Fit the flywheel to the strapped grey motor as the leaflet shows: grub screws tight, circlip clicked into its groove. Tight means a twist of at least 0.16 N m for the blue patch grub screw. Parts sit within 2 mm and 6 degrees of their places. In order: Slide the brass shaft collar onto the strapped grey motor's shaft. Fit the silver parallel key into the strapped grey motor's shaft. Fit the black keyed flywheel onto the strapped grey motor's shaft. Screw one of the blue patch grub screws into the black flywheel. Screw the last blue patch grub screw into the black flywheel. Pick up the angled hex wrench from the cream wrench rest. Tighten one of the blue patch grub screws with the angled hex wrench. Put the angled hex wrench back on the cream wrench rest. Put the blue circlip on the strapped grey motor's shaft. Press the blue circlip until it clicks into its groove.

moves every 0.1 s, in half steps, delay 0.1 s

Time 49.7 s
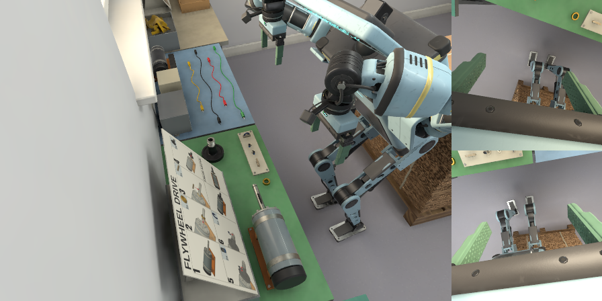C549 R527648493500600500468500595110e522629561 L552648386500600500468500595110e626604365

hold
B500501500
B502504499
B504509498
B505514498
B507518498
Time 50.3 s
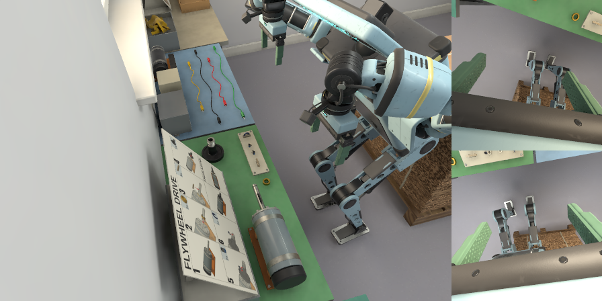C549 R527648491500600500469500595110e523629558 L552648384500600500468500595110e625604361

B509522497
B510525496
B511528495
B512531495
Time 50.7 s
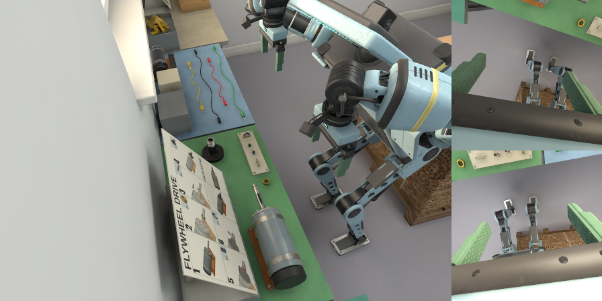C549 R527648482500600500470500595110e523629548 L550648374500600500469500595110e623604350

B513534495
B514536494
B515537494
B515537494
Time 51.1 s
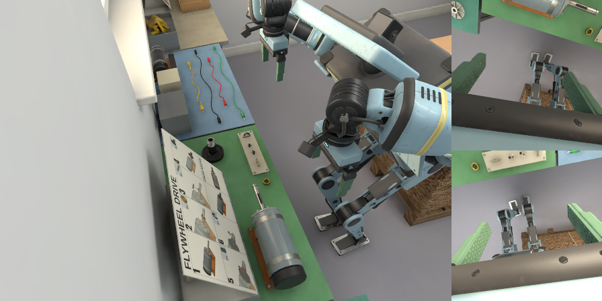C549 R526648467500600500471500596110e523629533 L548648359500600500471500596110e620604334

B515537494
B515537494
B514536494
B513534495
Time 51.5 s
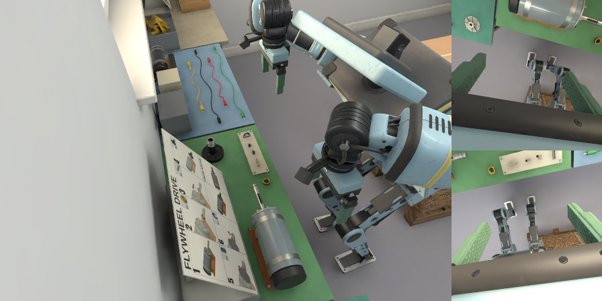C549 R524648452500600500473500596110e523629518 L544648343500600500473500596110e616604317

B513532495
B512530495
B511527495
B510524496
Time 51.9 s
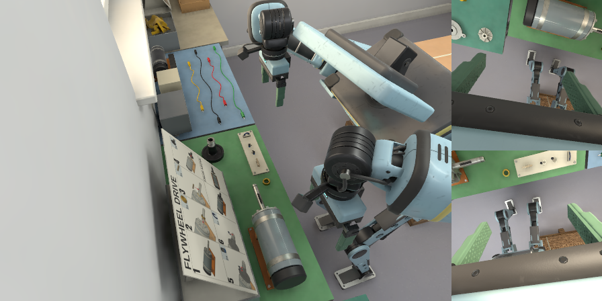C549 R523648438500600500475500597110e522629505 L541648330500600500474500597110e612604303

B508520497
B506516498
B504512498
B503507499
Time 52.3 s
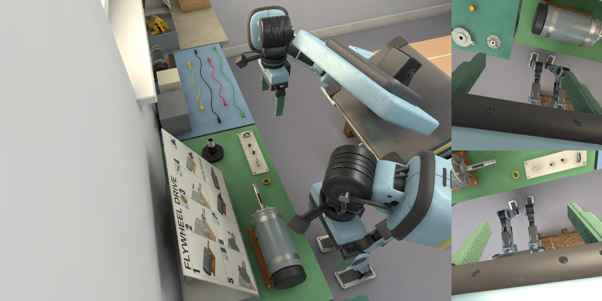C549 R522648430500600500475500597110e522629498 L539648322500600500475500597110e611604295

hold
hold
hold
hold
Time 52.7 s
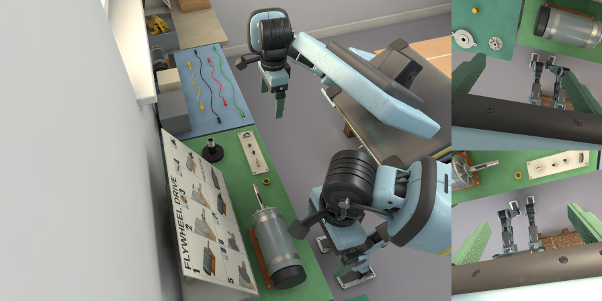C549 R522648430500600500475500597110e522629498 L539648321500600500475500597110e610604294

hold
hold
hold
E498499
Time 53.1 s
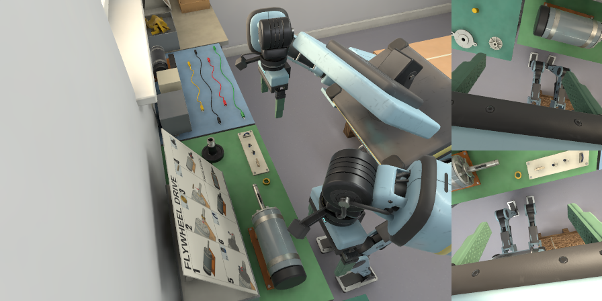C549 R522648430500600500475500597110e522629498 L539648321500600500475500597110e610604294

E481494
E454484
E428475
E419472
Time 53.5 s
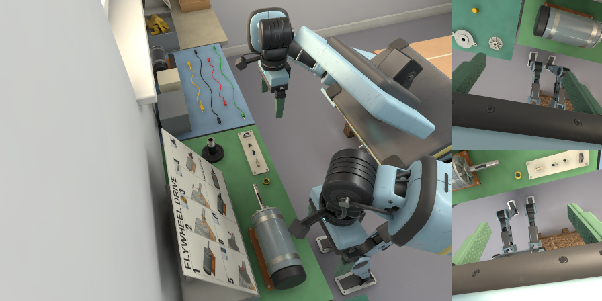C549 R522648430500600500475500597110e522629498 L539648321500600500475500597110e610604294

E433477
hold
hold
hold
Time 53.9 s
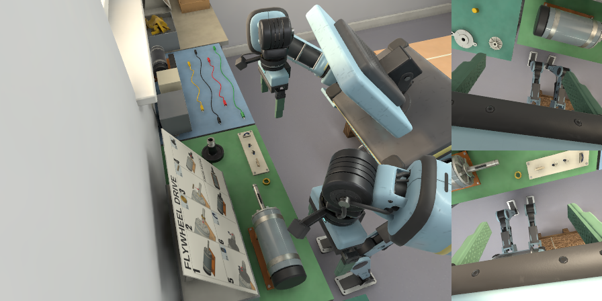C549 R522648430500600500475500597110e522629498 L539648321500600500475500597110e610604294

hold
hold
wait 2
R500534496496520502460e509498522
R498570492492542506460e512504539
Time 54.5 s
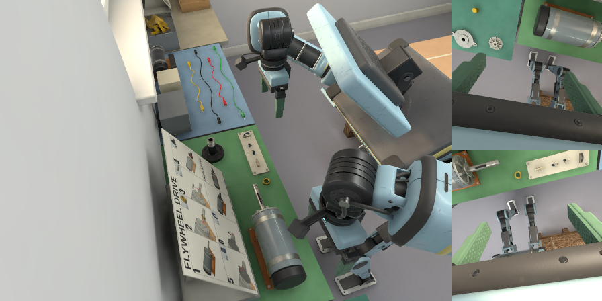C549 R522651429500600499481501598106e522629499 L539648321500600500475500597110e610604294

R496590492488564507460e508518542
R496598490482582507460e498540538
R496602488478594505471e497546534
R496598488474598501500e503538534
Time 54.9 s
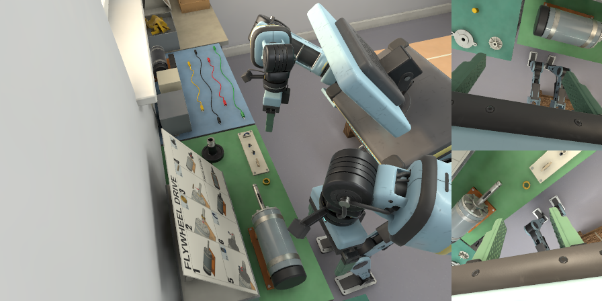C549 R521672427491599490538513592048e523636507 L539648321500600500475500597110e610604294

R498592488470598499500
R498588488468594497500
R498584490466592495500
R498584492464590491500
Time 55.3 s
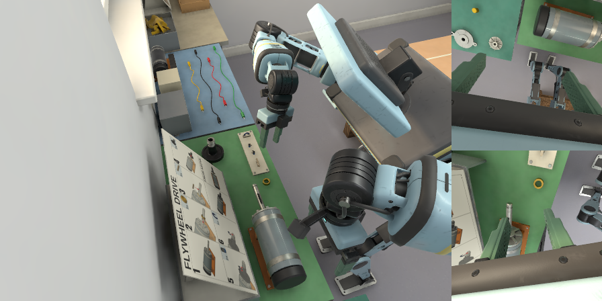C549 R521691424481595477588527539048e523645514 L539648321500600500475500597110e610604294

R498586492462588488500e501552520
R498590490461588484500e499558514 Le498500500
R496594490461584482500e500570512
R494600490461578482500e502584510
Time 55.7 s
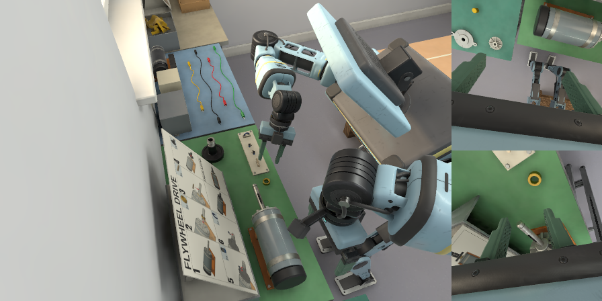C549 R520711422472590466594518471048e523658517 L539648321500600500475500597110e610604294

R493592488465564485500e504582506
R493580488473548487500e506574502
R492554492484528493500e504546498
R496522498494510498500
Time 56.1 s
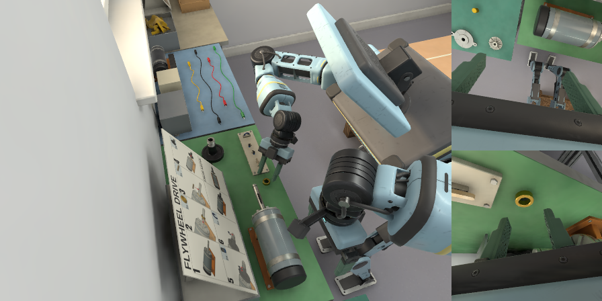C549 R519728420466585459578500437048e524673518 L539648321500600500475500597110e610604294

R498504500
hold
hold
R500510498
R498526496500502500500
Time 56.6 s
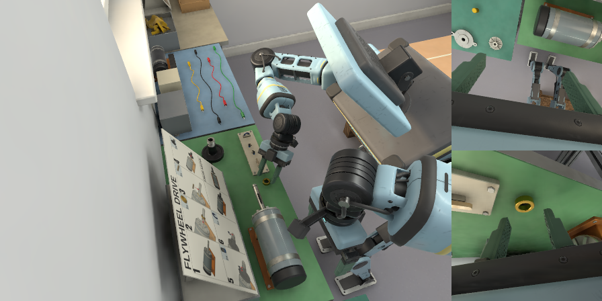C549 R519729420466585459577500436048e524673518 L539648321500600500475500597110e610604294

R498528496
R500518498500500500460
R500506500500500502460
R500502500500500500460
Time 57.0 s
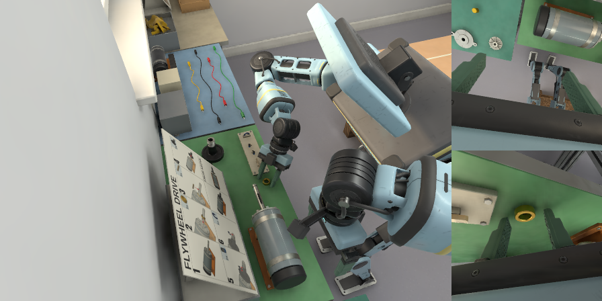C549 R518734419466585459577500436038e524676517 L539648321500600500475500597110e610604294

R502500500500500500469
hold
R500488500
R500468500
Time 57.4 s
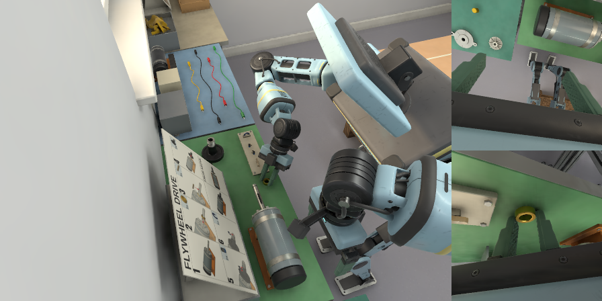C549 R519733419466585459576500436026e524676517 L539648321500600500475500597110e610604294

R500466500
R500482500
hold
hold
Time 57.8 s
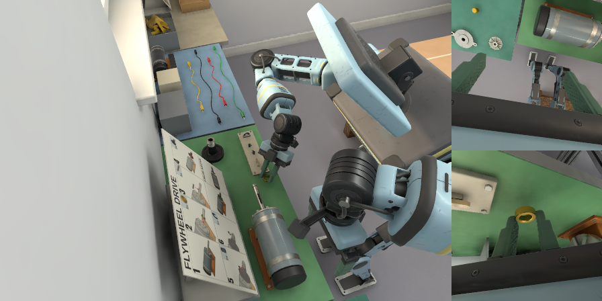C549 R519728419466585459577500436026e524674517 L539648321500600500475500597110e610604294

R496486496481518487500e511496518
R490474494461536474500
R482474495447546464500
R474480495440550457500
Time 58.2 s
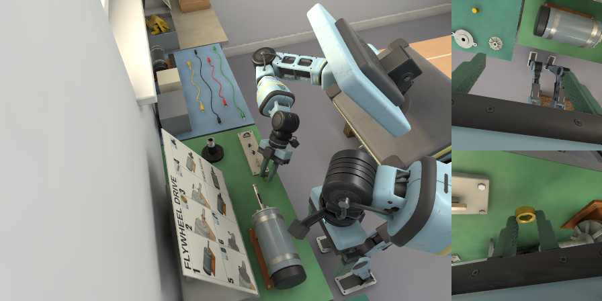C549 R517725418468580449563478425026e529675524 L539648321500600500475500597110e610604294

R472484493436550449500
R472486491434550441500e546518544
R472488491435546435500e539516534
R472490491437542433500e531520523
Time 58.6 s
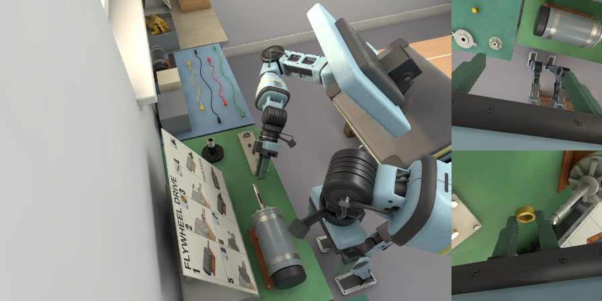C549 R511721416474562426513426434026e539680534 L539648321500600500475500597110e610604294

R472492489441534433500e520520511
R473492483447528436500e508518502
R481494477454520444500e496518490
R491494474464514454500e491516486
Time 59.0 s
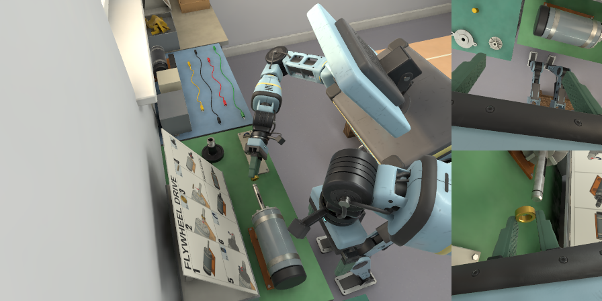C549 R505720413478538410459413473026e541684534 L539648321500600500475500597110e610604294

R497496482481508473500e492510490
R500498494
hold
hold
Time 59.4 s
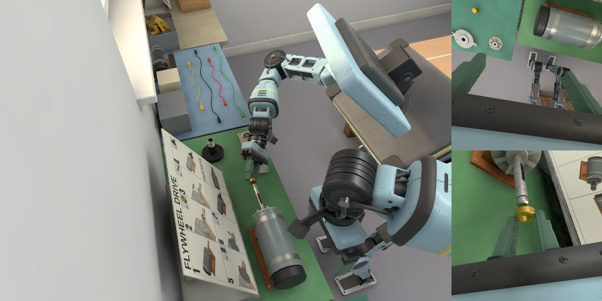C549 R505719410480530407444418486026e540685533 L539648321500600500475500597110e610604294

R506502488500498502500
R509502474498498502500
R512500462
R512500452
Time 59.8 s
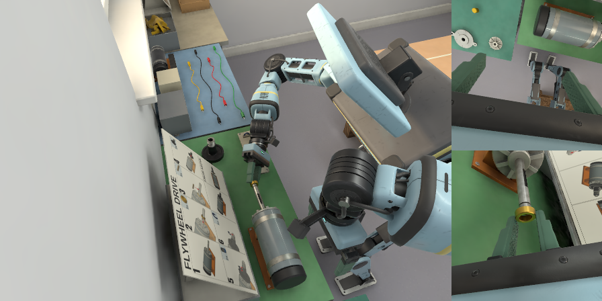C549 R506719406480529407445418486026e540692530 L539648321500600500475500597110e610604294

R519500431e488570445
R522502413e485576427
R524500413e487572419
R521500423e491560426
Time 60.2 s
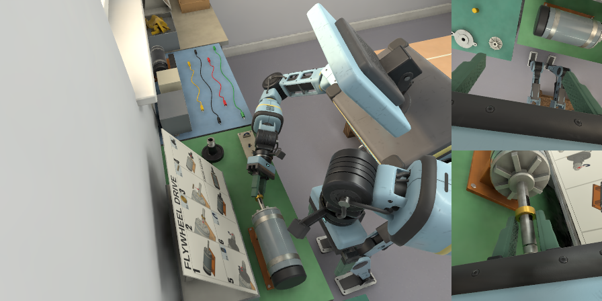C549 R510719389480529406445418486026e537707516 L539648321500600500475500597110e610604294

R516500445e494540446
R511500466
R507500486
hold
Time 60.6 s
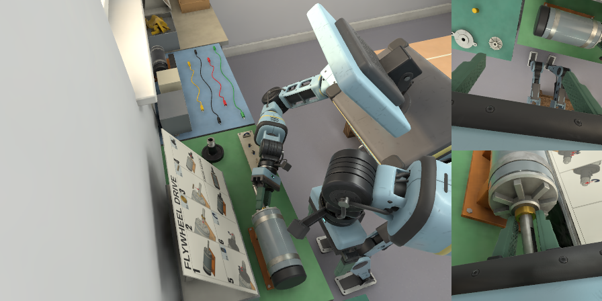C549 R512719381480529407445418486026e537713508 L539648321500600500475500597110e610604294

hold
hold
R504500492500498498515
R504498492500498498514
R508496492
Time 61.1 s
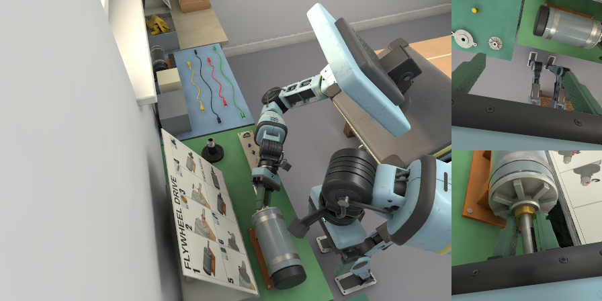C549 R513719381480530407444418486040e536713508 L539648321500600500475500597110e610604294

R508492498
R518486509
R523480517504498504500
R523482533515492519500
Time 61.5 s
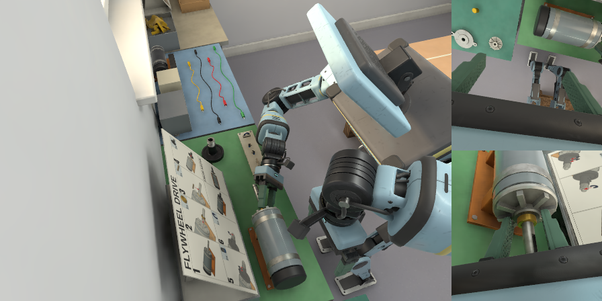C549 R516716382481530407445418485040e537713509 L539648321500600500475500597110e610604294

R516486551530484537500e472430543
R509494562542474550500e464402547
R503500566550466556482e466394543
R499504566554458558500
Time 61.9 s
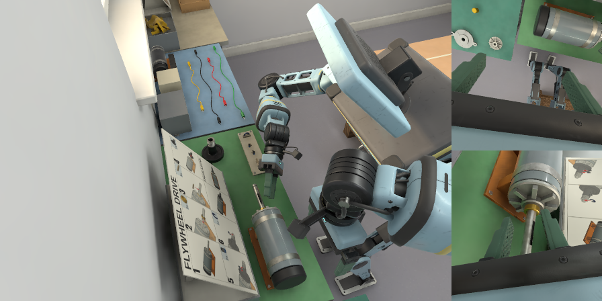C549 R519714395482550415481414453032e531695518 L539648321500600500475500597110e610604294

R495508566554452558500
R493508564554444556500
R493508562554440552500
R491508562554436546500
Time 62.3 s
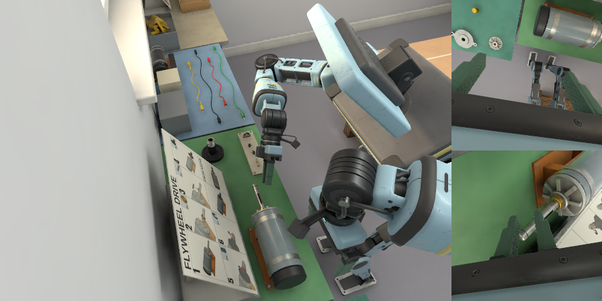C549 R518716409486574434538442428022e528678522 L539648321500600500475500597110e610604294

R491508562552432540500e488446498
R491508562551428534500e488452492
R489510562551424530500e488464492
R491512564549420524500e489472486
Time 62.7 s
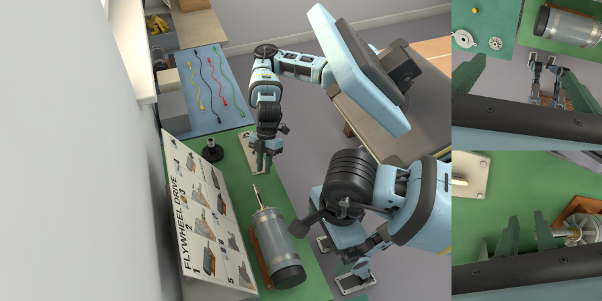C549 R516718422492592461584485448022e526668521 L539648321500600500475500597110e610604294

R491514564547418518500e489474486
R491516564542422512500
R491520562538428506500
R492528552532440501500
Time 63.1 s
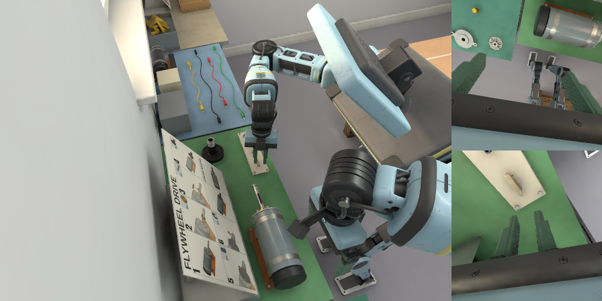C549 R514721436498599488600503501022e524665519 L539648321500600500475500597110e610604294

R494534538524452497500
R497524520514472497500
R498508506
hold
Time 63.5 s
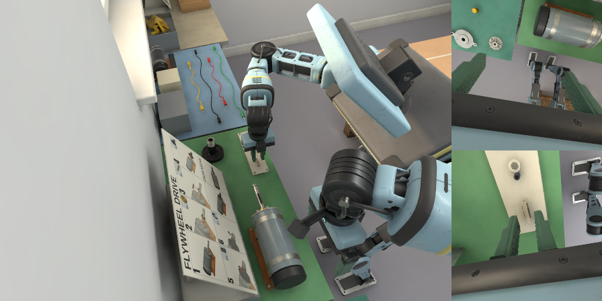C549 R513726441501600500597499525022e523666518 L539648321500600500475500597110e610604294

hold
R500516500500502502500
R500530500
R500526500
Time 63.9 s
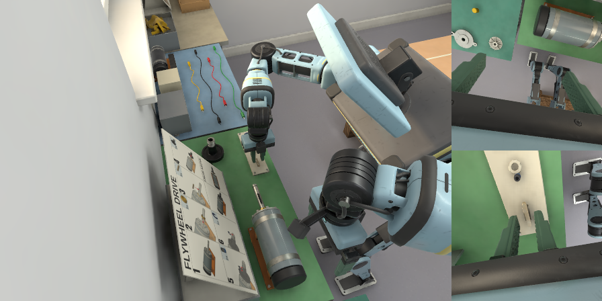C549 R513729441500600500597500524022e523667518 L539648321500600500475500597110e610604294

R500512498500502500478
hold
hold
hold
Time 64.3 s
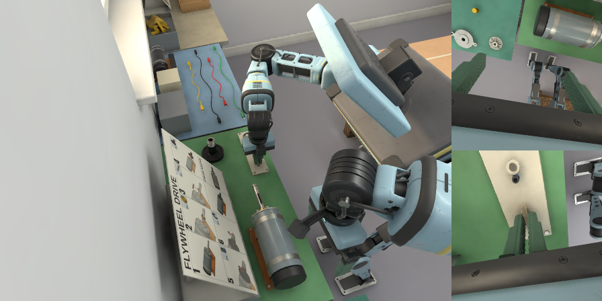C549 R513731441500600500597500523005e523668517 L539648321500600500475500597110e610604294

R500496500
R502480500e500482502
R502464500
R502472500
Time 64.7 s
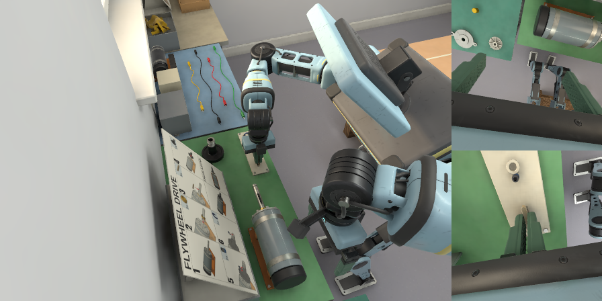C549 R513727441500600500597500523005e523665518 L539648321500600500475500597110e610604294

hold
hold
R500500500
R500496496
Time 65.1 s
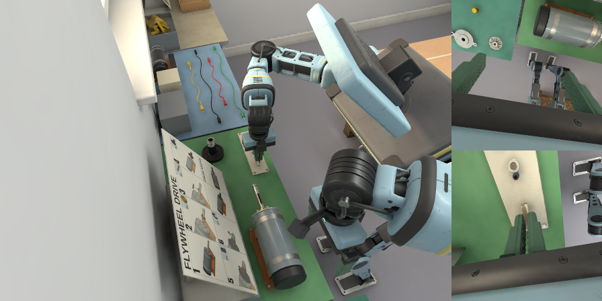C549 R513725441500600500597500523005e523665518 L539648321500600500475500597110e610604294

R499474476502500500500
R496454450504500500500
R495450420506498502500
R496456400506498502500
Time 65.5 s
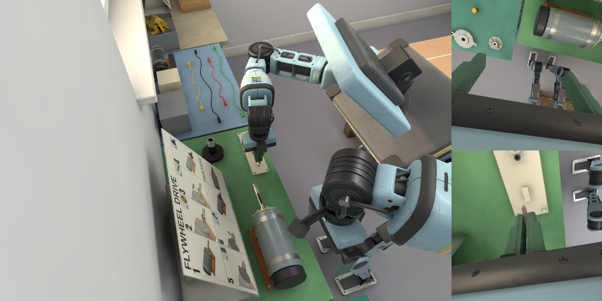C549 R513718431499600502597500523005e517661507 L539648321500600500475500597110e610604294

R495462388508498502500e461472378
R493470384508500502500e471470367
R493480386506500502500
R494490396504498502500
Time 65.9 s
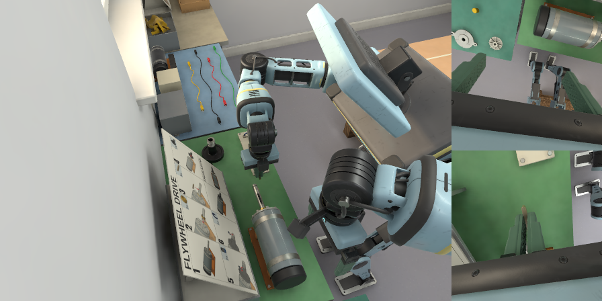C549 R511711406498600509597500524005e511656479 L539648321500600500475500597110e610604294

R495508416502498502500
R497524438502500502500
R497520468
R500508490
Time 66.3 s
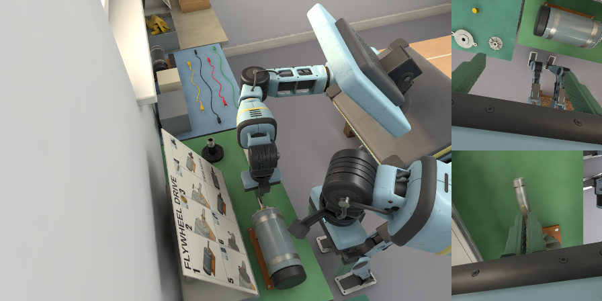C549 R511714392497599511597500524005e511657464 L539648321500600500475500597110e610604294

R500502500
hold
hold
hold
R500504502
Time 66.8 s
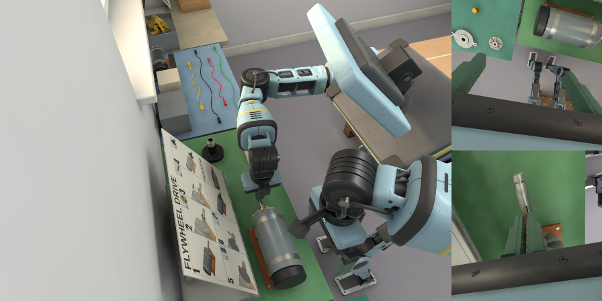C549 R511714392497599510597500524005e511658464 L539648321500600500475500597110e610604294

R502506502
R500508502502500498500
R500508500502498498500
R502506500500492500500
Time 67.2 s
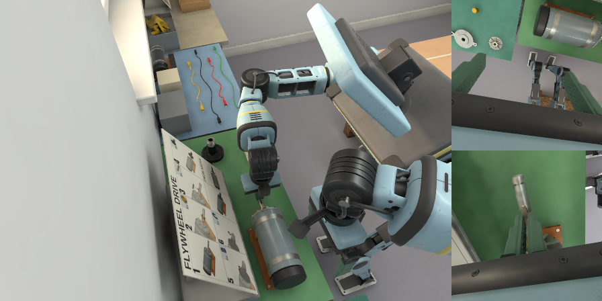C549 R511716393498599511597499525005e511658464 L539648321500600500475500597110e610604294

R502504498500490500500
R502504496500504500500
R500502494500518500500
R502502494500508500500
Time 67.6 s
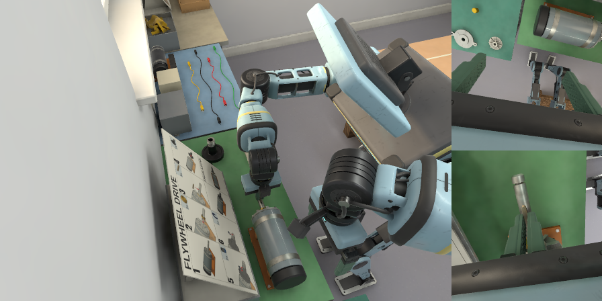C549 R511716392498599511598500522005e511659463 L539648321500600500475500597110e610604294

R502502494500490500500
R502504492496492500500
R502504494496500498500
R502504496492502498500
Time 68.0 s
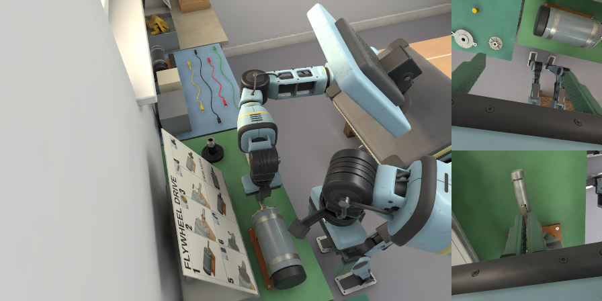C549 R511716391498600509597500525005e511659463 L539648321500600500475500597110e610604294

R502506498490502498500
R502506498488500498500
R502506500490500496500
R502506500494500498500
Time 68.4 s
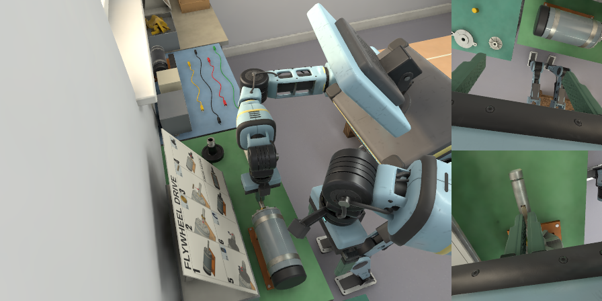C549 R511716391500600502597500524005e511660467 L539648321500600500475500597110e610604294

hold
hold
R502502500
R502500500500500498515
R502500500500500498507
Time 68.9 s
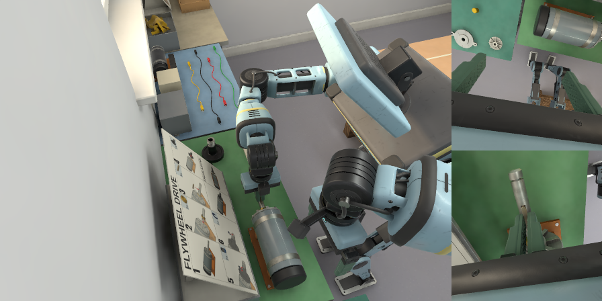C549 R511716391500600501597500524009e511661468 L539648321500600500475500597110e610604294

hold
hold
R500498502
R498490506
R498482510498500500488
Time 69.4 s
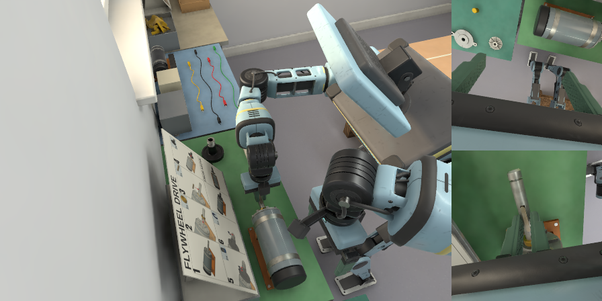C549 R512716392500600501597499524012e511660469 L539648321500600500475500597110e610604294

R498486508
R498498504
R498508502
R500512500
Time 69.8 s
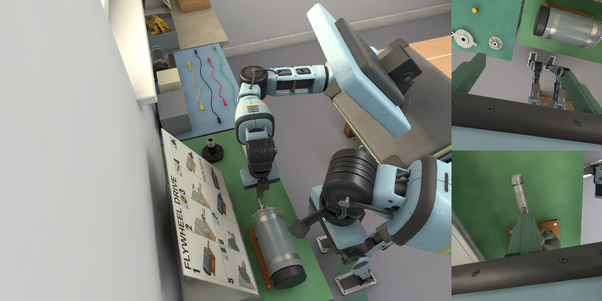C549 R511714393500600500597500524000e511660470 L539648321500600500475500597110e610604294

R500510498
R500508494
hold
hold
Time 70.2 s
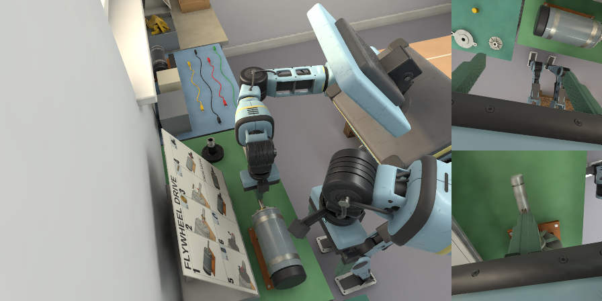C549 R511715393500600500597500524000e511661470 L539648321500600500475500597110e610604294

hold
R500498498
R500490498500500500520
R500474500
R498462506
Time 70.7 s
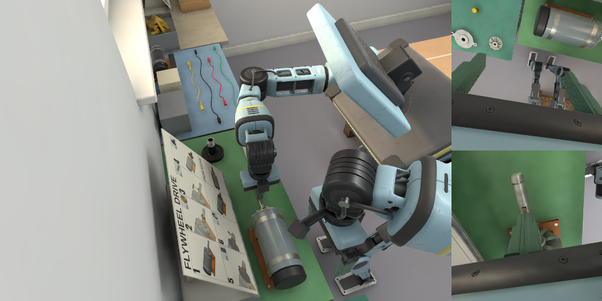C549 R511713392500600500597500524013e511659469 L539648321500600500475500597110e610604294

R485458527500510500500
R468460551500524500500
R451470572500538500500e505476570
R440480588500548500538e509482582
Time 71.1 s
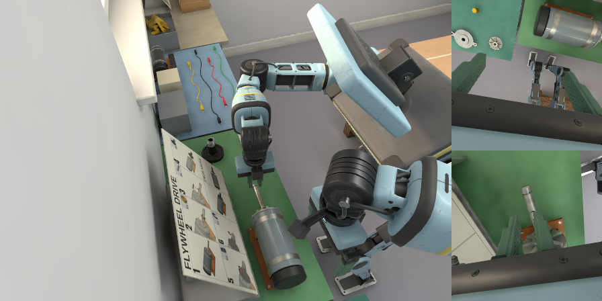C549 R505705402500600500600500508020e511655479 L539648321500600500475500597110e610604294

R436486597500558500500
R436494601500566500500
R434496599500570500500
R436504601502572500500
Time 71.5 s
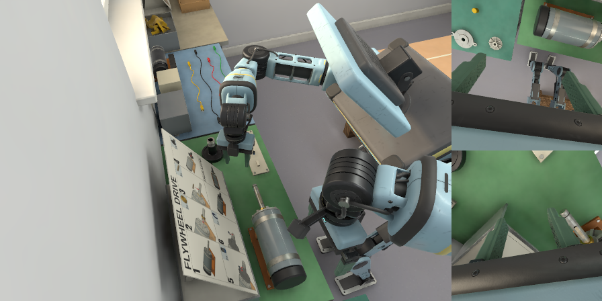C549 R491702424500600499592500461058e514654497 L539648321500600500475500597110e610604294

R436506601502570500500
R434506597500566500500
R438508594500560500500
R444510586502550500500e517500535
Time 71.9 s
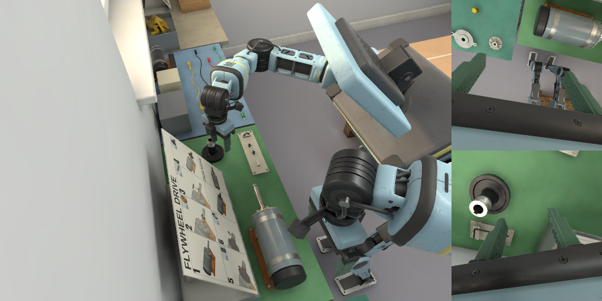C549 R477704445500600499561499421058e519656510 L539648321500600500475500597110e610604294

R455518572502536500500
R466524555500524502500
R483520529500512502500
R494506510
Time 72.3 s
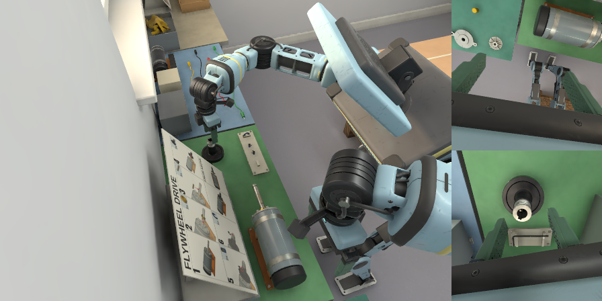C549 R469708458500600500544500410058e521658514 L539648321500600500475500597110e610604294

hold
hold
R498526500
R494548502502500498500
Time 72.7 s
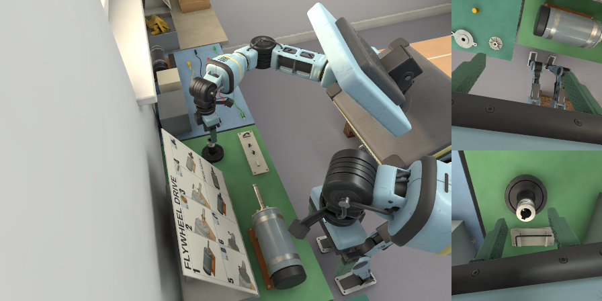C549 R469710458500600500544500410058e521658514 L539648321500600500475500597110e610604294

R496548502
R498530500500500500500
R500518502
R500510502500500502460
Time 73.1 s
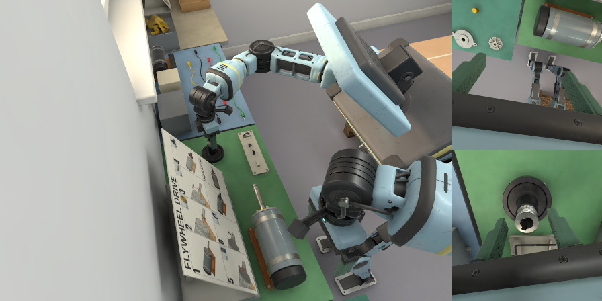C549 R468718458501600500544500410058e521662514 L539648321500600500475500597110e610604294

R500506500500500500460
R500502500500500500460
R500500500500500500462
hold
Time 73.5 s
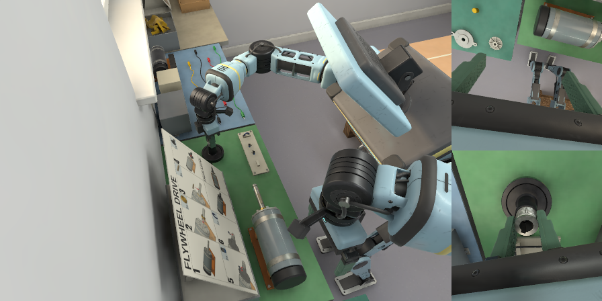C549 R468718458500600500544500410029e521662514 L539648321500600500475500597110e610604294

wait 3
R500494502
R500488502500496500500
R500488502500466500500
R500488500500434500500
R500490500500420500500
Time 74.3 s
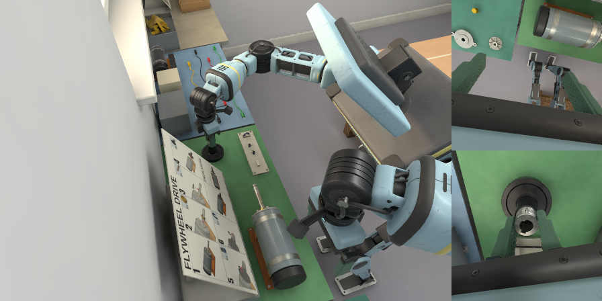C549 R468718458501600501559500419029e521662514 L538648321500600500475500597110e610604294

R500490500498418500500e500490500
R500490500498418500500
R500490500500418500500
R500494500500416500500
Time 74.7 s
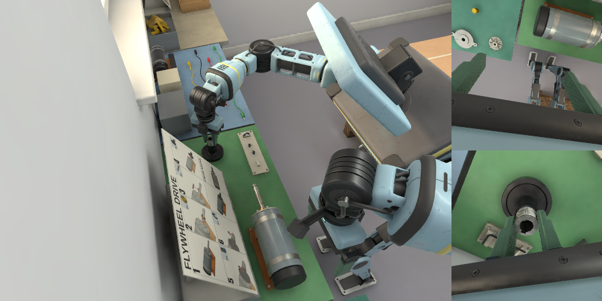C549 R468718458500600500595500469029e521661514 L539648321500600500475500597110e610604294

R500494498500416500500
R502492498500418500500
R502492498500418500500
R500492500500418500500
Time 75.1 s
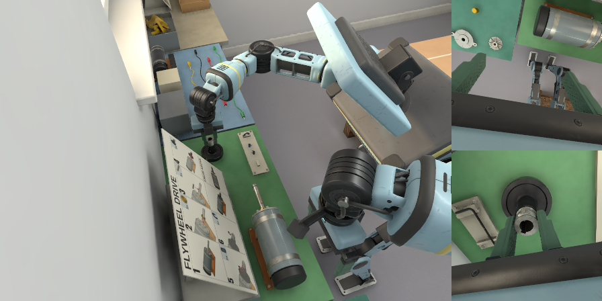C549 R468717458500600501595500531029e521662514 L539648321500600500475500597110e610604294

R500494500500424500500
R500500500500452500500e498494498
R502506500
R502502500500498500500
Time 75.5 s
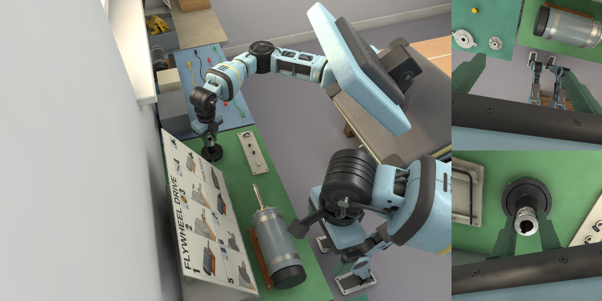C549 R468718458500600501572500569029e521662514 L539648321500600500475500597110e610604294

hold
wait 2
R500500500500500498524
hold
hold
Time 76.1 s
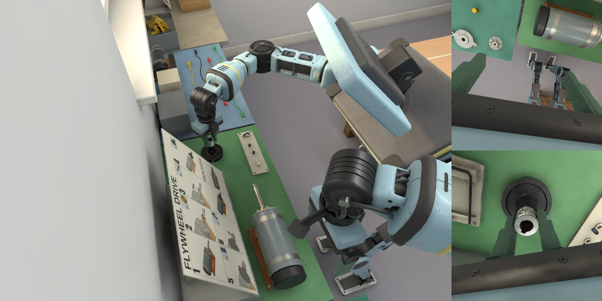C549 R468718458500600500572500569029e521662514 L539648321500600500475500597110e610604294

hold
hold
hold
R500502500502500502500
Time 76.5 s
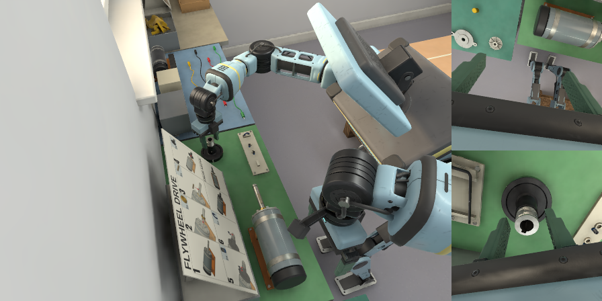C549 R468718458500600500572500569053e521662514 L539648321500600500475500597110e610604294

R500510502515500515500
R498520504529500527500
R496528502537500536500
R496530504540500540460
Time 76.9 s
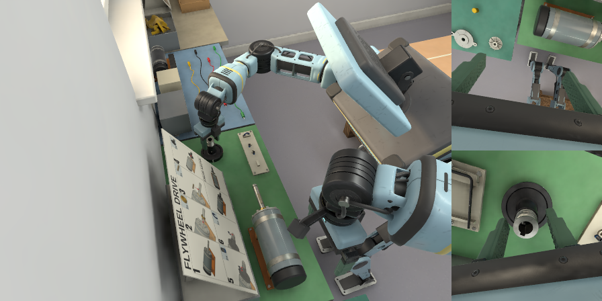C549 R468721459487598515572499569053e520662512 L539648321500600500475500597110e610604294

R496530506540500540460
R496528504537500536460
R498520502523500521464
R500520500510498506500
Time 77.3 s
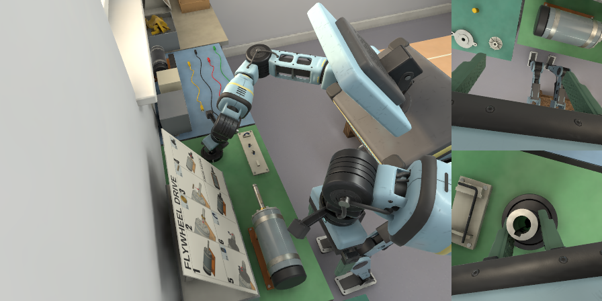C549 R467726459461583541573500569033e517663506 L539648321500600500475500597110e610604294

hold
R502518502
R500496502
R500474504
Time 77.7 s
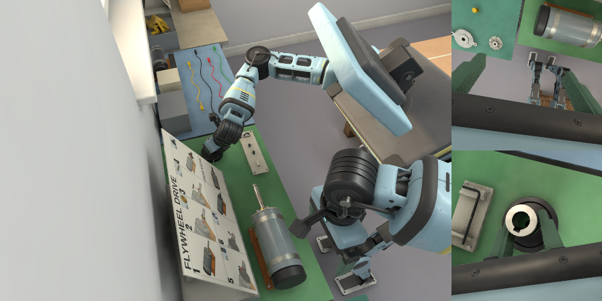C549 R467726459460581542573500569033e517663506 L539648321500600500475500597110e610604294

R500470502
hold
R502490498
hold
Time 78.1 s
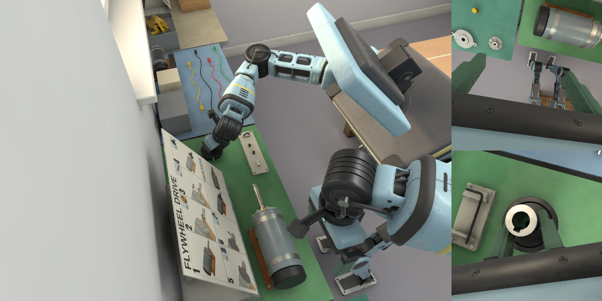C549 R467723460461582542572499570033e517662507 L539648321500600500475500597110e610604294

R502490496496500500500
R517472483480496499500
R535458467462492498500
R554460450442490496500e537488568
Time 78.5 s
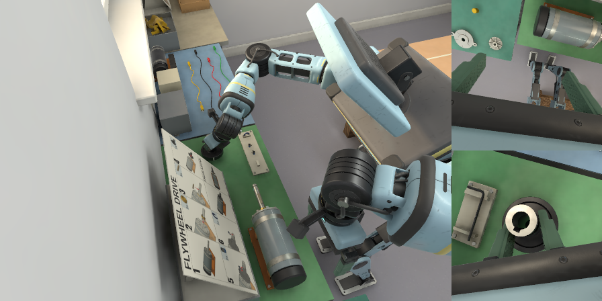C549 R469720457460586532570506571033e520661512 L538648321500600500475500597110e610604294

R567466435426488495500
R571476427416484497500
R571488427414484496500
R569498429414484494500
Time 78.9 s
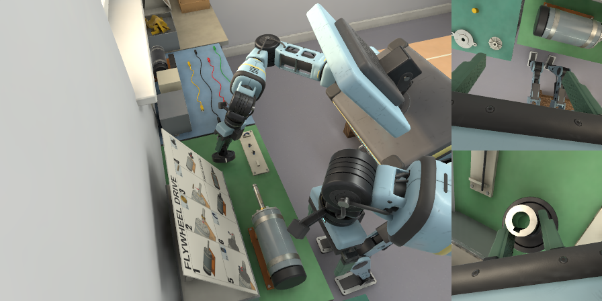C549 R483715443463590477564543564033e533665530 L539648321500600500475500597110e610604294

R563500431416484497500
R561502432420486499500e552532542
R561504434422486499500e535532521
R553504438434488497500e516536507
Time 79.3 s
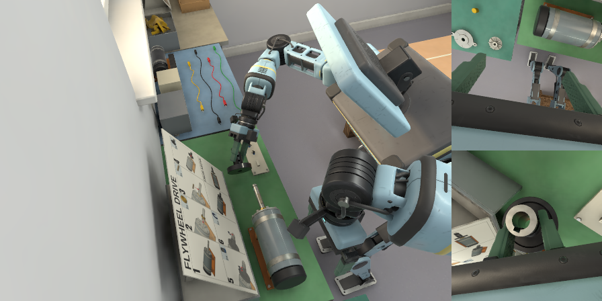C549 R496717428471561426559572535033e543673539 L539648321500600500475500597110e610604294

R540504448452492498500e498536490
R523502465470496499500e494526490
R511498484e498510496
Re500500500
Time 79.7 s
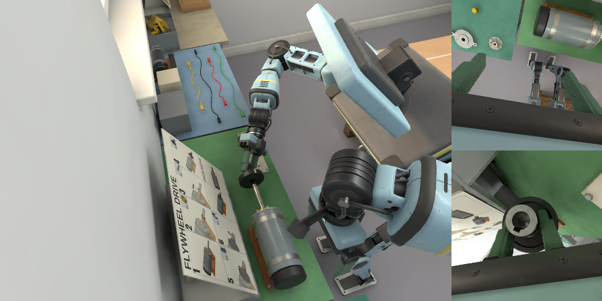C549 R502719419475537410559579516033e543678538 L539648321500600500475500597110e610604294

hold
R504494498
hold
R506494490
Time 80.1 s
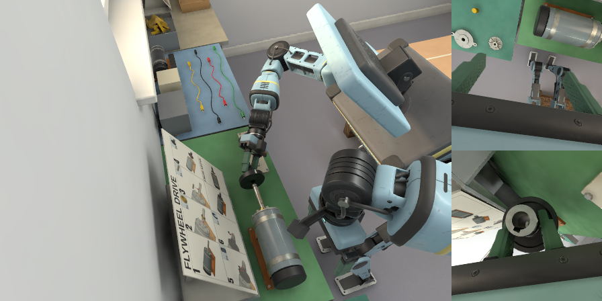C549 R503719419475536410559579516033e543678538 L539648321500600500475500597110e610604294

R511494480494502500500
R511496480
R507496486
R504492492
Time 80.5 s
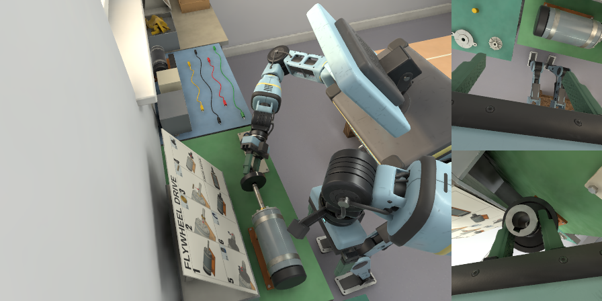C549 R504719416475536410560579514033e543684536 L539648321500600500475500597110e610604294

R506494494
R504496494
R502496492
R502496490
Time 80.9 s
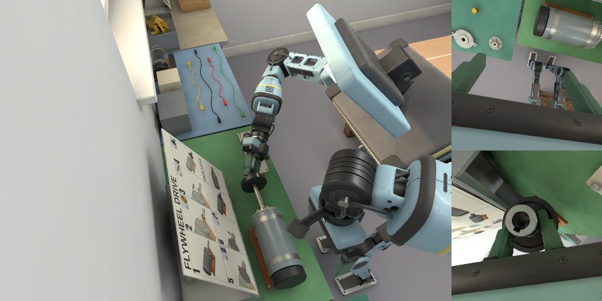C549 R504719415474535410559579514033e543685536 L538648321500600500475500597110e610604294

R504494490496500500500
hold
hold
R502494500494500502500
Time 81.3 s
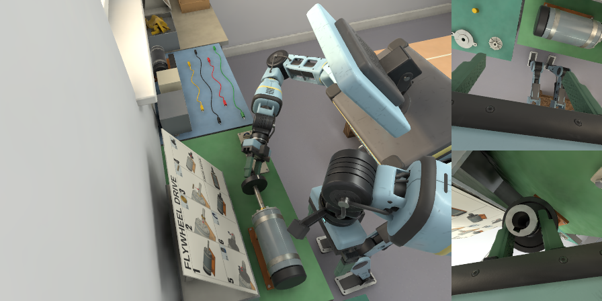C549 R505719413474535410560579514033e543687535 L539648321500600500475500597110e610604294

hold
R504494494498500494500
R507494484503498478500
R511496474505498464500
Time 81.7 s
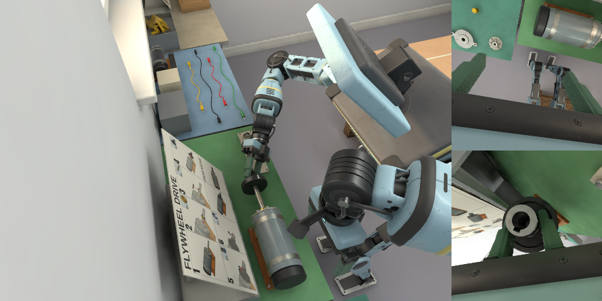C549 R505719412475537410562577514033e541686534 L539648321500600500475500597110e610604294

R511494470506498460500
R511494474503500466500
R507494484501500482500
R507494486
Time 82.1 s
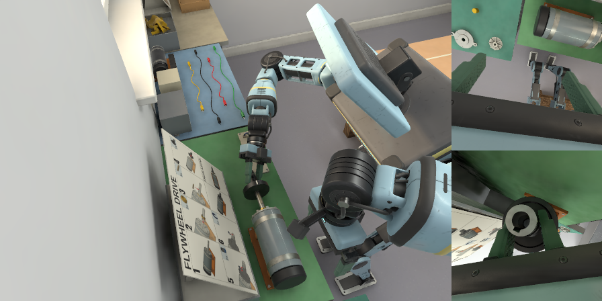C549 R507719407487547413580557519033e535684528 L539648321500600500475500597110e610604294

R507494478
R514494461
R521492439e474528453
R523492433e472532443
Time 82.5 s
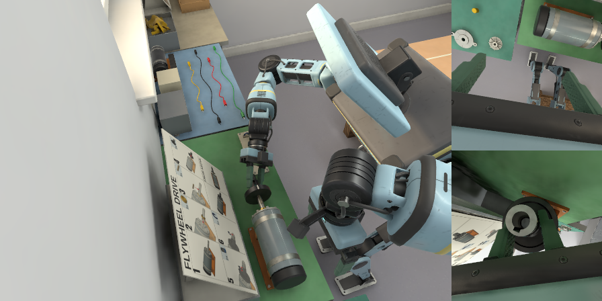C549 R508719400487548413580557519033e531688522 L539648321500600500475500597110e610604294

R520492447e480526455
R513492471
hold
hold
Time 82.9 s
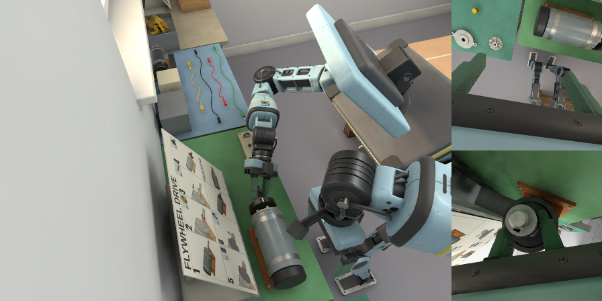C549 R510719391487548413580557519033e528692515 L538648321500600500475500597110e610604294

hold
R506492496
R506496496498500500519
hold
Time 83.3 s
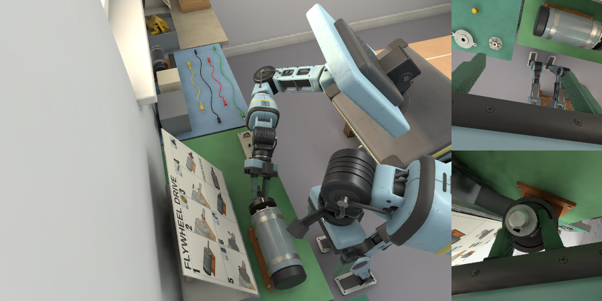C549 R510719391487548413580557520033e527692515 L538648321500600500475500597110e610604294

hold
hold
R498504506500500498504
R501496512
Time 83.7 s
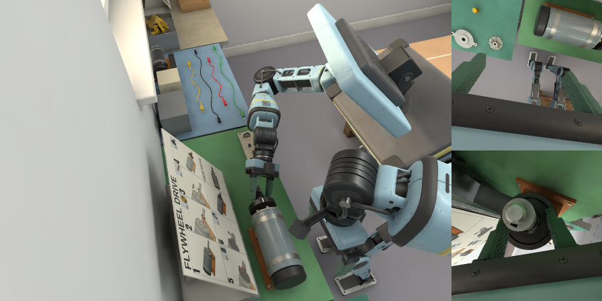C549 R511718390487547413580557519056e528692515 L539648321500600500475500597110e610604294

R507486520
R513476531
R514468543502500502500
R514470553512496506500
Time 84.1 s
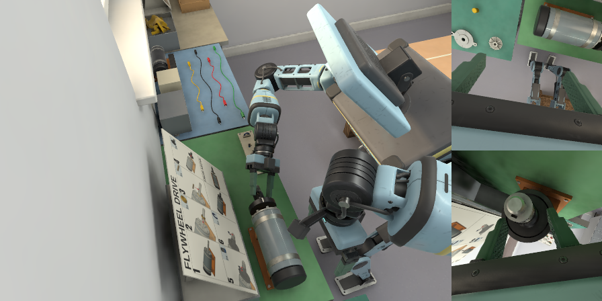C549 R513715396488547413580557519056e530688522 L539648321500600500475500597110e610604294

R509480562526490511500
R503496576541484516500
R496508592553476520463
R490516606563468521500
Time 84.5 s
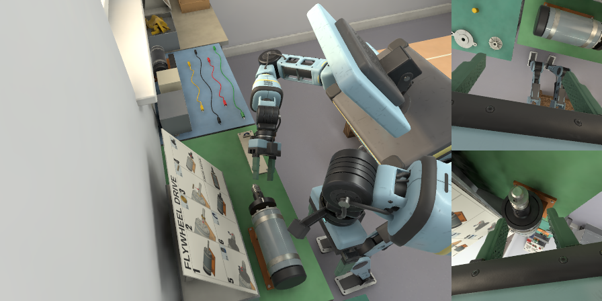C549 R514711411489565425572558539054e533676529 L539648321500600500475500597110e610604294

R487520612569460521500e500448506
R485524613571454515500e492456498
R483528611572454511500e486468489
R486532603564458505500
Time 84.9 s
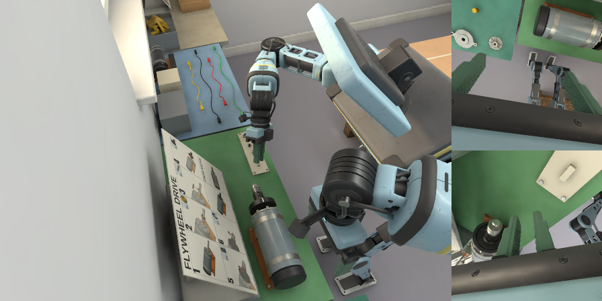C549 R512716435495593463546535581019e533667530 L539648321500600500475500597110e610604294

R486532594552464500500
R489540572540472498500
R492544548528480499500
R497530524516488499500
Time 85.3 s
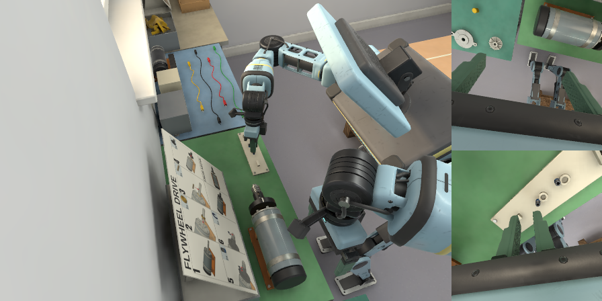C549 R509724453500600495524505597019e532667529 L539648321500600500475500597110e610604294

hold
hold
hold
R496520502
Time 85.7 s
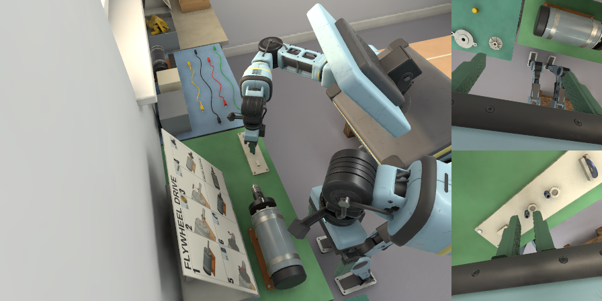C549 R509726455500600500520500598019e531667528 L539648321500600500475500597110e610604294

R492534502
R494528500
R498512500500500502481
hold
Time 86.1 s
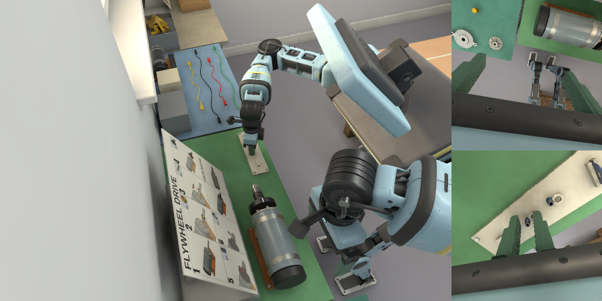C549 R508731455500600500520500598019e531670528 L539648321500600500475500597110e610604294

hold
hold
hold
hold
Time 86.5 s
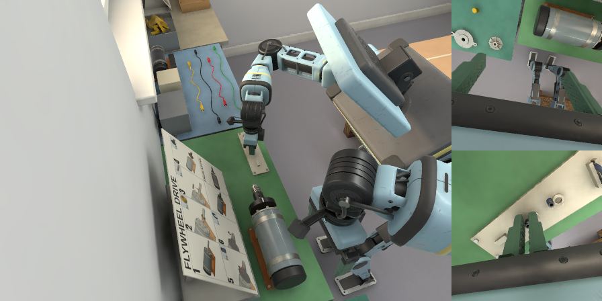C549 R508731455500600500521500598007e531670528 L539648321500600500475500597110e610604294

R500496500
R498478500
R498464500
R500472500
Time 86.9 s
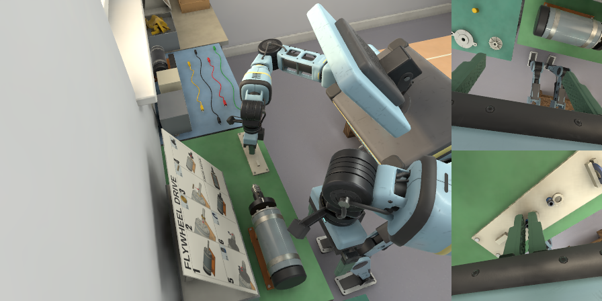C549 R508728455499600500521500598006e531668528 L539648321500600500475500597110e610604294

hold
hold
hold
R501476478e485486483
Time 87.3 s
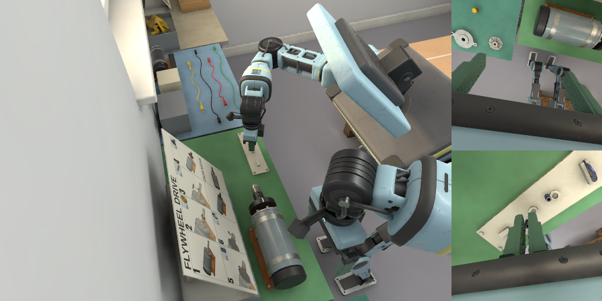C549 R508726455500600500521500598006e531668528 L539648321500600500475500597110e610604294

R502452450500500498500e468476463
R501446420e451476434
R500452396e442480412
R503456384e442478396
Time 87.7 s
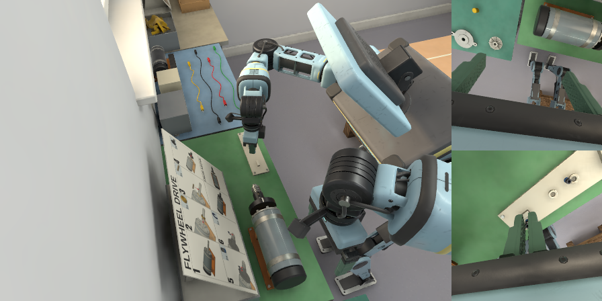C549 R508715439500600500521500598006e521663514 L539648321500600500475500597110e610604294

R505460380
R507464378
R507470378
R505480384
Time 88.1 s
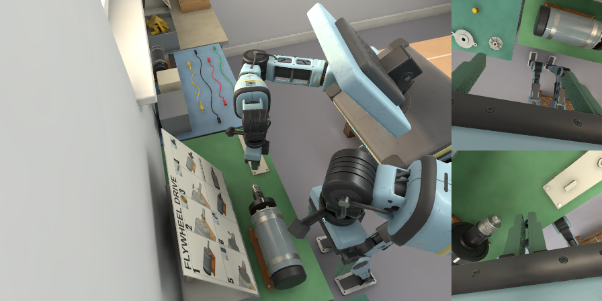C549 R509707412501600501521499598006e512659489 L539648321500600500475500597110e610604294

R502490392
R500506410498500502500e496496412
R499518432e501498438
R497514464e501504468
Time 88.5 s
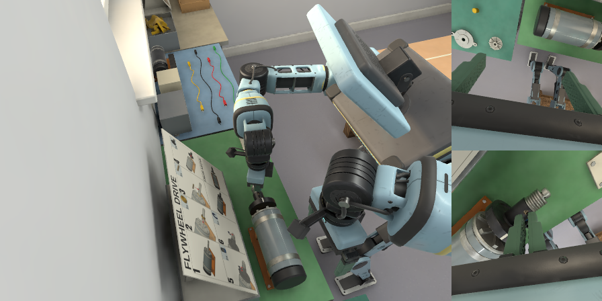C549 R510708392500600501521499598006e511658469 L539648321500600500475500597110e610604294

hold
hold
R500500502
hold
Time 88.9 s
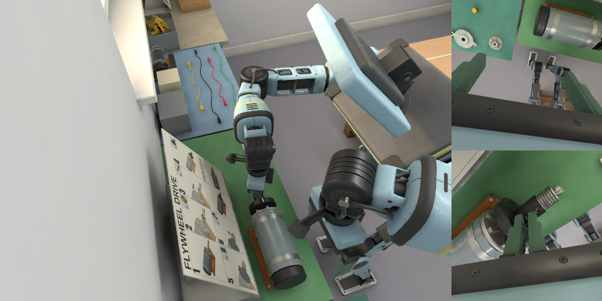C549 R510709391500600500521500598006e511658468 L539648321500600500475500597110e610604294

R502508500
R504516502
R502518502
R500514502500508502500
R500510502500546502500
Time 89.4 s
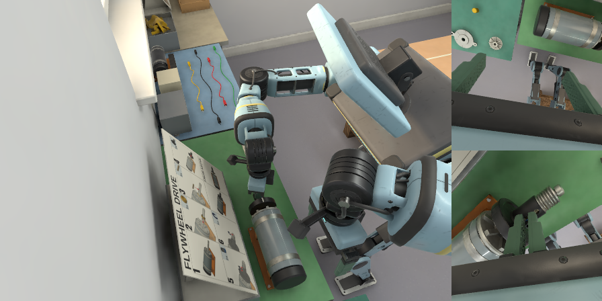C549 R510712391500600500521500598007e511660468 L539648321500600500475500597110e610604294

R502506506498588500500
R504508506500608500500
R504508504500612498500
R506508504500614498500e500496502
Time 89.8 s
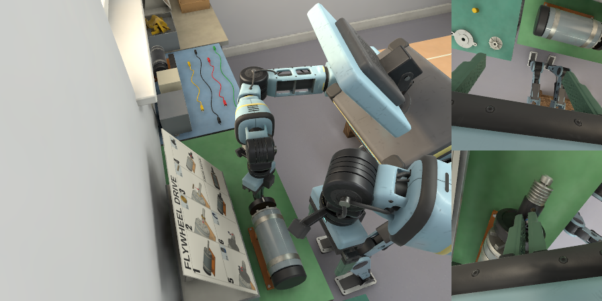C549 R511712392499600499576501566006e511660470 L539648321500600500475500597110e610604294

R506508504500614500500
R508508502502614500500
R508510500502614498500
R508510498500612498500
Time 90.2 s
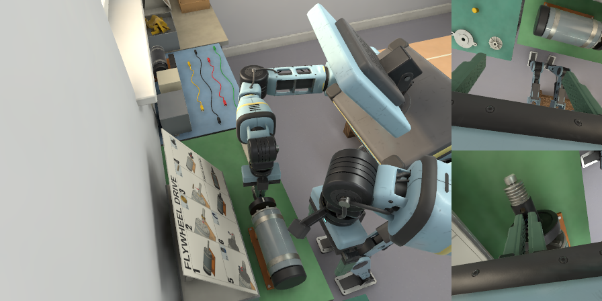C549 R512712393499600499599501486006e511659470 L539648321500600500475500597110e610604294

R506510496500612498500
R504510498500588498500
R502510498500544498500
R502510500e500498498
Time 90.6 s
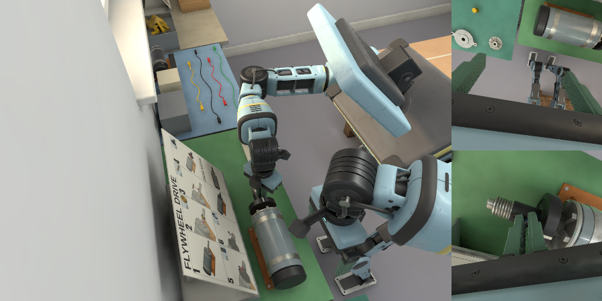C549 R513712392499600499567500426006e511659469 L539648321500600500475500597110e610604294

hold
hold
R498508502502452502515
R496506502502404506507
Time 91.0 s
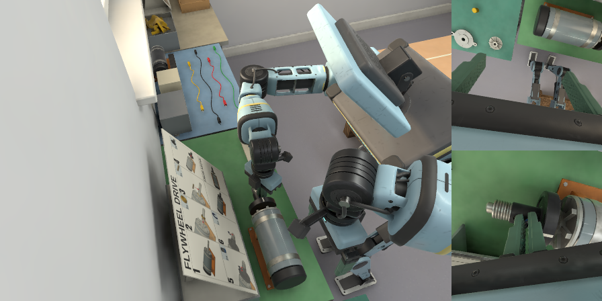C549 R513712392499600499569501427006e511658469 L539648321500600500475500597110e610604294

R494506502502388504500
R494500502504388502500
R494498502504388500500
R496500500504386500500e500498500
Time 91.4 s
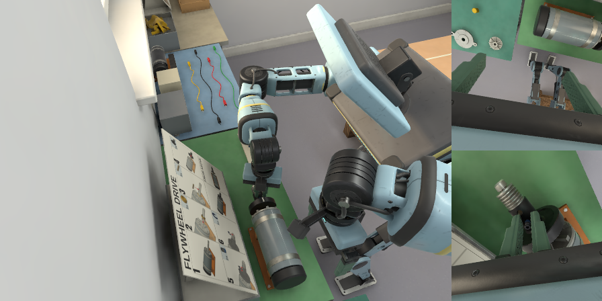C549 R512713392496600499600504502013e511660470 L539648321500600500475500597110e610604294

R494502498504386500500
R494500496504386500500
R496500496504388502500
R498500496504388502487
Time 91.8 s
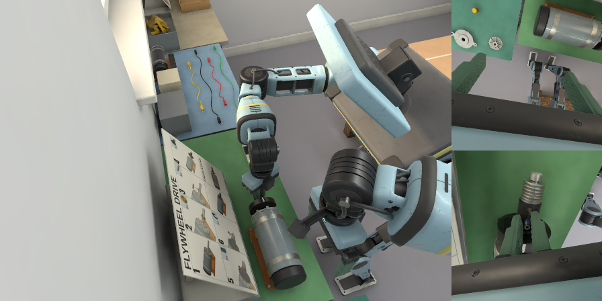C549 R510713392497600499564503577013e511660469 L539648321500600500475500597110e610604294

R500500498502448500500e500496498
R502500500498542498500
R504500504498598496500
R504500504498612496500
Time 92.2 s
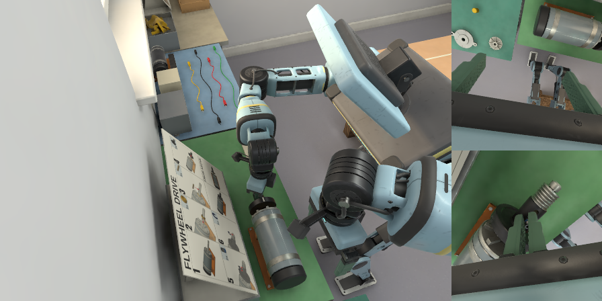C549 R510713392497600499556503583007e511660469 L539648321500600500475500597110e610604294

R504500502498614498500
R506500502498614498500e500496502
R506500500498612498500
R508500500498612498500
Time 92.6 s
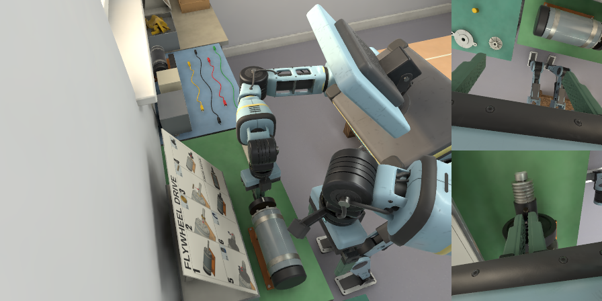C549 R511713392498600499599502512006e511659470 L539648321500600500475500597110e610604294

R508500498500612498500
R508500498500614496500e500494496
R506500498500586496515e500494496
R502498500500500498506
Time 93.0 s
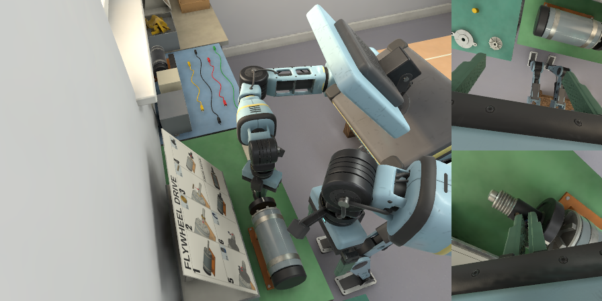C549 R513713392499600500576500435008e511659469 L539648321500600500475500597110e610605294

R496498502500422500500
R494500502500390500500
R494500502500386500500e500502502
R494500502500388500500
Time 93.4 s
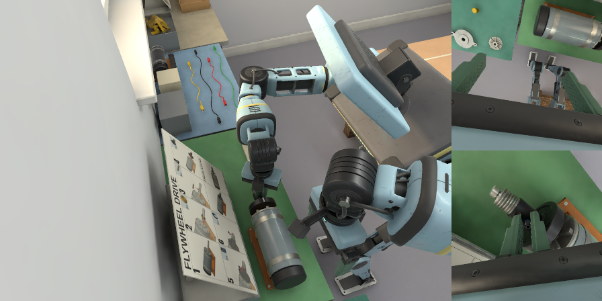C549 R512713392500600500599500484012e511660470 L539648321500600500475500597110e610605294

R494500500500388500500
R494500498500386500500
R494500496500386500500e500500492
R494502496500388500500
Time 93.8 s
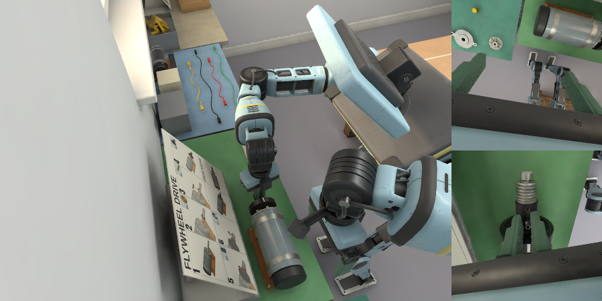C549 R511713392500600500577500564012e510660469 L539648321500600500475500597110e610605294

R496500494500390500500
R498500496500420500500
R500500498500466500500
hold
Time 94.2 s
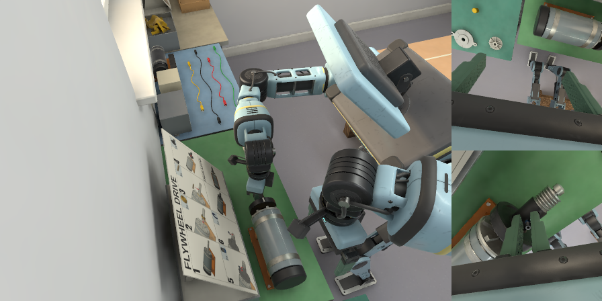C549 R510713391500600500521500598012e511661468 L539648321500600500475500597110e610605294

hold
R500500502502550498487
R502500502502598496500e500494498
R504500502502614496500
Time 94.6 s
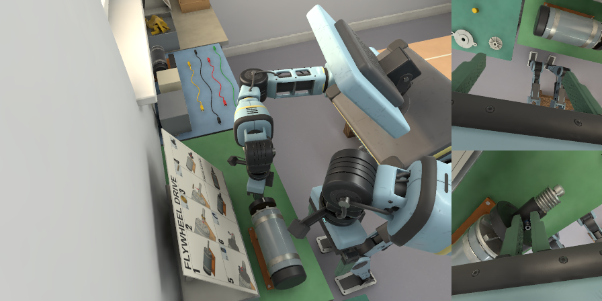C549 R510713392502600501544499590007e511661468 L539648321500600500475500597110e610605294

R504498502502614498500
R506498500504614500500
R508498500504614502500
R508498498504614502500
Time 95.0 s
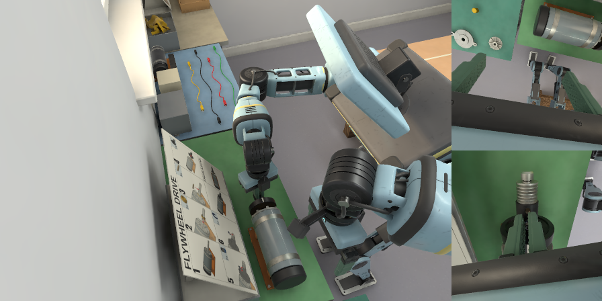C549 R511713392503600501597497525007e511660469 L539648321500600500475500597110e610605294

R506500496502612500500e502486500
R506500494502612500500
R506500494502612500514
R504498496502554500506
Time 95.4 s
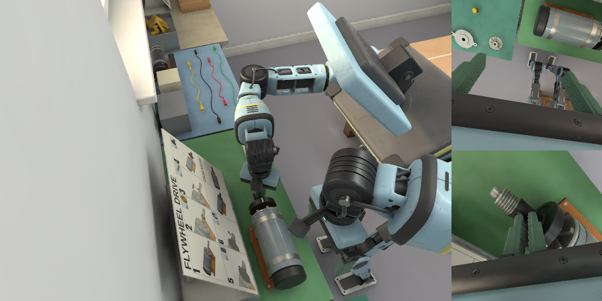C549 R512713392503600501583498444007e511658469 L539648321500600500475500597110e610604294

R498498500500464500500
R496500502496404500500
R494500504496388500500
R494500504496386500500
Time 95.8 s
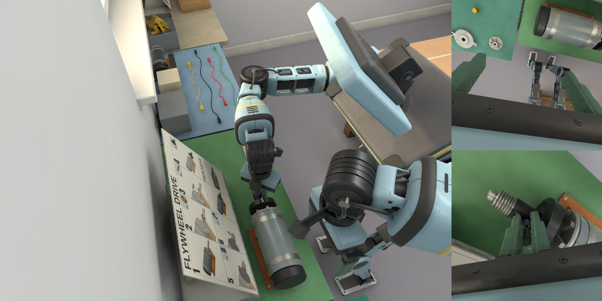C549 R512712392503600501596497471013e511659469 L539648321500600500475500597110e610604294

R492500500496388500500
R492500498498388500500
R494500498498386500500
R496502496498386498500e500498498
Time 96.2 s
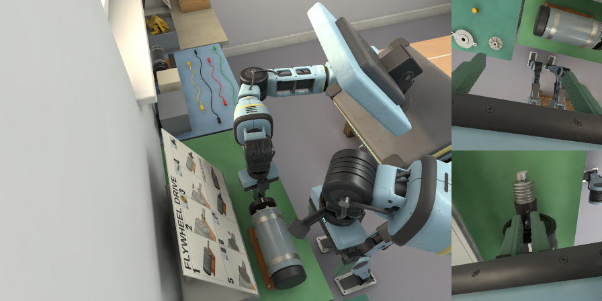C549 R510712392502600501585498553013e511661469 L539648321500600500475500597110e610604294

R496502494496388498500
R498500496498408500487
R500498500500490500500
R504498504502572500500
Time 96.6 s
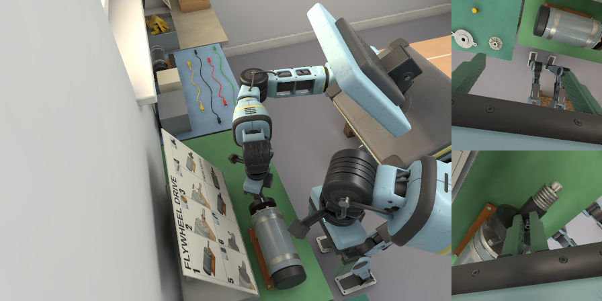C549 R510713391503600501531498595007e511661468 L539648321500600500475500597110e610604294

R506498504502608500500
R506498504504612500500
R508498502504612500500e500490502
R508498500504614500500e500490500
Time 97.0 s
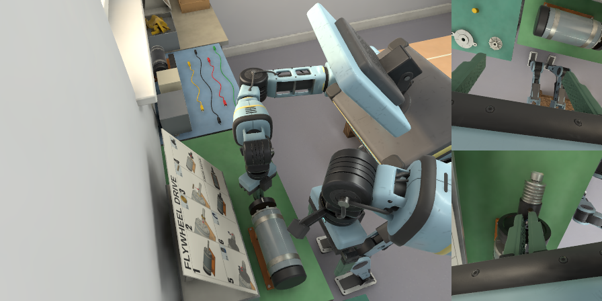C549 R511713392503600501589497545007e511660469 L539648321500600500475500597110e610604294

R508498500502614500500e500494500
R508498498502612500500e500494498
R506498496504612500500e500494496
R506498496504612500515
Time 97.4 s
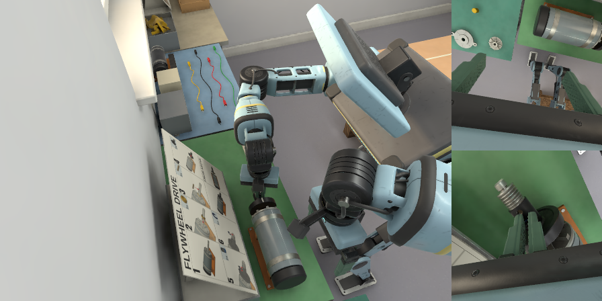C549 R512713392503600501593498462007e511658469 L539648321500600500475500597110e610605294

R504498498502554500506
R500498502498462500500
R500500500496404498500
R496500502496388500500e500504500
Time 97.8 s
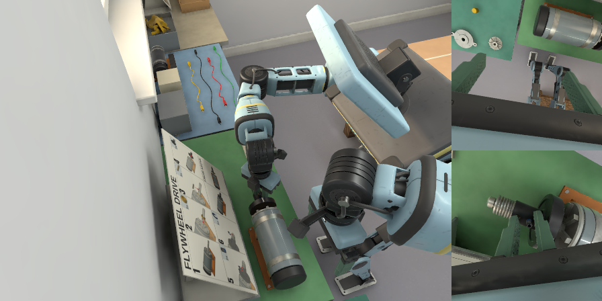C549 R512712392503600501587498451022e511659469 L539648321500600500475500597110e610605294

R492500502496386500500
R492500502496388500500
R492502500498388500500
R494500498498386500500
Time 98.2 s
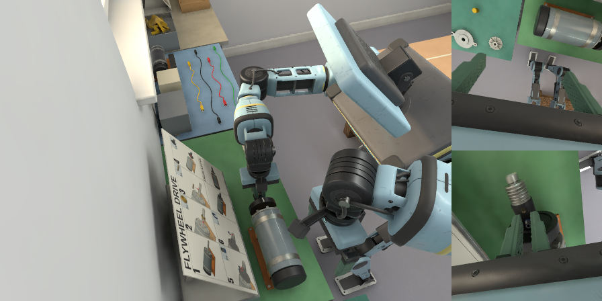C549 R511712392503600500594497533013e511660469 L539648321500600500475500597110e610604294

R496500494498386498500e500500492
R496500494496388498500
R496500494496398500500
R498502498498438500500
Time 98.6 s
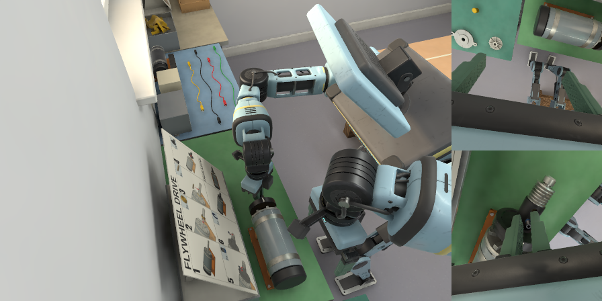C549 R510712391503600500538498593013e511661468 L539648321500600500475500597110e610604294

hold
hold
R500500500500508500487
R500498502502550500500
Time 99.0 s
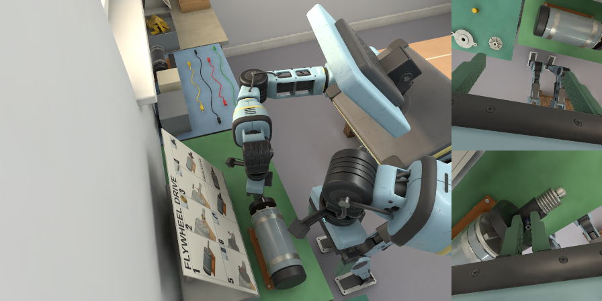C549 R510713391503600501521499598012e511661468 L539648321500600500475500597110e610604294

R502498502504594498500
R504498502506612498500e500492500
R504498502506614500500
R506498500504614502500
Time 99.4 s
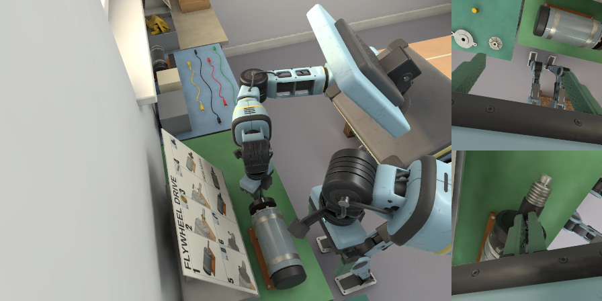C549 R510713392504600501578496563006e511660468 L539648321500600500475500597110e610605294

R508498500504614502500
R508498498504612500500e502486502
R508500496504612500500
R506500494506612500500
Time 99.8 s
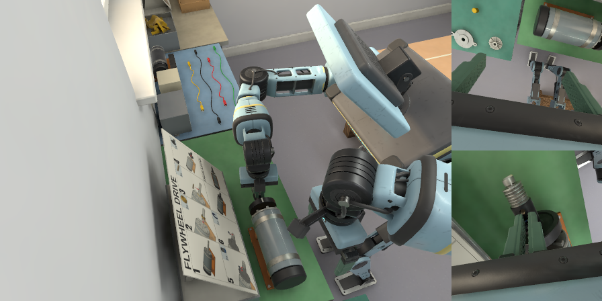C549 R512713392505600501598496483006e511658469 L539648321500600500475500597110e610603294

R506498494506612502515
R502498496502554502507
R498498500496464500500
R498498500494404498500
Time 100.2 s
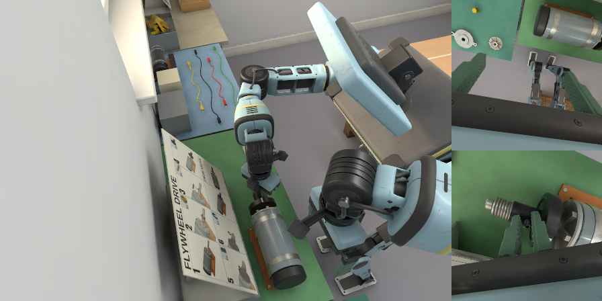C549 R512712392504600501576498436013e511658468 L539648321500600500475500597110e610604294

R496500504496388498500
R494500502496388498500
R494500500494386498500
R494500498494386500500e500498502
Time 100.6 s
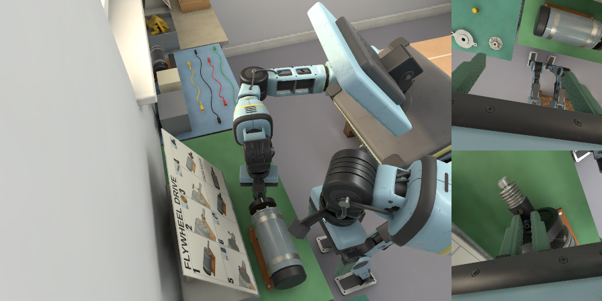C549 R511712392505600501599495513013e511660469 L539648321500600500475500597110e610603294

R494502498496388500500
R494500498496388500500
R496500494494386498500
R496500494496408498487
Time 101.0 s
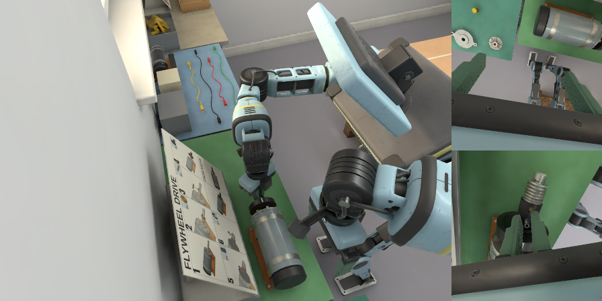C549 R510712392504600501556497583013e511661468 L539648321500600500475500597110e610604294

R500500498500490500500
R504500502504572500500
R504500504504608502500
R504500506504614502500
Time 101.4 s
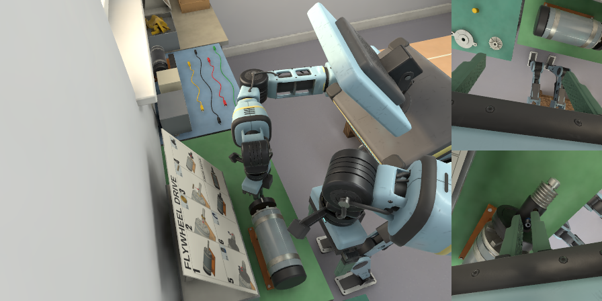C549 R510712391505600501563496578013e511661468 L539648321500600500475500597110e610604294

R504500504506612500500e500488504
R506500502506612500500
R508500500506612502500
R508500500506612502500
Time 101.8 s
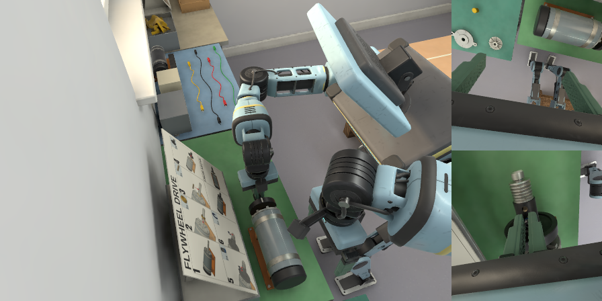C549 R511712392504600501600496504007e511659468 L539648321500600500475500597110e610604294

R508500498504612500500
R508500496504612500514
R504500498502554500506
R500500502498464498500e500496500
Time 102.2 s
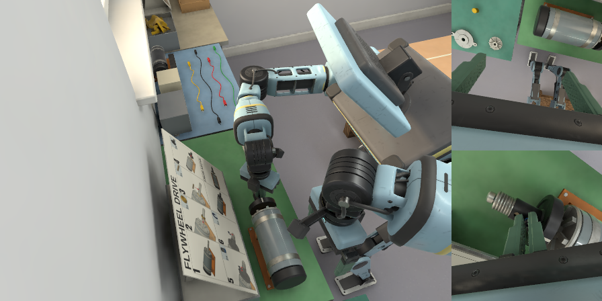C549 R512712391504600501573498431013e511658468 L539648321500600500475500597110e610604294

R496500504496406498500
R494500504496388498500
R492500502496386498500
R494500500494388500500
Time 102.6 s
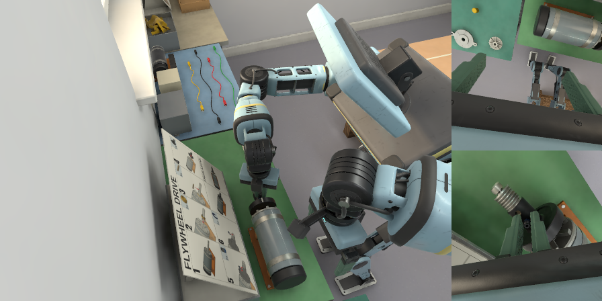C549 R511712392505600502600495492013e511659468 L539648321500600500475500597110e610604294

R496500498494388498500
R494500498494386498500
R494500496494386500500e500500496
R496500494496388500500
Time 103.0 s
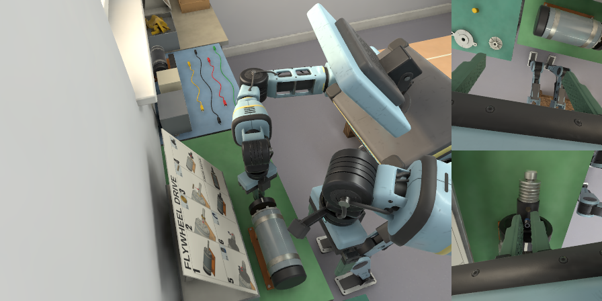C549 R510712392505600501572496570013e511661468 L539648321500600500475500597110e610604294

R498500494496398500500
R498500496498438498500
R498500500
R500500500500498500500
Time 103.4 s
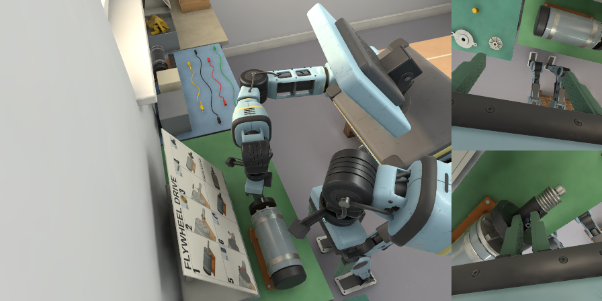C549 R510712391505600502521497598012e511661467 L539648321500600500475500597110e610604294

hold
R500500500500512500487
R502500502500552502500
R502500504502592504500
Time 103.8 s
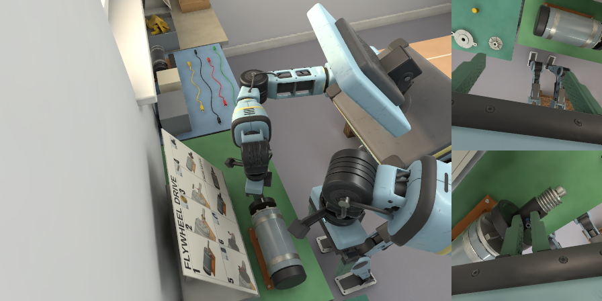C549 R510712391505600501529497596007e511661468 L539648321500600500475500597110e610604294

R504500504504610504500
R506500504504612502500e500492504
R506500502502612500500
R506500500502614500500
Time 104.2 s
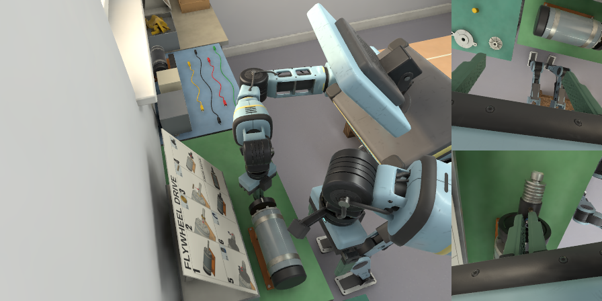C549 R511712392503600501589497545007e511660469 L539648321500600500475500597110e610604294

R506500498504614500500
R506500498504612502500e500490496
R506500496502612502500
R506502496502612500514
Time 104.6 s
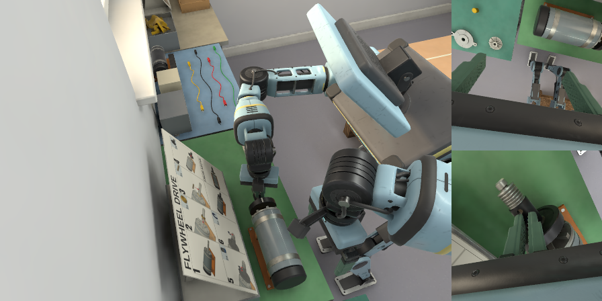C549 R512712392502600501593498463007e511659469 L539648321500600500475500597110e610605294

R504500498500554500506
R500500502498464500500
R498498500496404498500e500502500
R494500502498388500500
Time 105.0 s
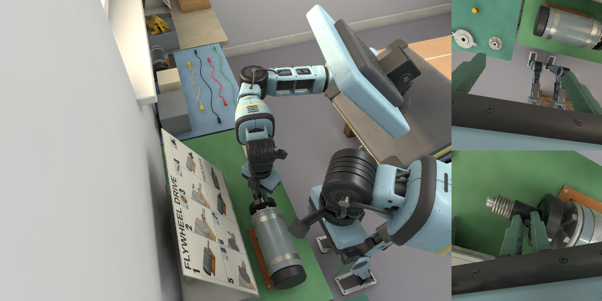C549 R512712392503600500587498451013e511659469 L539648321500600500475500597110e610604294

R492500502498386500500
R494500500498386500500
R494500498496388500500
R494502498496388498500e500502496
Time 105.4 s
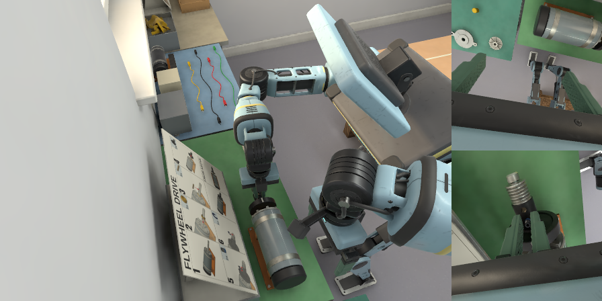C549 R511712392502600501594498534013e511660469 L539648321500600500475500597110e610604294

R494500496498388498500
R496500494496386500500
R500502496498408500487
R500500500500490500500
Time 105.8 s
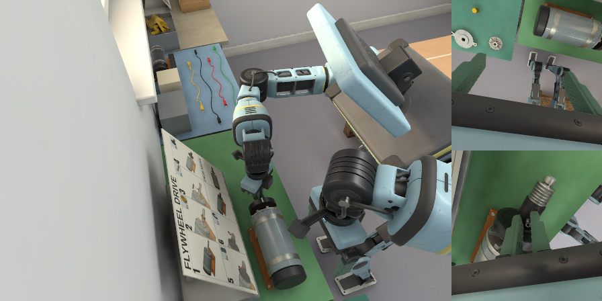C549 R510712391503600500538499592013e511661468 L539648321500600500475500597110e610604294

R502500502502572500500
R504500504502608500500
R506500504502614502500e500492504
R506500502504612500500
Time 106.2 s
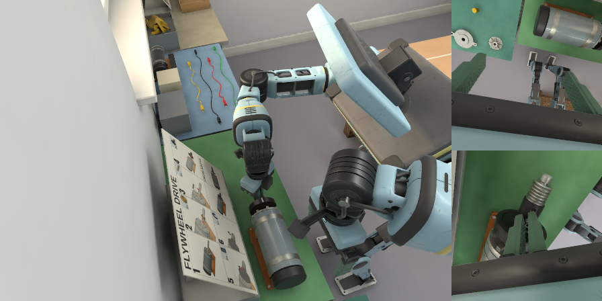C549 R510712392503600500578498563006e511660469 L539648321500600500475500597110e610604294

R506500502504612500500
R508500500502614500500e500492500
R508500500502614500500e500492500
R508500498502612500500e500494496
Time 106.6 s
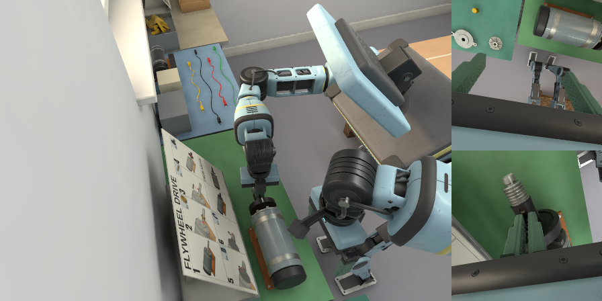C549 R512712392502600500598498482006e511659469 L539648321500600500475500597110e610604294

R508500496504612500514e500494494
R504500498502554498507e500498496
R498500502498462498500
R496500502496404500500
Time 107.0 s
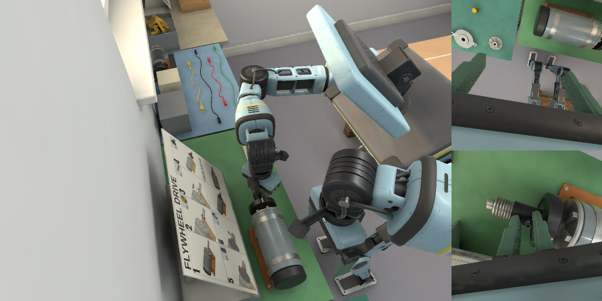C549 R512712392503600500576498436013e511659469 L539648321500600500475500597110e610605294

R494500502498388500500
R492498502498388500500e500502498
R492500500496386500500
R494500498496388500500
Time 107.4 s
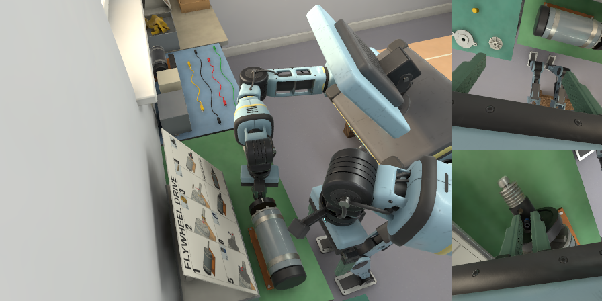C549 R511712392503600500599497513013e511660469 L539648321500600500475500597110e610604294

R496500498498388500500
R496500496498386500500e500500492
R496500496498386500500
R496498496498398500500
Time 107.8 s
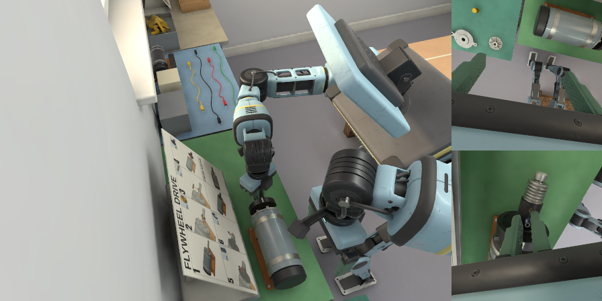C549 R510712391502600501555498583013e511661468 L539648321500600500475500597110e610604294

R498500498498440498500
hold
R500500500500498500500
hold
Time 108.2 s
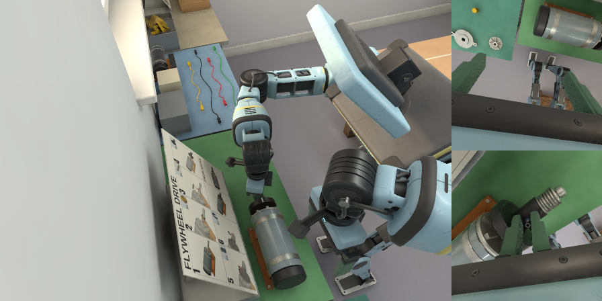C549 R510712391503600500521499598013e511661468 L539648321500600500475500597110e610604294

R500500500500510500487
R502500502502552502500
R504500504502592502500
R506500504502610502500e500492504
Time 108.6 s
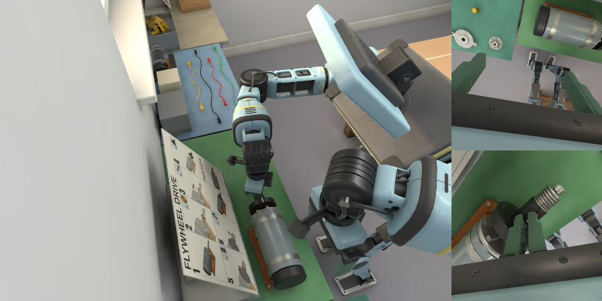C549 R510712391502600501545499589006e511661468 L539648321500600500475500597110e610604294

R506500502502614500500
R506500502502612500500
R508500500502612500500
R508500500502614500500
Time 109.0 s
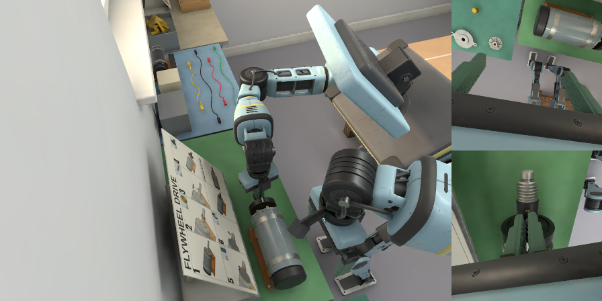C549 R511712392501600501597498525006e511660469 L539648321500600500475500597110e610605294

R508500498502612500500e502488502
R508500498502612500500
R506500496502612500514
R504500498500554500507
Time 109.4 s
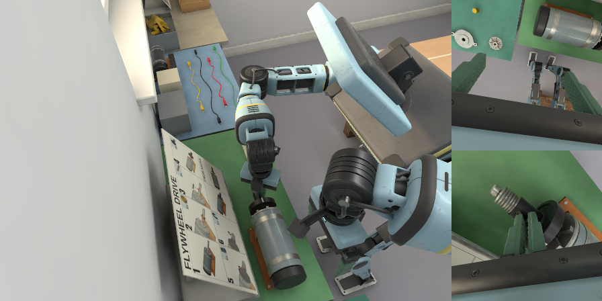C549 R512712392501600501583499444006e511658468 L539648321500600500475500597110e610603294

R498500502498462500500
R498500500498404498500
R494500502498390500500
R494500502498388500500
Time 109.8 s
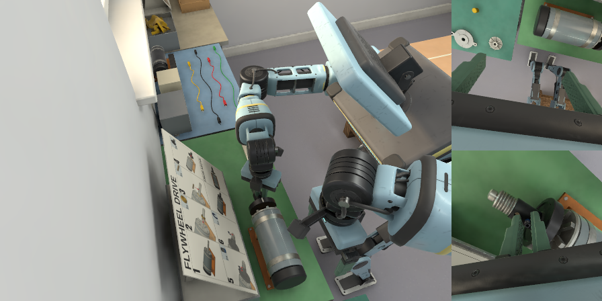C549 R512712392502600500596498471013e511659469 L539648321500600500475500597110e610603294

R492500502498386500500
R492500498498386500500
R494500498498388500500
R496500496498388500500e500496498
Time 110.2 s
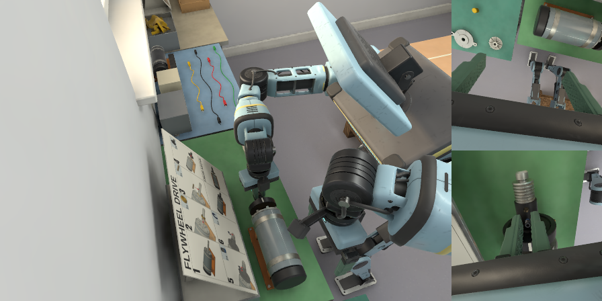C549 R511712392502600500585499553013e511661469 L539648321500600500475500597110e610603294

R496500496498386500500
R496500496500408500487
R500500498500490500500
R502500502500572500500
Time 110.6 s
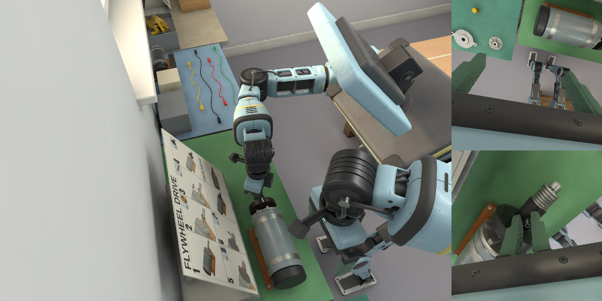C549 R510712391502600501532499595013e511661468 L539648321500600500475500597110e610604294

R504500504502608500500
R506500504502612500500
R506500502502612500500e500490504
R508500500502612500500
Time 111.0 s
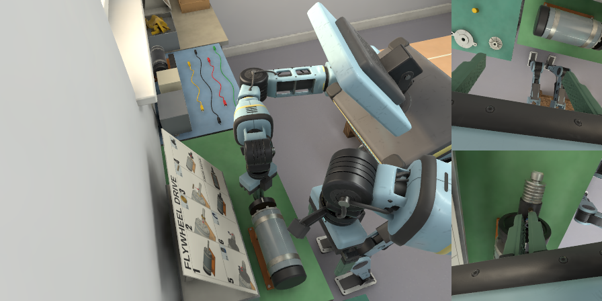C549 R511712392501600500589499545007e511660469 L539648321500600500475500597110e610604294

R508500498502614500500
R508500498502614500500
R508500496502612500500
R508500494500610500514
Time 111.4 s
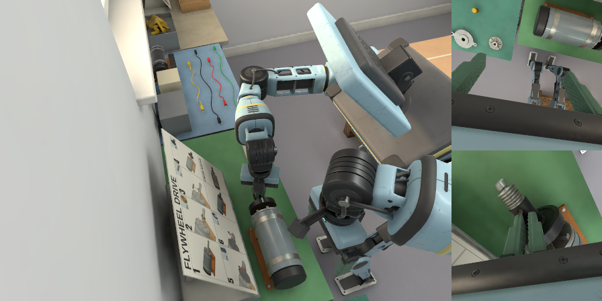C549 R512712392501600501593499462007e511659469 L539648321500600500475500597110e610604294

R504500496500554500506
R498500502500464498500
R496500502498406498500e500498506
R494498504498388500500
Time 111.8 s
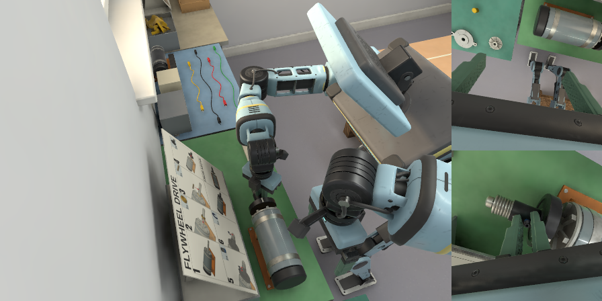C549 R512712392502600501587499451013e511659469 L539648321500600500475500597110e610604294

R494498502498386500500
R494500500498386500500
R494502498498388500500
R494502498498388500500
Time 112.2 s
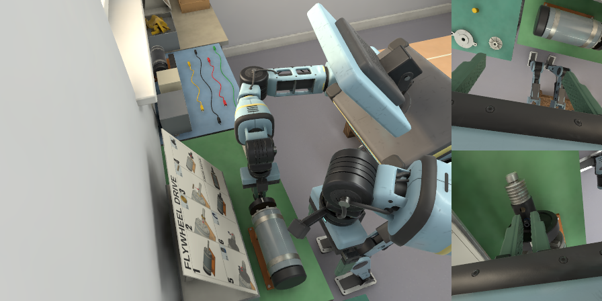C549 R511712392501600500594499534013e511660469 L539648321500600500475500597110e610604294

R496500496498386500500
R496500494498386500500
R496500494500398500500
R498500498500440500500
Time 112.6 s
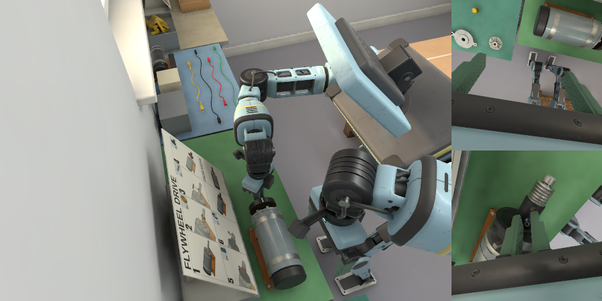C549 R510712391501600500538499593013e511661468 L539648321500600500475500597110e610604294

R500500500500480500500
hold
R500500500500500500500
hold
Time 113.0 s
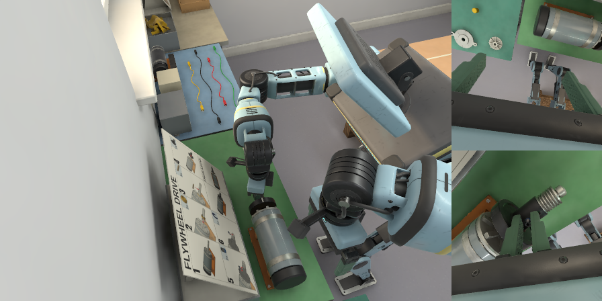C549 R510712391501600500521499598013e511661468 L539648321500600500475500597110e610604294

R500500500500510500487
R502502502500552500500e500492504
R504502504500592500500
R504502504502610500500
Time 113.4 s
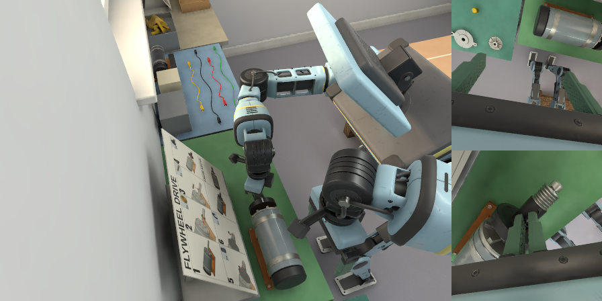C549 R510712391501600500554500584007e511660469 L539648321500600500475500597110e610604294

R506502504502612500500
R506502502502612500500
R508502502500612500500
R508502500500614500500e500492502
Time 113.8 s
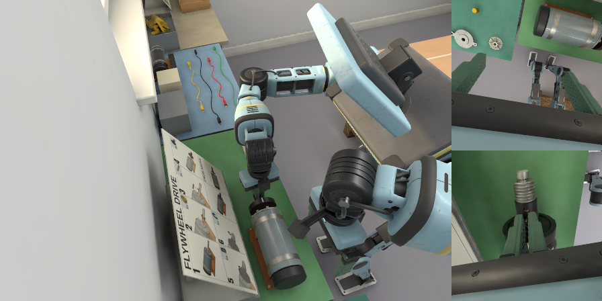C549 R511712392501600500599499515006e511660469 L539648321500600500475500597110e610604294

R508502500502614500500
R508502498502612498500
R506502498500612498514
R504502500500554498507
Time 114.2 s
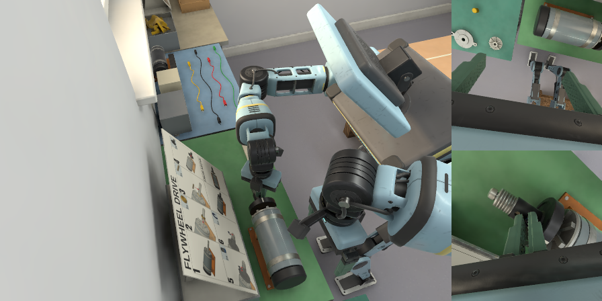C549 R512712392501600500576499435013e511659469 L539648321500600500475500597110e610604294

R498500502500462500500
R496498502500404500500
R494498502500390500500
R494500502498388500500e500498502
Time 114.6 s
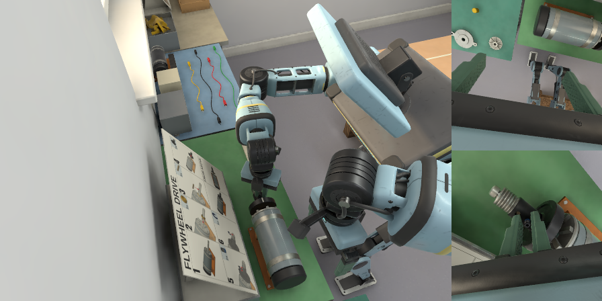C549 R512712392501600500598499481013e511660469 L539648321500600500475500597110e610604294

R492500500498386500500
R492500500500386500500
R494500498500388500500
R496500496498388500500
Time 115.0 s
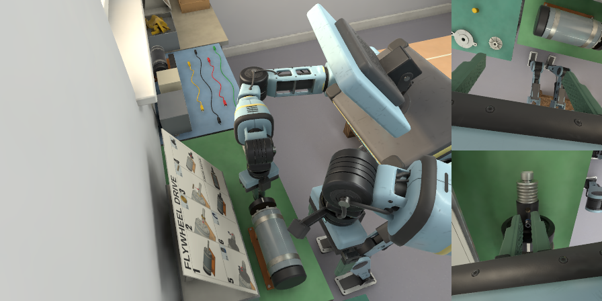C549 R510712392501600500579499561013e511660469 L539648321500600500475500597110e610604294

R496500496498386500500
R498500496500408500487
R500500498500490500500
R502500500500572500500e500494502
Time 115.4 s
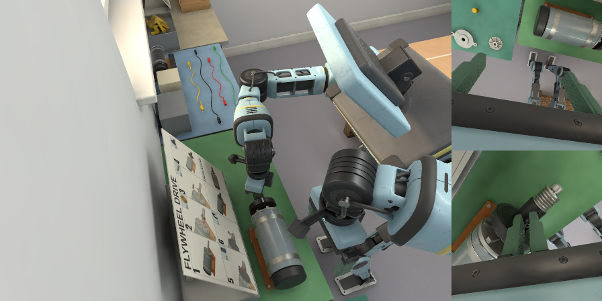C549 R510712391501600500537499593006e511661468 L539648321500600500475500597110e610604294

R504500502500608500500
R506500502502612500500
R506500500502612500500
R506500500500614500500e500494500
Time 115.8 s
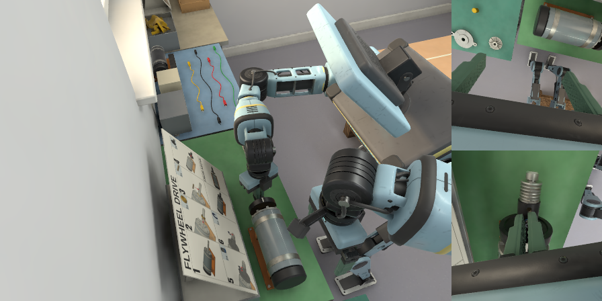C549 R511712392501600501593499536006e511660469 L539648321500600500475500597110e610604294

R506500498500614500500
R506500496500614500500
R506500496502612500500
R504500494500612500514e500492496
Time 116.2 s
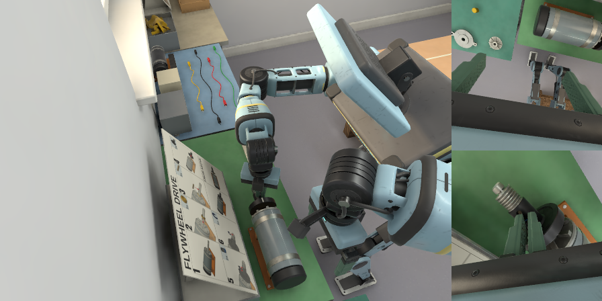C549 R512712392501600500588499453006e511660469 L539648321500600500475500597110e610604294

R502500496500554500507
R498500500500464500500
R496500502500404500500
R494500502498388500500
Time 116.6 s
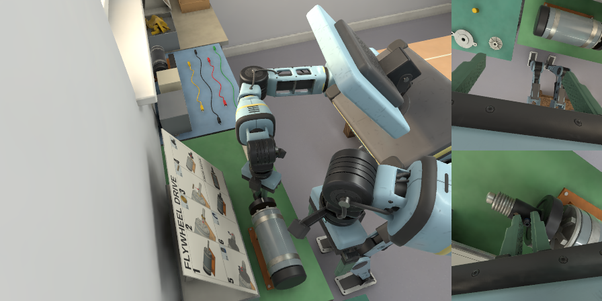C549 R512712392501600500592499461013e511659469 L539648321500600500475500597110e610605294

R494500502498388500500
R494500502500388500500e500500498
R494500500500386500500
R494500498498386500500
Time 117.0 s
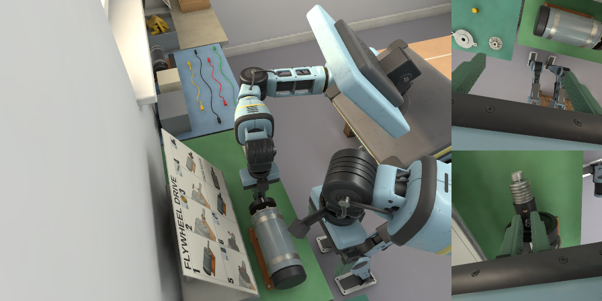C549 R511712392501600500590499544013e511660469 L539648321500600500475500597110e610605294

R496502496498388500500
R496502496498388500500e500502494
R498500496500398500500
R498500496500438500500
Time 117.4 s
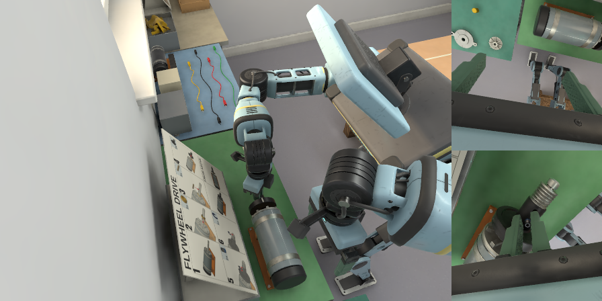C549 R510712391501600500530499596013e511661468 L539648321500600500475500597110e610604294

hold
hold
R500500502500508500487
R502500502500546500500
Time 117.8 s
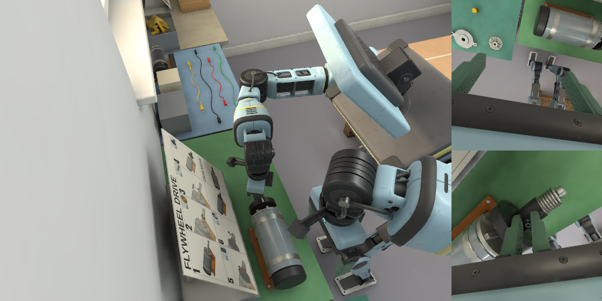C549 R510712391501600500523500597007e511661468 L539648321500600500475500597110e610604294

R504500504500590502500
R506500504500610502500
R506500502500612500500e500492502
R506500502500612498500
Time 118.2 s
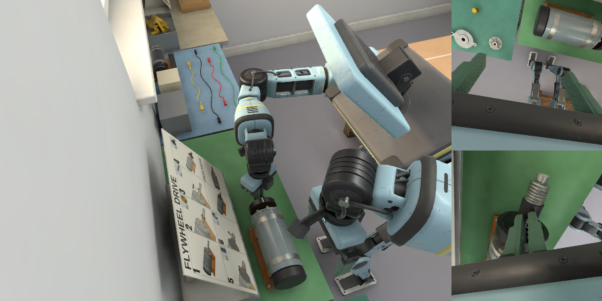C549 R510712392500600500583500556006e511660469 L539648321500600500475500597110e610605294

R508500500500612500500
R508500498500614500500
R508498496500614500500
R508498496498612498500e502490498
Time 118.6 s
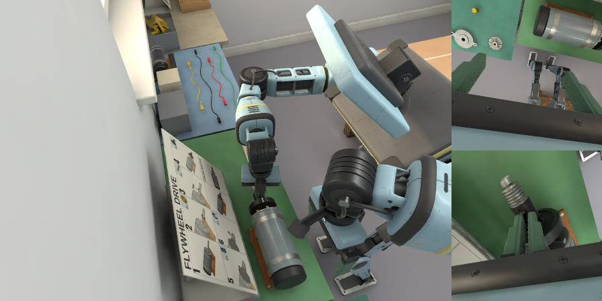C549 R512713392500600500597500474006e511660469 L539648321500600500475500597110e610605294

R508498494498612500500e502488498
R506498494500588500500e500496496
R504498496500542500500
R502498496498510498500
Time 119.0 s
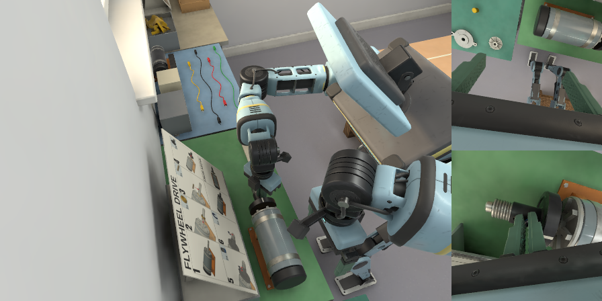C549 R513713392500600501565501424006e511659469 L539648321500600500475500597110e610604294

hold
hold
R502498498500498500514
R502498498500498500508
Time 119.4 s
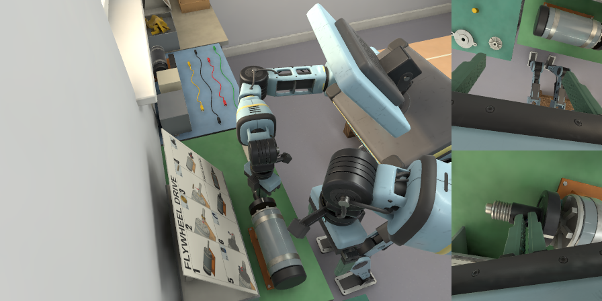C549 R513712392500600500564500423014e511659469 L539648321500600500475500597110e610604294

hold
hold
R500496498
R500486498
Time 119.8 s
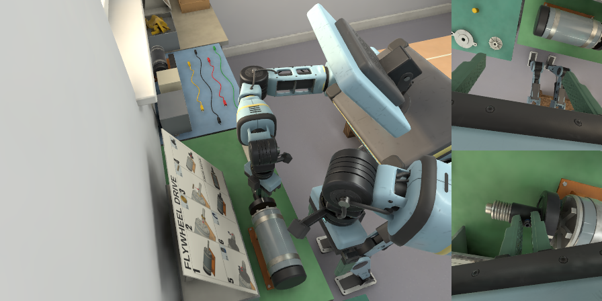C549 R513712392500600500564500423014e511659469 L539648321500600500475500597110e610604294

R500474502498500500500
R500464508
R495466528500490500500
R492476554500474500500
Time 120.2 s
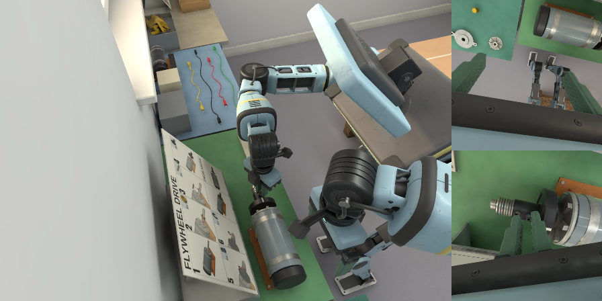C549 R513706394500600500567500425014e511656471 L539648321500600500475500597110e610604294

R489488574500456500500
R488500588500440500500
R488512594500424500505
R488518592500414500500e518512593
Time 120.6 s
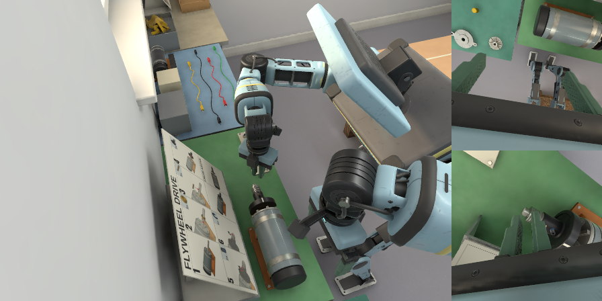C549 R510705412500600499592500461019e512657490 L539648321500600500475500597110e610604294

R490522592502408500500
R492524592502406500500
R492526590502406500500
R492522588500406500500
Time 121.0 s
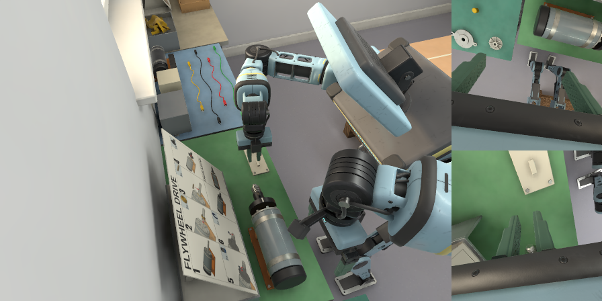C549 R508710432500600500596500529019e518661509 L539648321500600500475500597110e610604294

R490526588500406500500
R488532588500408500500
R488536588502414500500e549508570
R491536584502424500500
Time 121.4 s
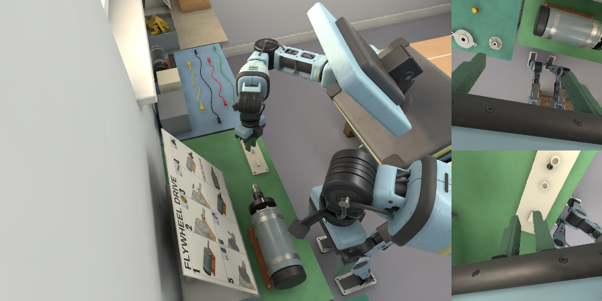C549 R506717451500600500556500583019e529664525 L539648321500600500475500597110e610604294

R491540574500436500500
R492544554500452500500
R497540534502468500500
R497520514
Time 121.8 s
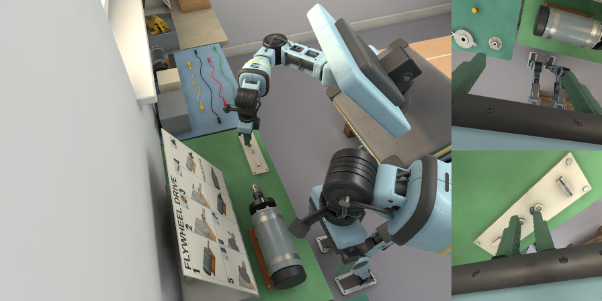C549 R504726464500600500522500598019e537667534 L539648321500600500475500597110e610604294

hold
R500500500500500500500
R500500500
hold
R500506500
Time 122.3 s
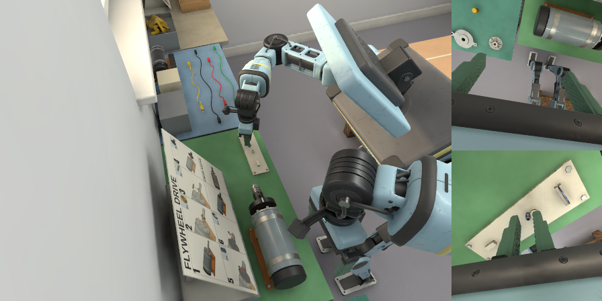C549 R504727464500600500521500598019e537667534 L539648321500600500475500597110e610604294

R500522500
R500528500
R500518502
R500506502500500500481
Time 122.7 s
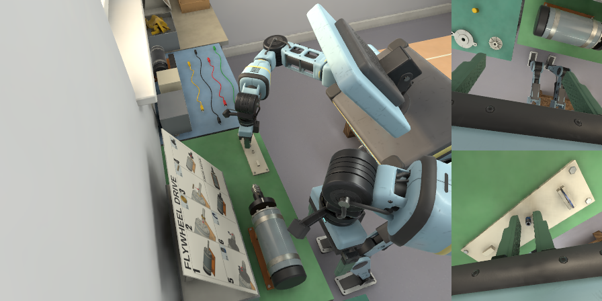C549 R504731464500600500521500598019e537669534 L539648321500600500475500597110e610604294

hold
hold
hold
R500490500
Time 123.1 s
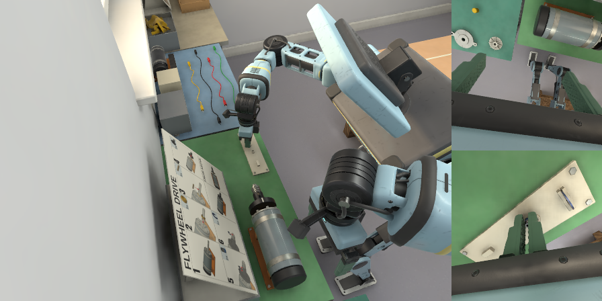C549 R504731464500600500521500598006e537669534 L539648321500600500475500597110e610604294

R500470502
R500464502
R500478500
hold
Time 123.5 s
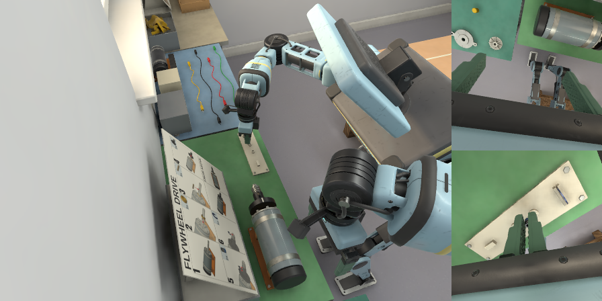C549 R504725465500600500521500598006e537667534 L539648321500600500475500597110e610604294

hold
hold
R501478478
R504456454e467482467
R505452430e454478452
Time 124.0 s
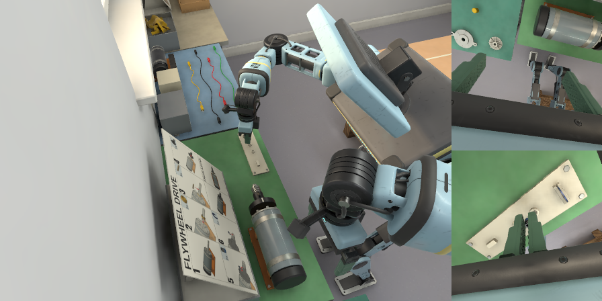C549 R504722462500600500521500598006e534666531 L539648321500600500475500597110e610604294

R507460416
R508464402
R508466394
R507470388
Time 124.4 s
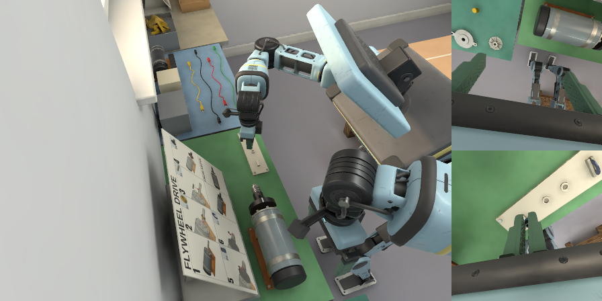C549 R506713442500600500521500598006e521663515 L539648321500600500475500597110e610604294

R505472384e452478394
R505476384
R507482386
R508490394
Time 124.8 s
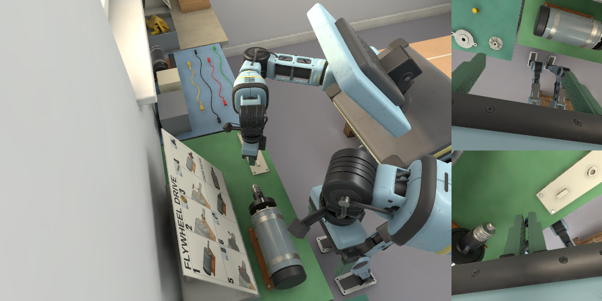C549 R507708417500600501521499598006e512659491 L539648321500600500475500597110e610604294

R508494406
R505508422
R503518438
R501516466
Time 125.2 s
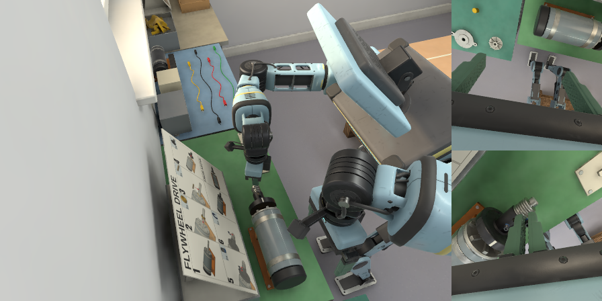C549 R509708398500600501521499598006e511660473 L539648321500600500475500597110e610604294

hold
hold
hold
R500504498500500498500
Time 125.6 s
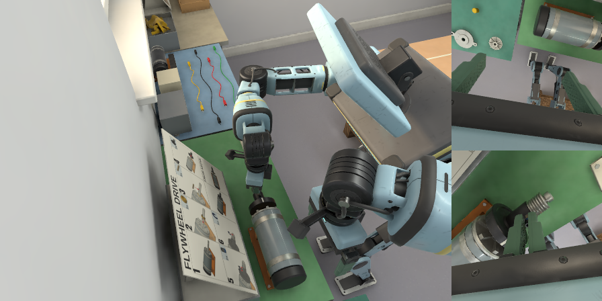C549 R509709395500600500521500598006e511660472 L539648321500600500475500597110e610604294

R500510498
R498514500
R498514504500508500500
R500510506500548500500
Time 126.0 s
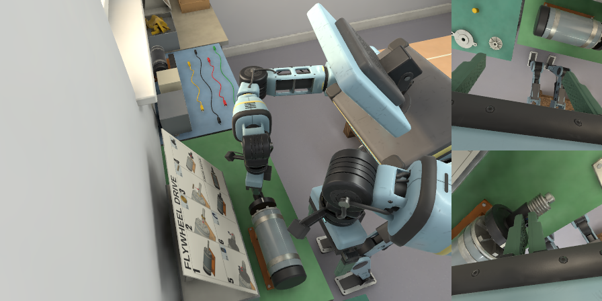C549 R509711395501600500521500598007e510661472 L539648321500600500475500597110e610604294

R502508506502588500500e500496506
R504510506502608500500e500494506
R504510506502612500500
R506508504502614498500
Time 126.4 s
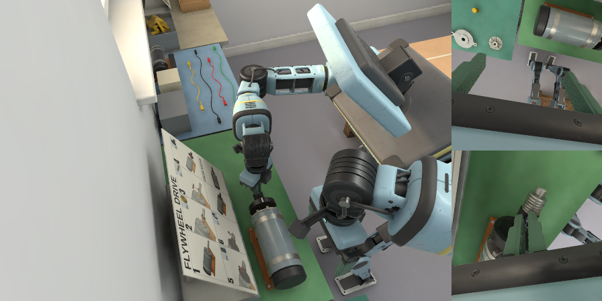C549 R509712396501600500576500565006e510660473 L539648321500600500475500597110e610604294

R506508502502614498500
R506508502502612500500
R506508502502612500500
R508508500502614500500e500496498
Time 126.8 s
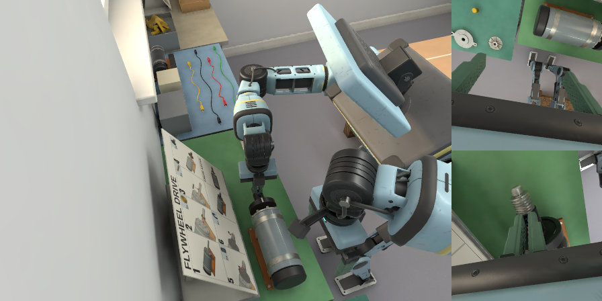C549 R510712397501600500599499487006e510660474 L539648321500600500475500597110e610604294

R508508500502614500500e500494496
R506508500502588500500e500496498
R504508500502544498500
R502508502
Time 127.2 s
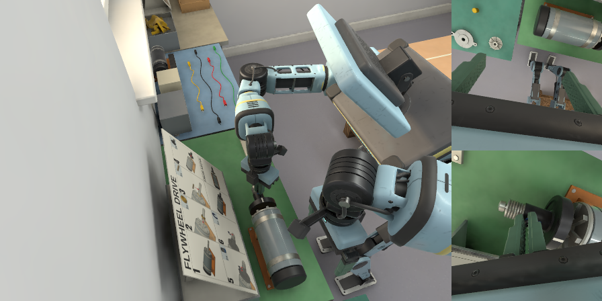C549 R511712396500600499567499426006e511659473 L539648321500600500475500597110e610604294

hold
hold
R500506504500452498515
R498504506500404498507
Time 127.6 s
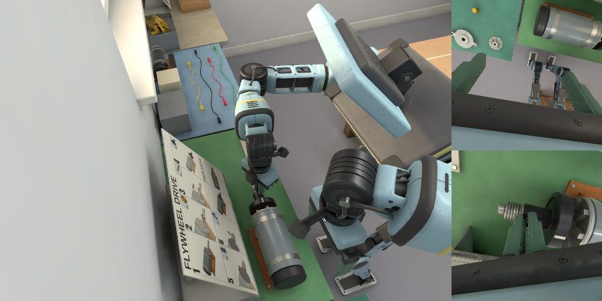C549 R511712396501600500569499427006e511659474 L539648321500600500475500597110e610604294

R496502504500388498500
R494498502498386500500
R494498500498386500500
R494500500498388500500e500498498
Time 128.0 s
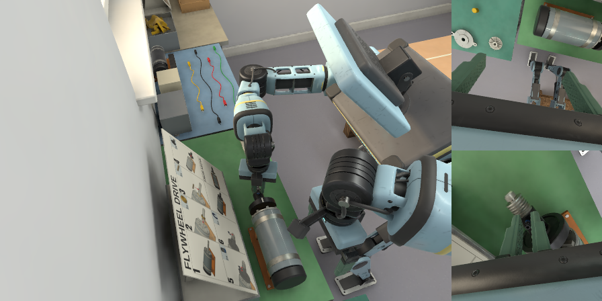C549 R510712397502600500600498503013e510661474 L539648321500600500475500597110e610604294

R494500498498388500500
R494500496498386500500
R496500494498386500500
R496502494498388500487
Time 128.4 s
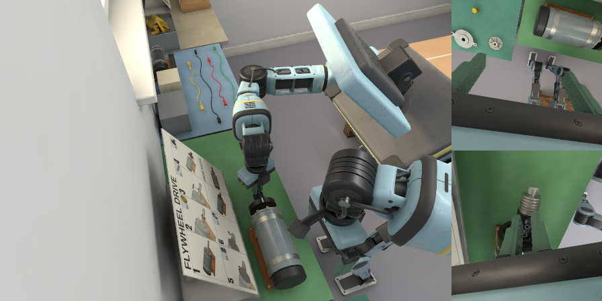C549 R509712396502600500564499577013e510662473 L539648321500600500475500597110e610604294

R498502498500448500500
R500500502500538500500
R504500504502594500500e500494504
R504500504502612500500
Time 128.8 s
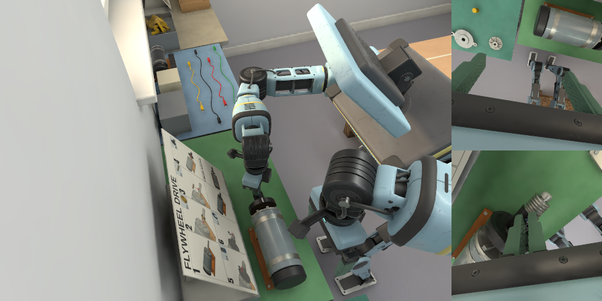C549 R509712396502600500554499584006e510662473 L539648321500600500475500597110e610604294

R506500504502614502500
R506500502500612502500
R506500500500612500500e500494500
R506500498500614500500
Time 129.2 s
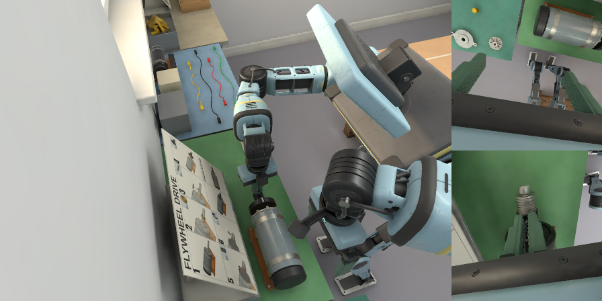C549 R510712397501600500599499515006e510661474 L539648321500600500475500597110e610604294

R506500498500612502500
R506500496500612502500
R504500496500592500514
R502500500500510500507e500496498
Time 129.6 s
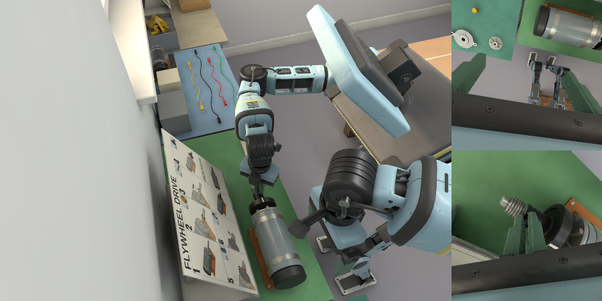C549 R511712396500600500577500437006e510660473 L539648321500600500475500597110e610604294

R498500504500428500500e500498502
R494500504500392500500
R492500502500388500500
R494500500500388500500
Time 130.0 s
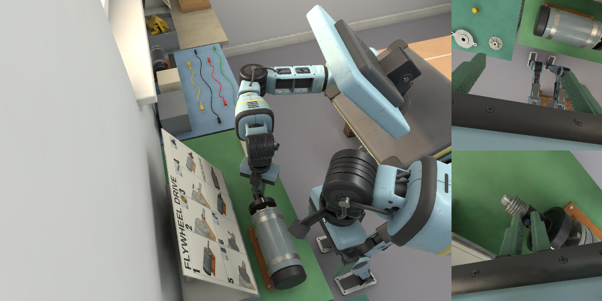C549 R511712397500600500598500481013e510661474 L539648321500600500475500597110e610605294

R494498500500386500500e500498498
R494498498500386500500
R494500496500386500500
R496500494500388500500
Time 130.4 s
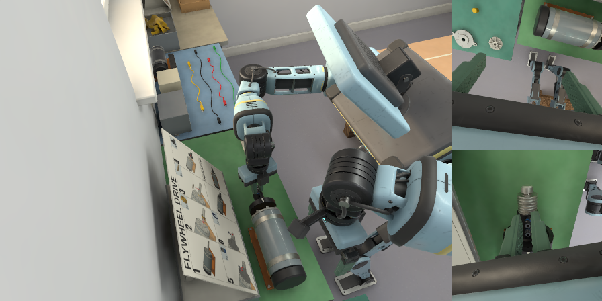C549 R509712396500600500579500562013e510661473 L539648321500600500475500597110e610605294

R498500494500388500500e500498494
R498500496500416500500
R498500500500462500500
R500500500
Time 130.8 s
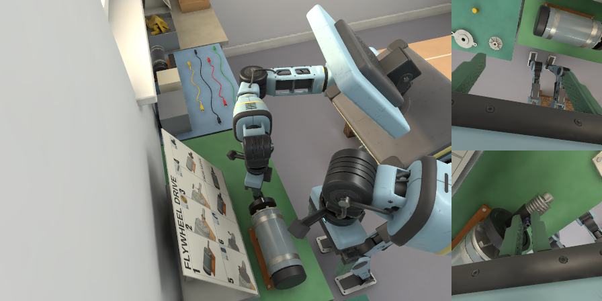C549 R509712395500600500522500598013e510661472 L539648321500600500475500597110e610605294

hold
R500500500500500500487
R502500502500530500500
R502500504500576500500
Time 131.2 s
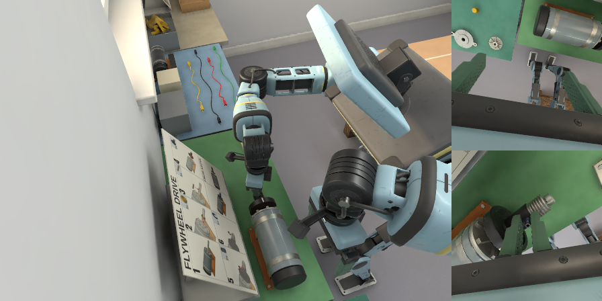C549 R509712395500600500523500597007e510661473 L539648321500600500475500597110e610605294

R504500504500604500500
R506502504500612500500
R506502502500614500500
R506502500500614498500e500494500
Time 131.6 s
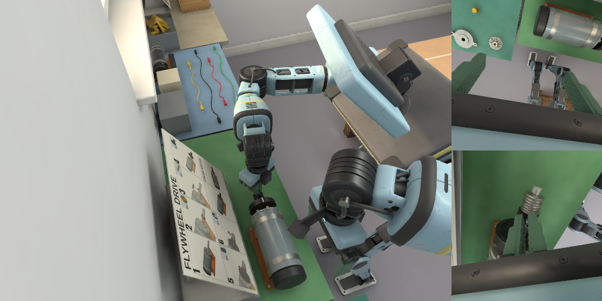C549 R509712396500600500584500554006e510661473 L539648321500600500475500597110e610605294

R508502500500612498500
R508502498500612500500
R508502496500612500500
R506502496500612500500
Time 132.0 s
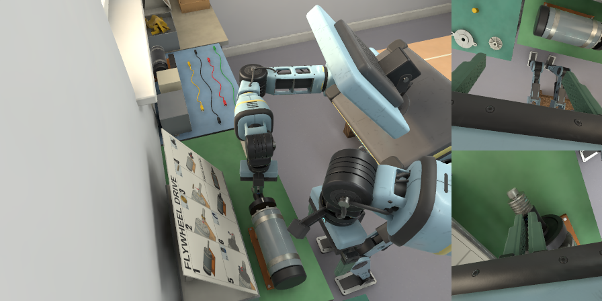C549 R511712397500600500596500472006e510660473 L539648321500600500475500597110e610605294

R506502496500592498514
R502502498500510498507e502494502
R498502502498428500500
R494500504498392500500
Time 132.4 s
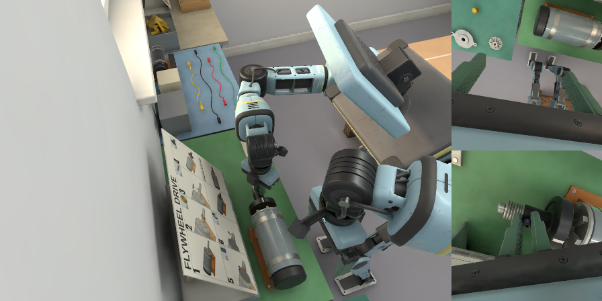C549 R511712396500600500582500443013e511659473 L539648321500600500475500597110e610603294

R494502504500386500500
R494498500500386500500
R494500498500388500500
R494500498500388500500
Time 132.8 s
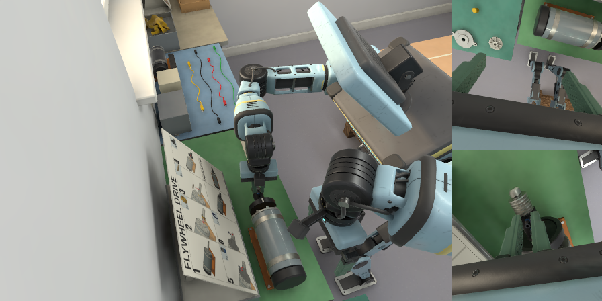C549 R510712397500600500597500524013e511661474 L539648321500600500475500597110e610603294

R494500496500386500500
R496498496500386500500
R498498496500388500487
R500500498500446500500
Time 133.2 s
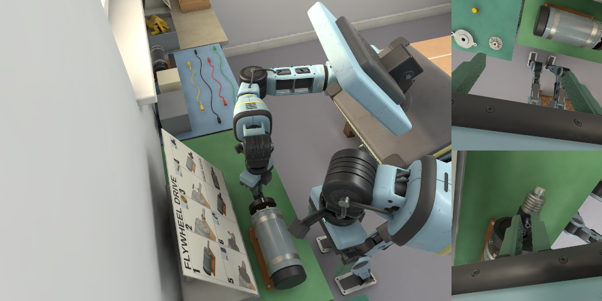C549 R509712396500600500546500589012e511662473 L539648321500600500475500597110e610603294

R502502502500538500500e500492504
R504502504500596500500
R504502504500612500500
R506502504500612500500
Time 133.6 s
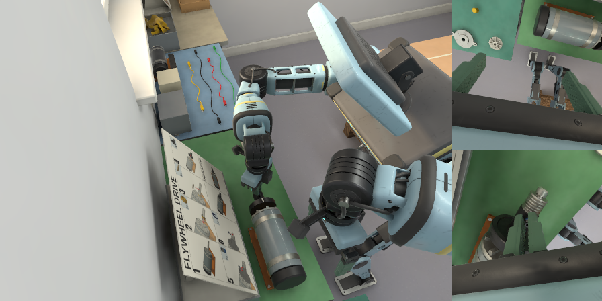C549 R509712396500600500571500570007e511661473 L539648321500600500475500597110e610604294

R506502504500612500500
R506502502500614500500
R506502500500614498500e500492502
R506502500500612498500
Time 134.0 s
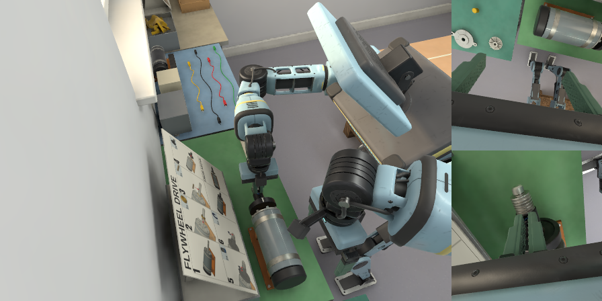C549 R510712396500600499600500493007e511660474 L539648321500600500475500597110e610604294

R508502498502612498500
R506502498502592500515
R502502500502510500506
R498500504500428498500
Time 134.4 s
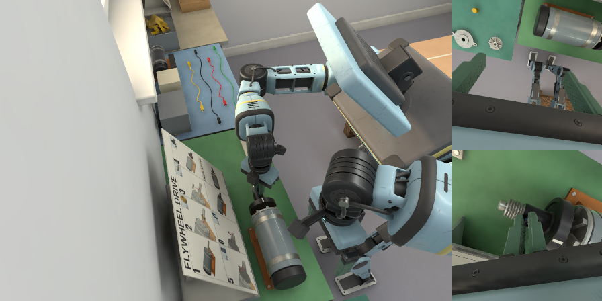C549 R512712396499600500573500431014e511660473 L539648321500600500475500597110e610604294

R496498504500392498500
R494498502500388500500
R494500498500386500500
R494500498500386500500e500496502
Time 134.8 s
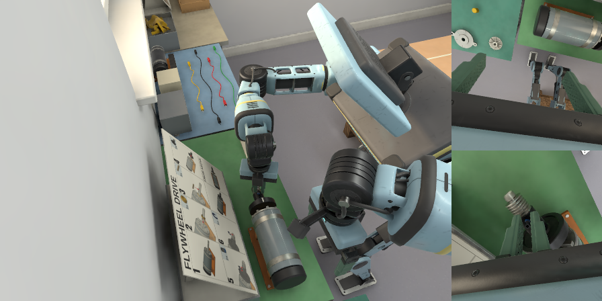C549 R510712397500600500600500502013e511661473 L539648321500600500475500597110e610604294

R494500498500386500500
R492500498498388500500
R494500496498388500500
R496500494500388500500
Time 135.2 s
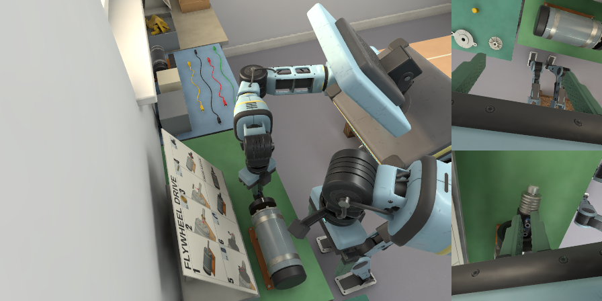C549 R509712396500600500564500577013e510661473 L539648321500600500475500597110e610604294

R498500494500416500500
R500500498500462500500
hold
hold
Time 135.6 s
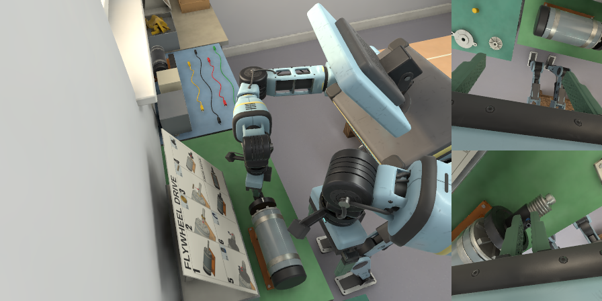C549 R509712395500600500520500598013e510662472 L539648321500600500475500597110e610604294

R500500502500508500487
R500500502500548500500
R502500504502590500500e500492502
R504500504502610500500
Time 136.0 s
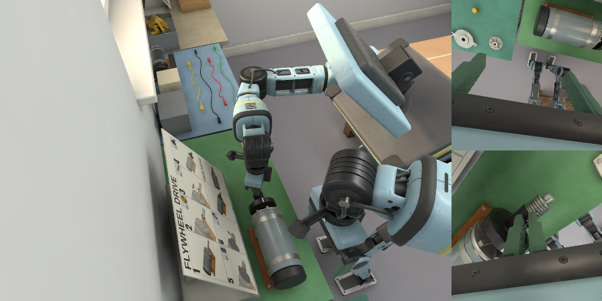C549 R509712396500600500544500590007e510661473 L539648321500600500475500597110e610604294

R504500502500614500500
R506500500500612500500
R506500500500612500500
R506500498500614500500
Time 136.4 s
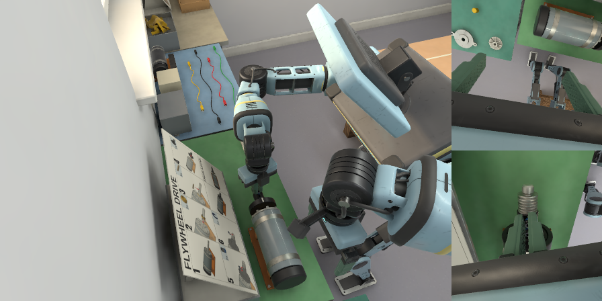C549 R510712397500600500596500527007e510661473 L539648321500600500475500597110e610604294

R506502498500614500500e500494500
R506502496500612500500
R506502494500612500500
R504500496500562500514
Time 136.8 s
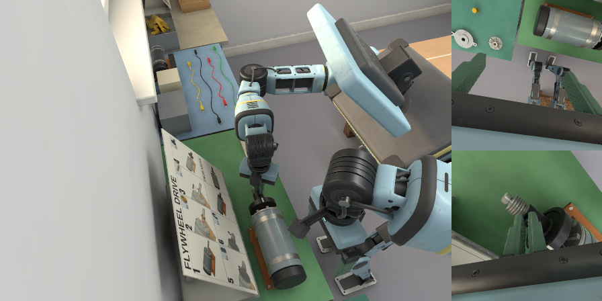C549 R511712396500600500584500445007e510660473 L539648321500600500475500597110e610604294

R500500500500472500506
R496500502500408500500
R494502504500388500500e500500502
R494500502500388500500
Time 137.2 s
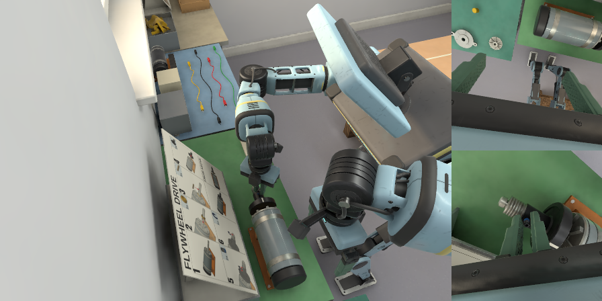C549 R511712396500600500595500469013e510660473 L539648321500600500475500597110e610604294

R494500500500388500500
R494500500500386498500
R494500498500386498500
R494500496500388500500
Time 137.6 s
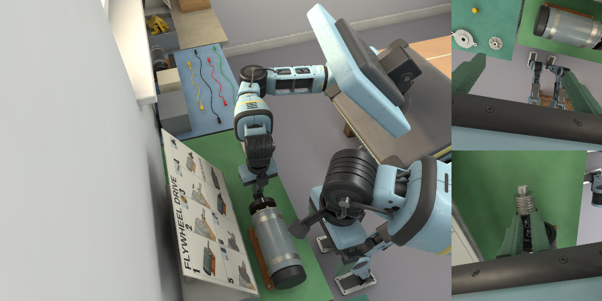C549 R510712396501600500586499551013e510661473 L539648321500600500475500597110e610604294

R496500496500388500500e500496496
R498500496500402500487
R500500498500480500500
R502500502500566500500
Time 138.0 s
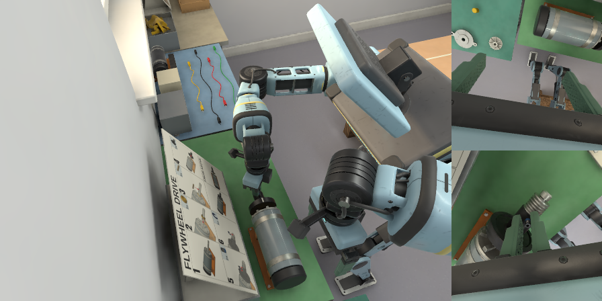C549 R509712395500600500531499595007e510661472 L539648321500600500475500597110e610604294

R502500504500606500500
R504500504500614500500
R506500502500614500500e500494504
R506500500500612500500
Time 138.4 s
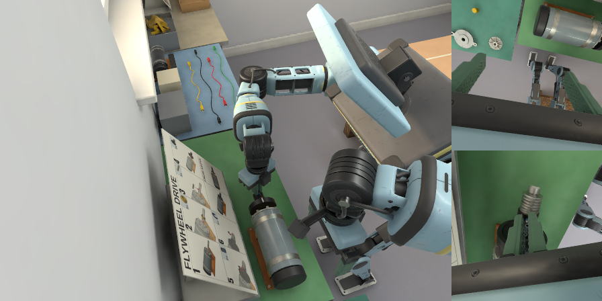C549 R510712396500600500589500546007e510661473 L539648321500600500475500597110e610604294

R506500500500612500500
R506500498500612500500
R506502498500614500500
R506502496500614500500e500496494
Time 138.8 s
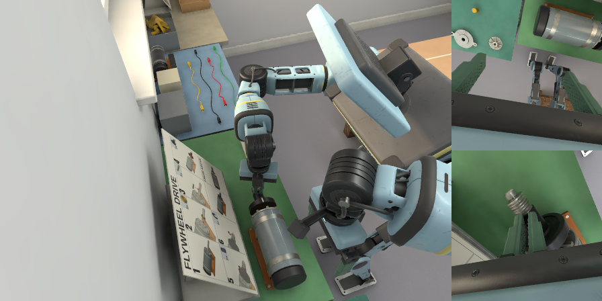C549 R511712396500600500593500464007e510661473 L539648321500600500475500597110e610604294

R504500496500562500514
R500500500500472500506
R496498502498408500500
R494500504500388500500
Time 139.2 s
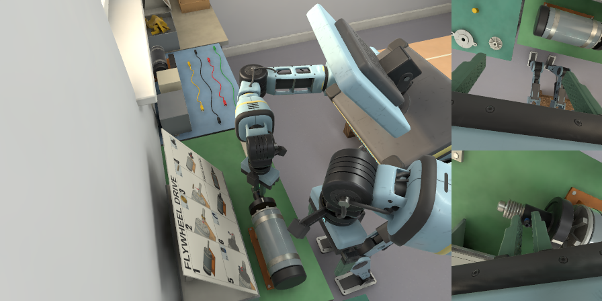C549 R511712396500600500586500449013e510660473 L539648321500600500475500597110e610604294

R494500502500386500500
R494498500500388498500e500498498
R494498498500388500500
R496500496498386500500
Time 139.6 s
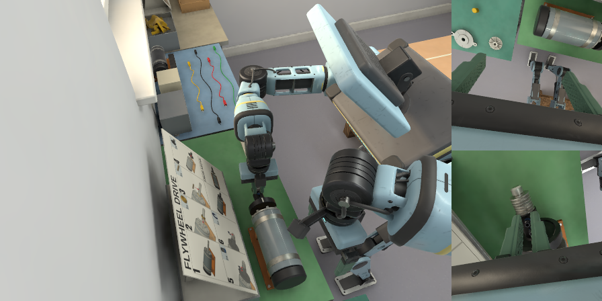C549 R510712396500600500595499531013e510661473 L539648321500600500475500597110e610604294

R496502496500386500500
R496500496500388500500
R496500496500396500500e500496496
R498500498500434500500
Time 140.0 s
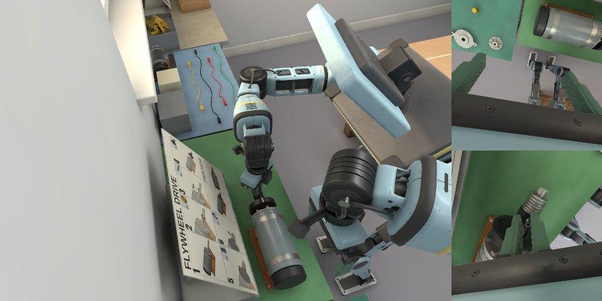C549 R509712395500600500540500592013e510661472 L539648321500600500475500597110e610604294

R500500500500476500500
hold
hold
R500500502500548500487
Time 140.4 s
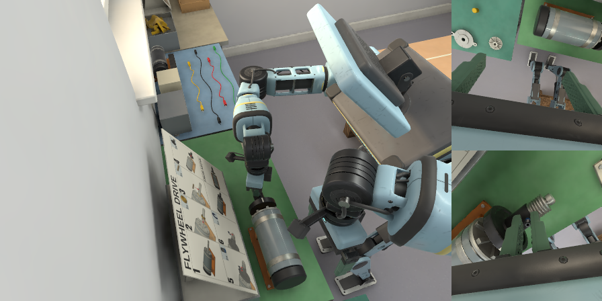C549 R509712395500600500521500598013e510661472 L539648321500600500475500597110e610604294

R502500504500596500500
R504500504500612500500
R506500504500612500500
R506500502500614500500
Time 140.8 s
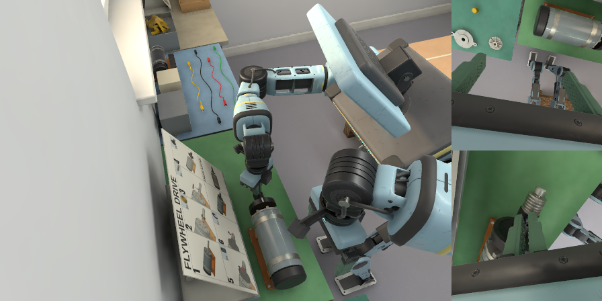C549 R509712396500600500577500564007e510661473 L539648321500600500475500597110e610604294

R508500500500614500500e500494500
R508500500500612500500e500492498
R508500498500612500500e500496498
R508498496500612500500e500496496
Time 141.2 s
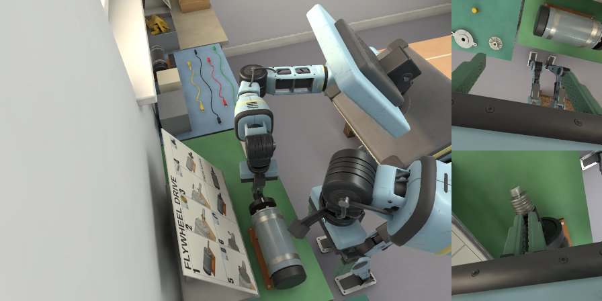C549 R510712396500600500599501484007e510660473 L539648321500600500475500597110e610604294

R508498496498612500500e500496496
R504498496498562500514e500498498
R500498500498472498506
R498498502500410498500
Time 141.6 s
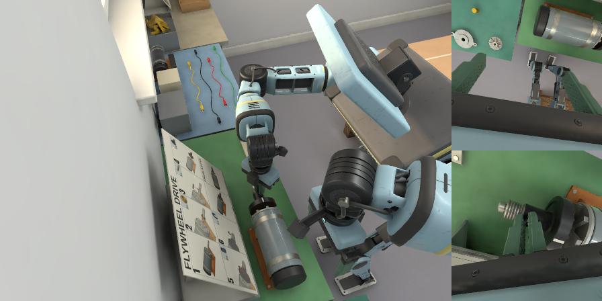C549 R511712396500600500576501435014e510660473 L539648321500600500475500597110e610604294

R494500504500390500500
R492500502500386500500e500502500
R492500500500386500500e500500498
R494500498500386500500e500500496
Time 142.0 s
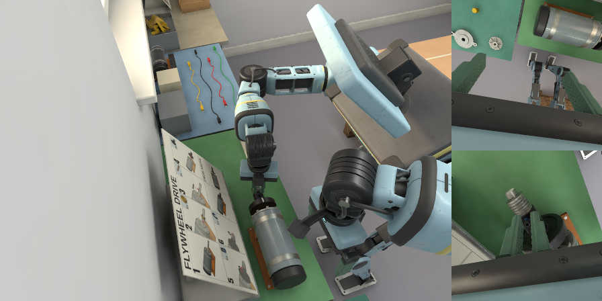C549 R510712397500600500599500510013e510661473 L539648321500600500475500597110e610604294

R496500496500386500500
R496500496500388500500
R496500494500388500500
R498502496500404500487
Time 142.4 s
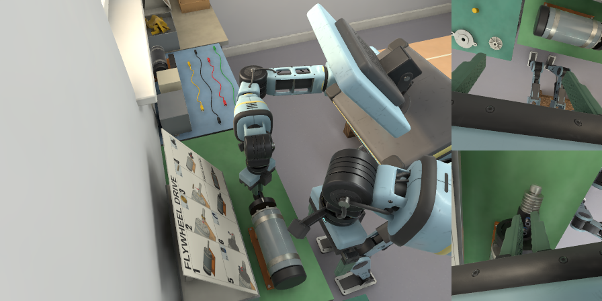C549 R509712396500600500558500582013e510661472 L539648321500600500475500597110e610604294

R500502500500482500500
R500500502500566500500e500494502
R502500504500604500500
R504500504500612500500
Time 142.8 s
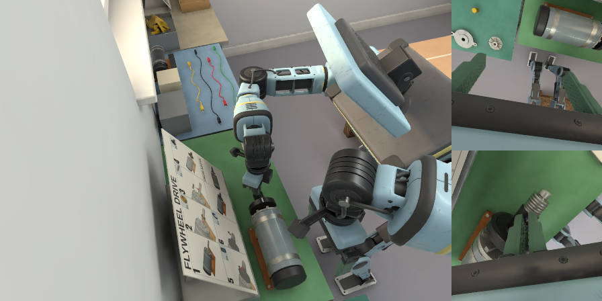C549 R509712396500600500561500579007e510661473 L539648321500600500475500597110e610604294

R506500502500614500500
R506500502500614500500e500494502
R508500500500612500500
R508500500500612500500
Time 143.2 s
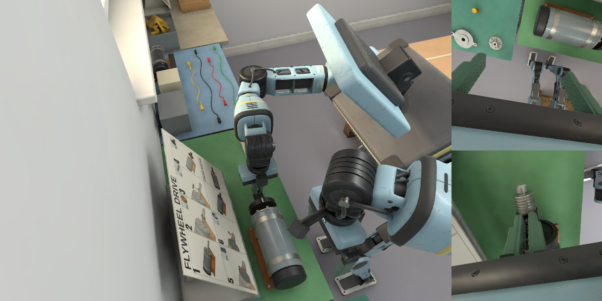C549 R510712396500600500600500505007e510660473 L539648321500600500475500597110e610604294

R508500498500612500500
R508500496500614498500e500494496
R504500498500562498514
R502500500500470498506
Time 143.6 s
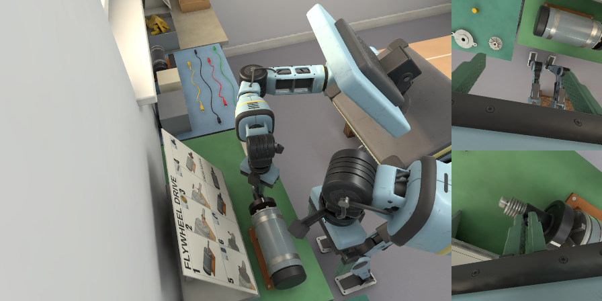C549 R511712396500600500573500432007e511660473 L539648321500600500475500597110e610604294

R498500502500408500500
R494500504500390500500
R492500502500388500500
R492500500500386500500
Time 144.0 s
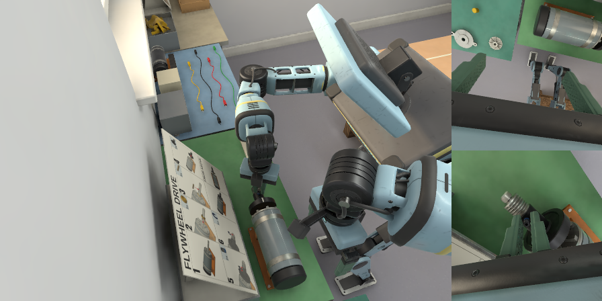C549 R511712396500600500599500489012e510661473 L539648321500600500475500597110e610604294

R494498500500386500500e500498500
R494500498500388498500
R494500496500388498500
R496500496500386500500
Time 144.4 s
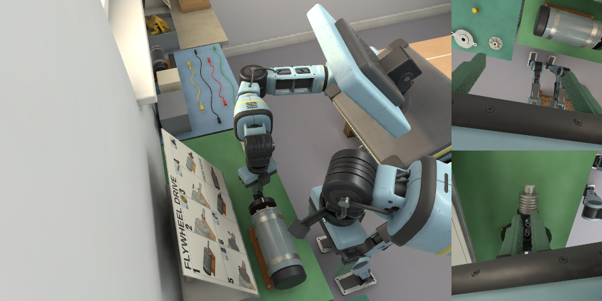C549 R509712396500600500574500568012e510661473 L539648321500600500475500597110e610604294

R496500496500394500500
R498500498500434500500
hold
R500500500500496500500
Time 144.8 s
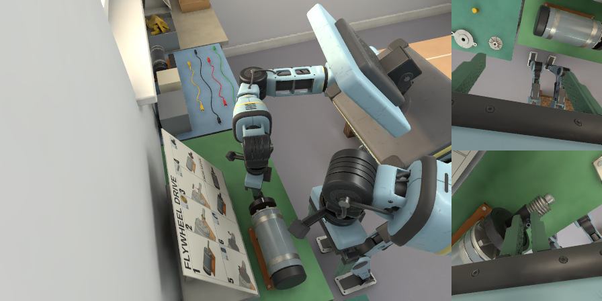C549 R509712395500600500521500598012e510662472 L539648321500600500475500597110e610604294

hold
hold
R502502502500548500487e500494500
R504502504500596500500
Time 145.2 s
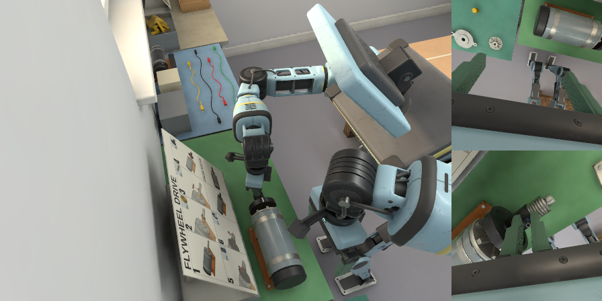C549 R509712395500600500525500597012e510661472 L539648321500600500475500597110e610604294

R504500504500612500500
R506500502500612500500
R506500500500614500500
R506500500500614500500e500494502
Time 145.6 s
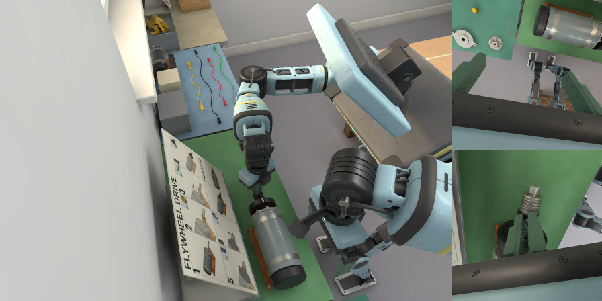C549 R510712396500600500589500546006e510661473 L539648321500600500475500597110e610604294

R506500498498612500500
R506500496500612500500
R506500494500612500500
R506500492500612500500
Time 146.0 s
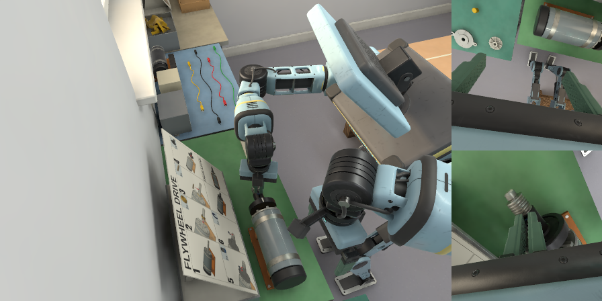C549 R511712396500600501593500464006e510661473 L539648321500600500475500597110e610604294

R504500494498562500515
R500500498498472500507e500496500
R496500500498408500500
R494500504500388500500
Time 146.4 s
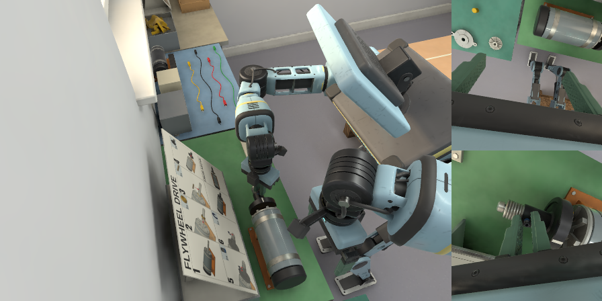C549 R511712396500600500586500449013e510660473 L539648321500600500475500597110e610604294

R494500504500388500500
R494500500500388500500
R494500498500386500500e500498498
R496502498500386500500
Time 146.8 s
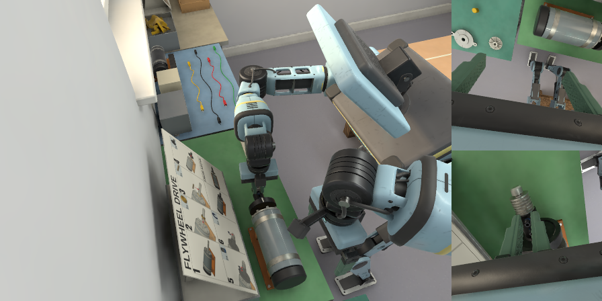C549 R510712396500600500595500531013e510661473 L539648321500600500475500597110e610604294

R496500498500388500500
R496500496500388500500
R496500494500402500487
R500502498500480500500
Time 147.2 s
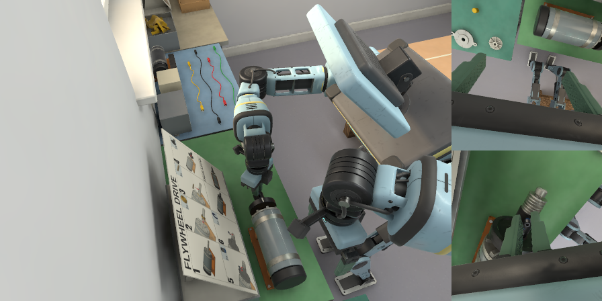C549 R509712395500600500540500592013e510662472 L539648321500600500475500597110e610604294

R502500502500566500500e500496502
R504500504500606500500
R504500502500614500500
R504500502500614500500e500496502
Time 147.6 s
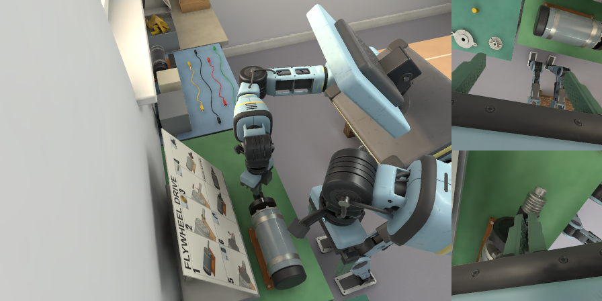C549 R509712396500600500577500564006e510661473 L539648321500600500475500597110e610604294

R506500500498614500500
R506500500498612500500
R506500498500612500500
R506500498500614498500e500494496
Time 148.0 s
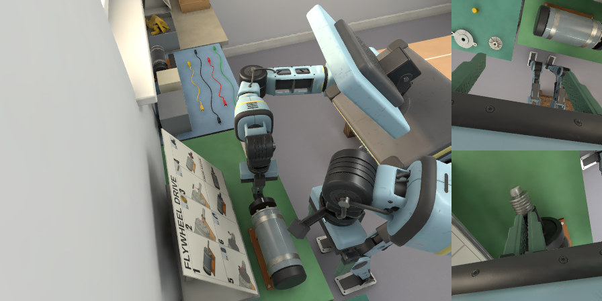C549 R510712396500600500599500484006e510661473 L539648321500600500475500597110e610605294

R506500496500612500500
R504500498500562500514
R500498500500472500507
R498498502498408500500
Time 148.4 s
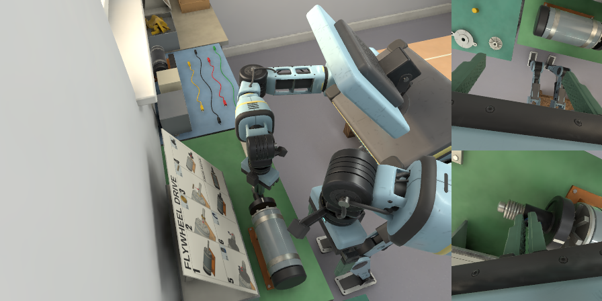C549 R511712396500600500575500434016e510660473 L539648321500600500475500597110e610605294

R494500504500388500500
R492502502500388500500e500502500
R494500500500388498500e500500498
R494500498500386500500
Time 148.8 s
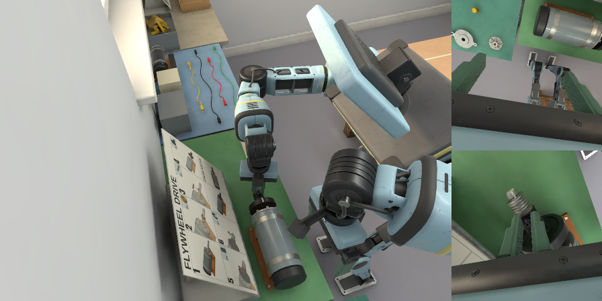C549 R510712396500600500599500510013e510661473 L539648321500600500475500597110e610605294

R494500498500386500500
R494500498500388500500
R496500496500388500500e500500494
R498502494500394500500
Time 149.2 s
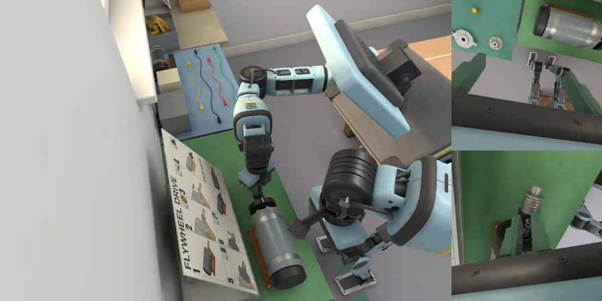C549 R509712396500600500558500582013e510662473 L539648321500600500475500597110e610604294

R498500496500434500500
R498500500500478500500
R500500500500496500500
hold
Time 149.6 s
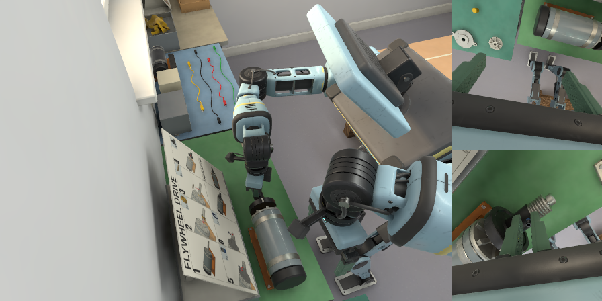C549 R509712395500600500521500598013e510662472 L539648321500600500475500597110e610604294

hold
R502500502500548500487
R504500504500596500500e500496504
R504500506500612500500
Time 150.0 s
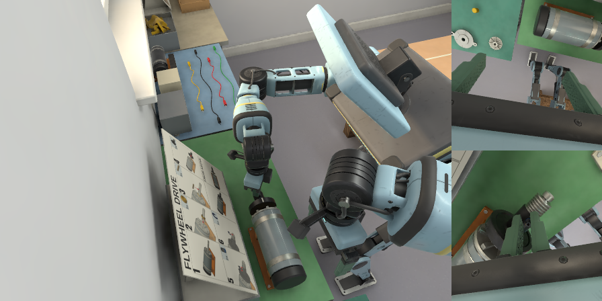C549 R509712396500600500553500585007e510662473 L539648321500600500475500597110e610604294

R504500504500612500500
R506500502500612500500
R506500502500614500500e500496502
R508500500498614500500
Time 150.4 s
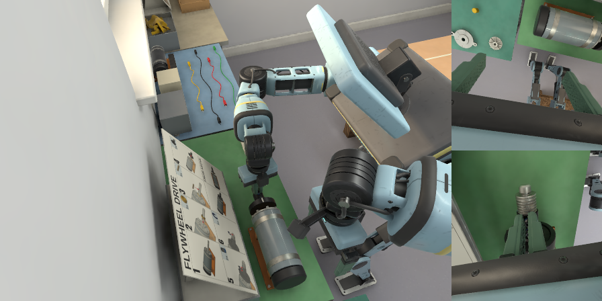C549 R510712396500600500599500516006e510661473 L539648321500600500475500597110e610605294

R508500500500612500500
R508500498500612500500
R506500498500612500500e502492500
R504500500500562498514
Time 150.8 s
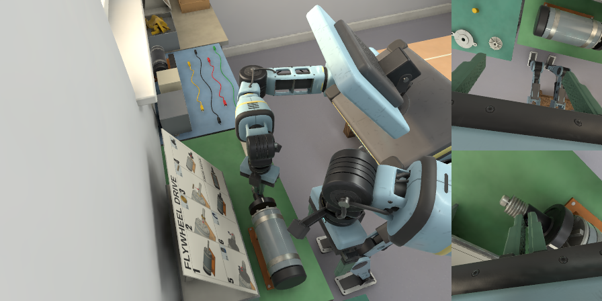C549 R511712396499600500577501437006e510660473 L539648321500600500475500597110e610604294

R500500502500472498507
R496500504500410500500
R494498502500388500500
R494500500500386500500
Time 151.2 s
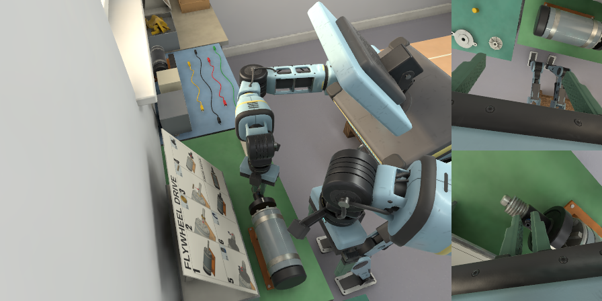C549 R511712397500600500598500479013e511661474 L539648321500600500475500597110e610603294

R494500498500386500500
R494500498500388500500
R494500498500388500500
R496500498500388500500
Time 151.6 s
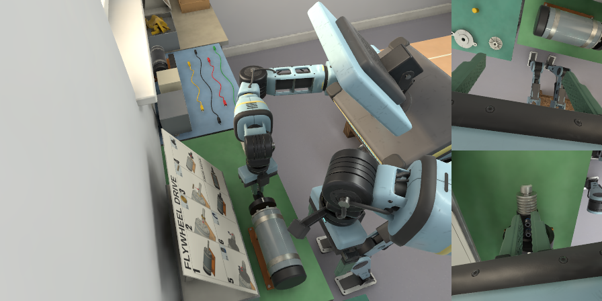C549 R509712396500600500580500560013e511662473 L539648321500600500475500597110e610603294

R498500496500386500500e498496494
R498500494500402502487
R500498498500482502500
R502496502500566500500
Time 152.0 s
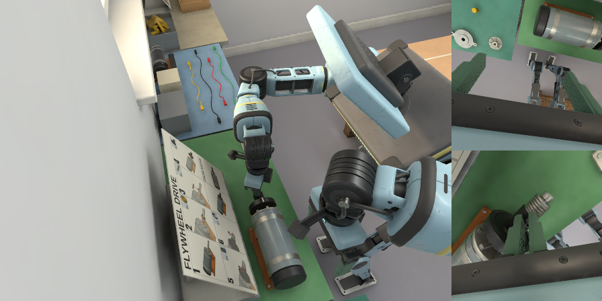C549 R509713396499600500537500593007e510662473 L539648321500600500475500597110e610605294

R504498504500606498500
R504498504500614500500
R506498502500612500500e502492506
R506498502500612500500
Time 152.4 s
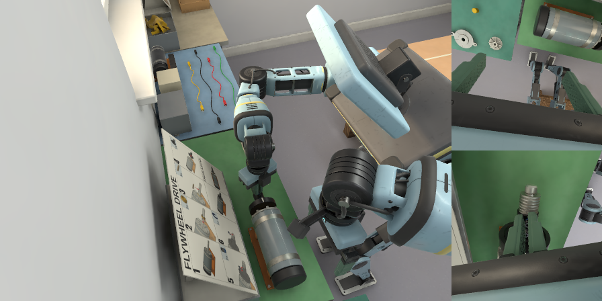C549 R510713396500600500593500537006e510661473 L539648321500600500475500597110e610604294

R508498500500614500500
R508496500500614500500
R508496498498612500500
R508496496498612498500e500490500
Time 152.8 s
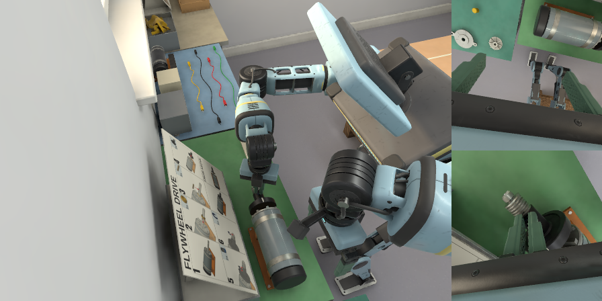C549 R511713396499600500589501454006e511661473 L539648321500600500475500597110e610604294

R506496498500562498514e500488500
R502496502500472500506
R498496504500408500500
R494500504502388500500
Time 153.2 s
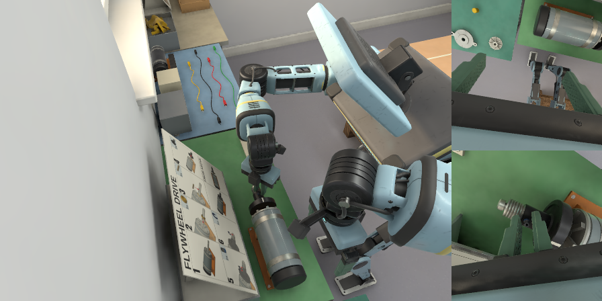C549 R511712396499600499591500459012e511660474 L539648321500600500475500597110e610604294

R494500502502388500500
R494500498500388500500
R494500498500386500500
R494500498500386500500
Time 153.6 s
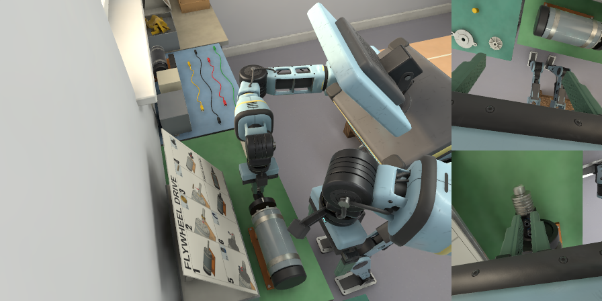C549 R510712396500600500591501541012e511661474 L539648321500600500475500597110e610604294

R496500496500386500500
R496502496500388500500
R496502494502396500500e500496496
R498500496500434500500
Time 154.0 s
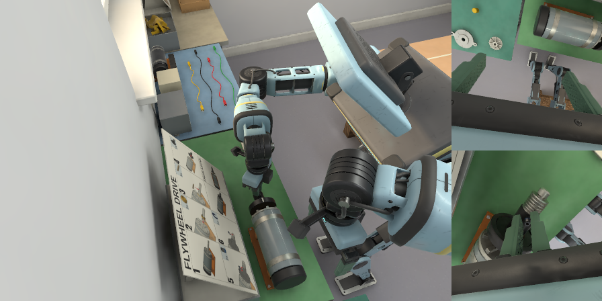C549 R509712395500600500531500595012e511662472 L539648321500600500475500597110e610604294

R500498498500476500500
hold
hold
R500500504500550500488
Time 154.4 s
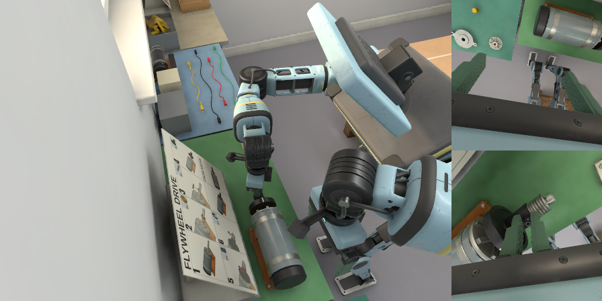C549 R509712395500600500521500598012e511661472 L539648321500600500475500597110e610604294

R502500506500598500500
R502500504500614500500
R504500504500614500500
R506502502500614500500e500494504
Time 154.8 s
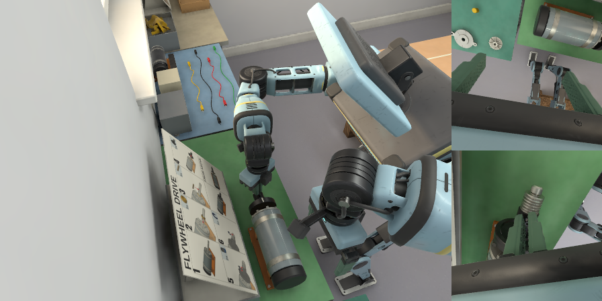C549 R510712396500600500584500554006e511662473 L539648321500600500475500597110e610604294

R506502502500614500500
R508502502500614500500
R508502500500614498500
R508502498500612498500
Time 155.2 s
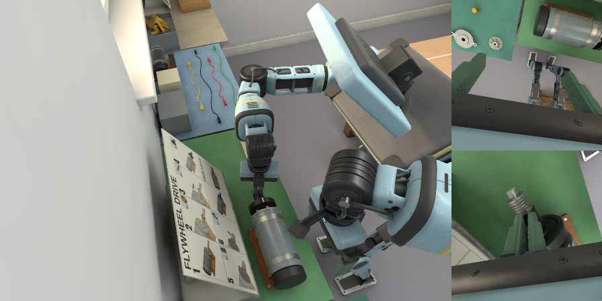C549 R511712396500600500596500472006e510661474 L539648321500600500475500597110e610604294

R506502496500612498514e500494496
R504500498500556500507
R500500502500464500500
R496500504500406500500
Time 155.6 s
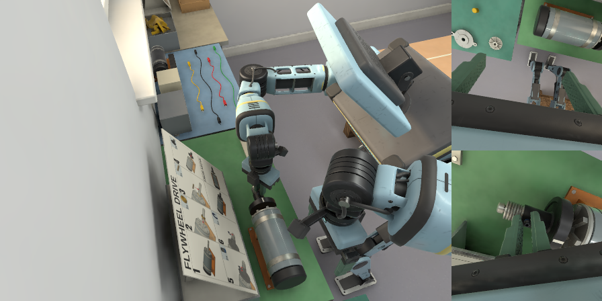C549 R512712396500600500582500443013e511660473 L539648321500600500475500597110e610604294

R494500504500390500500
R494500500500388500500
R494500498500386500500
R494500498500386500500
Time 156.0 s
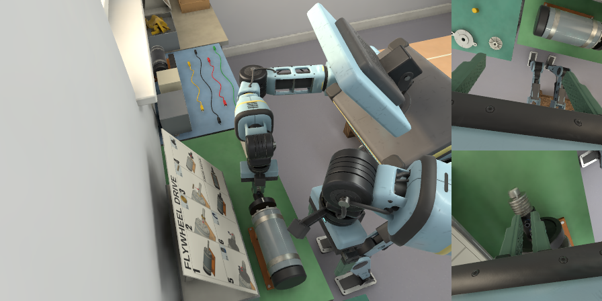C549 R510712396500600500597500523013e510662474 L539648321500600500475500597110e610604294

R494500498500388500500e500496498
R494500496500388500500
R494500496500386500500
R496500496500408500487
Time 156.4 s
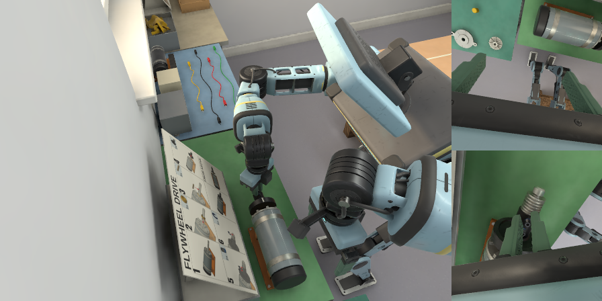C549 R509712396500600500546500589013e510662473 L539648321500600500475500597110e610604294

R500500498500490500500
R502500502500572500500
R504500502500608500500
R506500502500614500500e500492502
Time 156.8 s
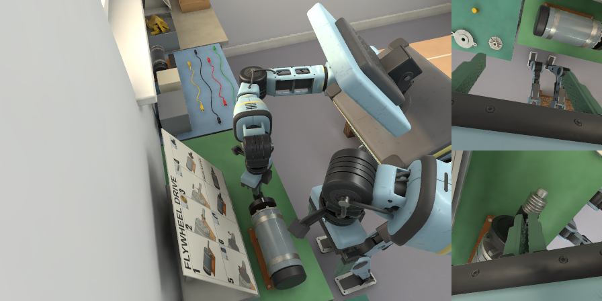C549 R509712396500600500571500571006e510662473 L539648321500600500475500597110e610604294

R506500502500614500500
R506500502500614500500
R506500500500614500500
R506500496500614500500
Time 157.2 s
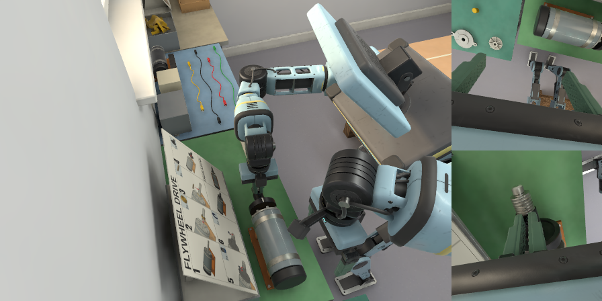C549 R510712396500600500600500493007e510661474 L539648321500600500475500597110e610604294

R506500496500614500500
R506502496500612498500e500494496
R506502498500584498500
R504502502500540500500
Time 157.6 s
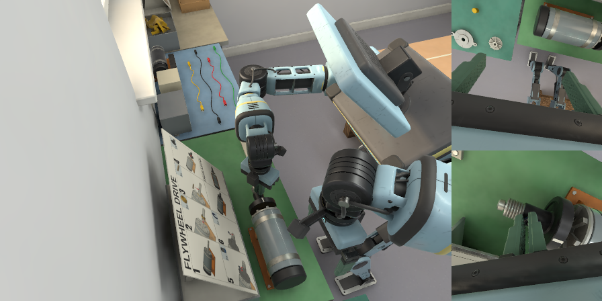C549 R511712396500600500567500426007e510660473 L539648321500600500475500597110e610604294

hold
hold
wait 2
R502502502500500498514
R502502502500500498507
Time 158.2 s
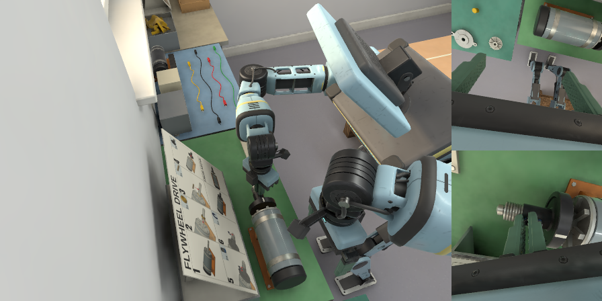C549 R511712396499600500564500423007e510660473 L539648321500600500475500597110e610604294

hold
R500502500
R498500500
R500492502
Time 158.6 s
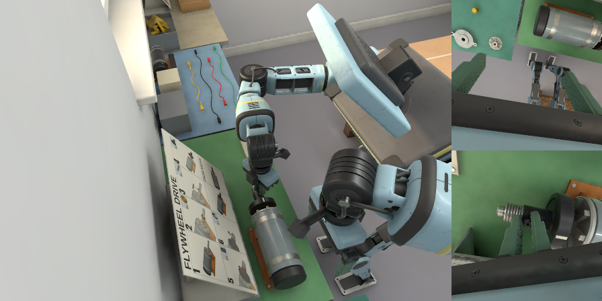C549 R512713396500600500564500423014e510660473 L539648321500600500475500597110e610604294

R500482502
R498472506
R491466514500498500500
R477466529496490502500
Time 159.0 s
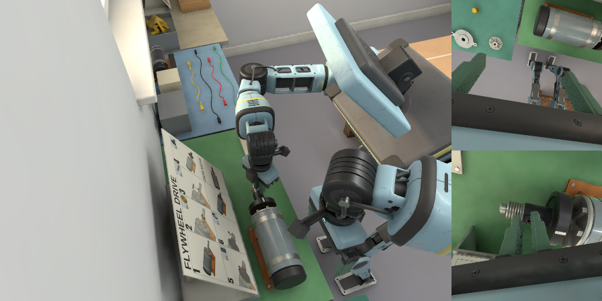C549 R511708397500600500564500423014e511658475 L539648321500600500475500597110e610604294

R458472544490480504500
R442484558482470507500
R429498563478462511500
R421508567473454515500
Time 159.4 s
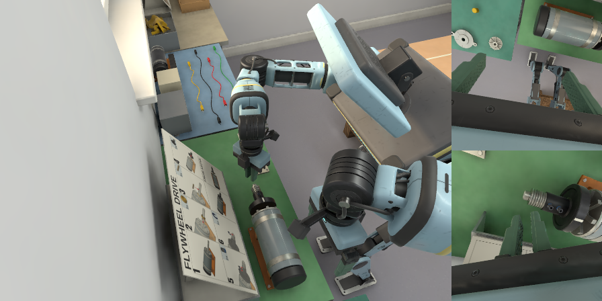C549 R501703407497599489577496436014e513659492 L539648321500600500475500597110e610604294

R419514569471448521500
R417520567471446527500
R417522565471444531500e542532588
R417524561471446535500
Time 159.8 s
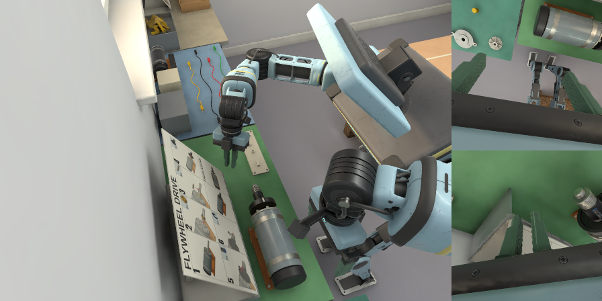C549 R483707422489593466596500470014e521667513 L539648321500600500475500597110e610604294

R420528559473448535500
R424532557474454537500
R428534555476460537500
R432540551480464537500
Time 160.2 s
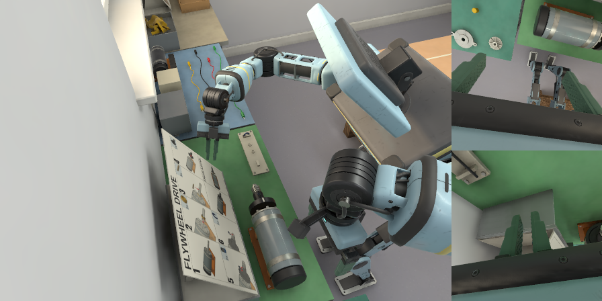C549 R466713435483580443597524504014e528675523 L539648321500600500475500597110e610604294

R432546545483470535500
R438550537487476527500
R449546526491482522500
R467534513495490514500
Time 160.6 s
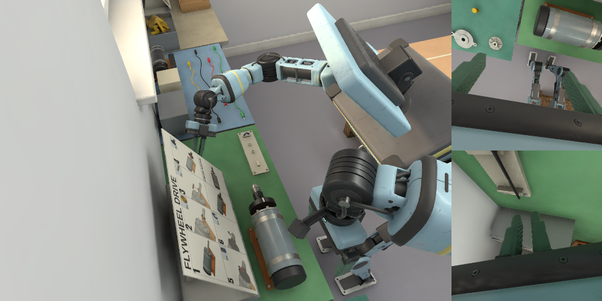C549 R452723444480568430587546519014e529684522 L539648321500600500475500597110e610604294

hold
R498502500500500502500
hold
hold
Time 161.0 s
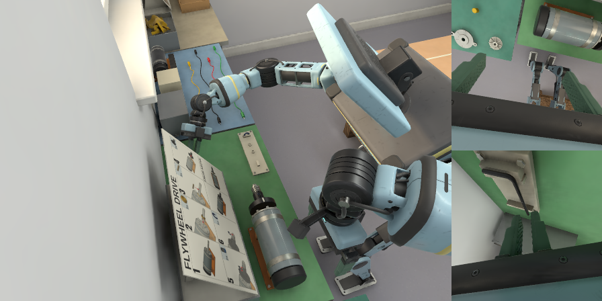C549 R449726445478566428584550521014e529685521 L539648321500600500475500597110e610604294

R494508500
R488522500
R488524498
R492514498500500500486
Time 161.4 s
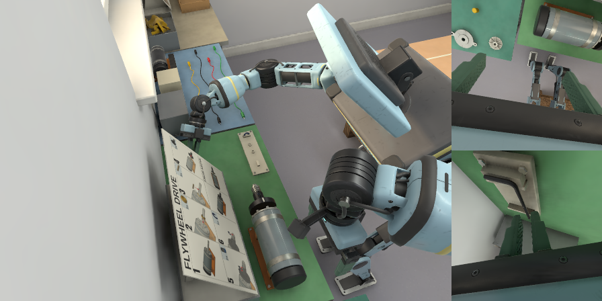C549 R448729445478566428584550521014e528687519 L539648321500600500475500597110e610604294

hold
hold
hold
hold
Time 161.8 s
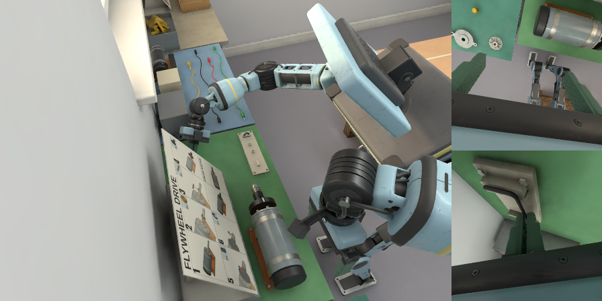C549 R447730445478566428584550521003e528687518 L539648321500600500475500597110e610604294

R500486502
R500466502
R500466502
R502484500
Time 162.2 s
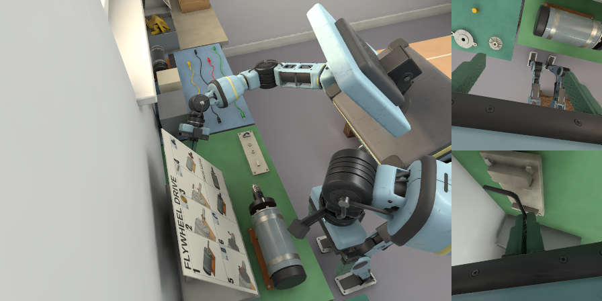C549 R447725445478566428584550521003e528685519 L539648321500600500475500597110e610604294

hold
hold
R502496498502498502500
R520478491505488512500
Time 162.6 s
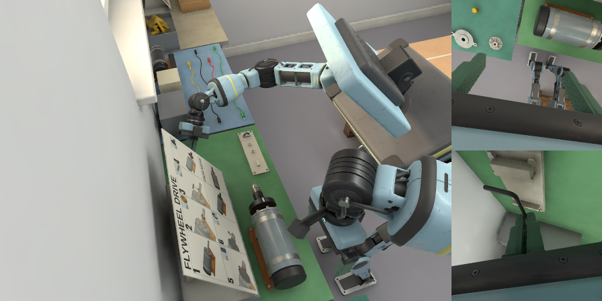C549 R447724445478567429584550522003e528685520 L539648321500600500475500597110e610604294

R541458482509476522500
R563452471515464535500e519476533
R582458461518454545500e521474535
R588464454520444553500e517478527
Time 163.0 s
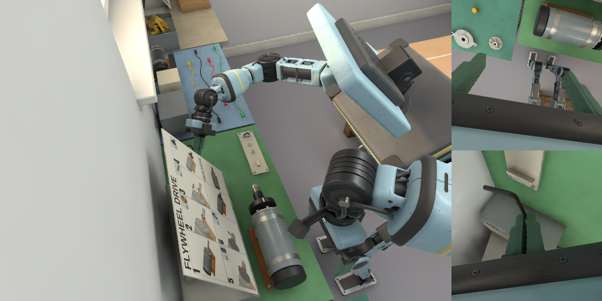C549 R460715439479569430560565546003e531680526 L539648321500600500475500597110e610604294

R588466450524436557500
R582470447524432559500
R576474447524432561500
R574476445524430561500
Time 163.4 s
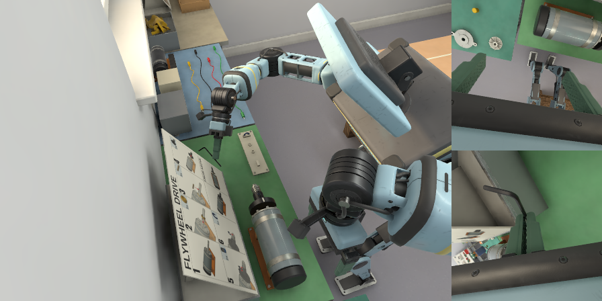C549 R478708428481572433497568573003e532677528 L539648321500600500475500597110e610604294

R575476441524428559500
R573476437524428559500
R573476433522428557500e468484463
R573476429520428555500e462478450
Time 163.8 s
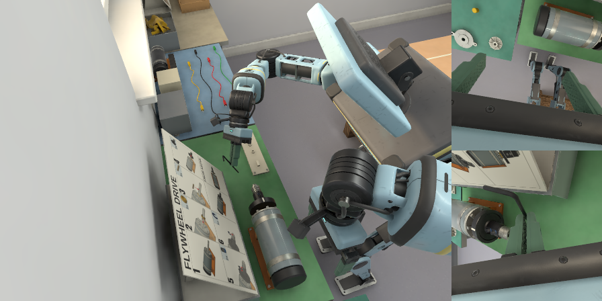C549 R494703414483575436433539563003e527675521 L539648321500600500475500597110e610604294

R571478427520430553500
R563484425518438547500
R555492426514448539500
R543502432511460530500
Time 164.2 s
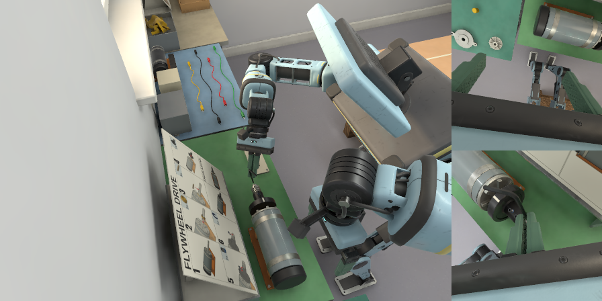C549 R508700398485578439404502526003e518672507 L539648321500600500475500597110e610604294

R530510443507472520500
R515510467502486510500
R504504490500496504500
R500500500
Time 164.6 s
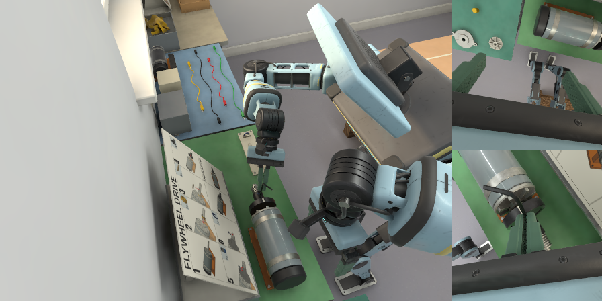C549 R512701390485579440401492513003e515672499 L539648321500600500475500597110e610604294

hold
hold
hold
R500506500500500502500
R502510500498500506500
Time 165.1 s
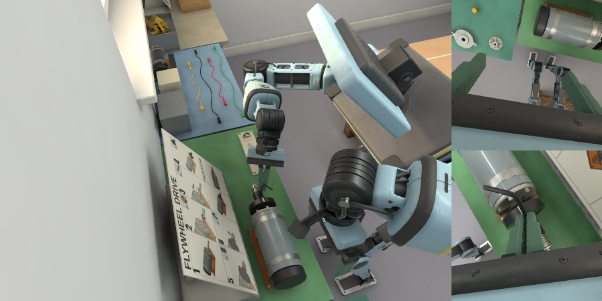C549 R512702390485579440401491513003e515672499 L539648321500600500475500597110e610604294

R502510500
R500508500
R500506498
R502506496500500500500
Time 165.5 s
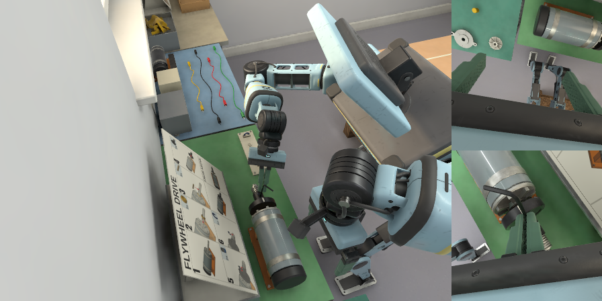C549 R513703390483577439402489513003e515673499 L539648321500600500475500597110e610604294

R502506496494504500500
R500506500486512497500
R500504504482524497500
R500506504482536499500
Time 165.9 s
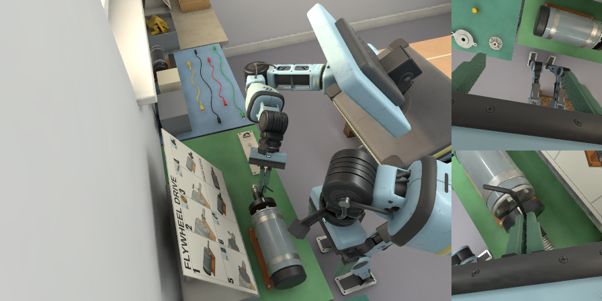C549 R513703390477572434403491523003e516677501 L539648321500600500475500597110e610604294

R502508502488542502500
R502508500494542500500
R502506500498528498500
hold
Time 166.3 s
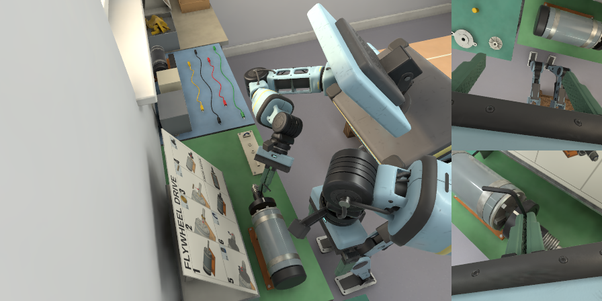C549 R512703390458566438413491549003e516681497 L539648321500600500475500597110e610604294

hold
hold
R504508500502520498500
R504508500500538500500
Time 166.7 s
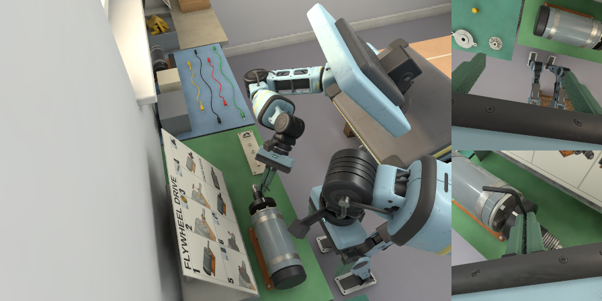C549 R512703390454566441417491554003e515681495 L539648321500600500475500597110e610604294

R504506500498546500500
R504506500498544500500
R504506498500528500500
R502506498500510498500
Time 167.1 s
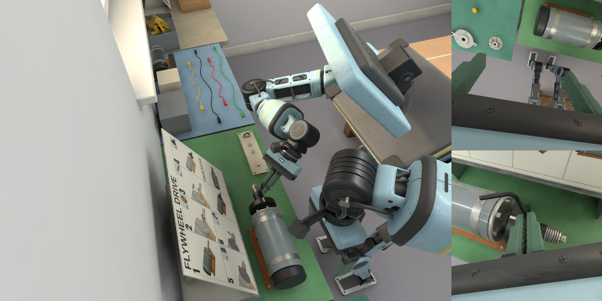C549 R513703390437564455436490576003e513684482 L539648321500600500475500597110e610604294

R502506500
hold
R502506500500504498500e498494496
R502506500500520498500e491478470
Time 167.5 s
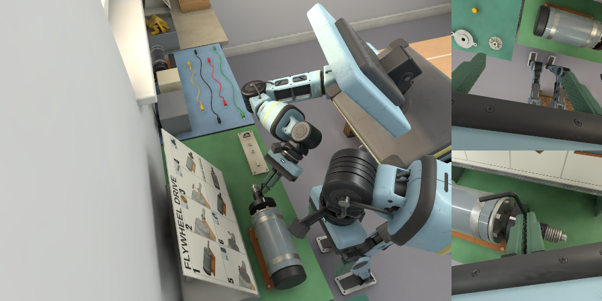C549 R513703390437563456437491577003e513683482 L539648321500600500475500597110e610604294

R502506500500536498500e488464439
R502508498500544500500e491458424
R502508498498542502500e495458430
R502506500498528500500e498474456
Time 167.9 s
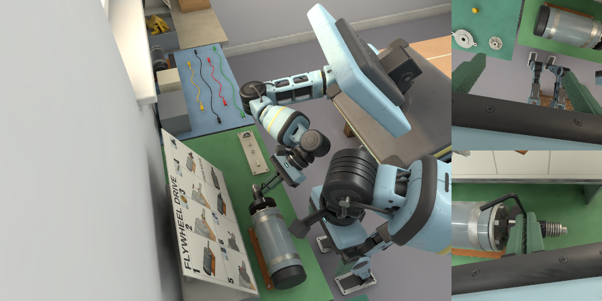C549 R513703390425562475462491592003e511674468 L539648321500600500475500597110e610604294

hold
hold
hold
R500504500496496498500e497494516
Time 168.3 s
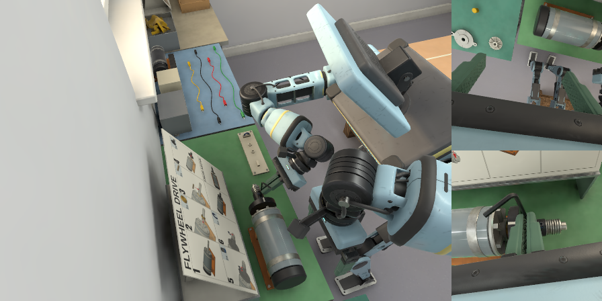C549 R513703390425562478466492594003e511673466 L539648321500600500475500597110e610604294

R498504504492492496500e497488532
R498506504488492496500
R500506504490494496500e499492528
R500506502494496498500
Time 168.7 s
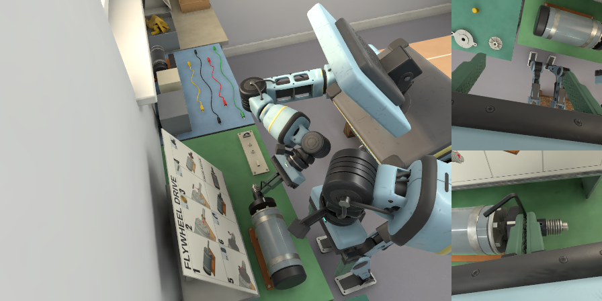C549 R513704391427561470461499592003e511671472 L539648321500600500475500597110e610604294

hold
hold
R500504500502500498517
hold
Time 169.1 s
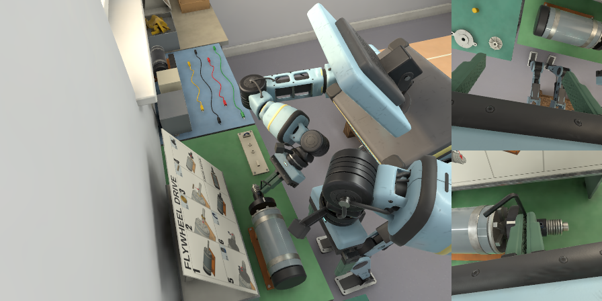C549 R513704391428561469460500592011e511671473 L539648321500600500475500597110e610604294

hold
hold
R502496502498502498504
R514476509496512494500e499466484
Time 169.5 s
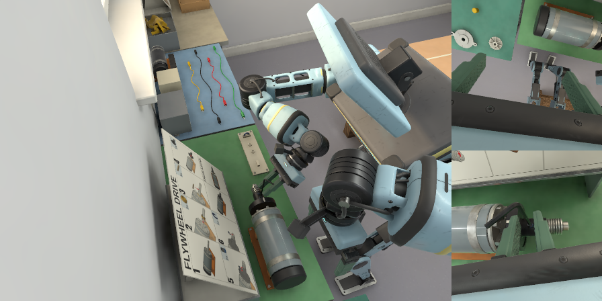C549 R513704391428562469461500592024e511671473 L539648321500600500475500597110e610604294

R525454515491526488500e499434470
R521446513483550477500e502420458
R508450508477570469500e510412450
R500456504475580465500e514408463 Le500500500
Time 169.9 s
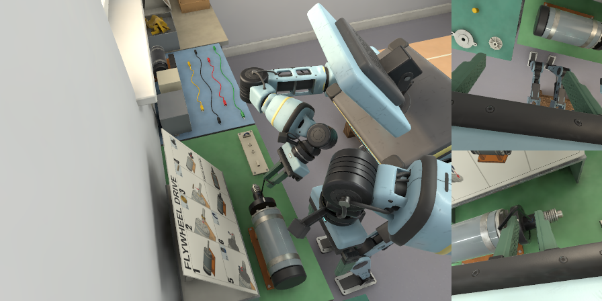C549 R517694394431571486496515599024e511655465 L539648321500600500475500597110e610604294

R498462504476580463500e519406479
R498470502474580463500e522412489
R498478498474580463500e524422495
R496488494474580463500e520442501
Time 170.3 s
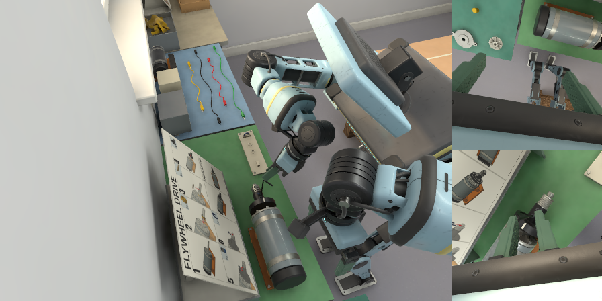C549 R516687394451587508558526578024e516636462 L539648321500600500475500597110e610604294

R494494492473580465500e508478504
R493500488473580465500
R491504486474580463500
R489504484472580463500
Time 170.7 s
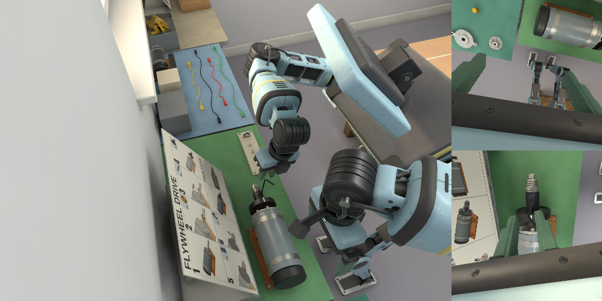C549 R515687391483598509596514524024e516636463 L539648321500600500475500597110e610604294

R491504482473574467500
R494502490485546479500
hold
hold
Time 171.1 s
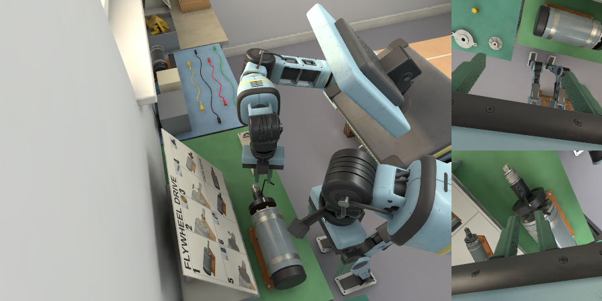C549 R513687389501600500599499488024e514641466 L539648321500600500475500597110e610604294

hold
R500504500498510506500
R500508498496522510500
R500510498496526510500
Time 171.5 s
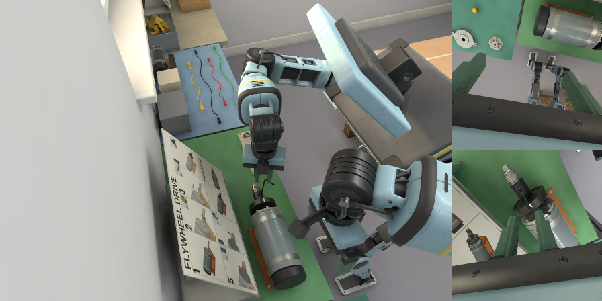C549 R513688389497600498598502480024e514640466 L539648321500600500475500597110e610604294

R500510500496526510500
R500512500496526510500
R500514500496524510500e502492504
R496530502498514506500e500500504
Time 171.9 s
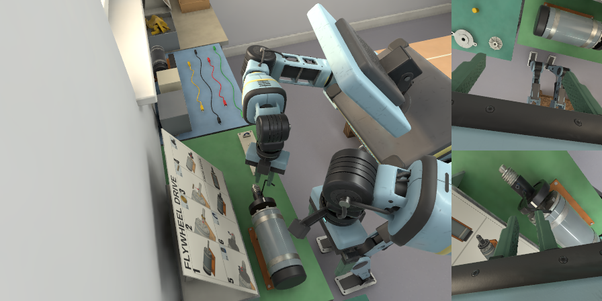C549 R514689388490599496592508461024e514638468 L539648321500600500475500597110e610604294

R492544504
R490550506
R486552505504500502475
R484552507
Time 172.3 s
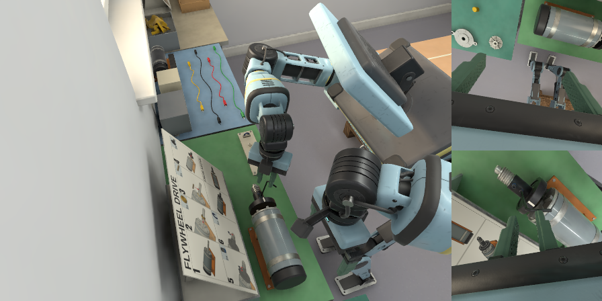C549 R515689388490599494591507460019e514638468 L540648321500600500475500597110e610604294

hold
hold
hold
R492504500500500500505
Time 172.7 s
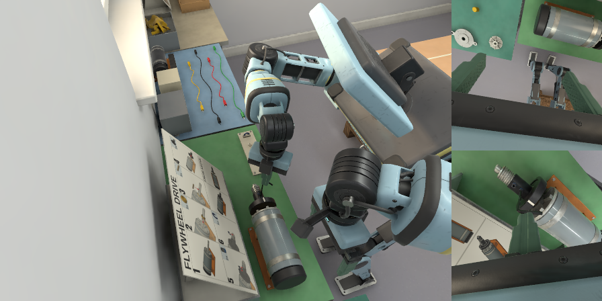C549 R515689388489599494591507460000e515638468 L540648321500600500475500597110e610604294

hold
hold
hold
hold
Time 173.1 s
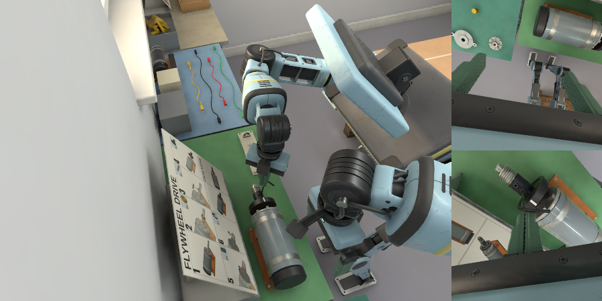C549 R514690388490599494591507460000e514638468 L539648321500600500475500597110e610604294

R502486500500500500500 L500502500
R502478502500494500524
R502482502504464498500
R504494502506432498500
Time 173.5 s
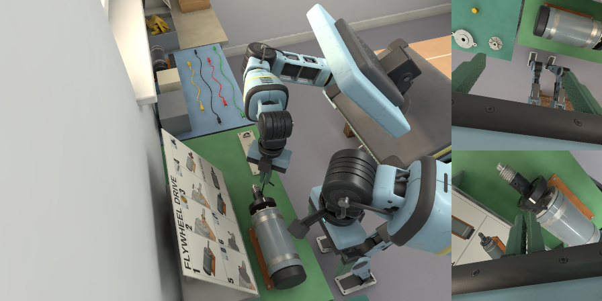C549 R514686388490599494595507470019e515637468 L539648321500600500475500597110e610604294

R506502502508418496500
R504502504508418496500
R504502502508416496500e498508494
R504502502508416498500
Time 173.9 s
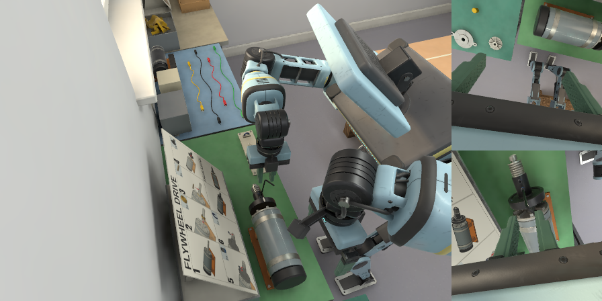C549 R515686389497600496595505532024e514641468 L539648321500600500475500597110e610604294

R504500504508416498500
R502500504508422498500
R500502502504450498500
hold
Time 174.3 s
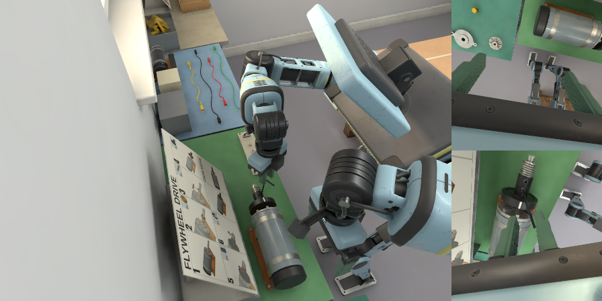C549 R516686389499600499566501575024e513643466 L539648321500600500475500597110e610604294

hold
hold
R504514504496502510500
R506528506491504520500
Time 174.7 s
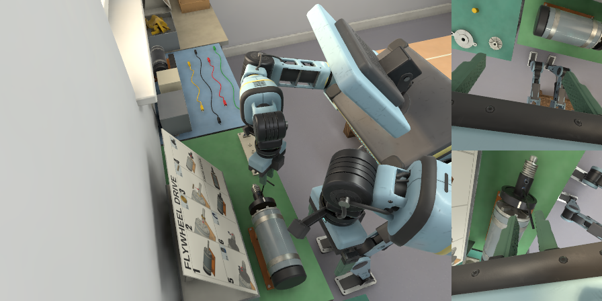C549 R516688390496600498565504576024e513643467 L539648321500600500475500597110e610604294

R504538504491502514500
R498538498
R496528496
R498514498500500500476
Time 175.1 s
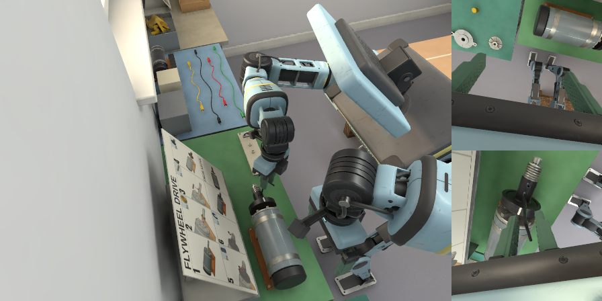C549 R516695390490599494565511575024e512646469 L539648321500600500475500597110e610604294

R500506500
R500502502
hold
hold
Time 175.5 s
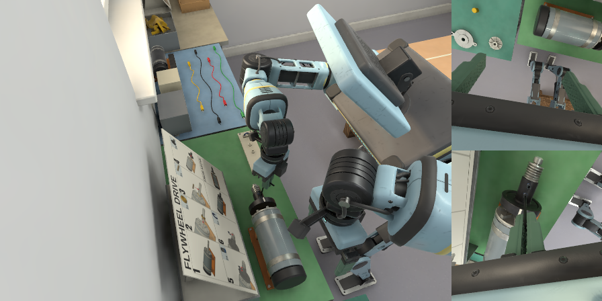C549 R516696390490599494565511575003e512647469 L539648321500600500475500597110e610604294

hold
R494500498504508494500
R490500494507518486500
R486500493509530486500
R486500493506540490500
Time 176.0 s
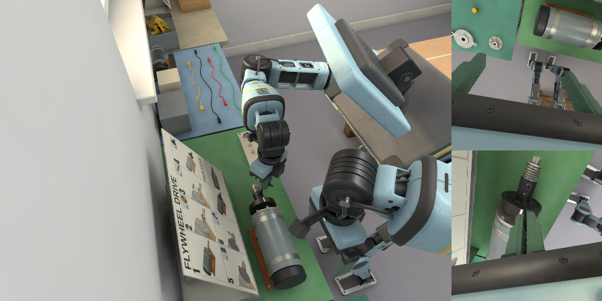C549 R515695389497600498573504569003e512647466 L539648321500600500475500597110e610604294

R490500496502550494500
R494500498500550498500e502490496
R496500500500532500500
R498500500502514502500
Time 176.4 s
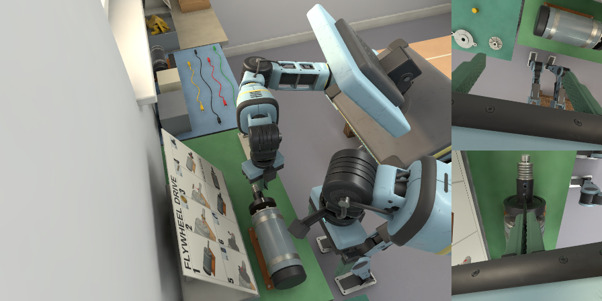C549 R513695388501600499591500541003e513646465 L539648321500600500475500597110e610604294

R500500500
hold
hold
R500500500502506500500
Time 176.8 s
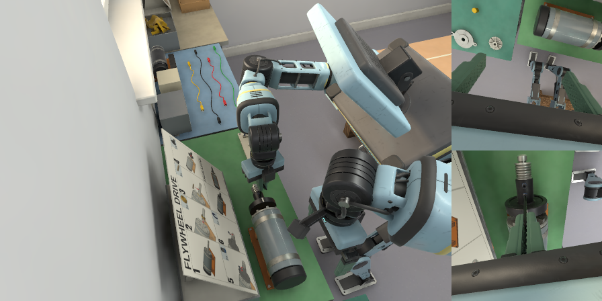C549 R513695388500600499592500539003e513646465 L539648321500600500475500597110e610604294

R498502500502512500500
R498502500502514500500
R498502500502514500500
hold
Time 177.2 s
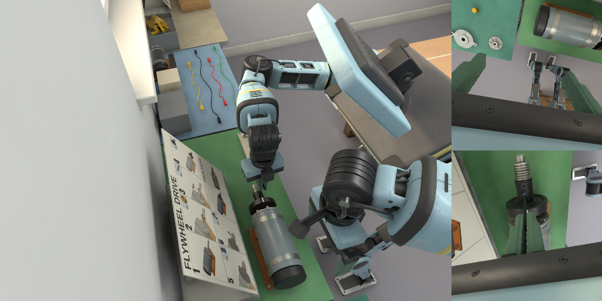C549 R512695388500600499595500532003e513646465 L539648321500600500475500597110e610604294

R500502500
hold
hold
R500502500502510500500
R500502500502514500500
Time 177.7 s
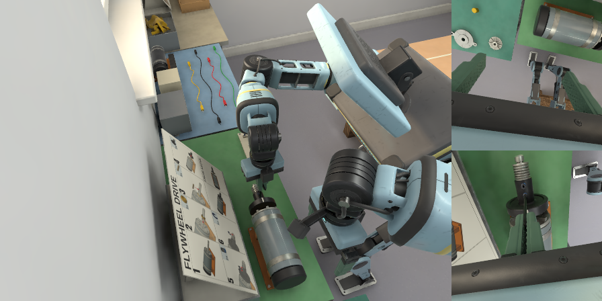C549 R512695388500600499596500529003e513646465 L539648321500600500475500597110e610604294

R500502500502516500500
R498500500502518500500
hold
hold
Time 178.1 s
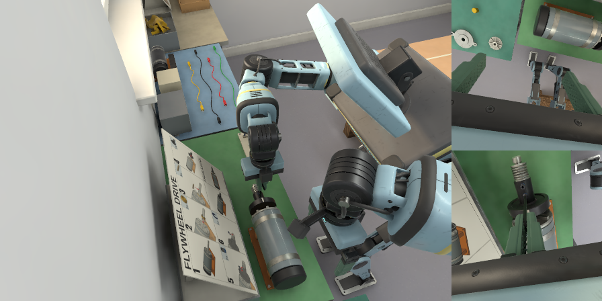C549 R512695388500600499598500522004e513646465 L539648321500600500475500597110e610604294

hold
R504502500502466500500
R508500500502432500500
R506496498502448498500
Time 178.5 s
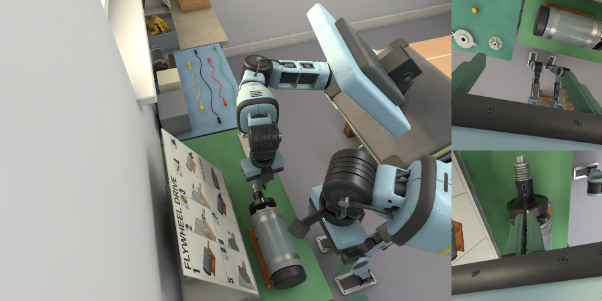C549 R513695388499600500589500545003e513647465 L539648321500600500475500597110e610604294

R502488498
R502484498
R502486498500496500500
R496494502512478500500
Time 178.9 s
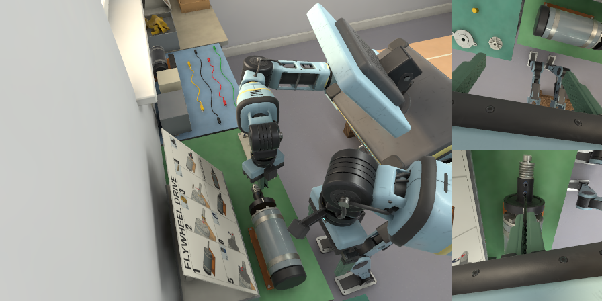C549 R513693388500600501585499553003e513646464 L539648321500600500475500597110e610604294

R490500506524460501500
R490502506530452501500e516470455
R490502506528452503500e522450457
R492500504518470503500e515468475
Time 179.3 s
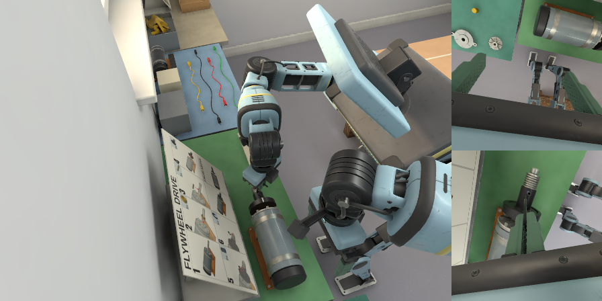C549 R511693389496598520563487577003e516640455 L539648321500600500475500597110e610604294

Re506486492
hold
hold
R514506503
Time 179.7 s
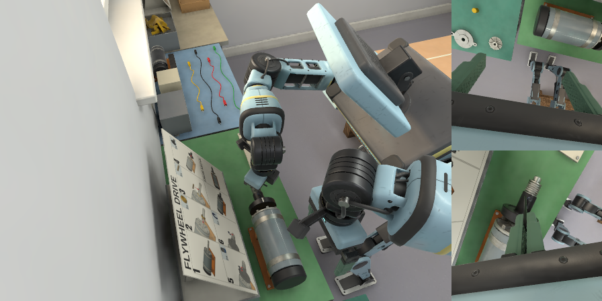C549 R510693389495597522560485579003e517638454 L539648321500600500475500597110e610604294

R524510505500498502500
R518510505
R504508504
R498506502
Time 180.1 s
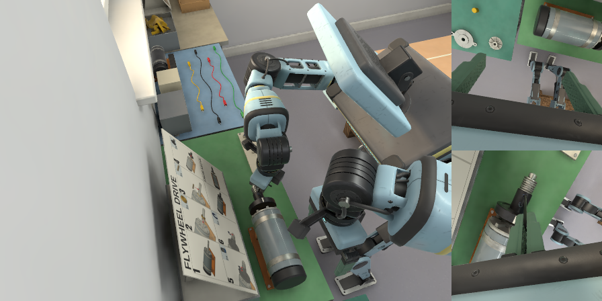C549 R514695390493597522559486579003e516639455 L539648321500600500475500597110e610604294

R500504498
R502504496
R502504496498502500500
R500502498490506498500
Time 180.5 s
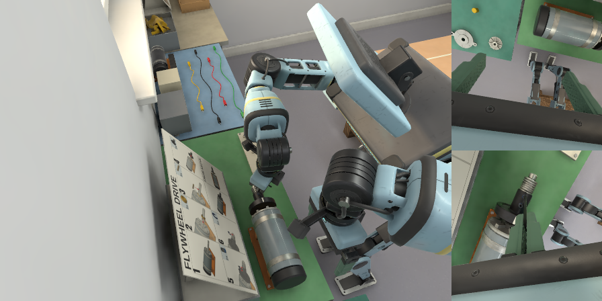C549 R514695390493597523560486579003e516639455 L539648321500600500475500597110e610604294

R500502502482512495500
R498500506480524497500
R496502504482536499500
R496502502486542501500
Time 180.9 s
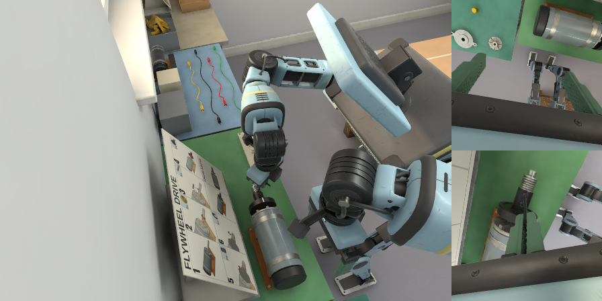C549 R513695391497599511572495569003e515640462 L539648321500600500475500597110e610604294

R496502500492542502500
R498502498496528502500
hold
hold
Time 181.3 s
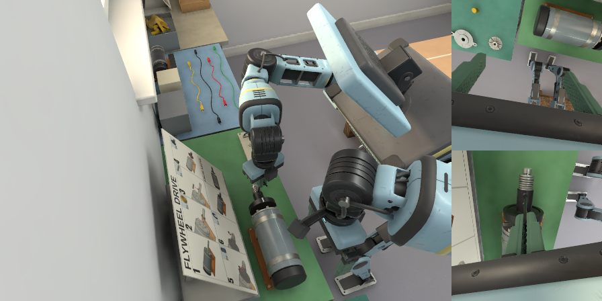C549 R513695391497600509585498553003e514640463 L539648321500600500475500597110e610604294

R500502504494484496500
R500502508488470492500
R500504508488472494500
R500504506492484498500
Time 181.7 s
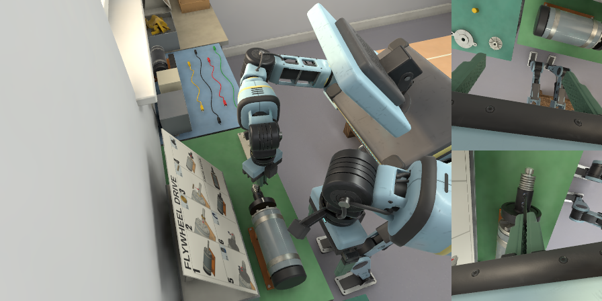C549 R512695393500600502575499566003e513642468 L539648321500600500475500597110e610604294

R500504502496496498500
R498502500498508498500
R498502498500524500500
R498502498500538500500
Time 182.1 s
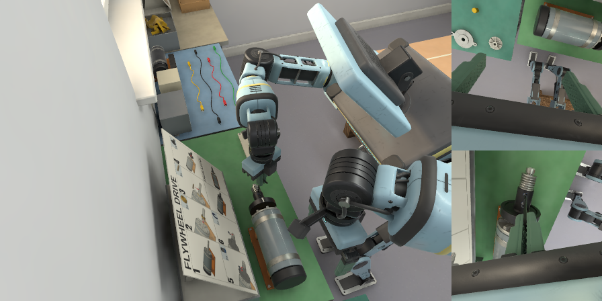C549 R512695393500600500579499561003e513642469 L539648321500600500475500597110e610604294

R498500498500538500500
R498500498500530500500e504488502
R498500500500516500500
hold
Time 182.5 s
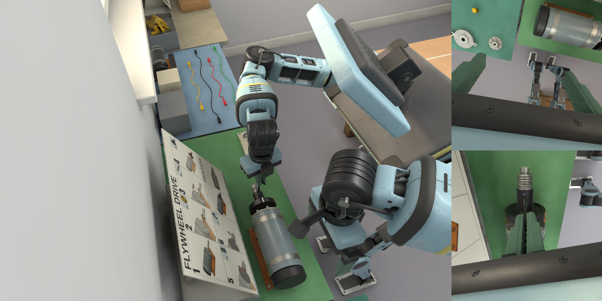C549 R512695392500600500590500544003e514641470 L539648321500600500475500597110e610604294

hold
hold
R500500500502510500500
R500500500502518500500
R498502498502520500500
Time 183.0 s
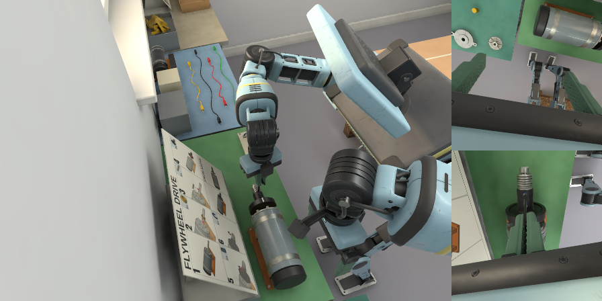C549 R512695392500600500592500540003e514640470 L539648321500600500475500597110e610604294

R498502500502518500500
R500502500502512500500
hold
hold
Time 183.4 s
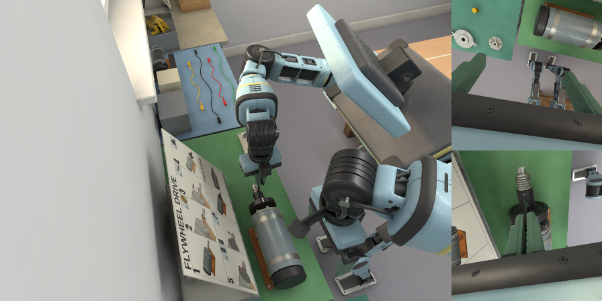C549 R511695392500600500595500531003e514640470 L539648321500600500475500597110e610604294

R500502500502506500500
R500502500502512500500
R500502500502514498500
R498502498502512498500
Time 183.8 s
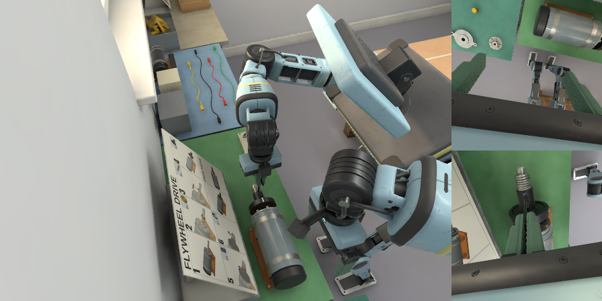C549 R511695392500600500596500527003e514640470 L539648321500600500475500597110e610604294

hold
R500502500502506500500
R502502500502506500500
hold
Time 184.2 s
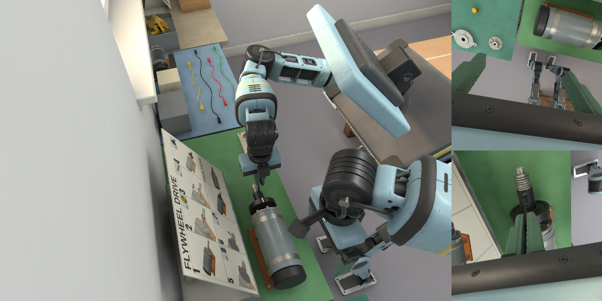C549 R511695392500600500597500525003e514640469 L539648321500600500475500597110e610604294

R502502500502498500500
R504502500502468500500
R504500502502440498519
R504500502500454500500
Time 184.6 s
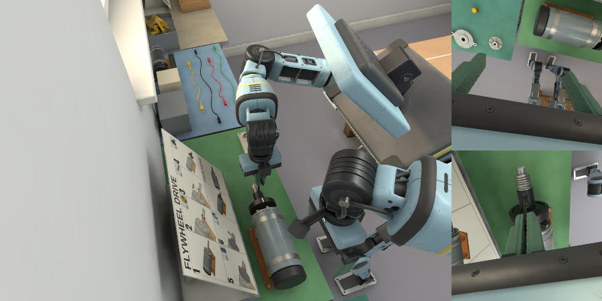C549 R512695393500600500592500540003e513641469 L539648321500600500475500597110e610604294

R502500500500482500500
R500500500
R500496500
R498470502500496504500
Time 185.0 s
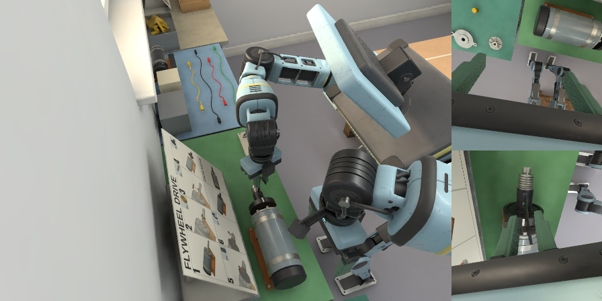C549 R512695393501600500585499553022e513642469 L539648321500600500475500597110e610604294

R498446506500486508500
R499454514499462520500e511462516
R499478520501438532500e509470528
R499492522500422540500
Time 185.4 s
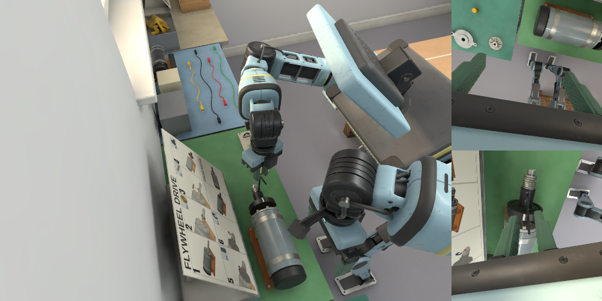C549 R512687395489599499572508569022e515635473 L539648321500600500475500597110e610604294

R499498520500416544500
R499502518500414544500
R499506514502414544500
R502514510502414544500e505514564
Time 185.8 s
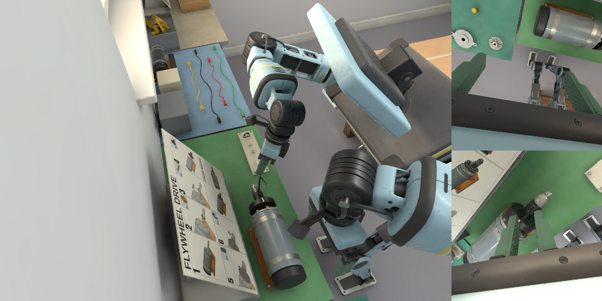C549 R511686399462591483511522597022e516636485 L539648321500600500475500597110e610604294

R502522504500414544500e507522568
R504530500500416544500
R506536498500416544500
R506540496500414544500
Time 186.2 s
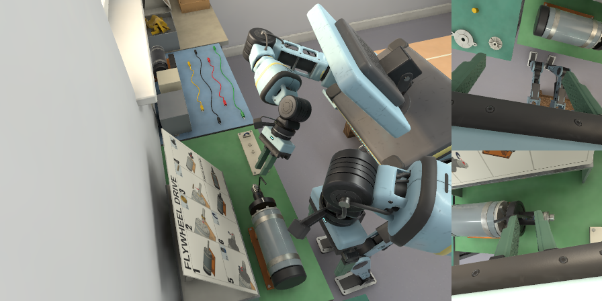C549 R512692399453576455444514582022e517644500 L539648321500600500475500597110e610604294

R506540496500420542500e517546569
R506526498501450526500
R502508500500482508500
hold
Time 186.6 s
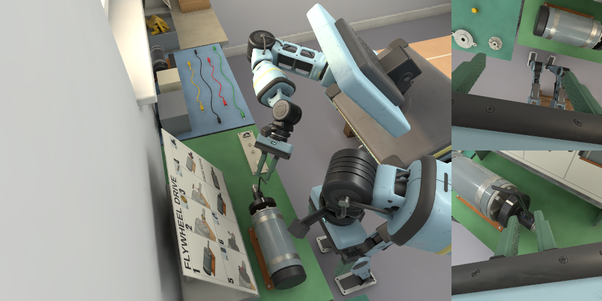C549 R513698399462566435412496547022e520650509 L539648321500600500475500597110e610604294

hold
R491520484502500498500
R483536471504500498500
R487530477
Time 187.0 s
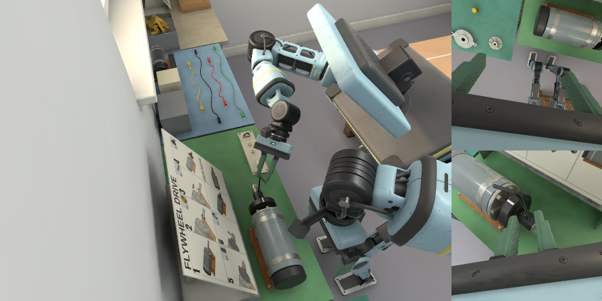C549 R512701397463567436412496547022e518652506 L539648321500600500475500597110e610604294

R494512492500500498478
R498502500
hold
hold
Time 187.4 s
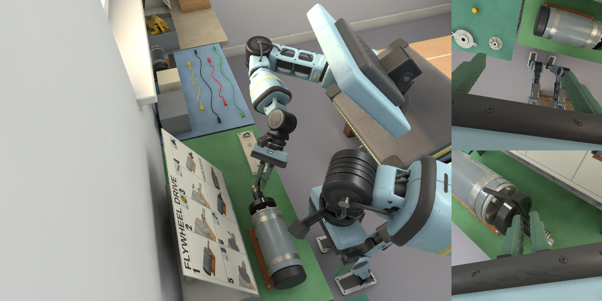C549 R511704395464568436412497547004e517653505 L539648321500600500475500597110e610604294

hold
R500502500494502500500
R498502502490502498500
R498498502492502498500
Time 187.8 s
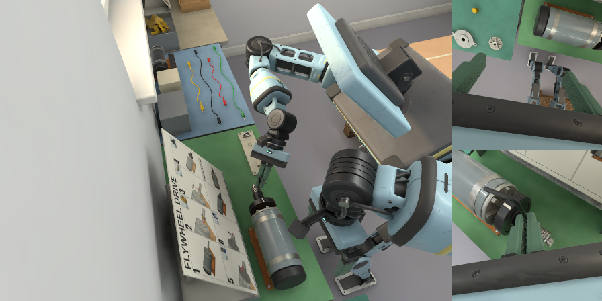C549 R511704395463566434412498548003e518655506 L539648321500600500475500597110e610604294

R498496502
R498488502
R498480502
R498474502
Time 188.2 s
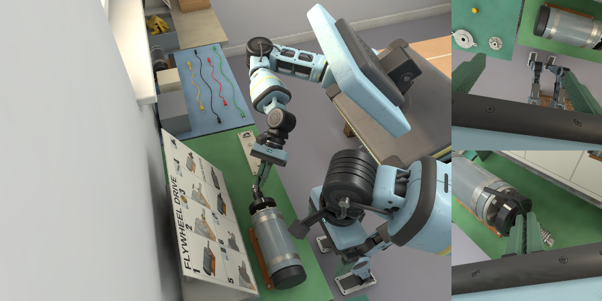C549 R510702395463565433412500548003e518654507 L539648321500600500475500597110e610604294

R500472504
R500480504
hold
hold
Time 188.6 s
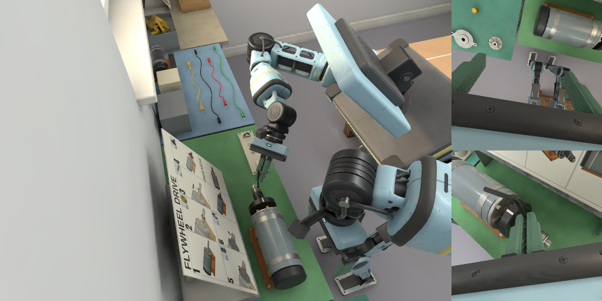C549 R510698396463565433412500548003e519651508 L539648321500600500475500597110e610604294

hold
R485494527495510488500e517498535
R468492557487520475500e535504566
R451502576480530463500e549518582
R437516579476540451500e549528578
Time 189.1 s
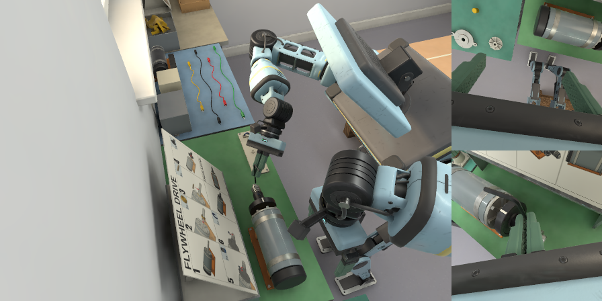C549 R506697404464565433418514556003e525653520 L539648321500600500475500597110e610604294

R425526577472548441500e543528562
R419532573471554435500
R417534569469558431500
R415532565469560429500
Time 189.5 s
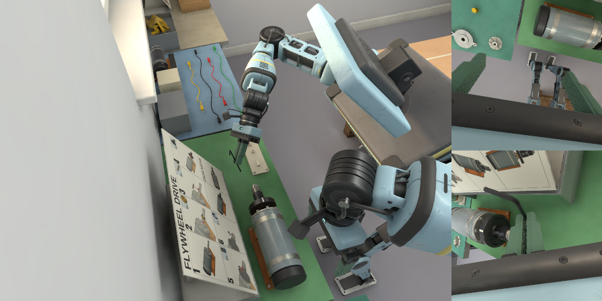C549 R489703421469566431461557572003e534659531 L539648321500600500475500597110e610604294

R414534558469562427500
R412538554471562427500
R410542552473558427500
R406544548475556431500e473518471
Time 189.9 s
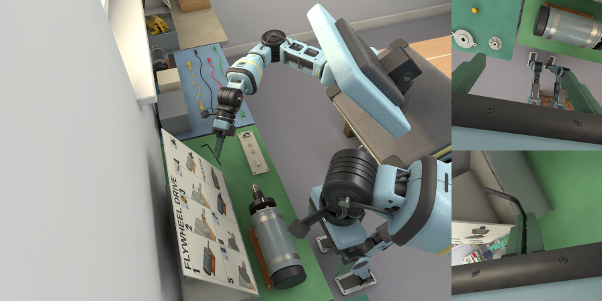C549 R470711433474566430531575558003e533664530 L539648321500600500475500597110e610604294

R410546544481550439500
R418546541484542449500
R437550531488532461500
R453550520491522474500
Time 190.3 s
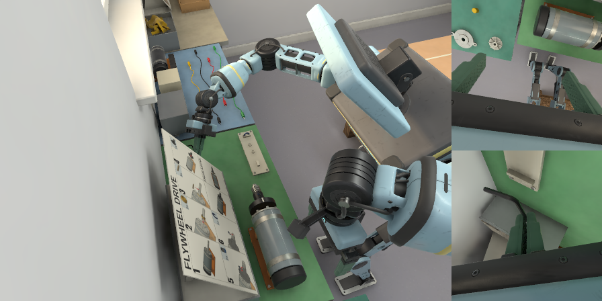C549 R451721443478566428577557529003e526670522 L539648321500600500475500597110e610604294

R476532509496512488500
R492510504
hold
R502500500500500500500
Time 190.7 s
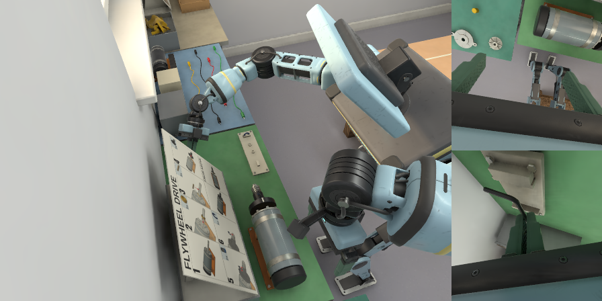C549 R447726445478566428583551521003e525672520 L539648321500600500475500597110e610604294

R500502500
R500512500500500498500
R502522500
R502520498
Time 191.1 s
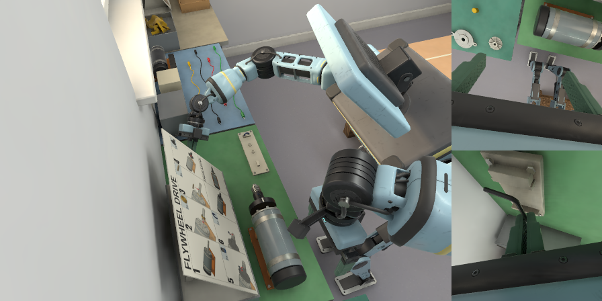C549 R447728445479566428584550521003e525673519 L539648321500600500475500597110e610604294

R500510498500500500514
R500504498500500500508
hold
R502502500
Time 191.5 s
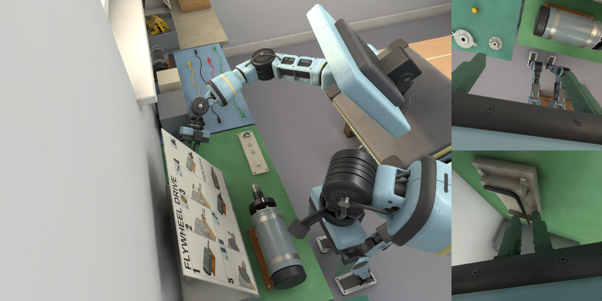C549 R447730445479566428584550521011e525674519 L539648321500600500475500597110e610604294

hold
R504492502
R508486502
R514476505
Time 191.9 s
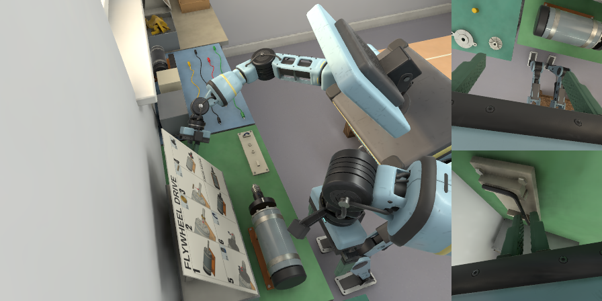C549 R448729445479566428584550521011e525673520 L539648321500600500475500597110e610604294

R522468507502498500504
R539466516512490506500
R557468530523478515497e532456543
R574472545537464524500
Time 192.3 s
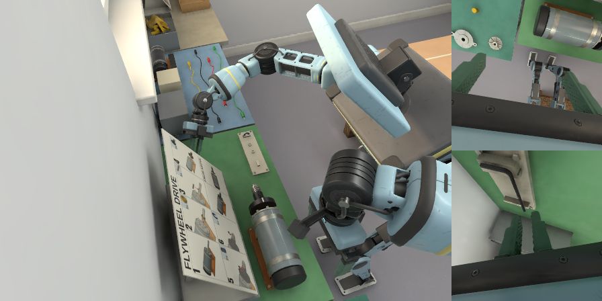C549 R454723447480570431581551529015e530667527 L539648321500600500475500597110e610604294

R588478556549450528500
R596486560555438528500
R600492562559430524500
R601496564561422519500e529476525
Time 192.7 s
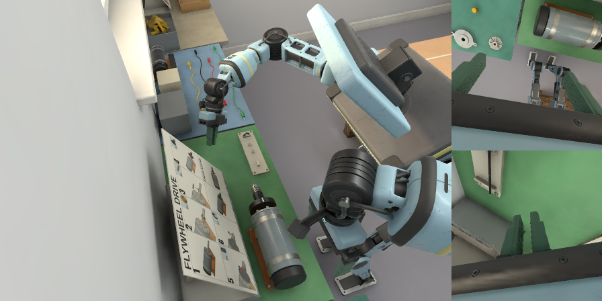C549 R474718459486587453549547573012e539660536 L539648321500600500475500597110e610604294

R601500566558420512504e527482523
R595506564550426504500e525492519
R588514560544436498497e523500515
R568526547534450495500e515506513
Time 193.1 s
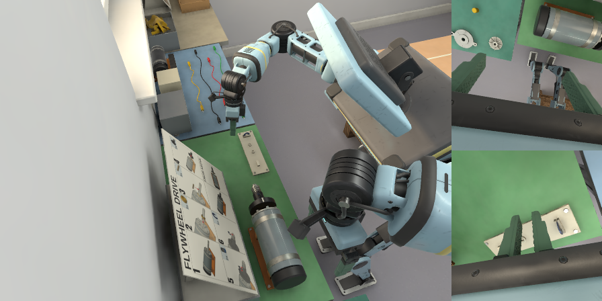C549 R495719473495599486497514599014e546658541 L539648321500600500475500597110e610604294

R549536532522466495500e506510506
R525528517512482494500e500504504
R508510506
hold
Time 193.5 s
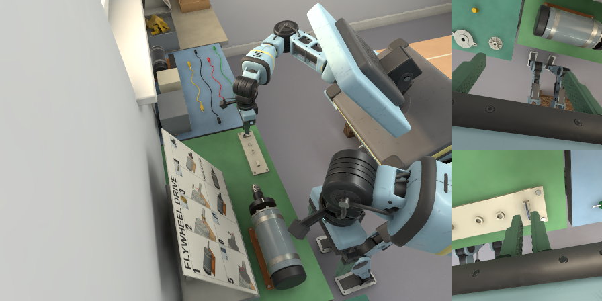C549 R503724479499600500476500597013e547659542 L539648321500600500475500597110e610604294

hold
R502514500
R502528500
R502524500
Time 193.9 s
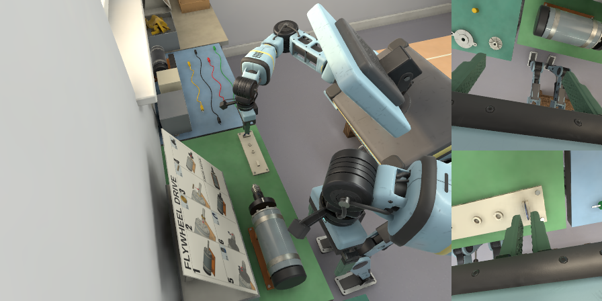C549 R504726479500600500476500597013e546659542 L539648321500600500475500597110e610604294

R500510500500500500487
hold
R500500500
hold
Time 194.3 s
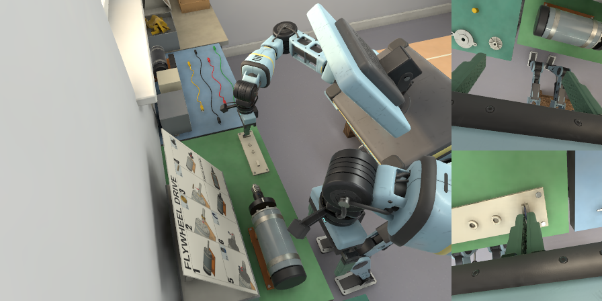C549 R504729479500600500476500597001e546660542 L539648321500600500475500597110e610604294

R500496500
R500478500
R500460500
R500470500
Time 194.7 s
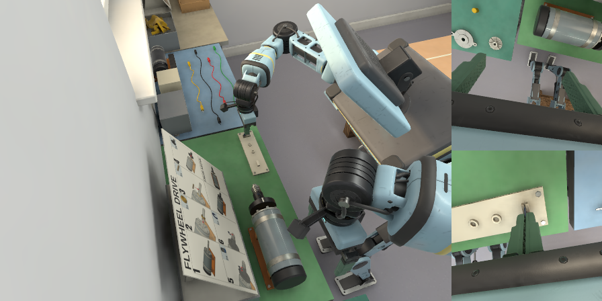C549 R504725479500600500476500597001e547659542 L539648321500600500475500597110e610604294

R500490500
hold
R500500500
R500496496
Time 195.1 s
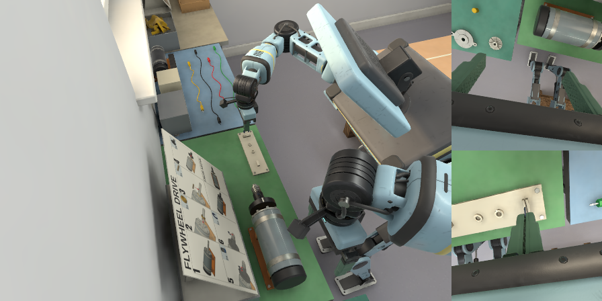C549 R504723479500600500476500597001e547659542 L539648321500600500475500597110e610604294

R501480476
R502464450
R505462422e448468454
R506466402
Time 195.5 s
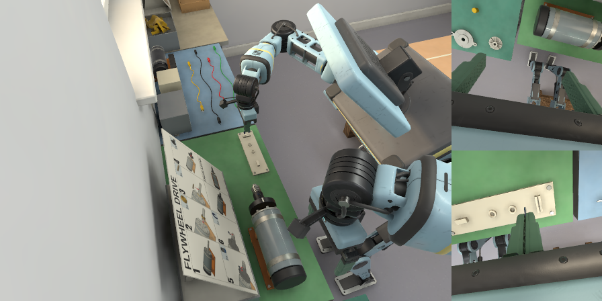C549 R504717469500600500476500597001e540655537 L539648321500600500475500597110e610604294

R504468392
R505472388
R509474386e438470409
R511476382e444466402
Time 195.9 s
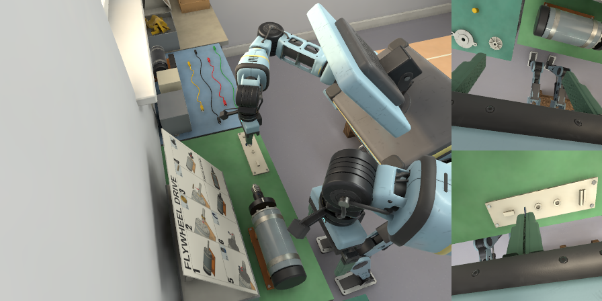C549 R506710445500600500476500597001e525648519 L539648321500600500475500597110e610604294

R509478380e450470396
R507482380e457480388
R507488386e466486395
R506494398e476492405
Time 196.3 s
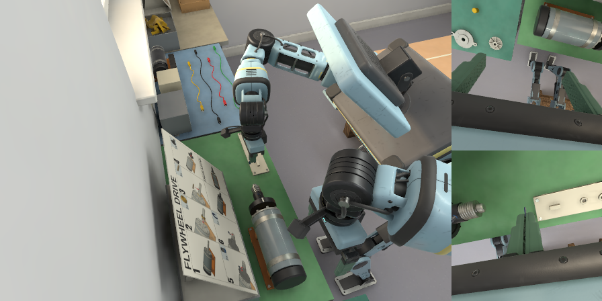C549 R507706419500600501476499597001e516643495 L539648321500600500475500597110e610604294

R505504416e483500419
R505514436e489506435 L500500500
R501512464
hold
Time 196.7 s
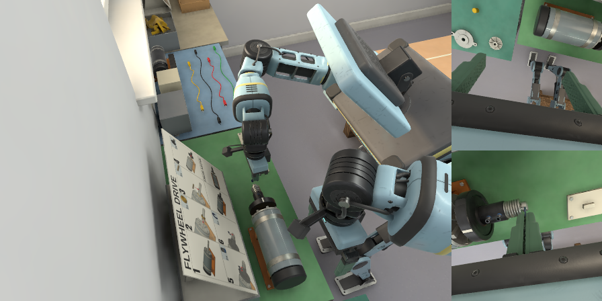C549 R508708405500600500476499597001e513643481 L539648321500600500475500597110e610604294

hold
hold
R500510498
R498516496
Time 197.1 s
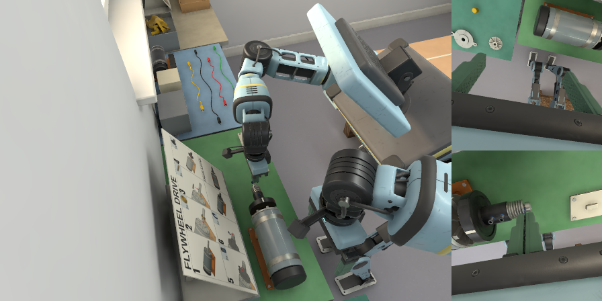C549 R508709404500600500476500597001e513644481 L539648321500600500475500597110e610604294

R498514496
R500508496
R500508498
R500512500
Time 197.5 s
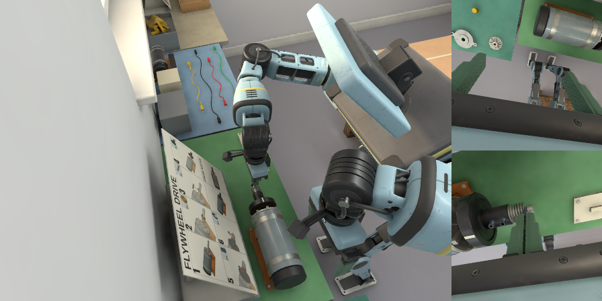C549 R508711404500600500476500597001e513645480 L539648321500600500475500597110e610604294

R500516500
R500516500
R498514500
hold
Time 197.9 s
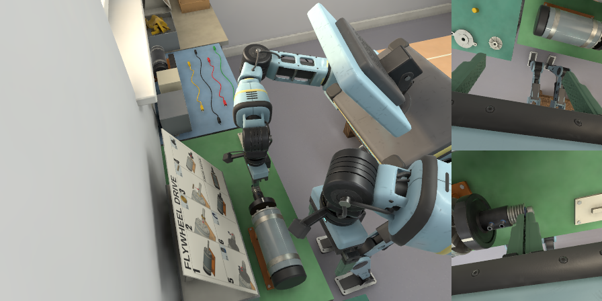C549 R508713404500600500476500597001e512646480 L539648321500600500475500597110e610604294

hold
R498504502
R500488500
R500486498
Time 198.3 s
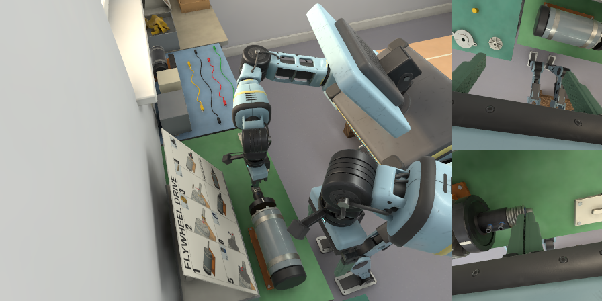C549 R508713404500600500476500597001e512646480 L539648321500600500475500597110e610604294

R502496496
R500504496
R500508498
R500510498
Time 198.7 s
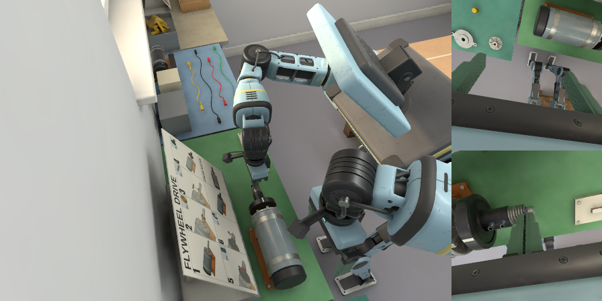C549 R508713404500600500476500597001e512646480 L539648321500600500475500597110e610604294

R500512498
hold
R500506498
hold
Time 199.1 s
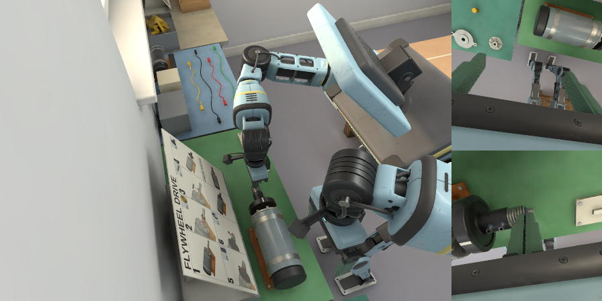C549 R508714404500600500476499597001e512647479 L539648321500600500475500597110e610604294

R500502498
R500502498498500500514
R500502498498500500508
hold
hold
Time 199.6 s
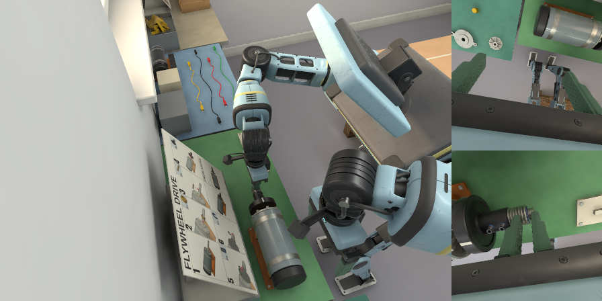C549 R508714403500600500476500597007e512647480 L539648321500600500475500597110e610604294

hold
R500492500
R500486502496500500493
R500490502468500493500
R500494500439500483500e513546617
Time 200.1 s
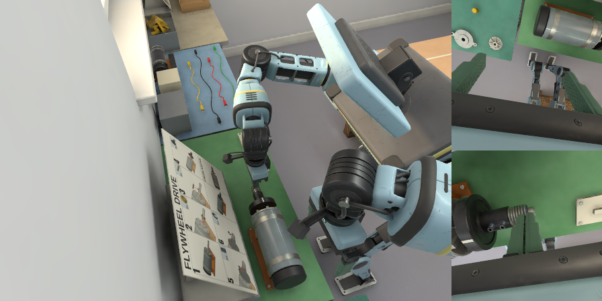C549 R508712403500600495475504597000e513649485 L539648321500600500475500597110e610604294

R498496504431500483500
R498496502439500485500
R500496500462500490500
hold
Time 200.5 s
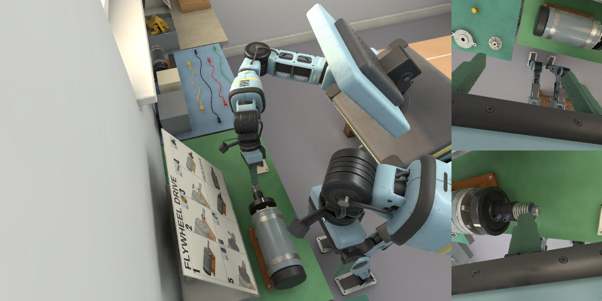C549 R508712404511587452479549584000e517660506 L539648321500600500475500597110e610604294

hold
hold
R500510498
R502518496500500498500
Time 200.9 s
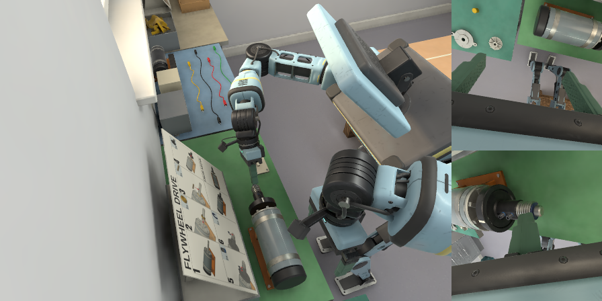C549 R508712404512586450479551583000e517661506 L539648321500600500475500597110e610604294

R504520498
R502514500
R502512502
R500516500
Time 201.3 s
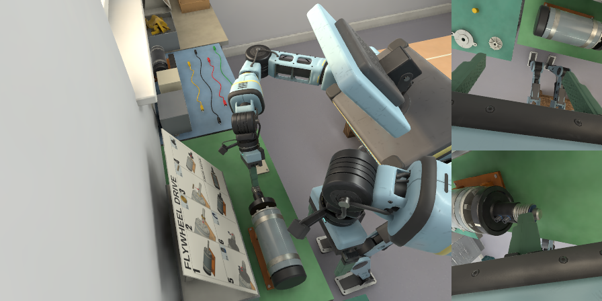C549 R508714403512585449479552583000e517662506 L539648321500600500475500597110e610604294

R502518500
R502522500
hold
hold
R500514500
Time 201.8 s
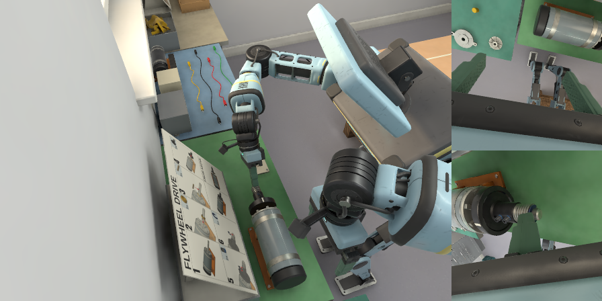C549 R508714403512585448479553582000e517663507 L539648321500600500475500597110e610604294

R500504500
R500492500
R500480504502498500530
R501468522
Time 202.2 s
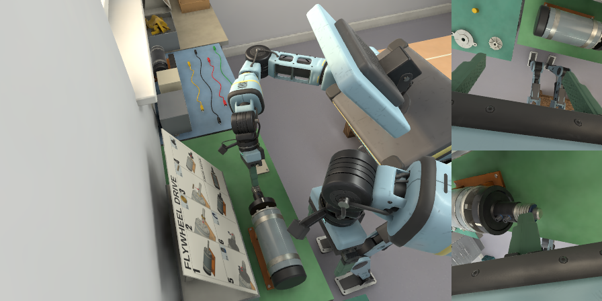C549 R508712403513586450479552583000e517662506 L539648321500600500475500597110e610604294

R500462542e518476537
R500460552
R500464550
R499478530
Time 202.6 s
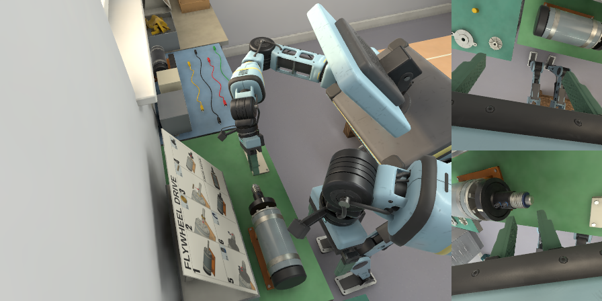C549 R508704414513586450479552583030e522658515 L539648321500600500475500597110e610604294

R500492510
hold
hold
R502472504
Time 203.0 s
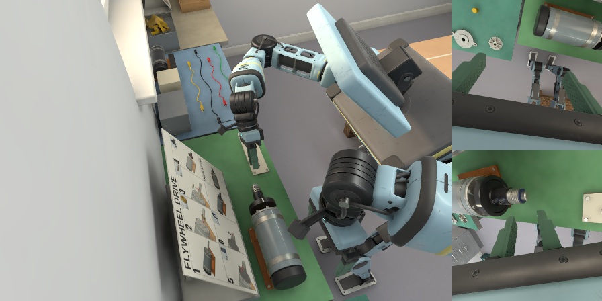C549 R508703415513586450479552583030e523658516 L539648321500600500475500597110e610604294

R504442506
R508428506
R508428508
R506428508e508466504
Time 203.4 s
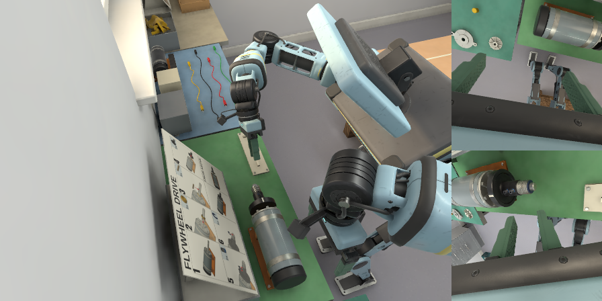C549 R510689416513586450479552583030e524652517 L539648321500600500475500597110e610604294

R504434508e506466498
R502460504
R500486502
hold
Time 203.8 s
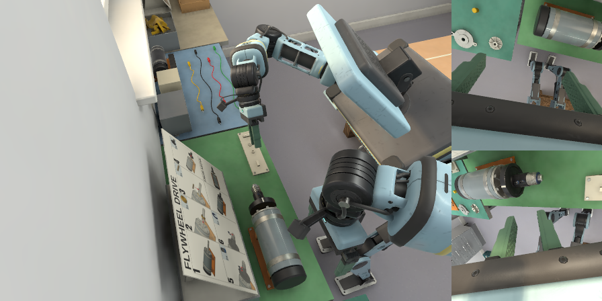C549 R510680417513586450479552583030e525648517 L539648321500600500475500597110e610604294

hold
hold
hold
hold
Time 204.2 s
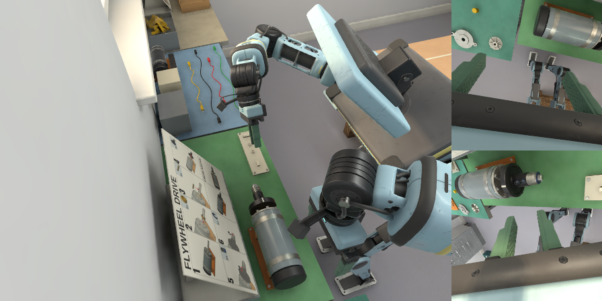C549 R510680418513586450479552583030e525648517 L539648321500600500475500597110e610604294

hold
hold
hold
hold
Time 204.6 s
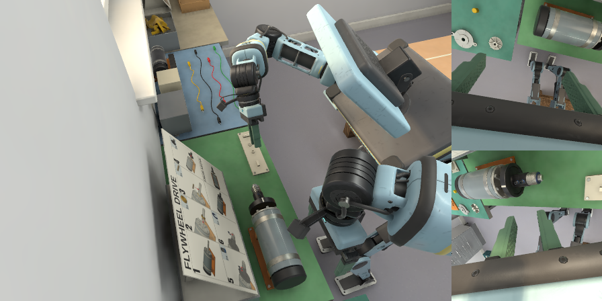C549 R510680418513586450479552583030e525648517 L539648321500600500475500597110e610604294

done
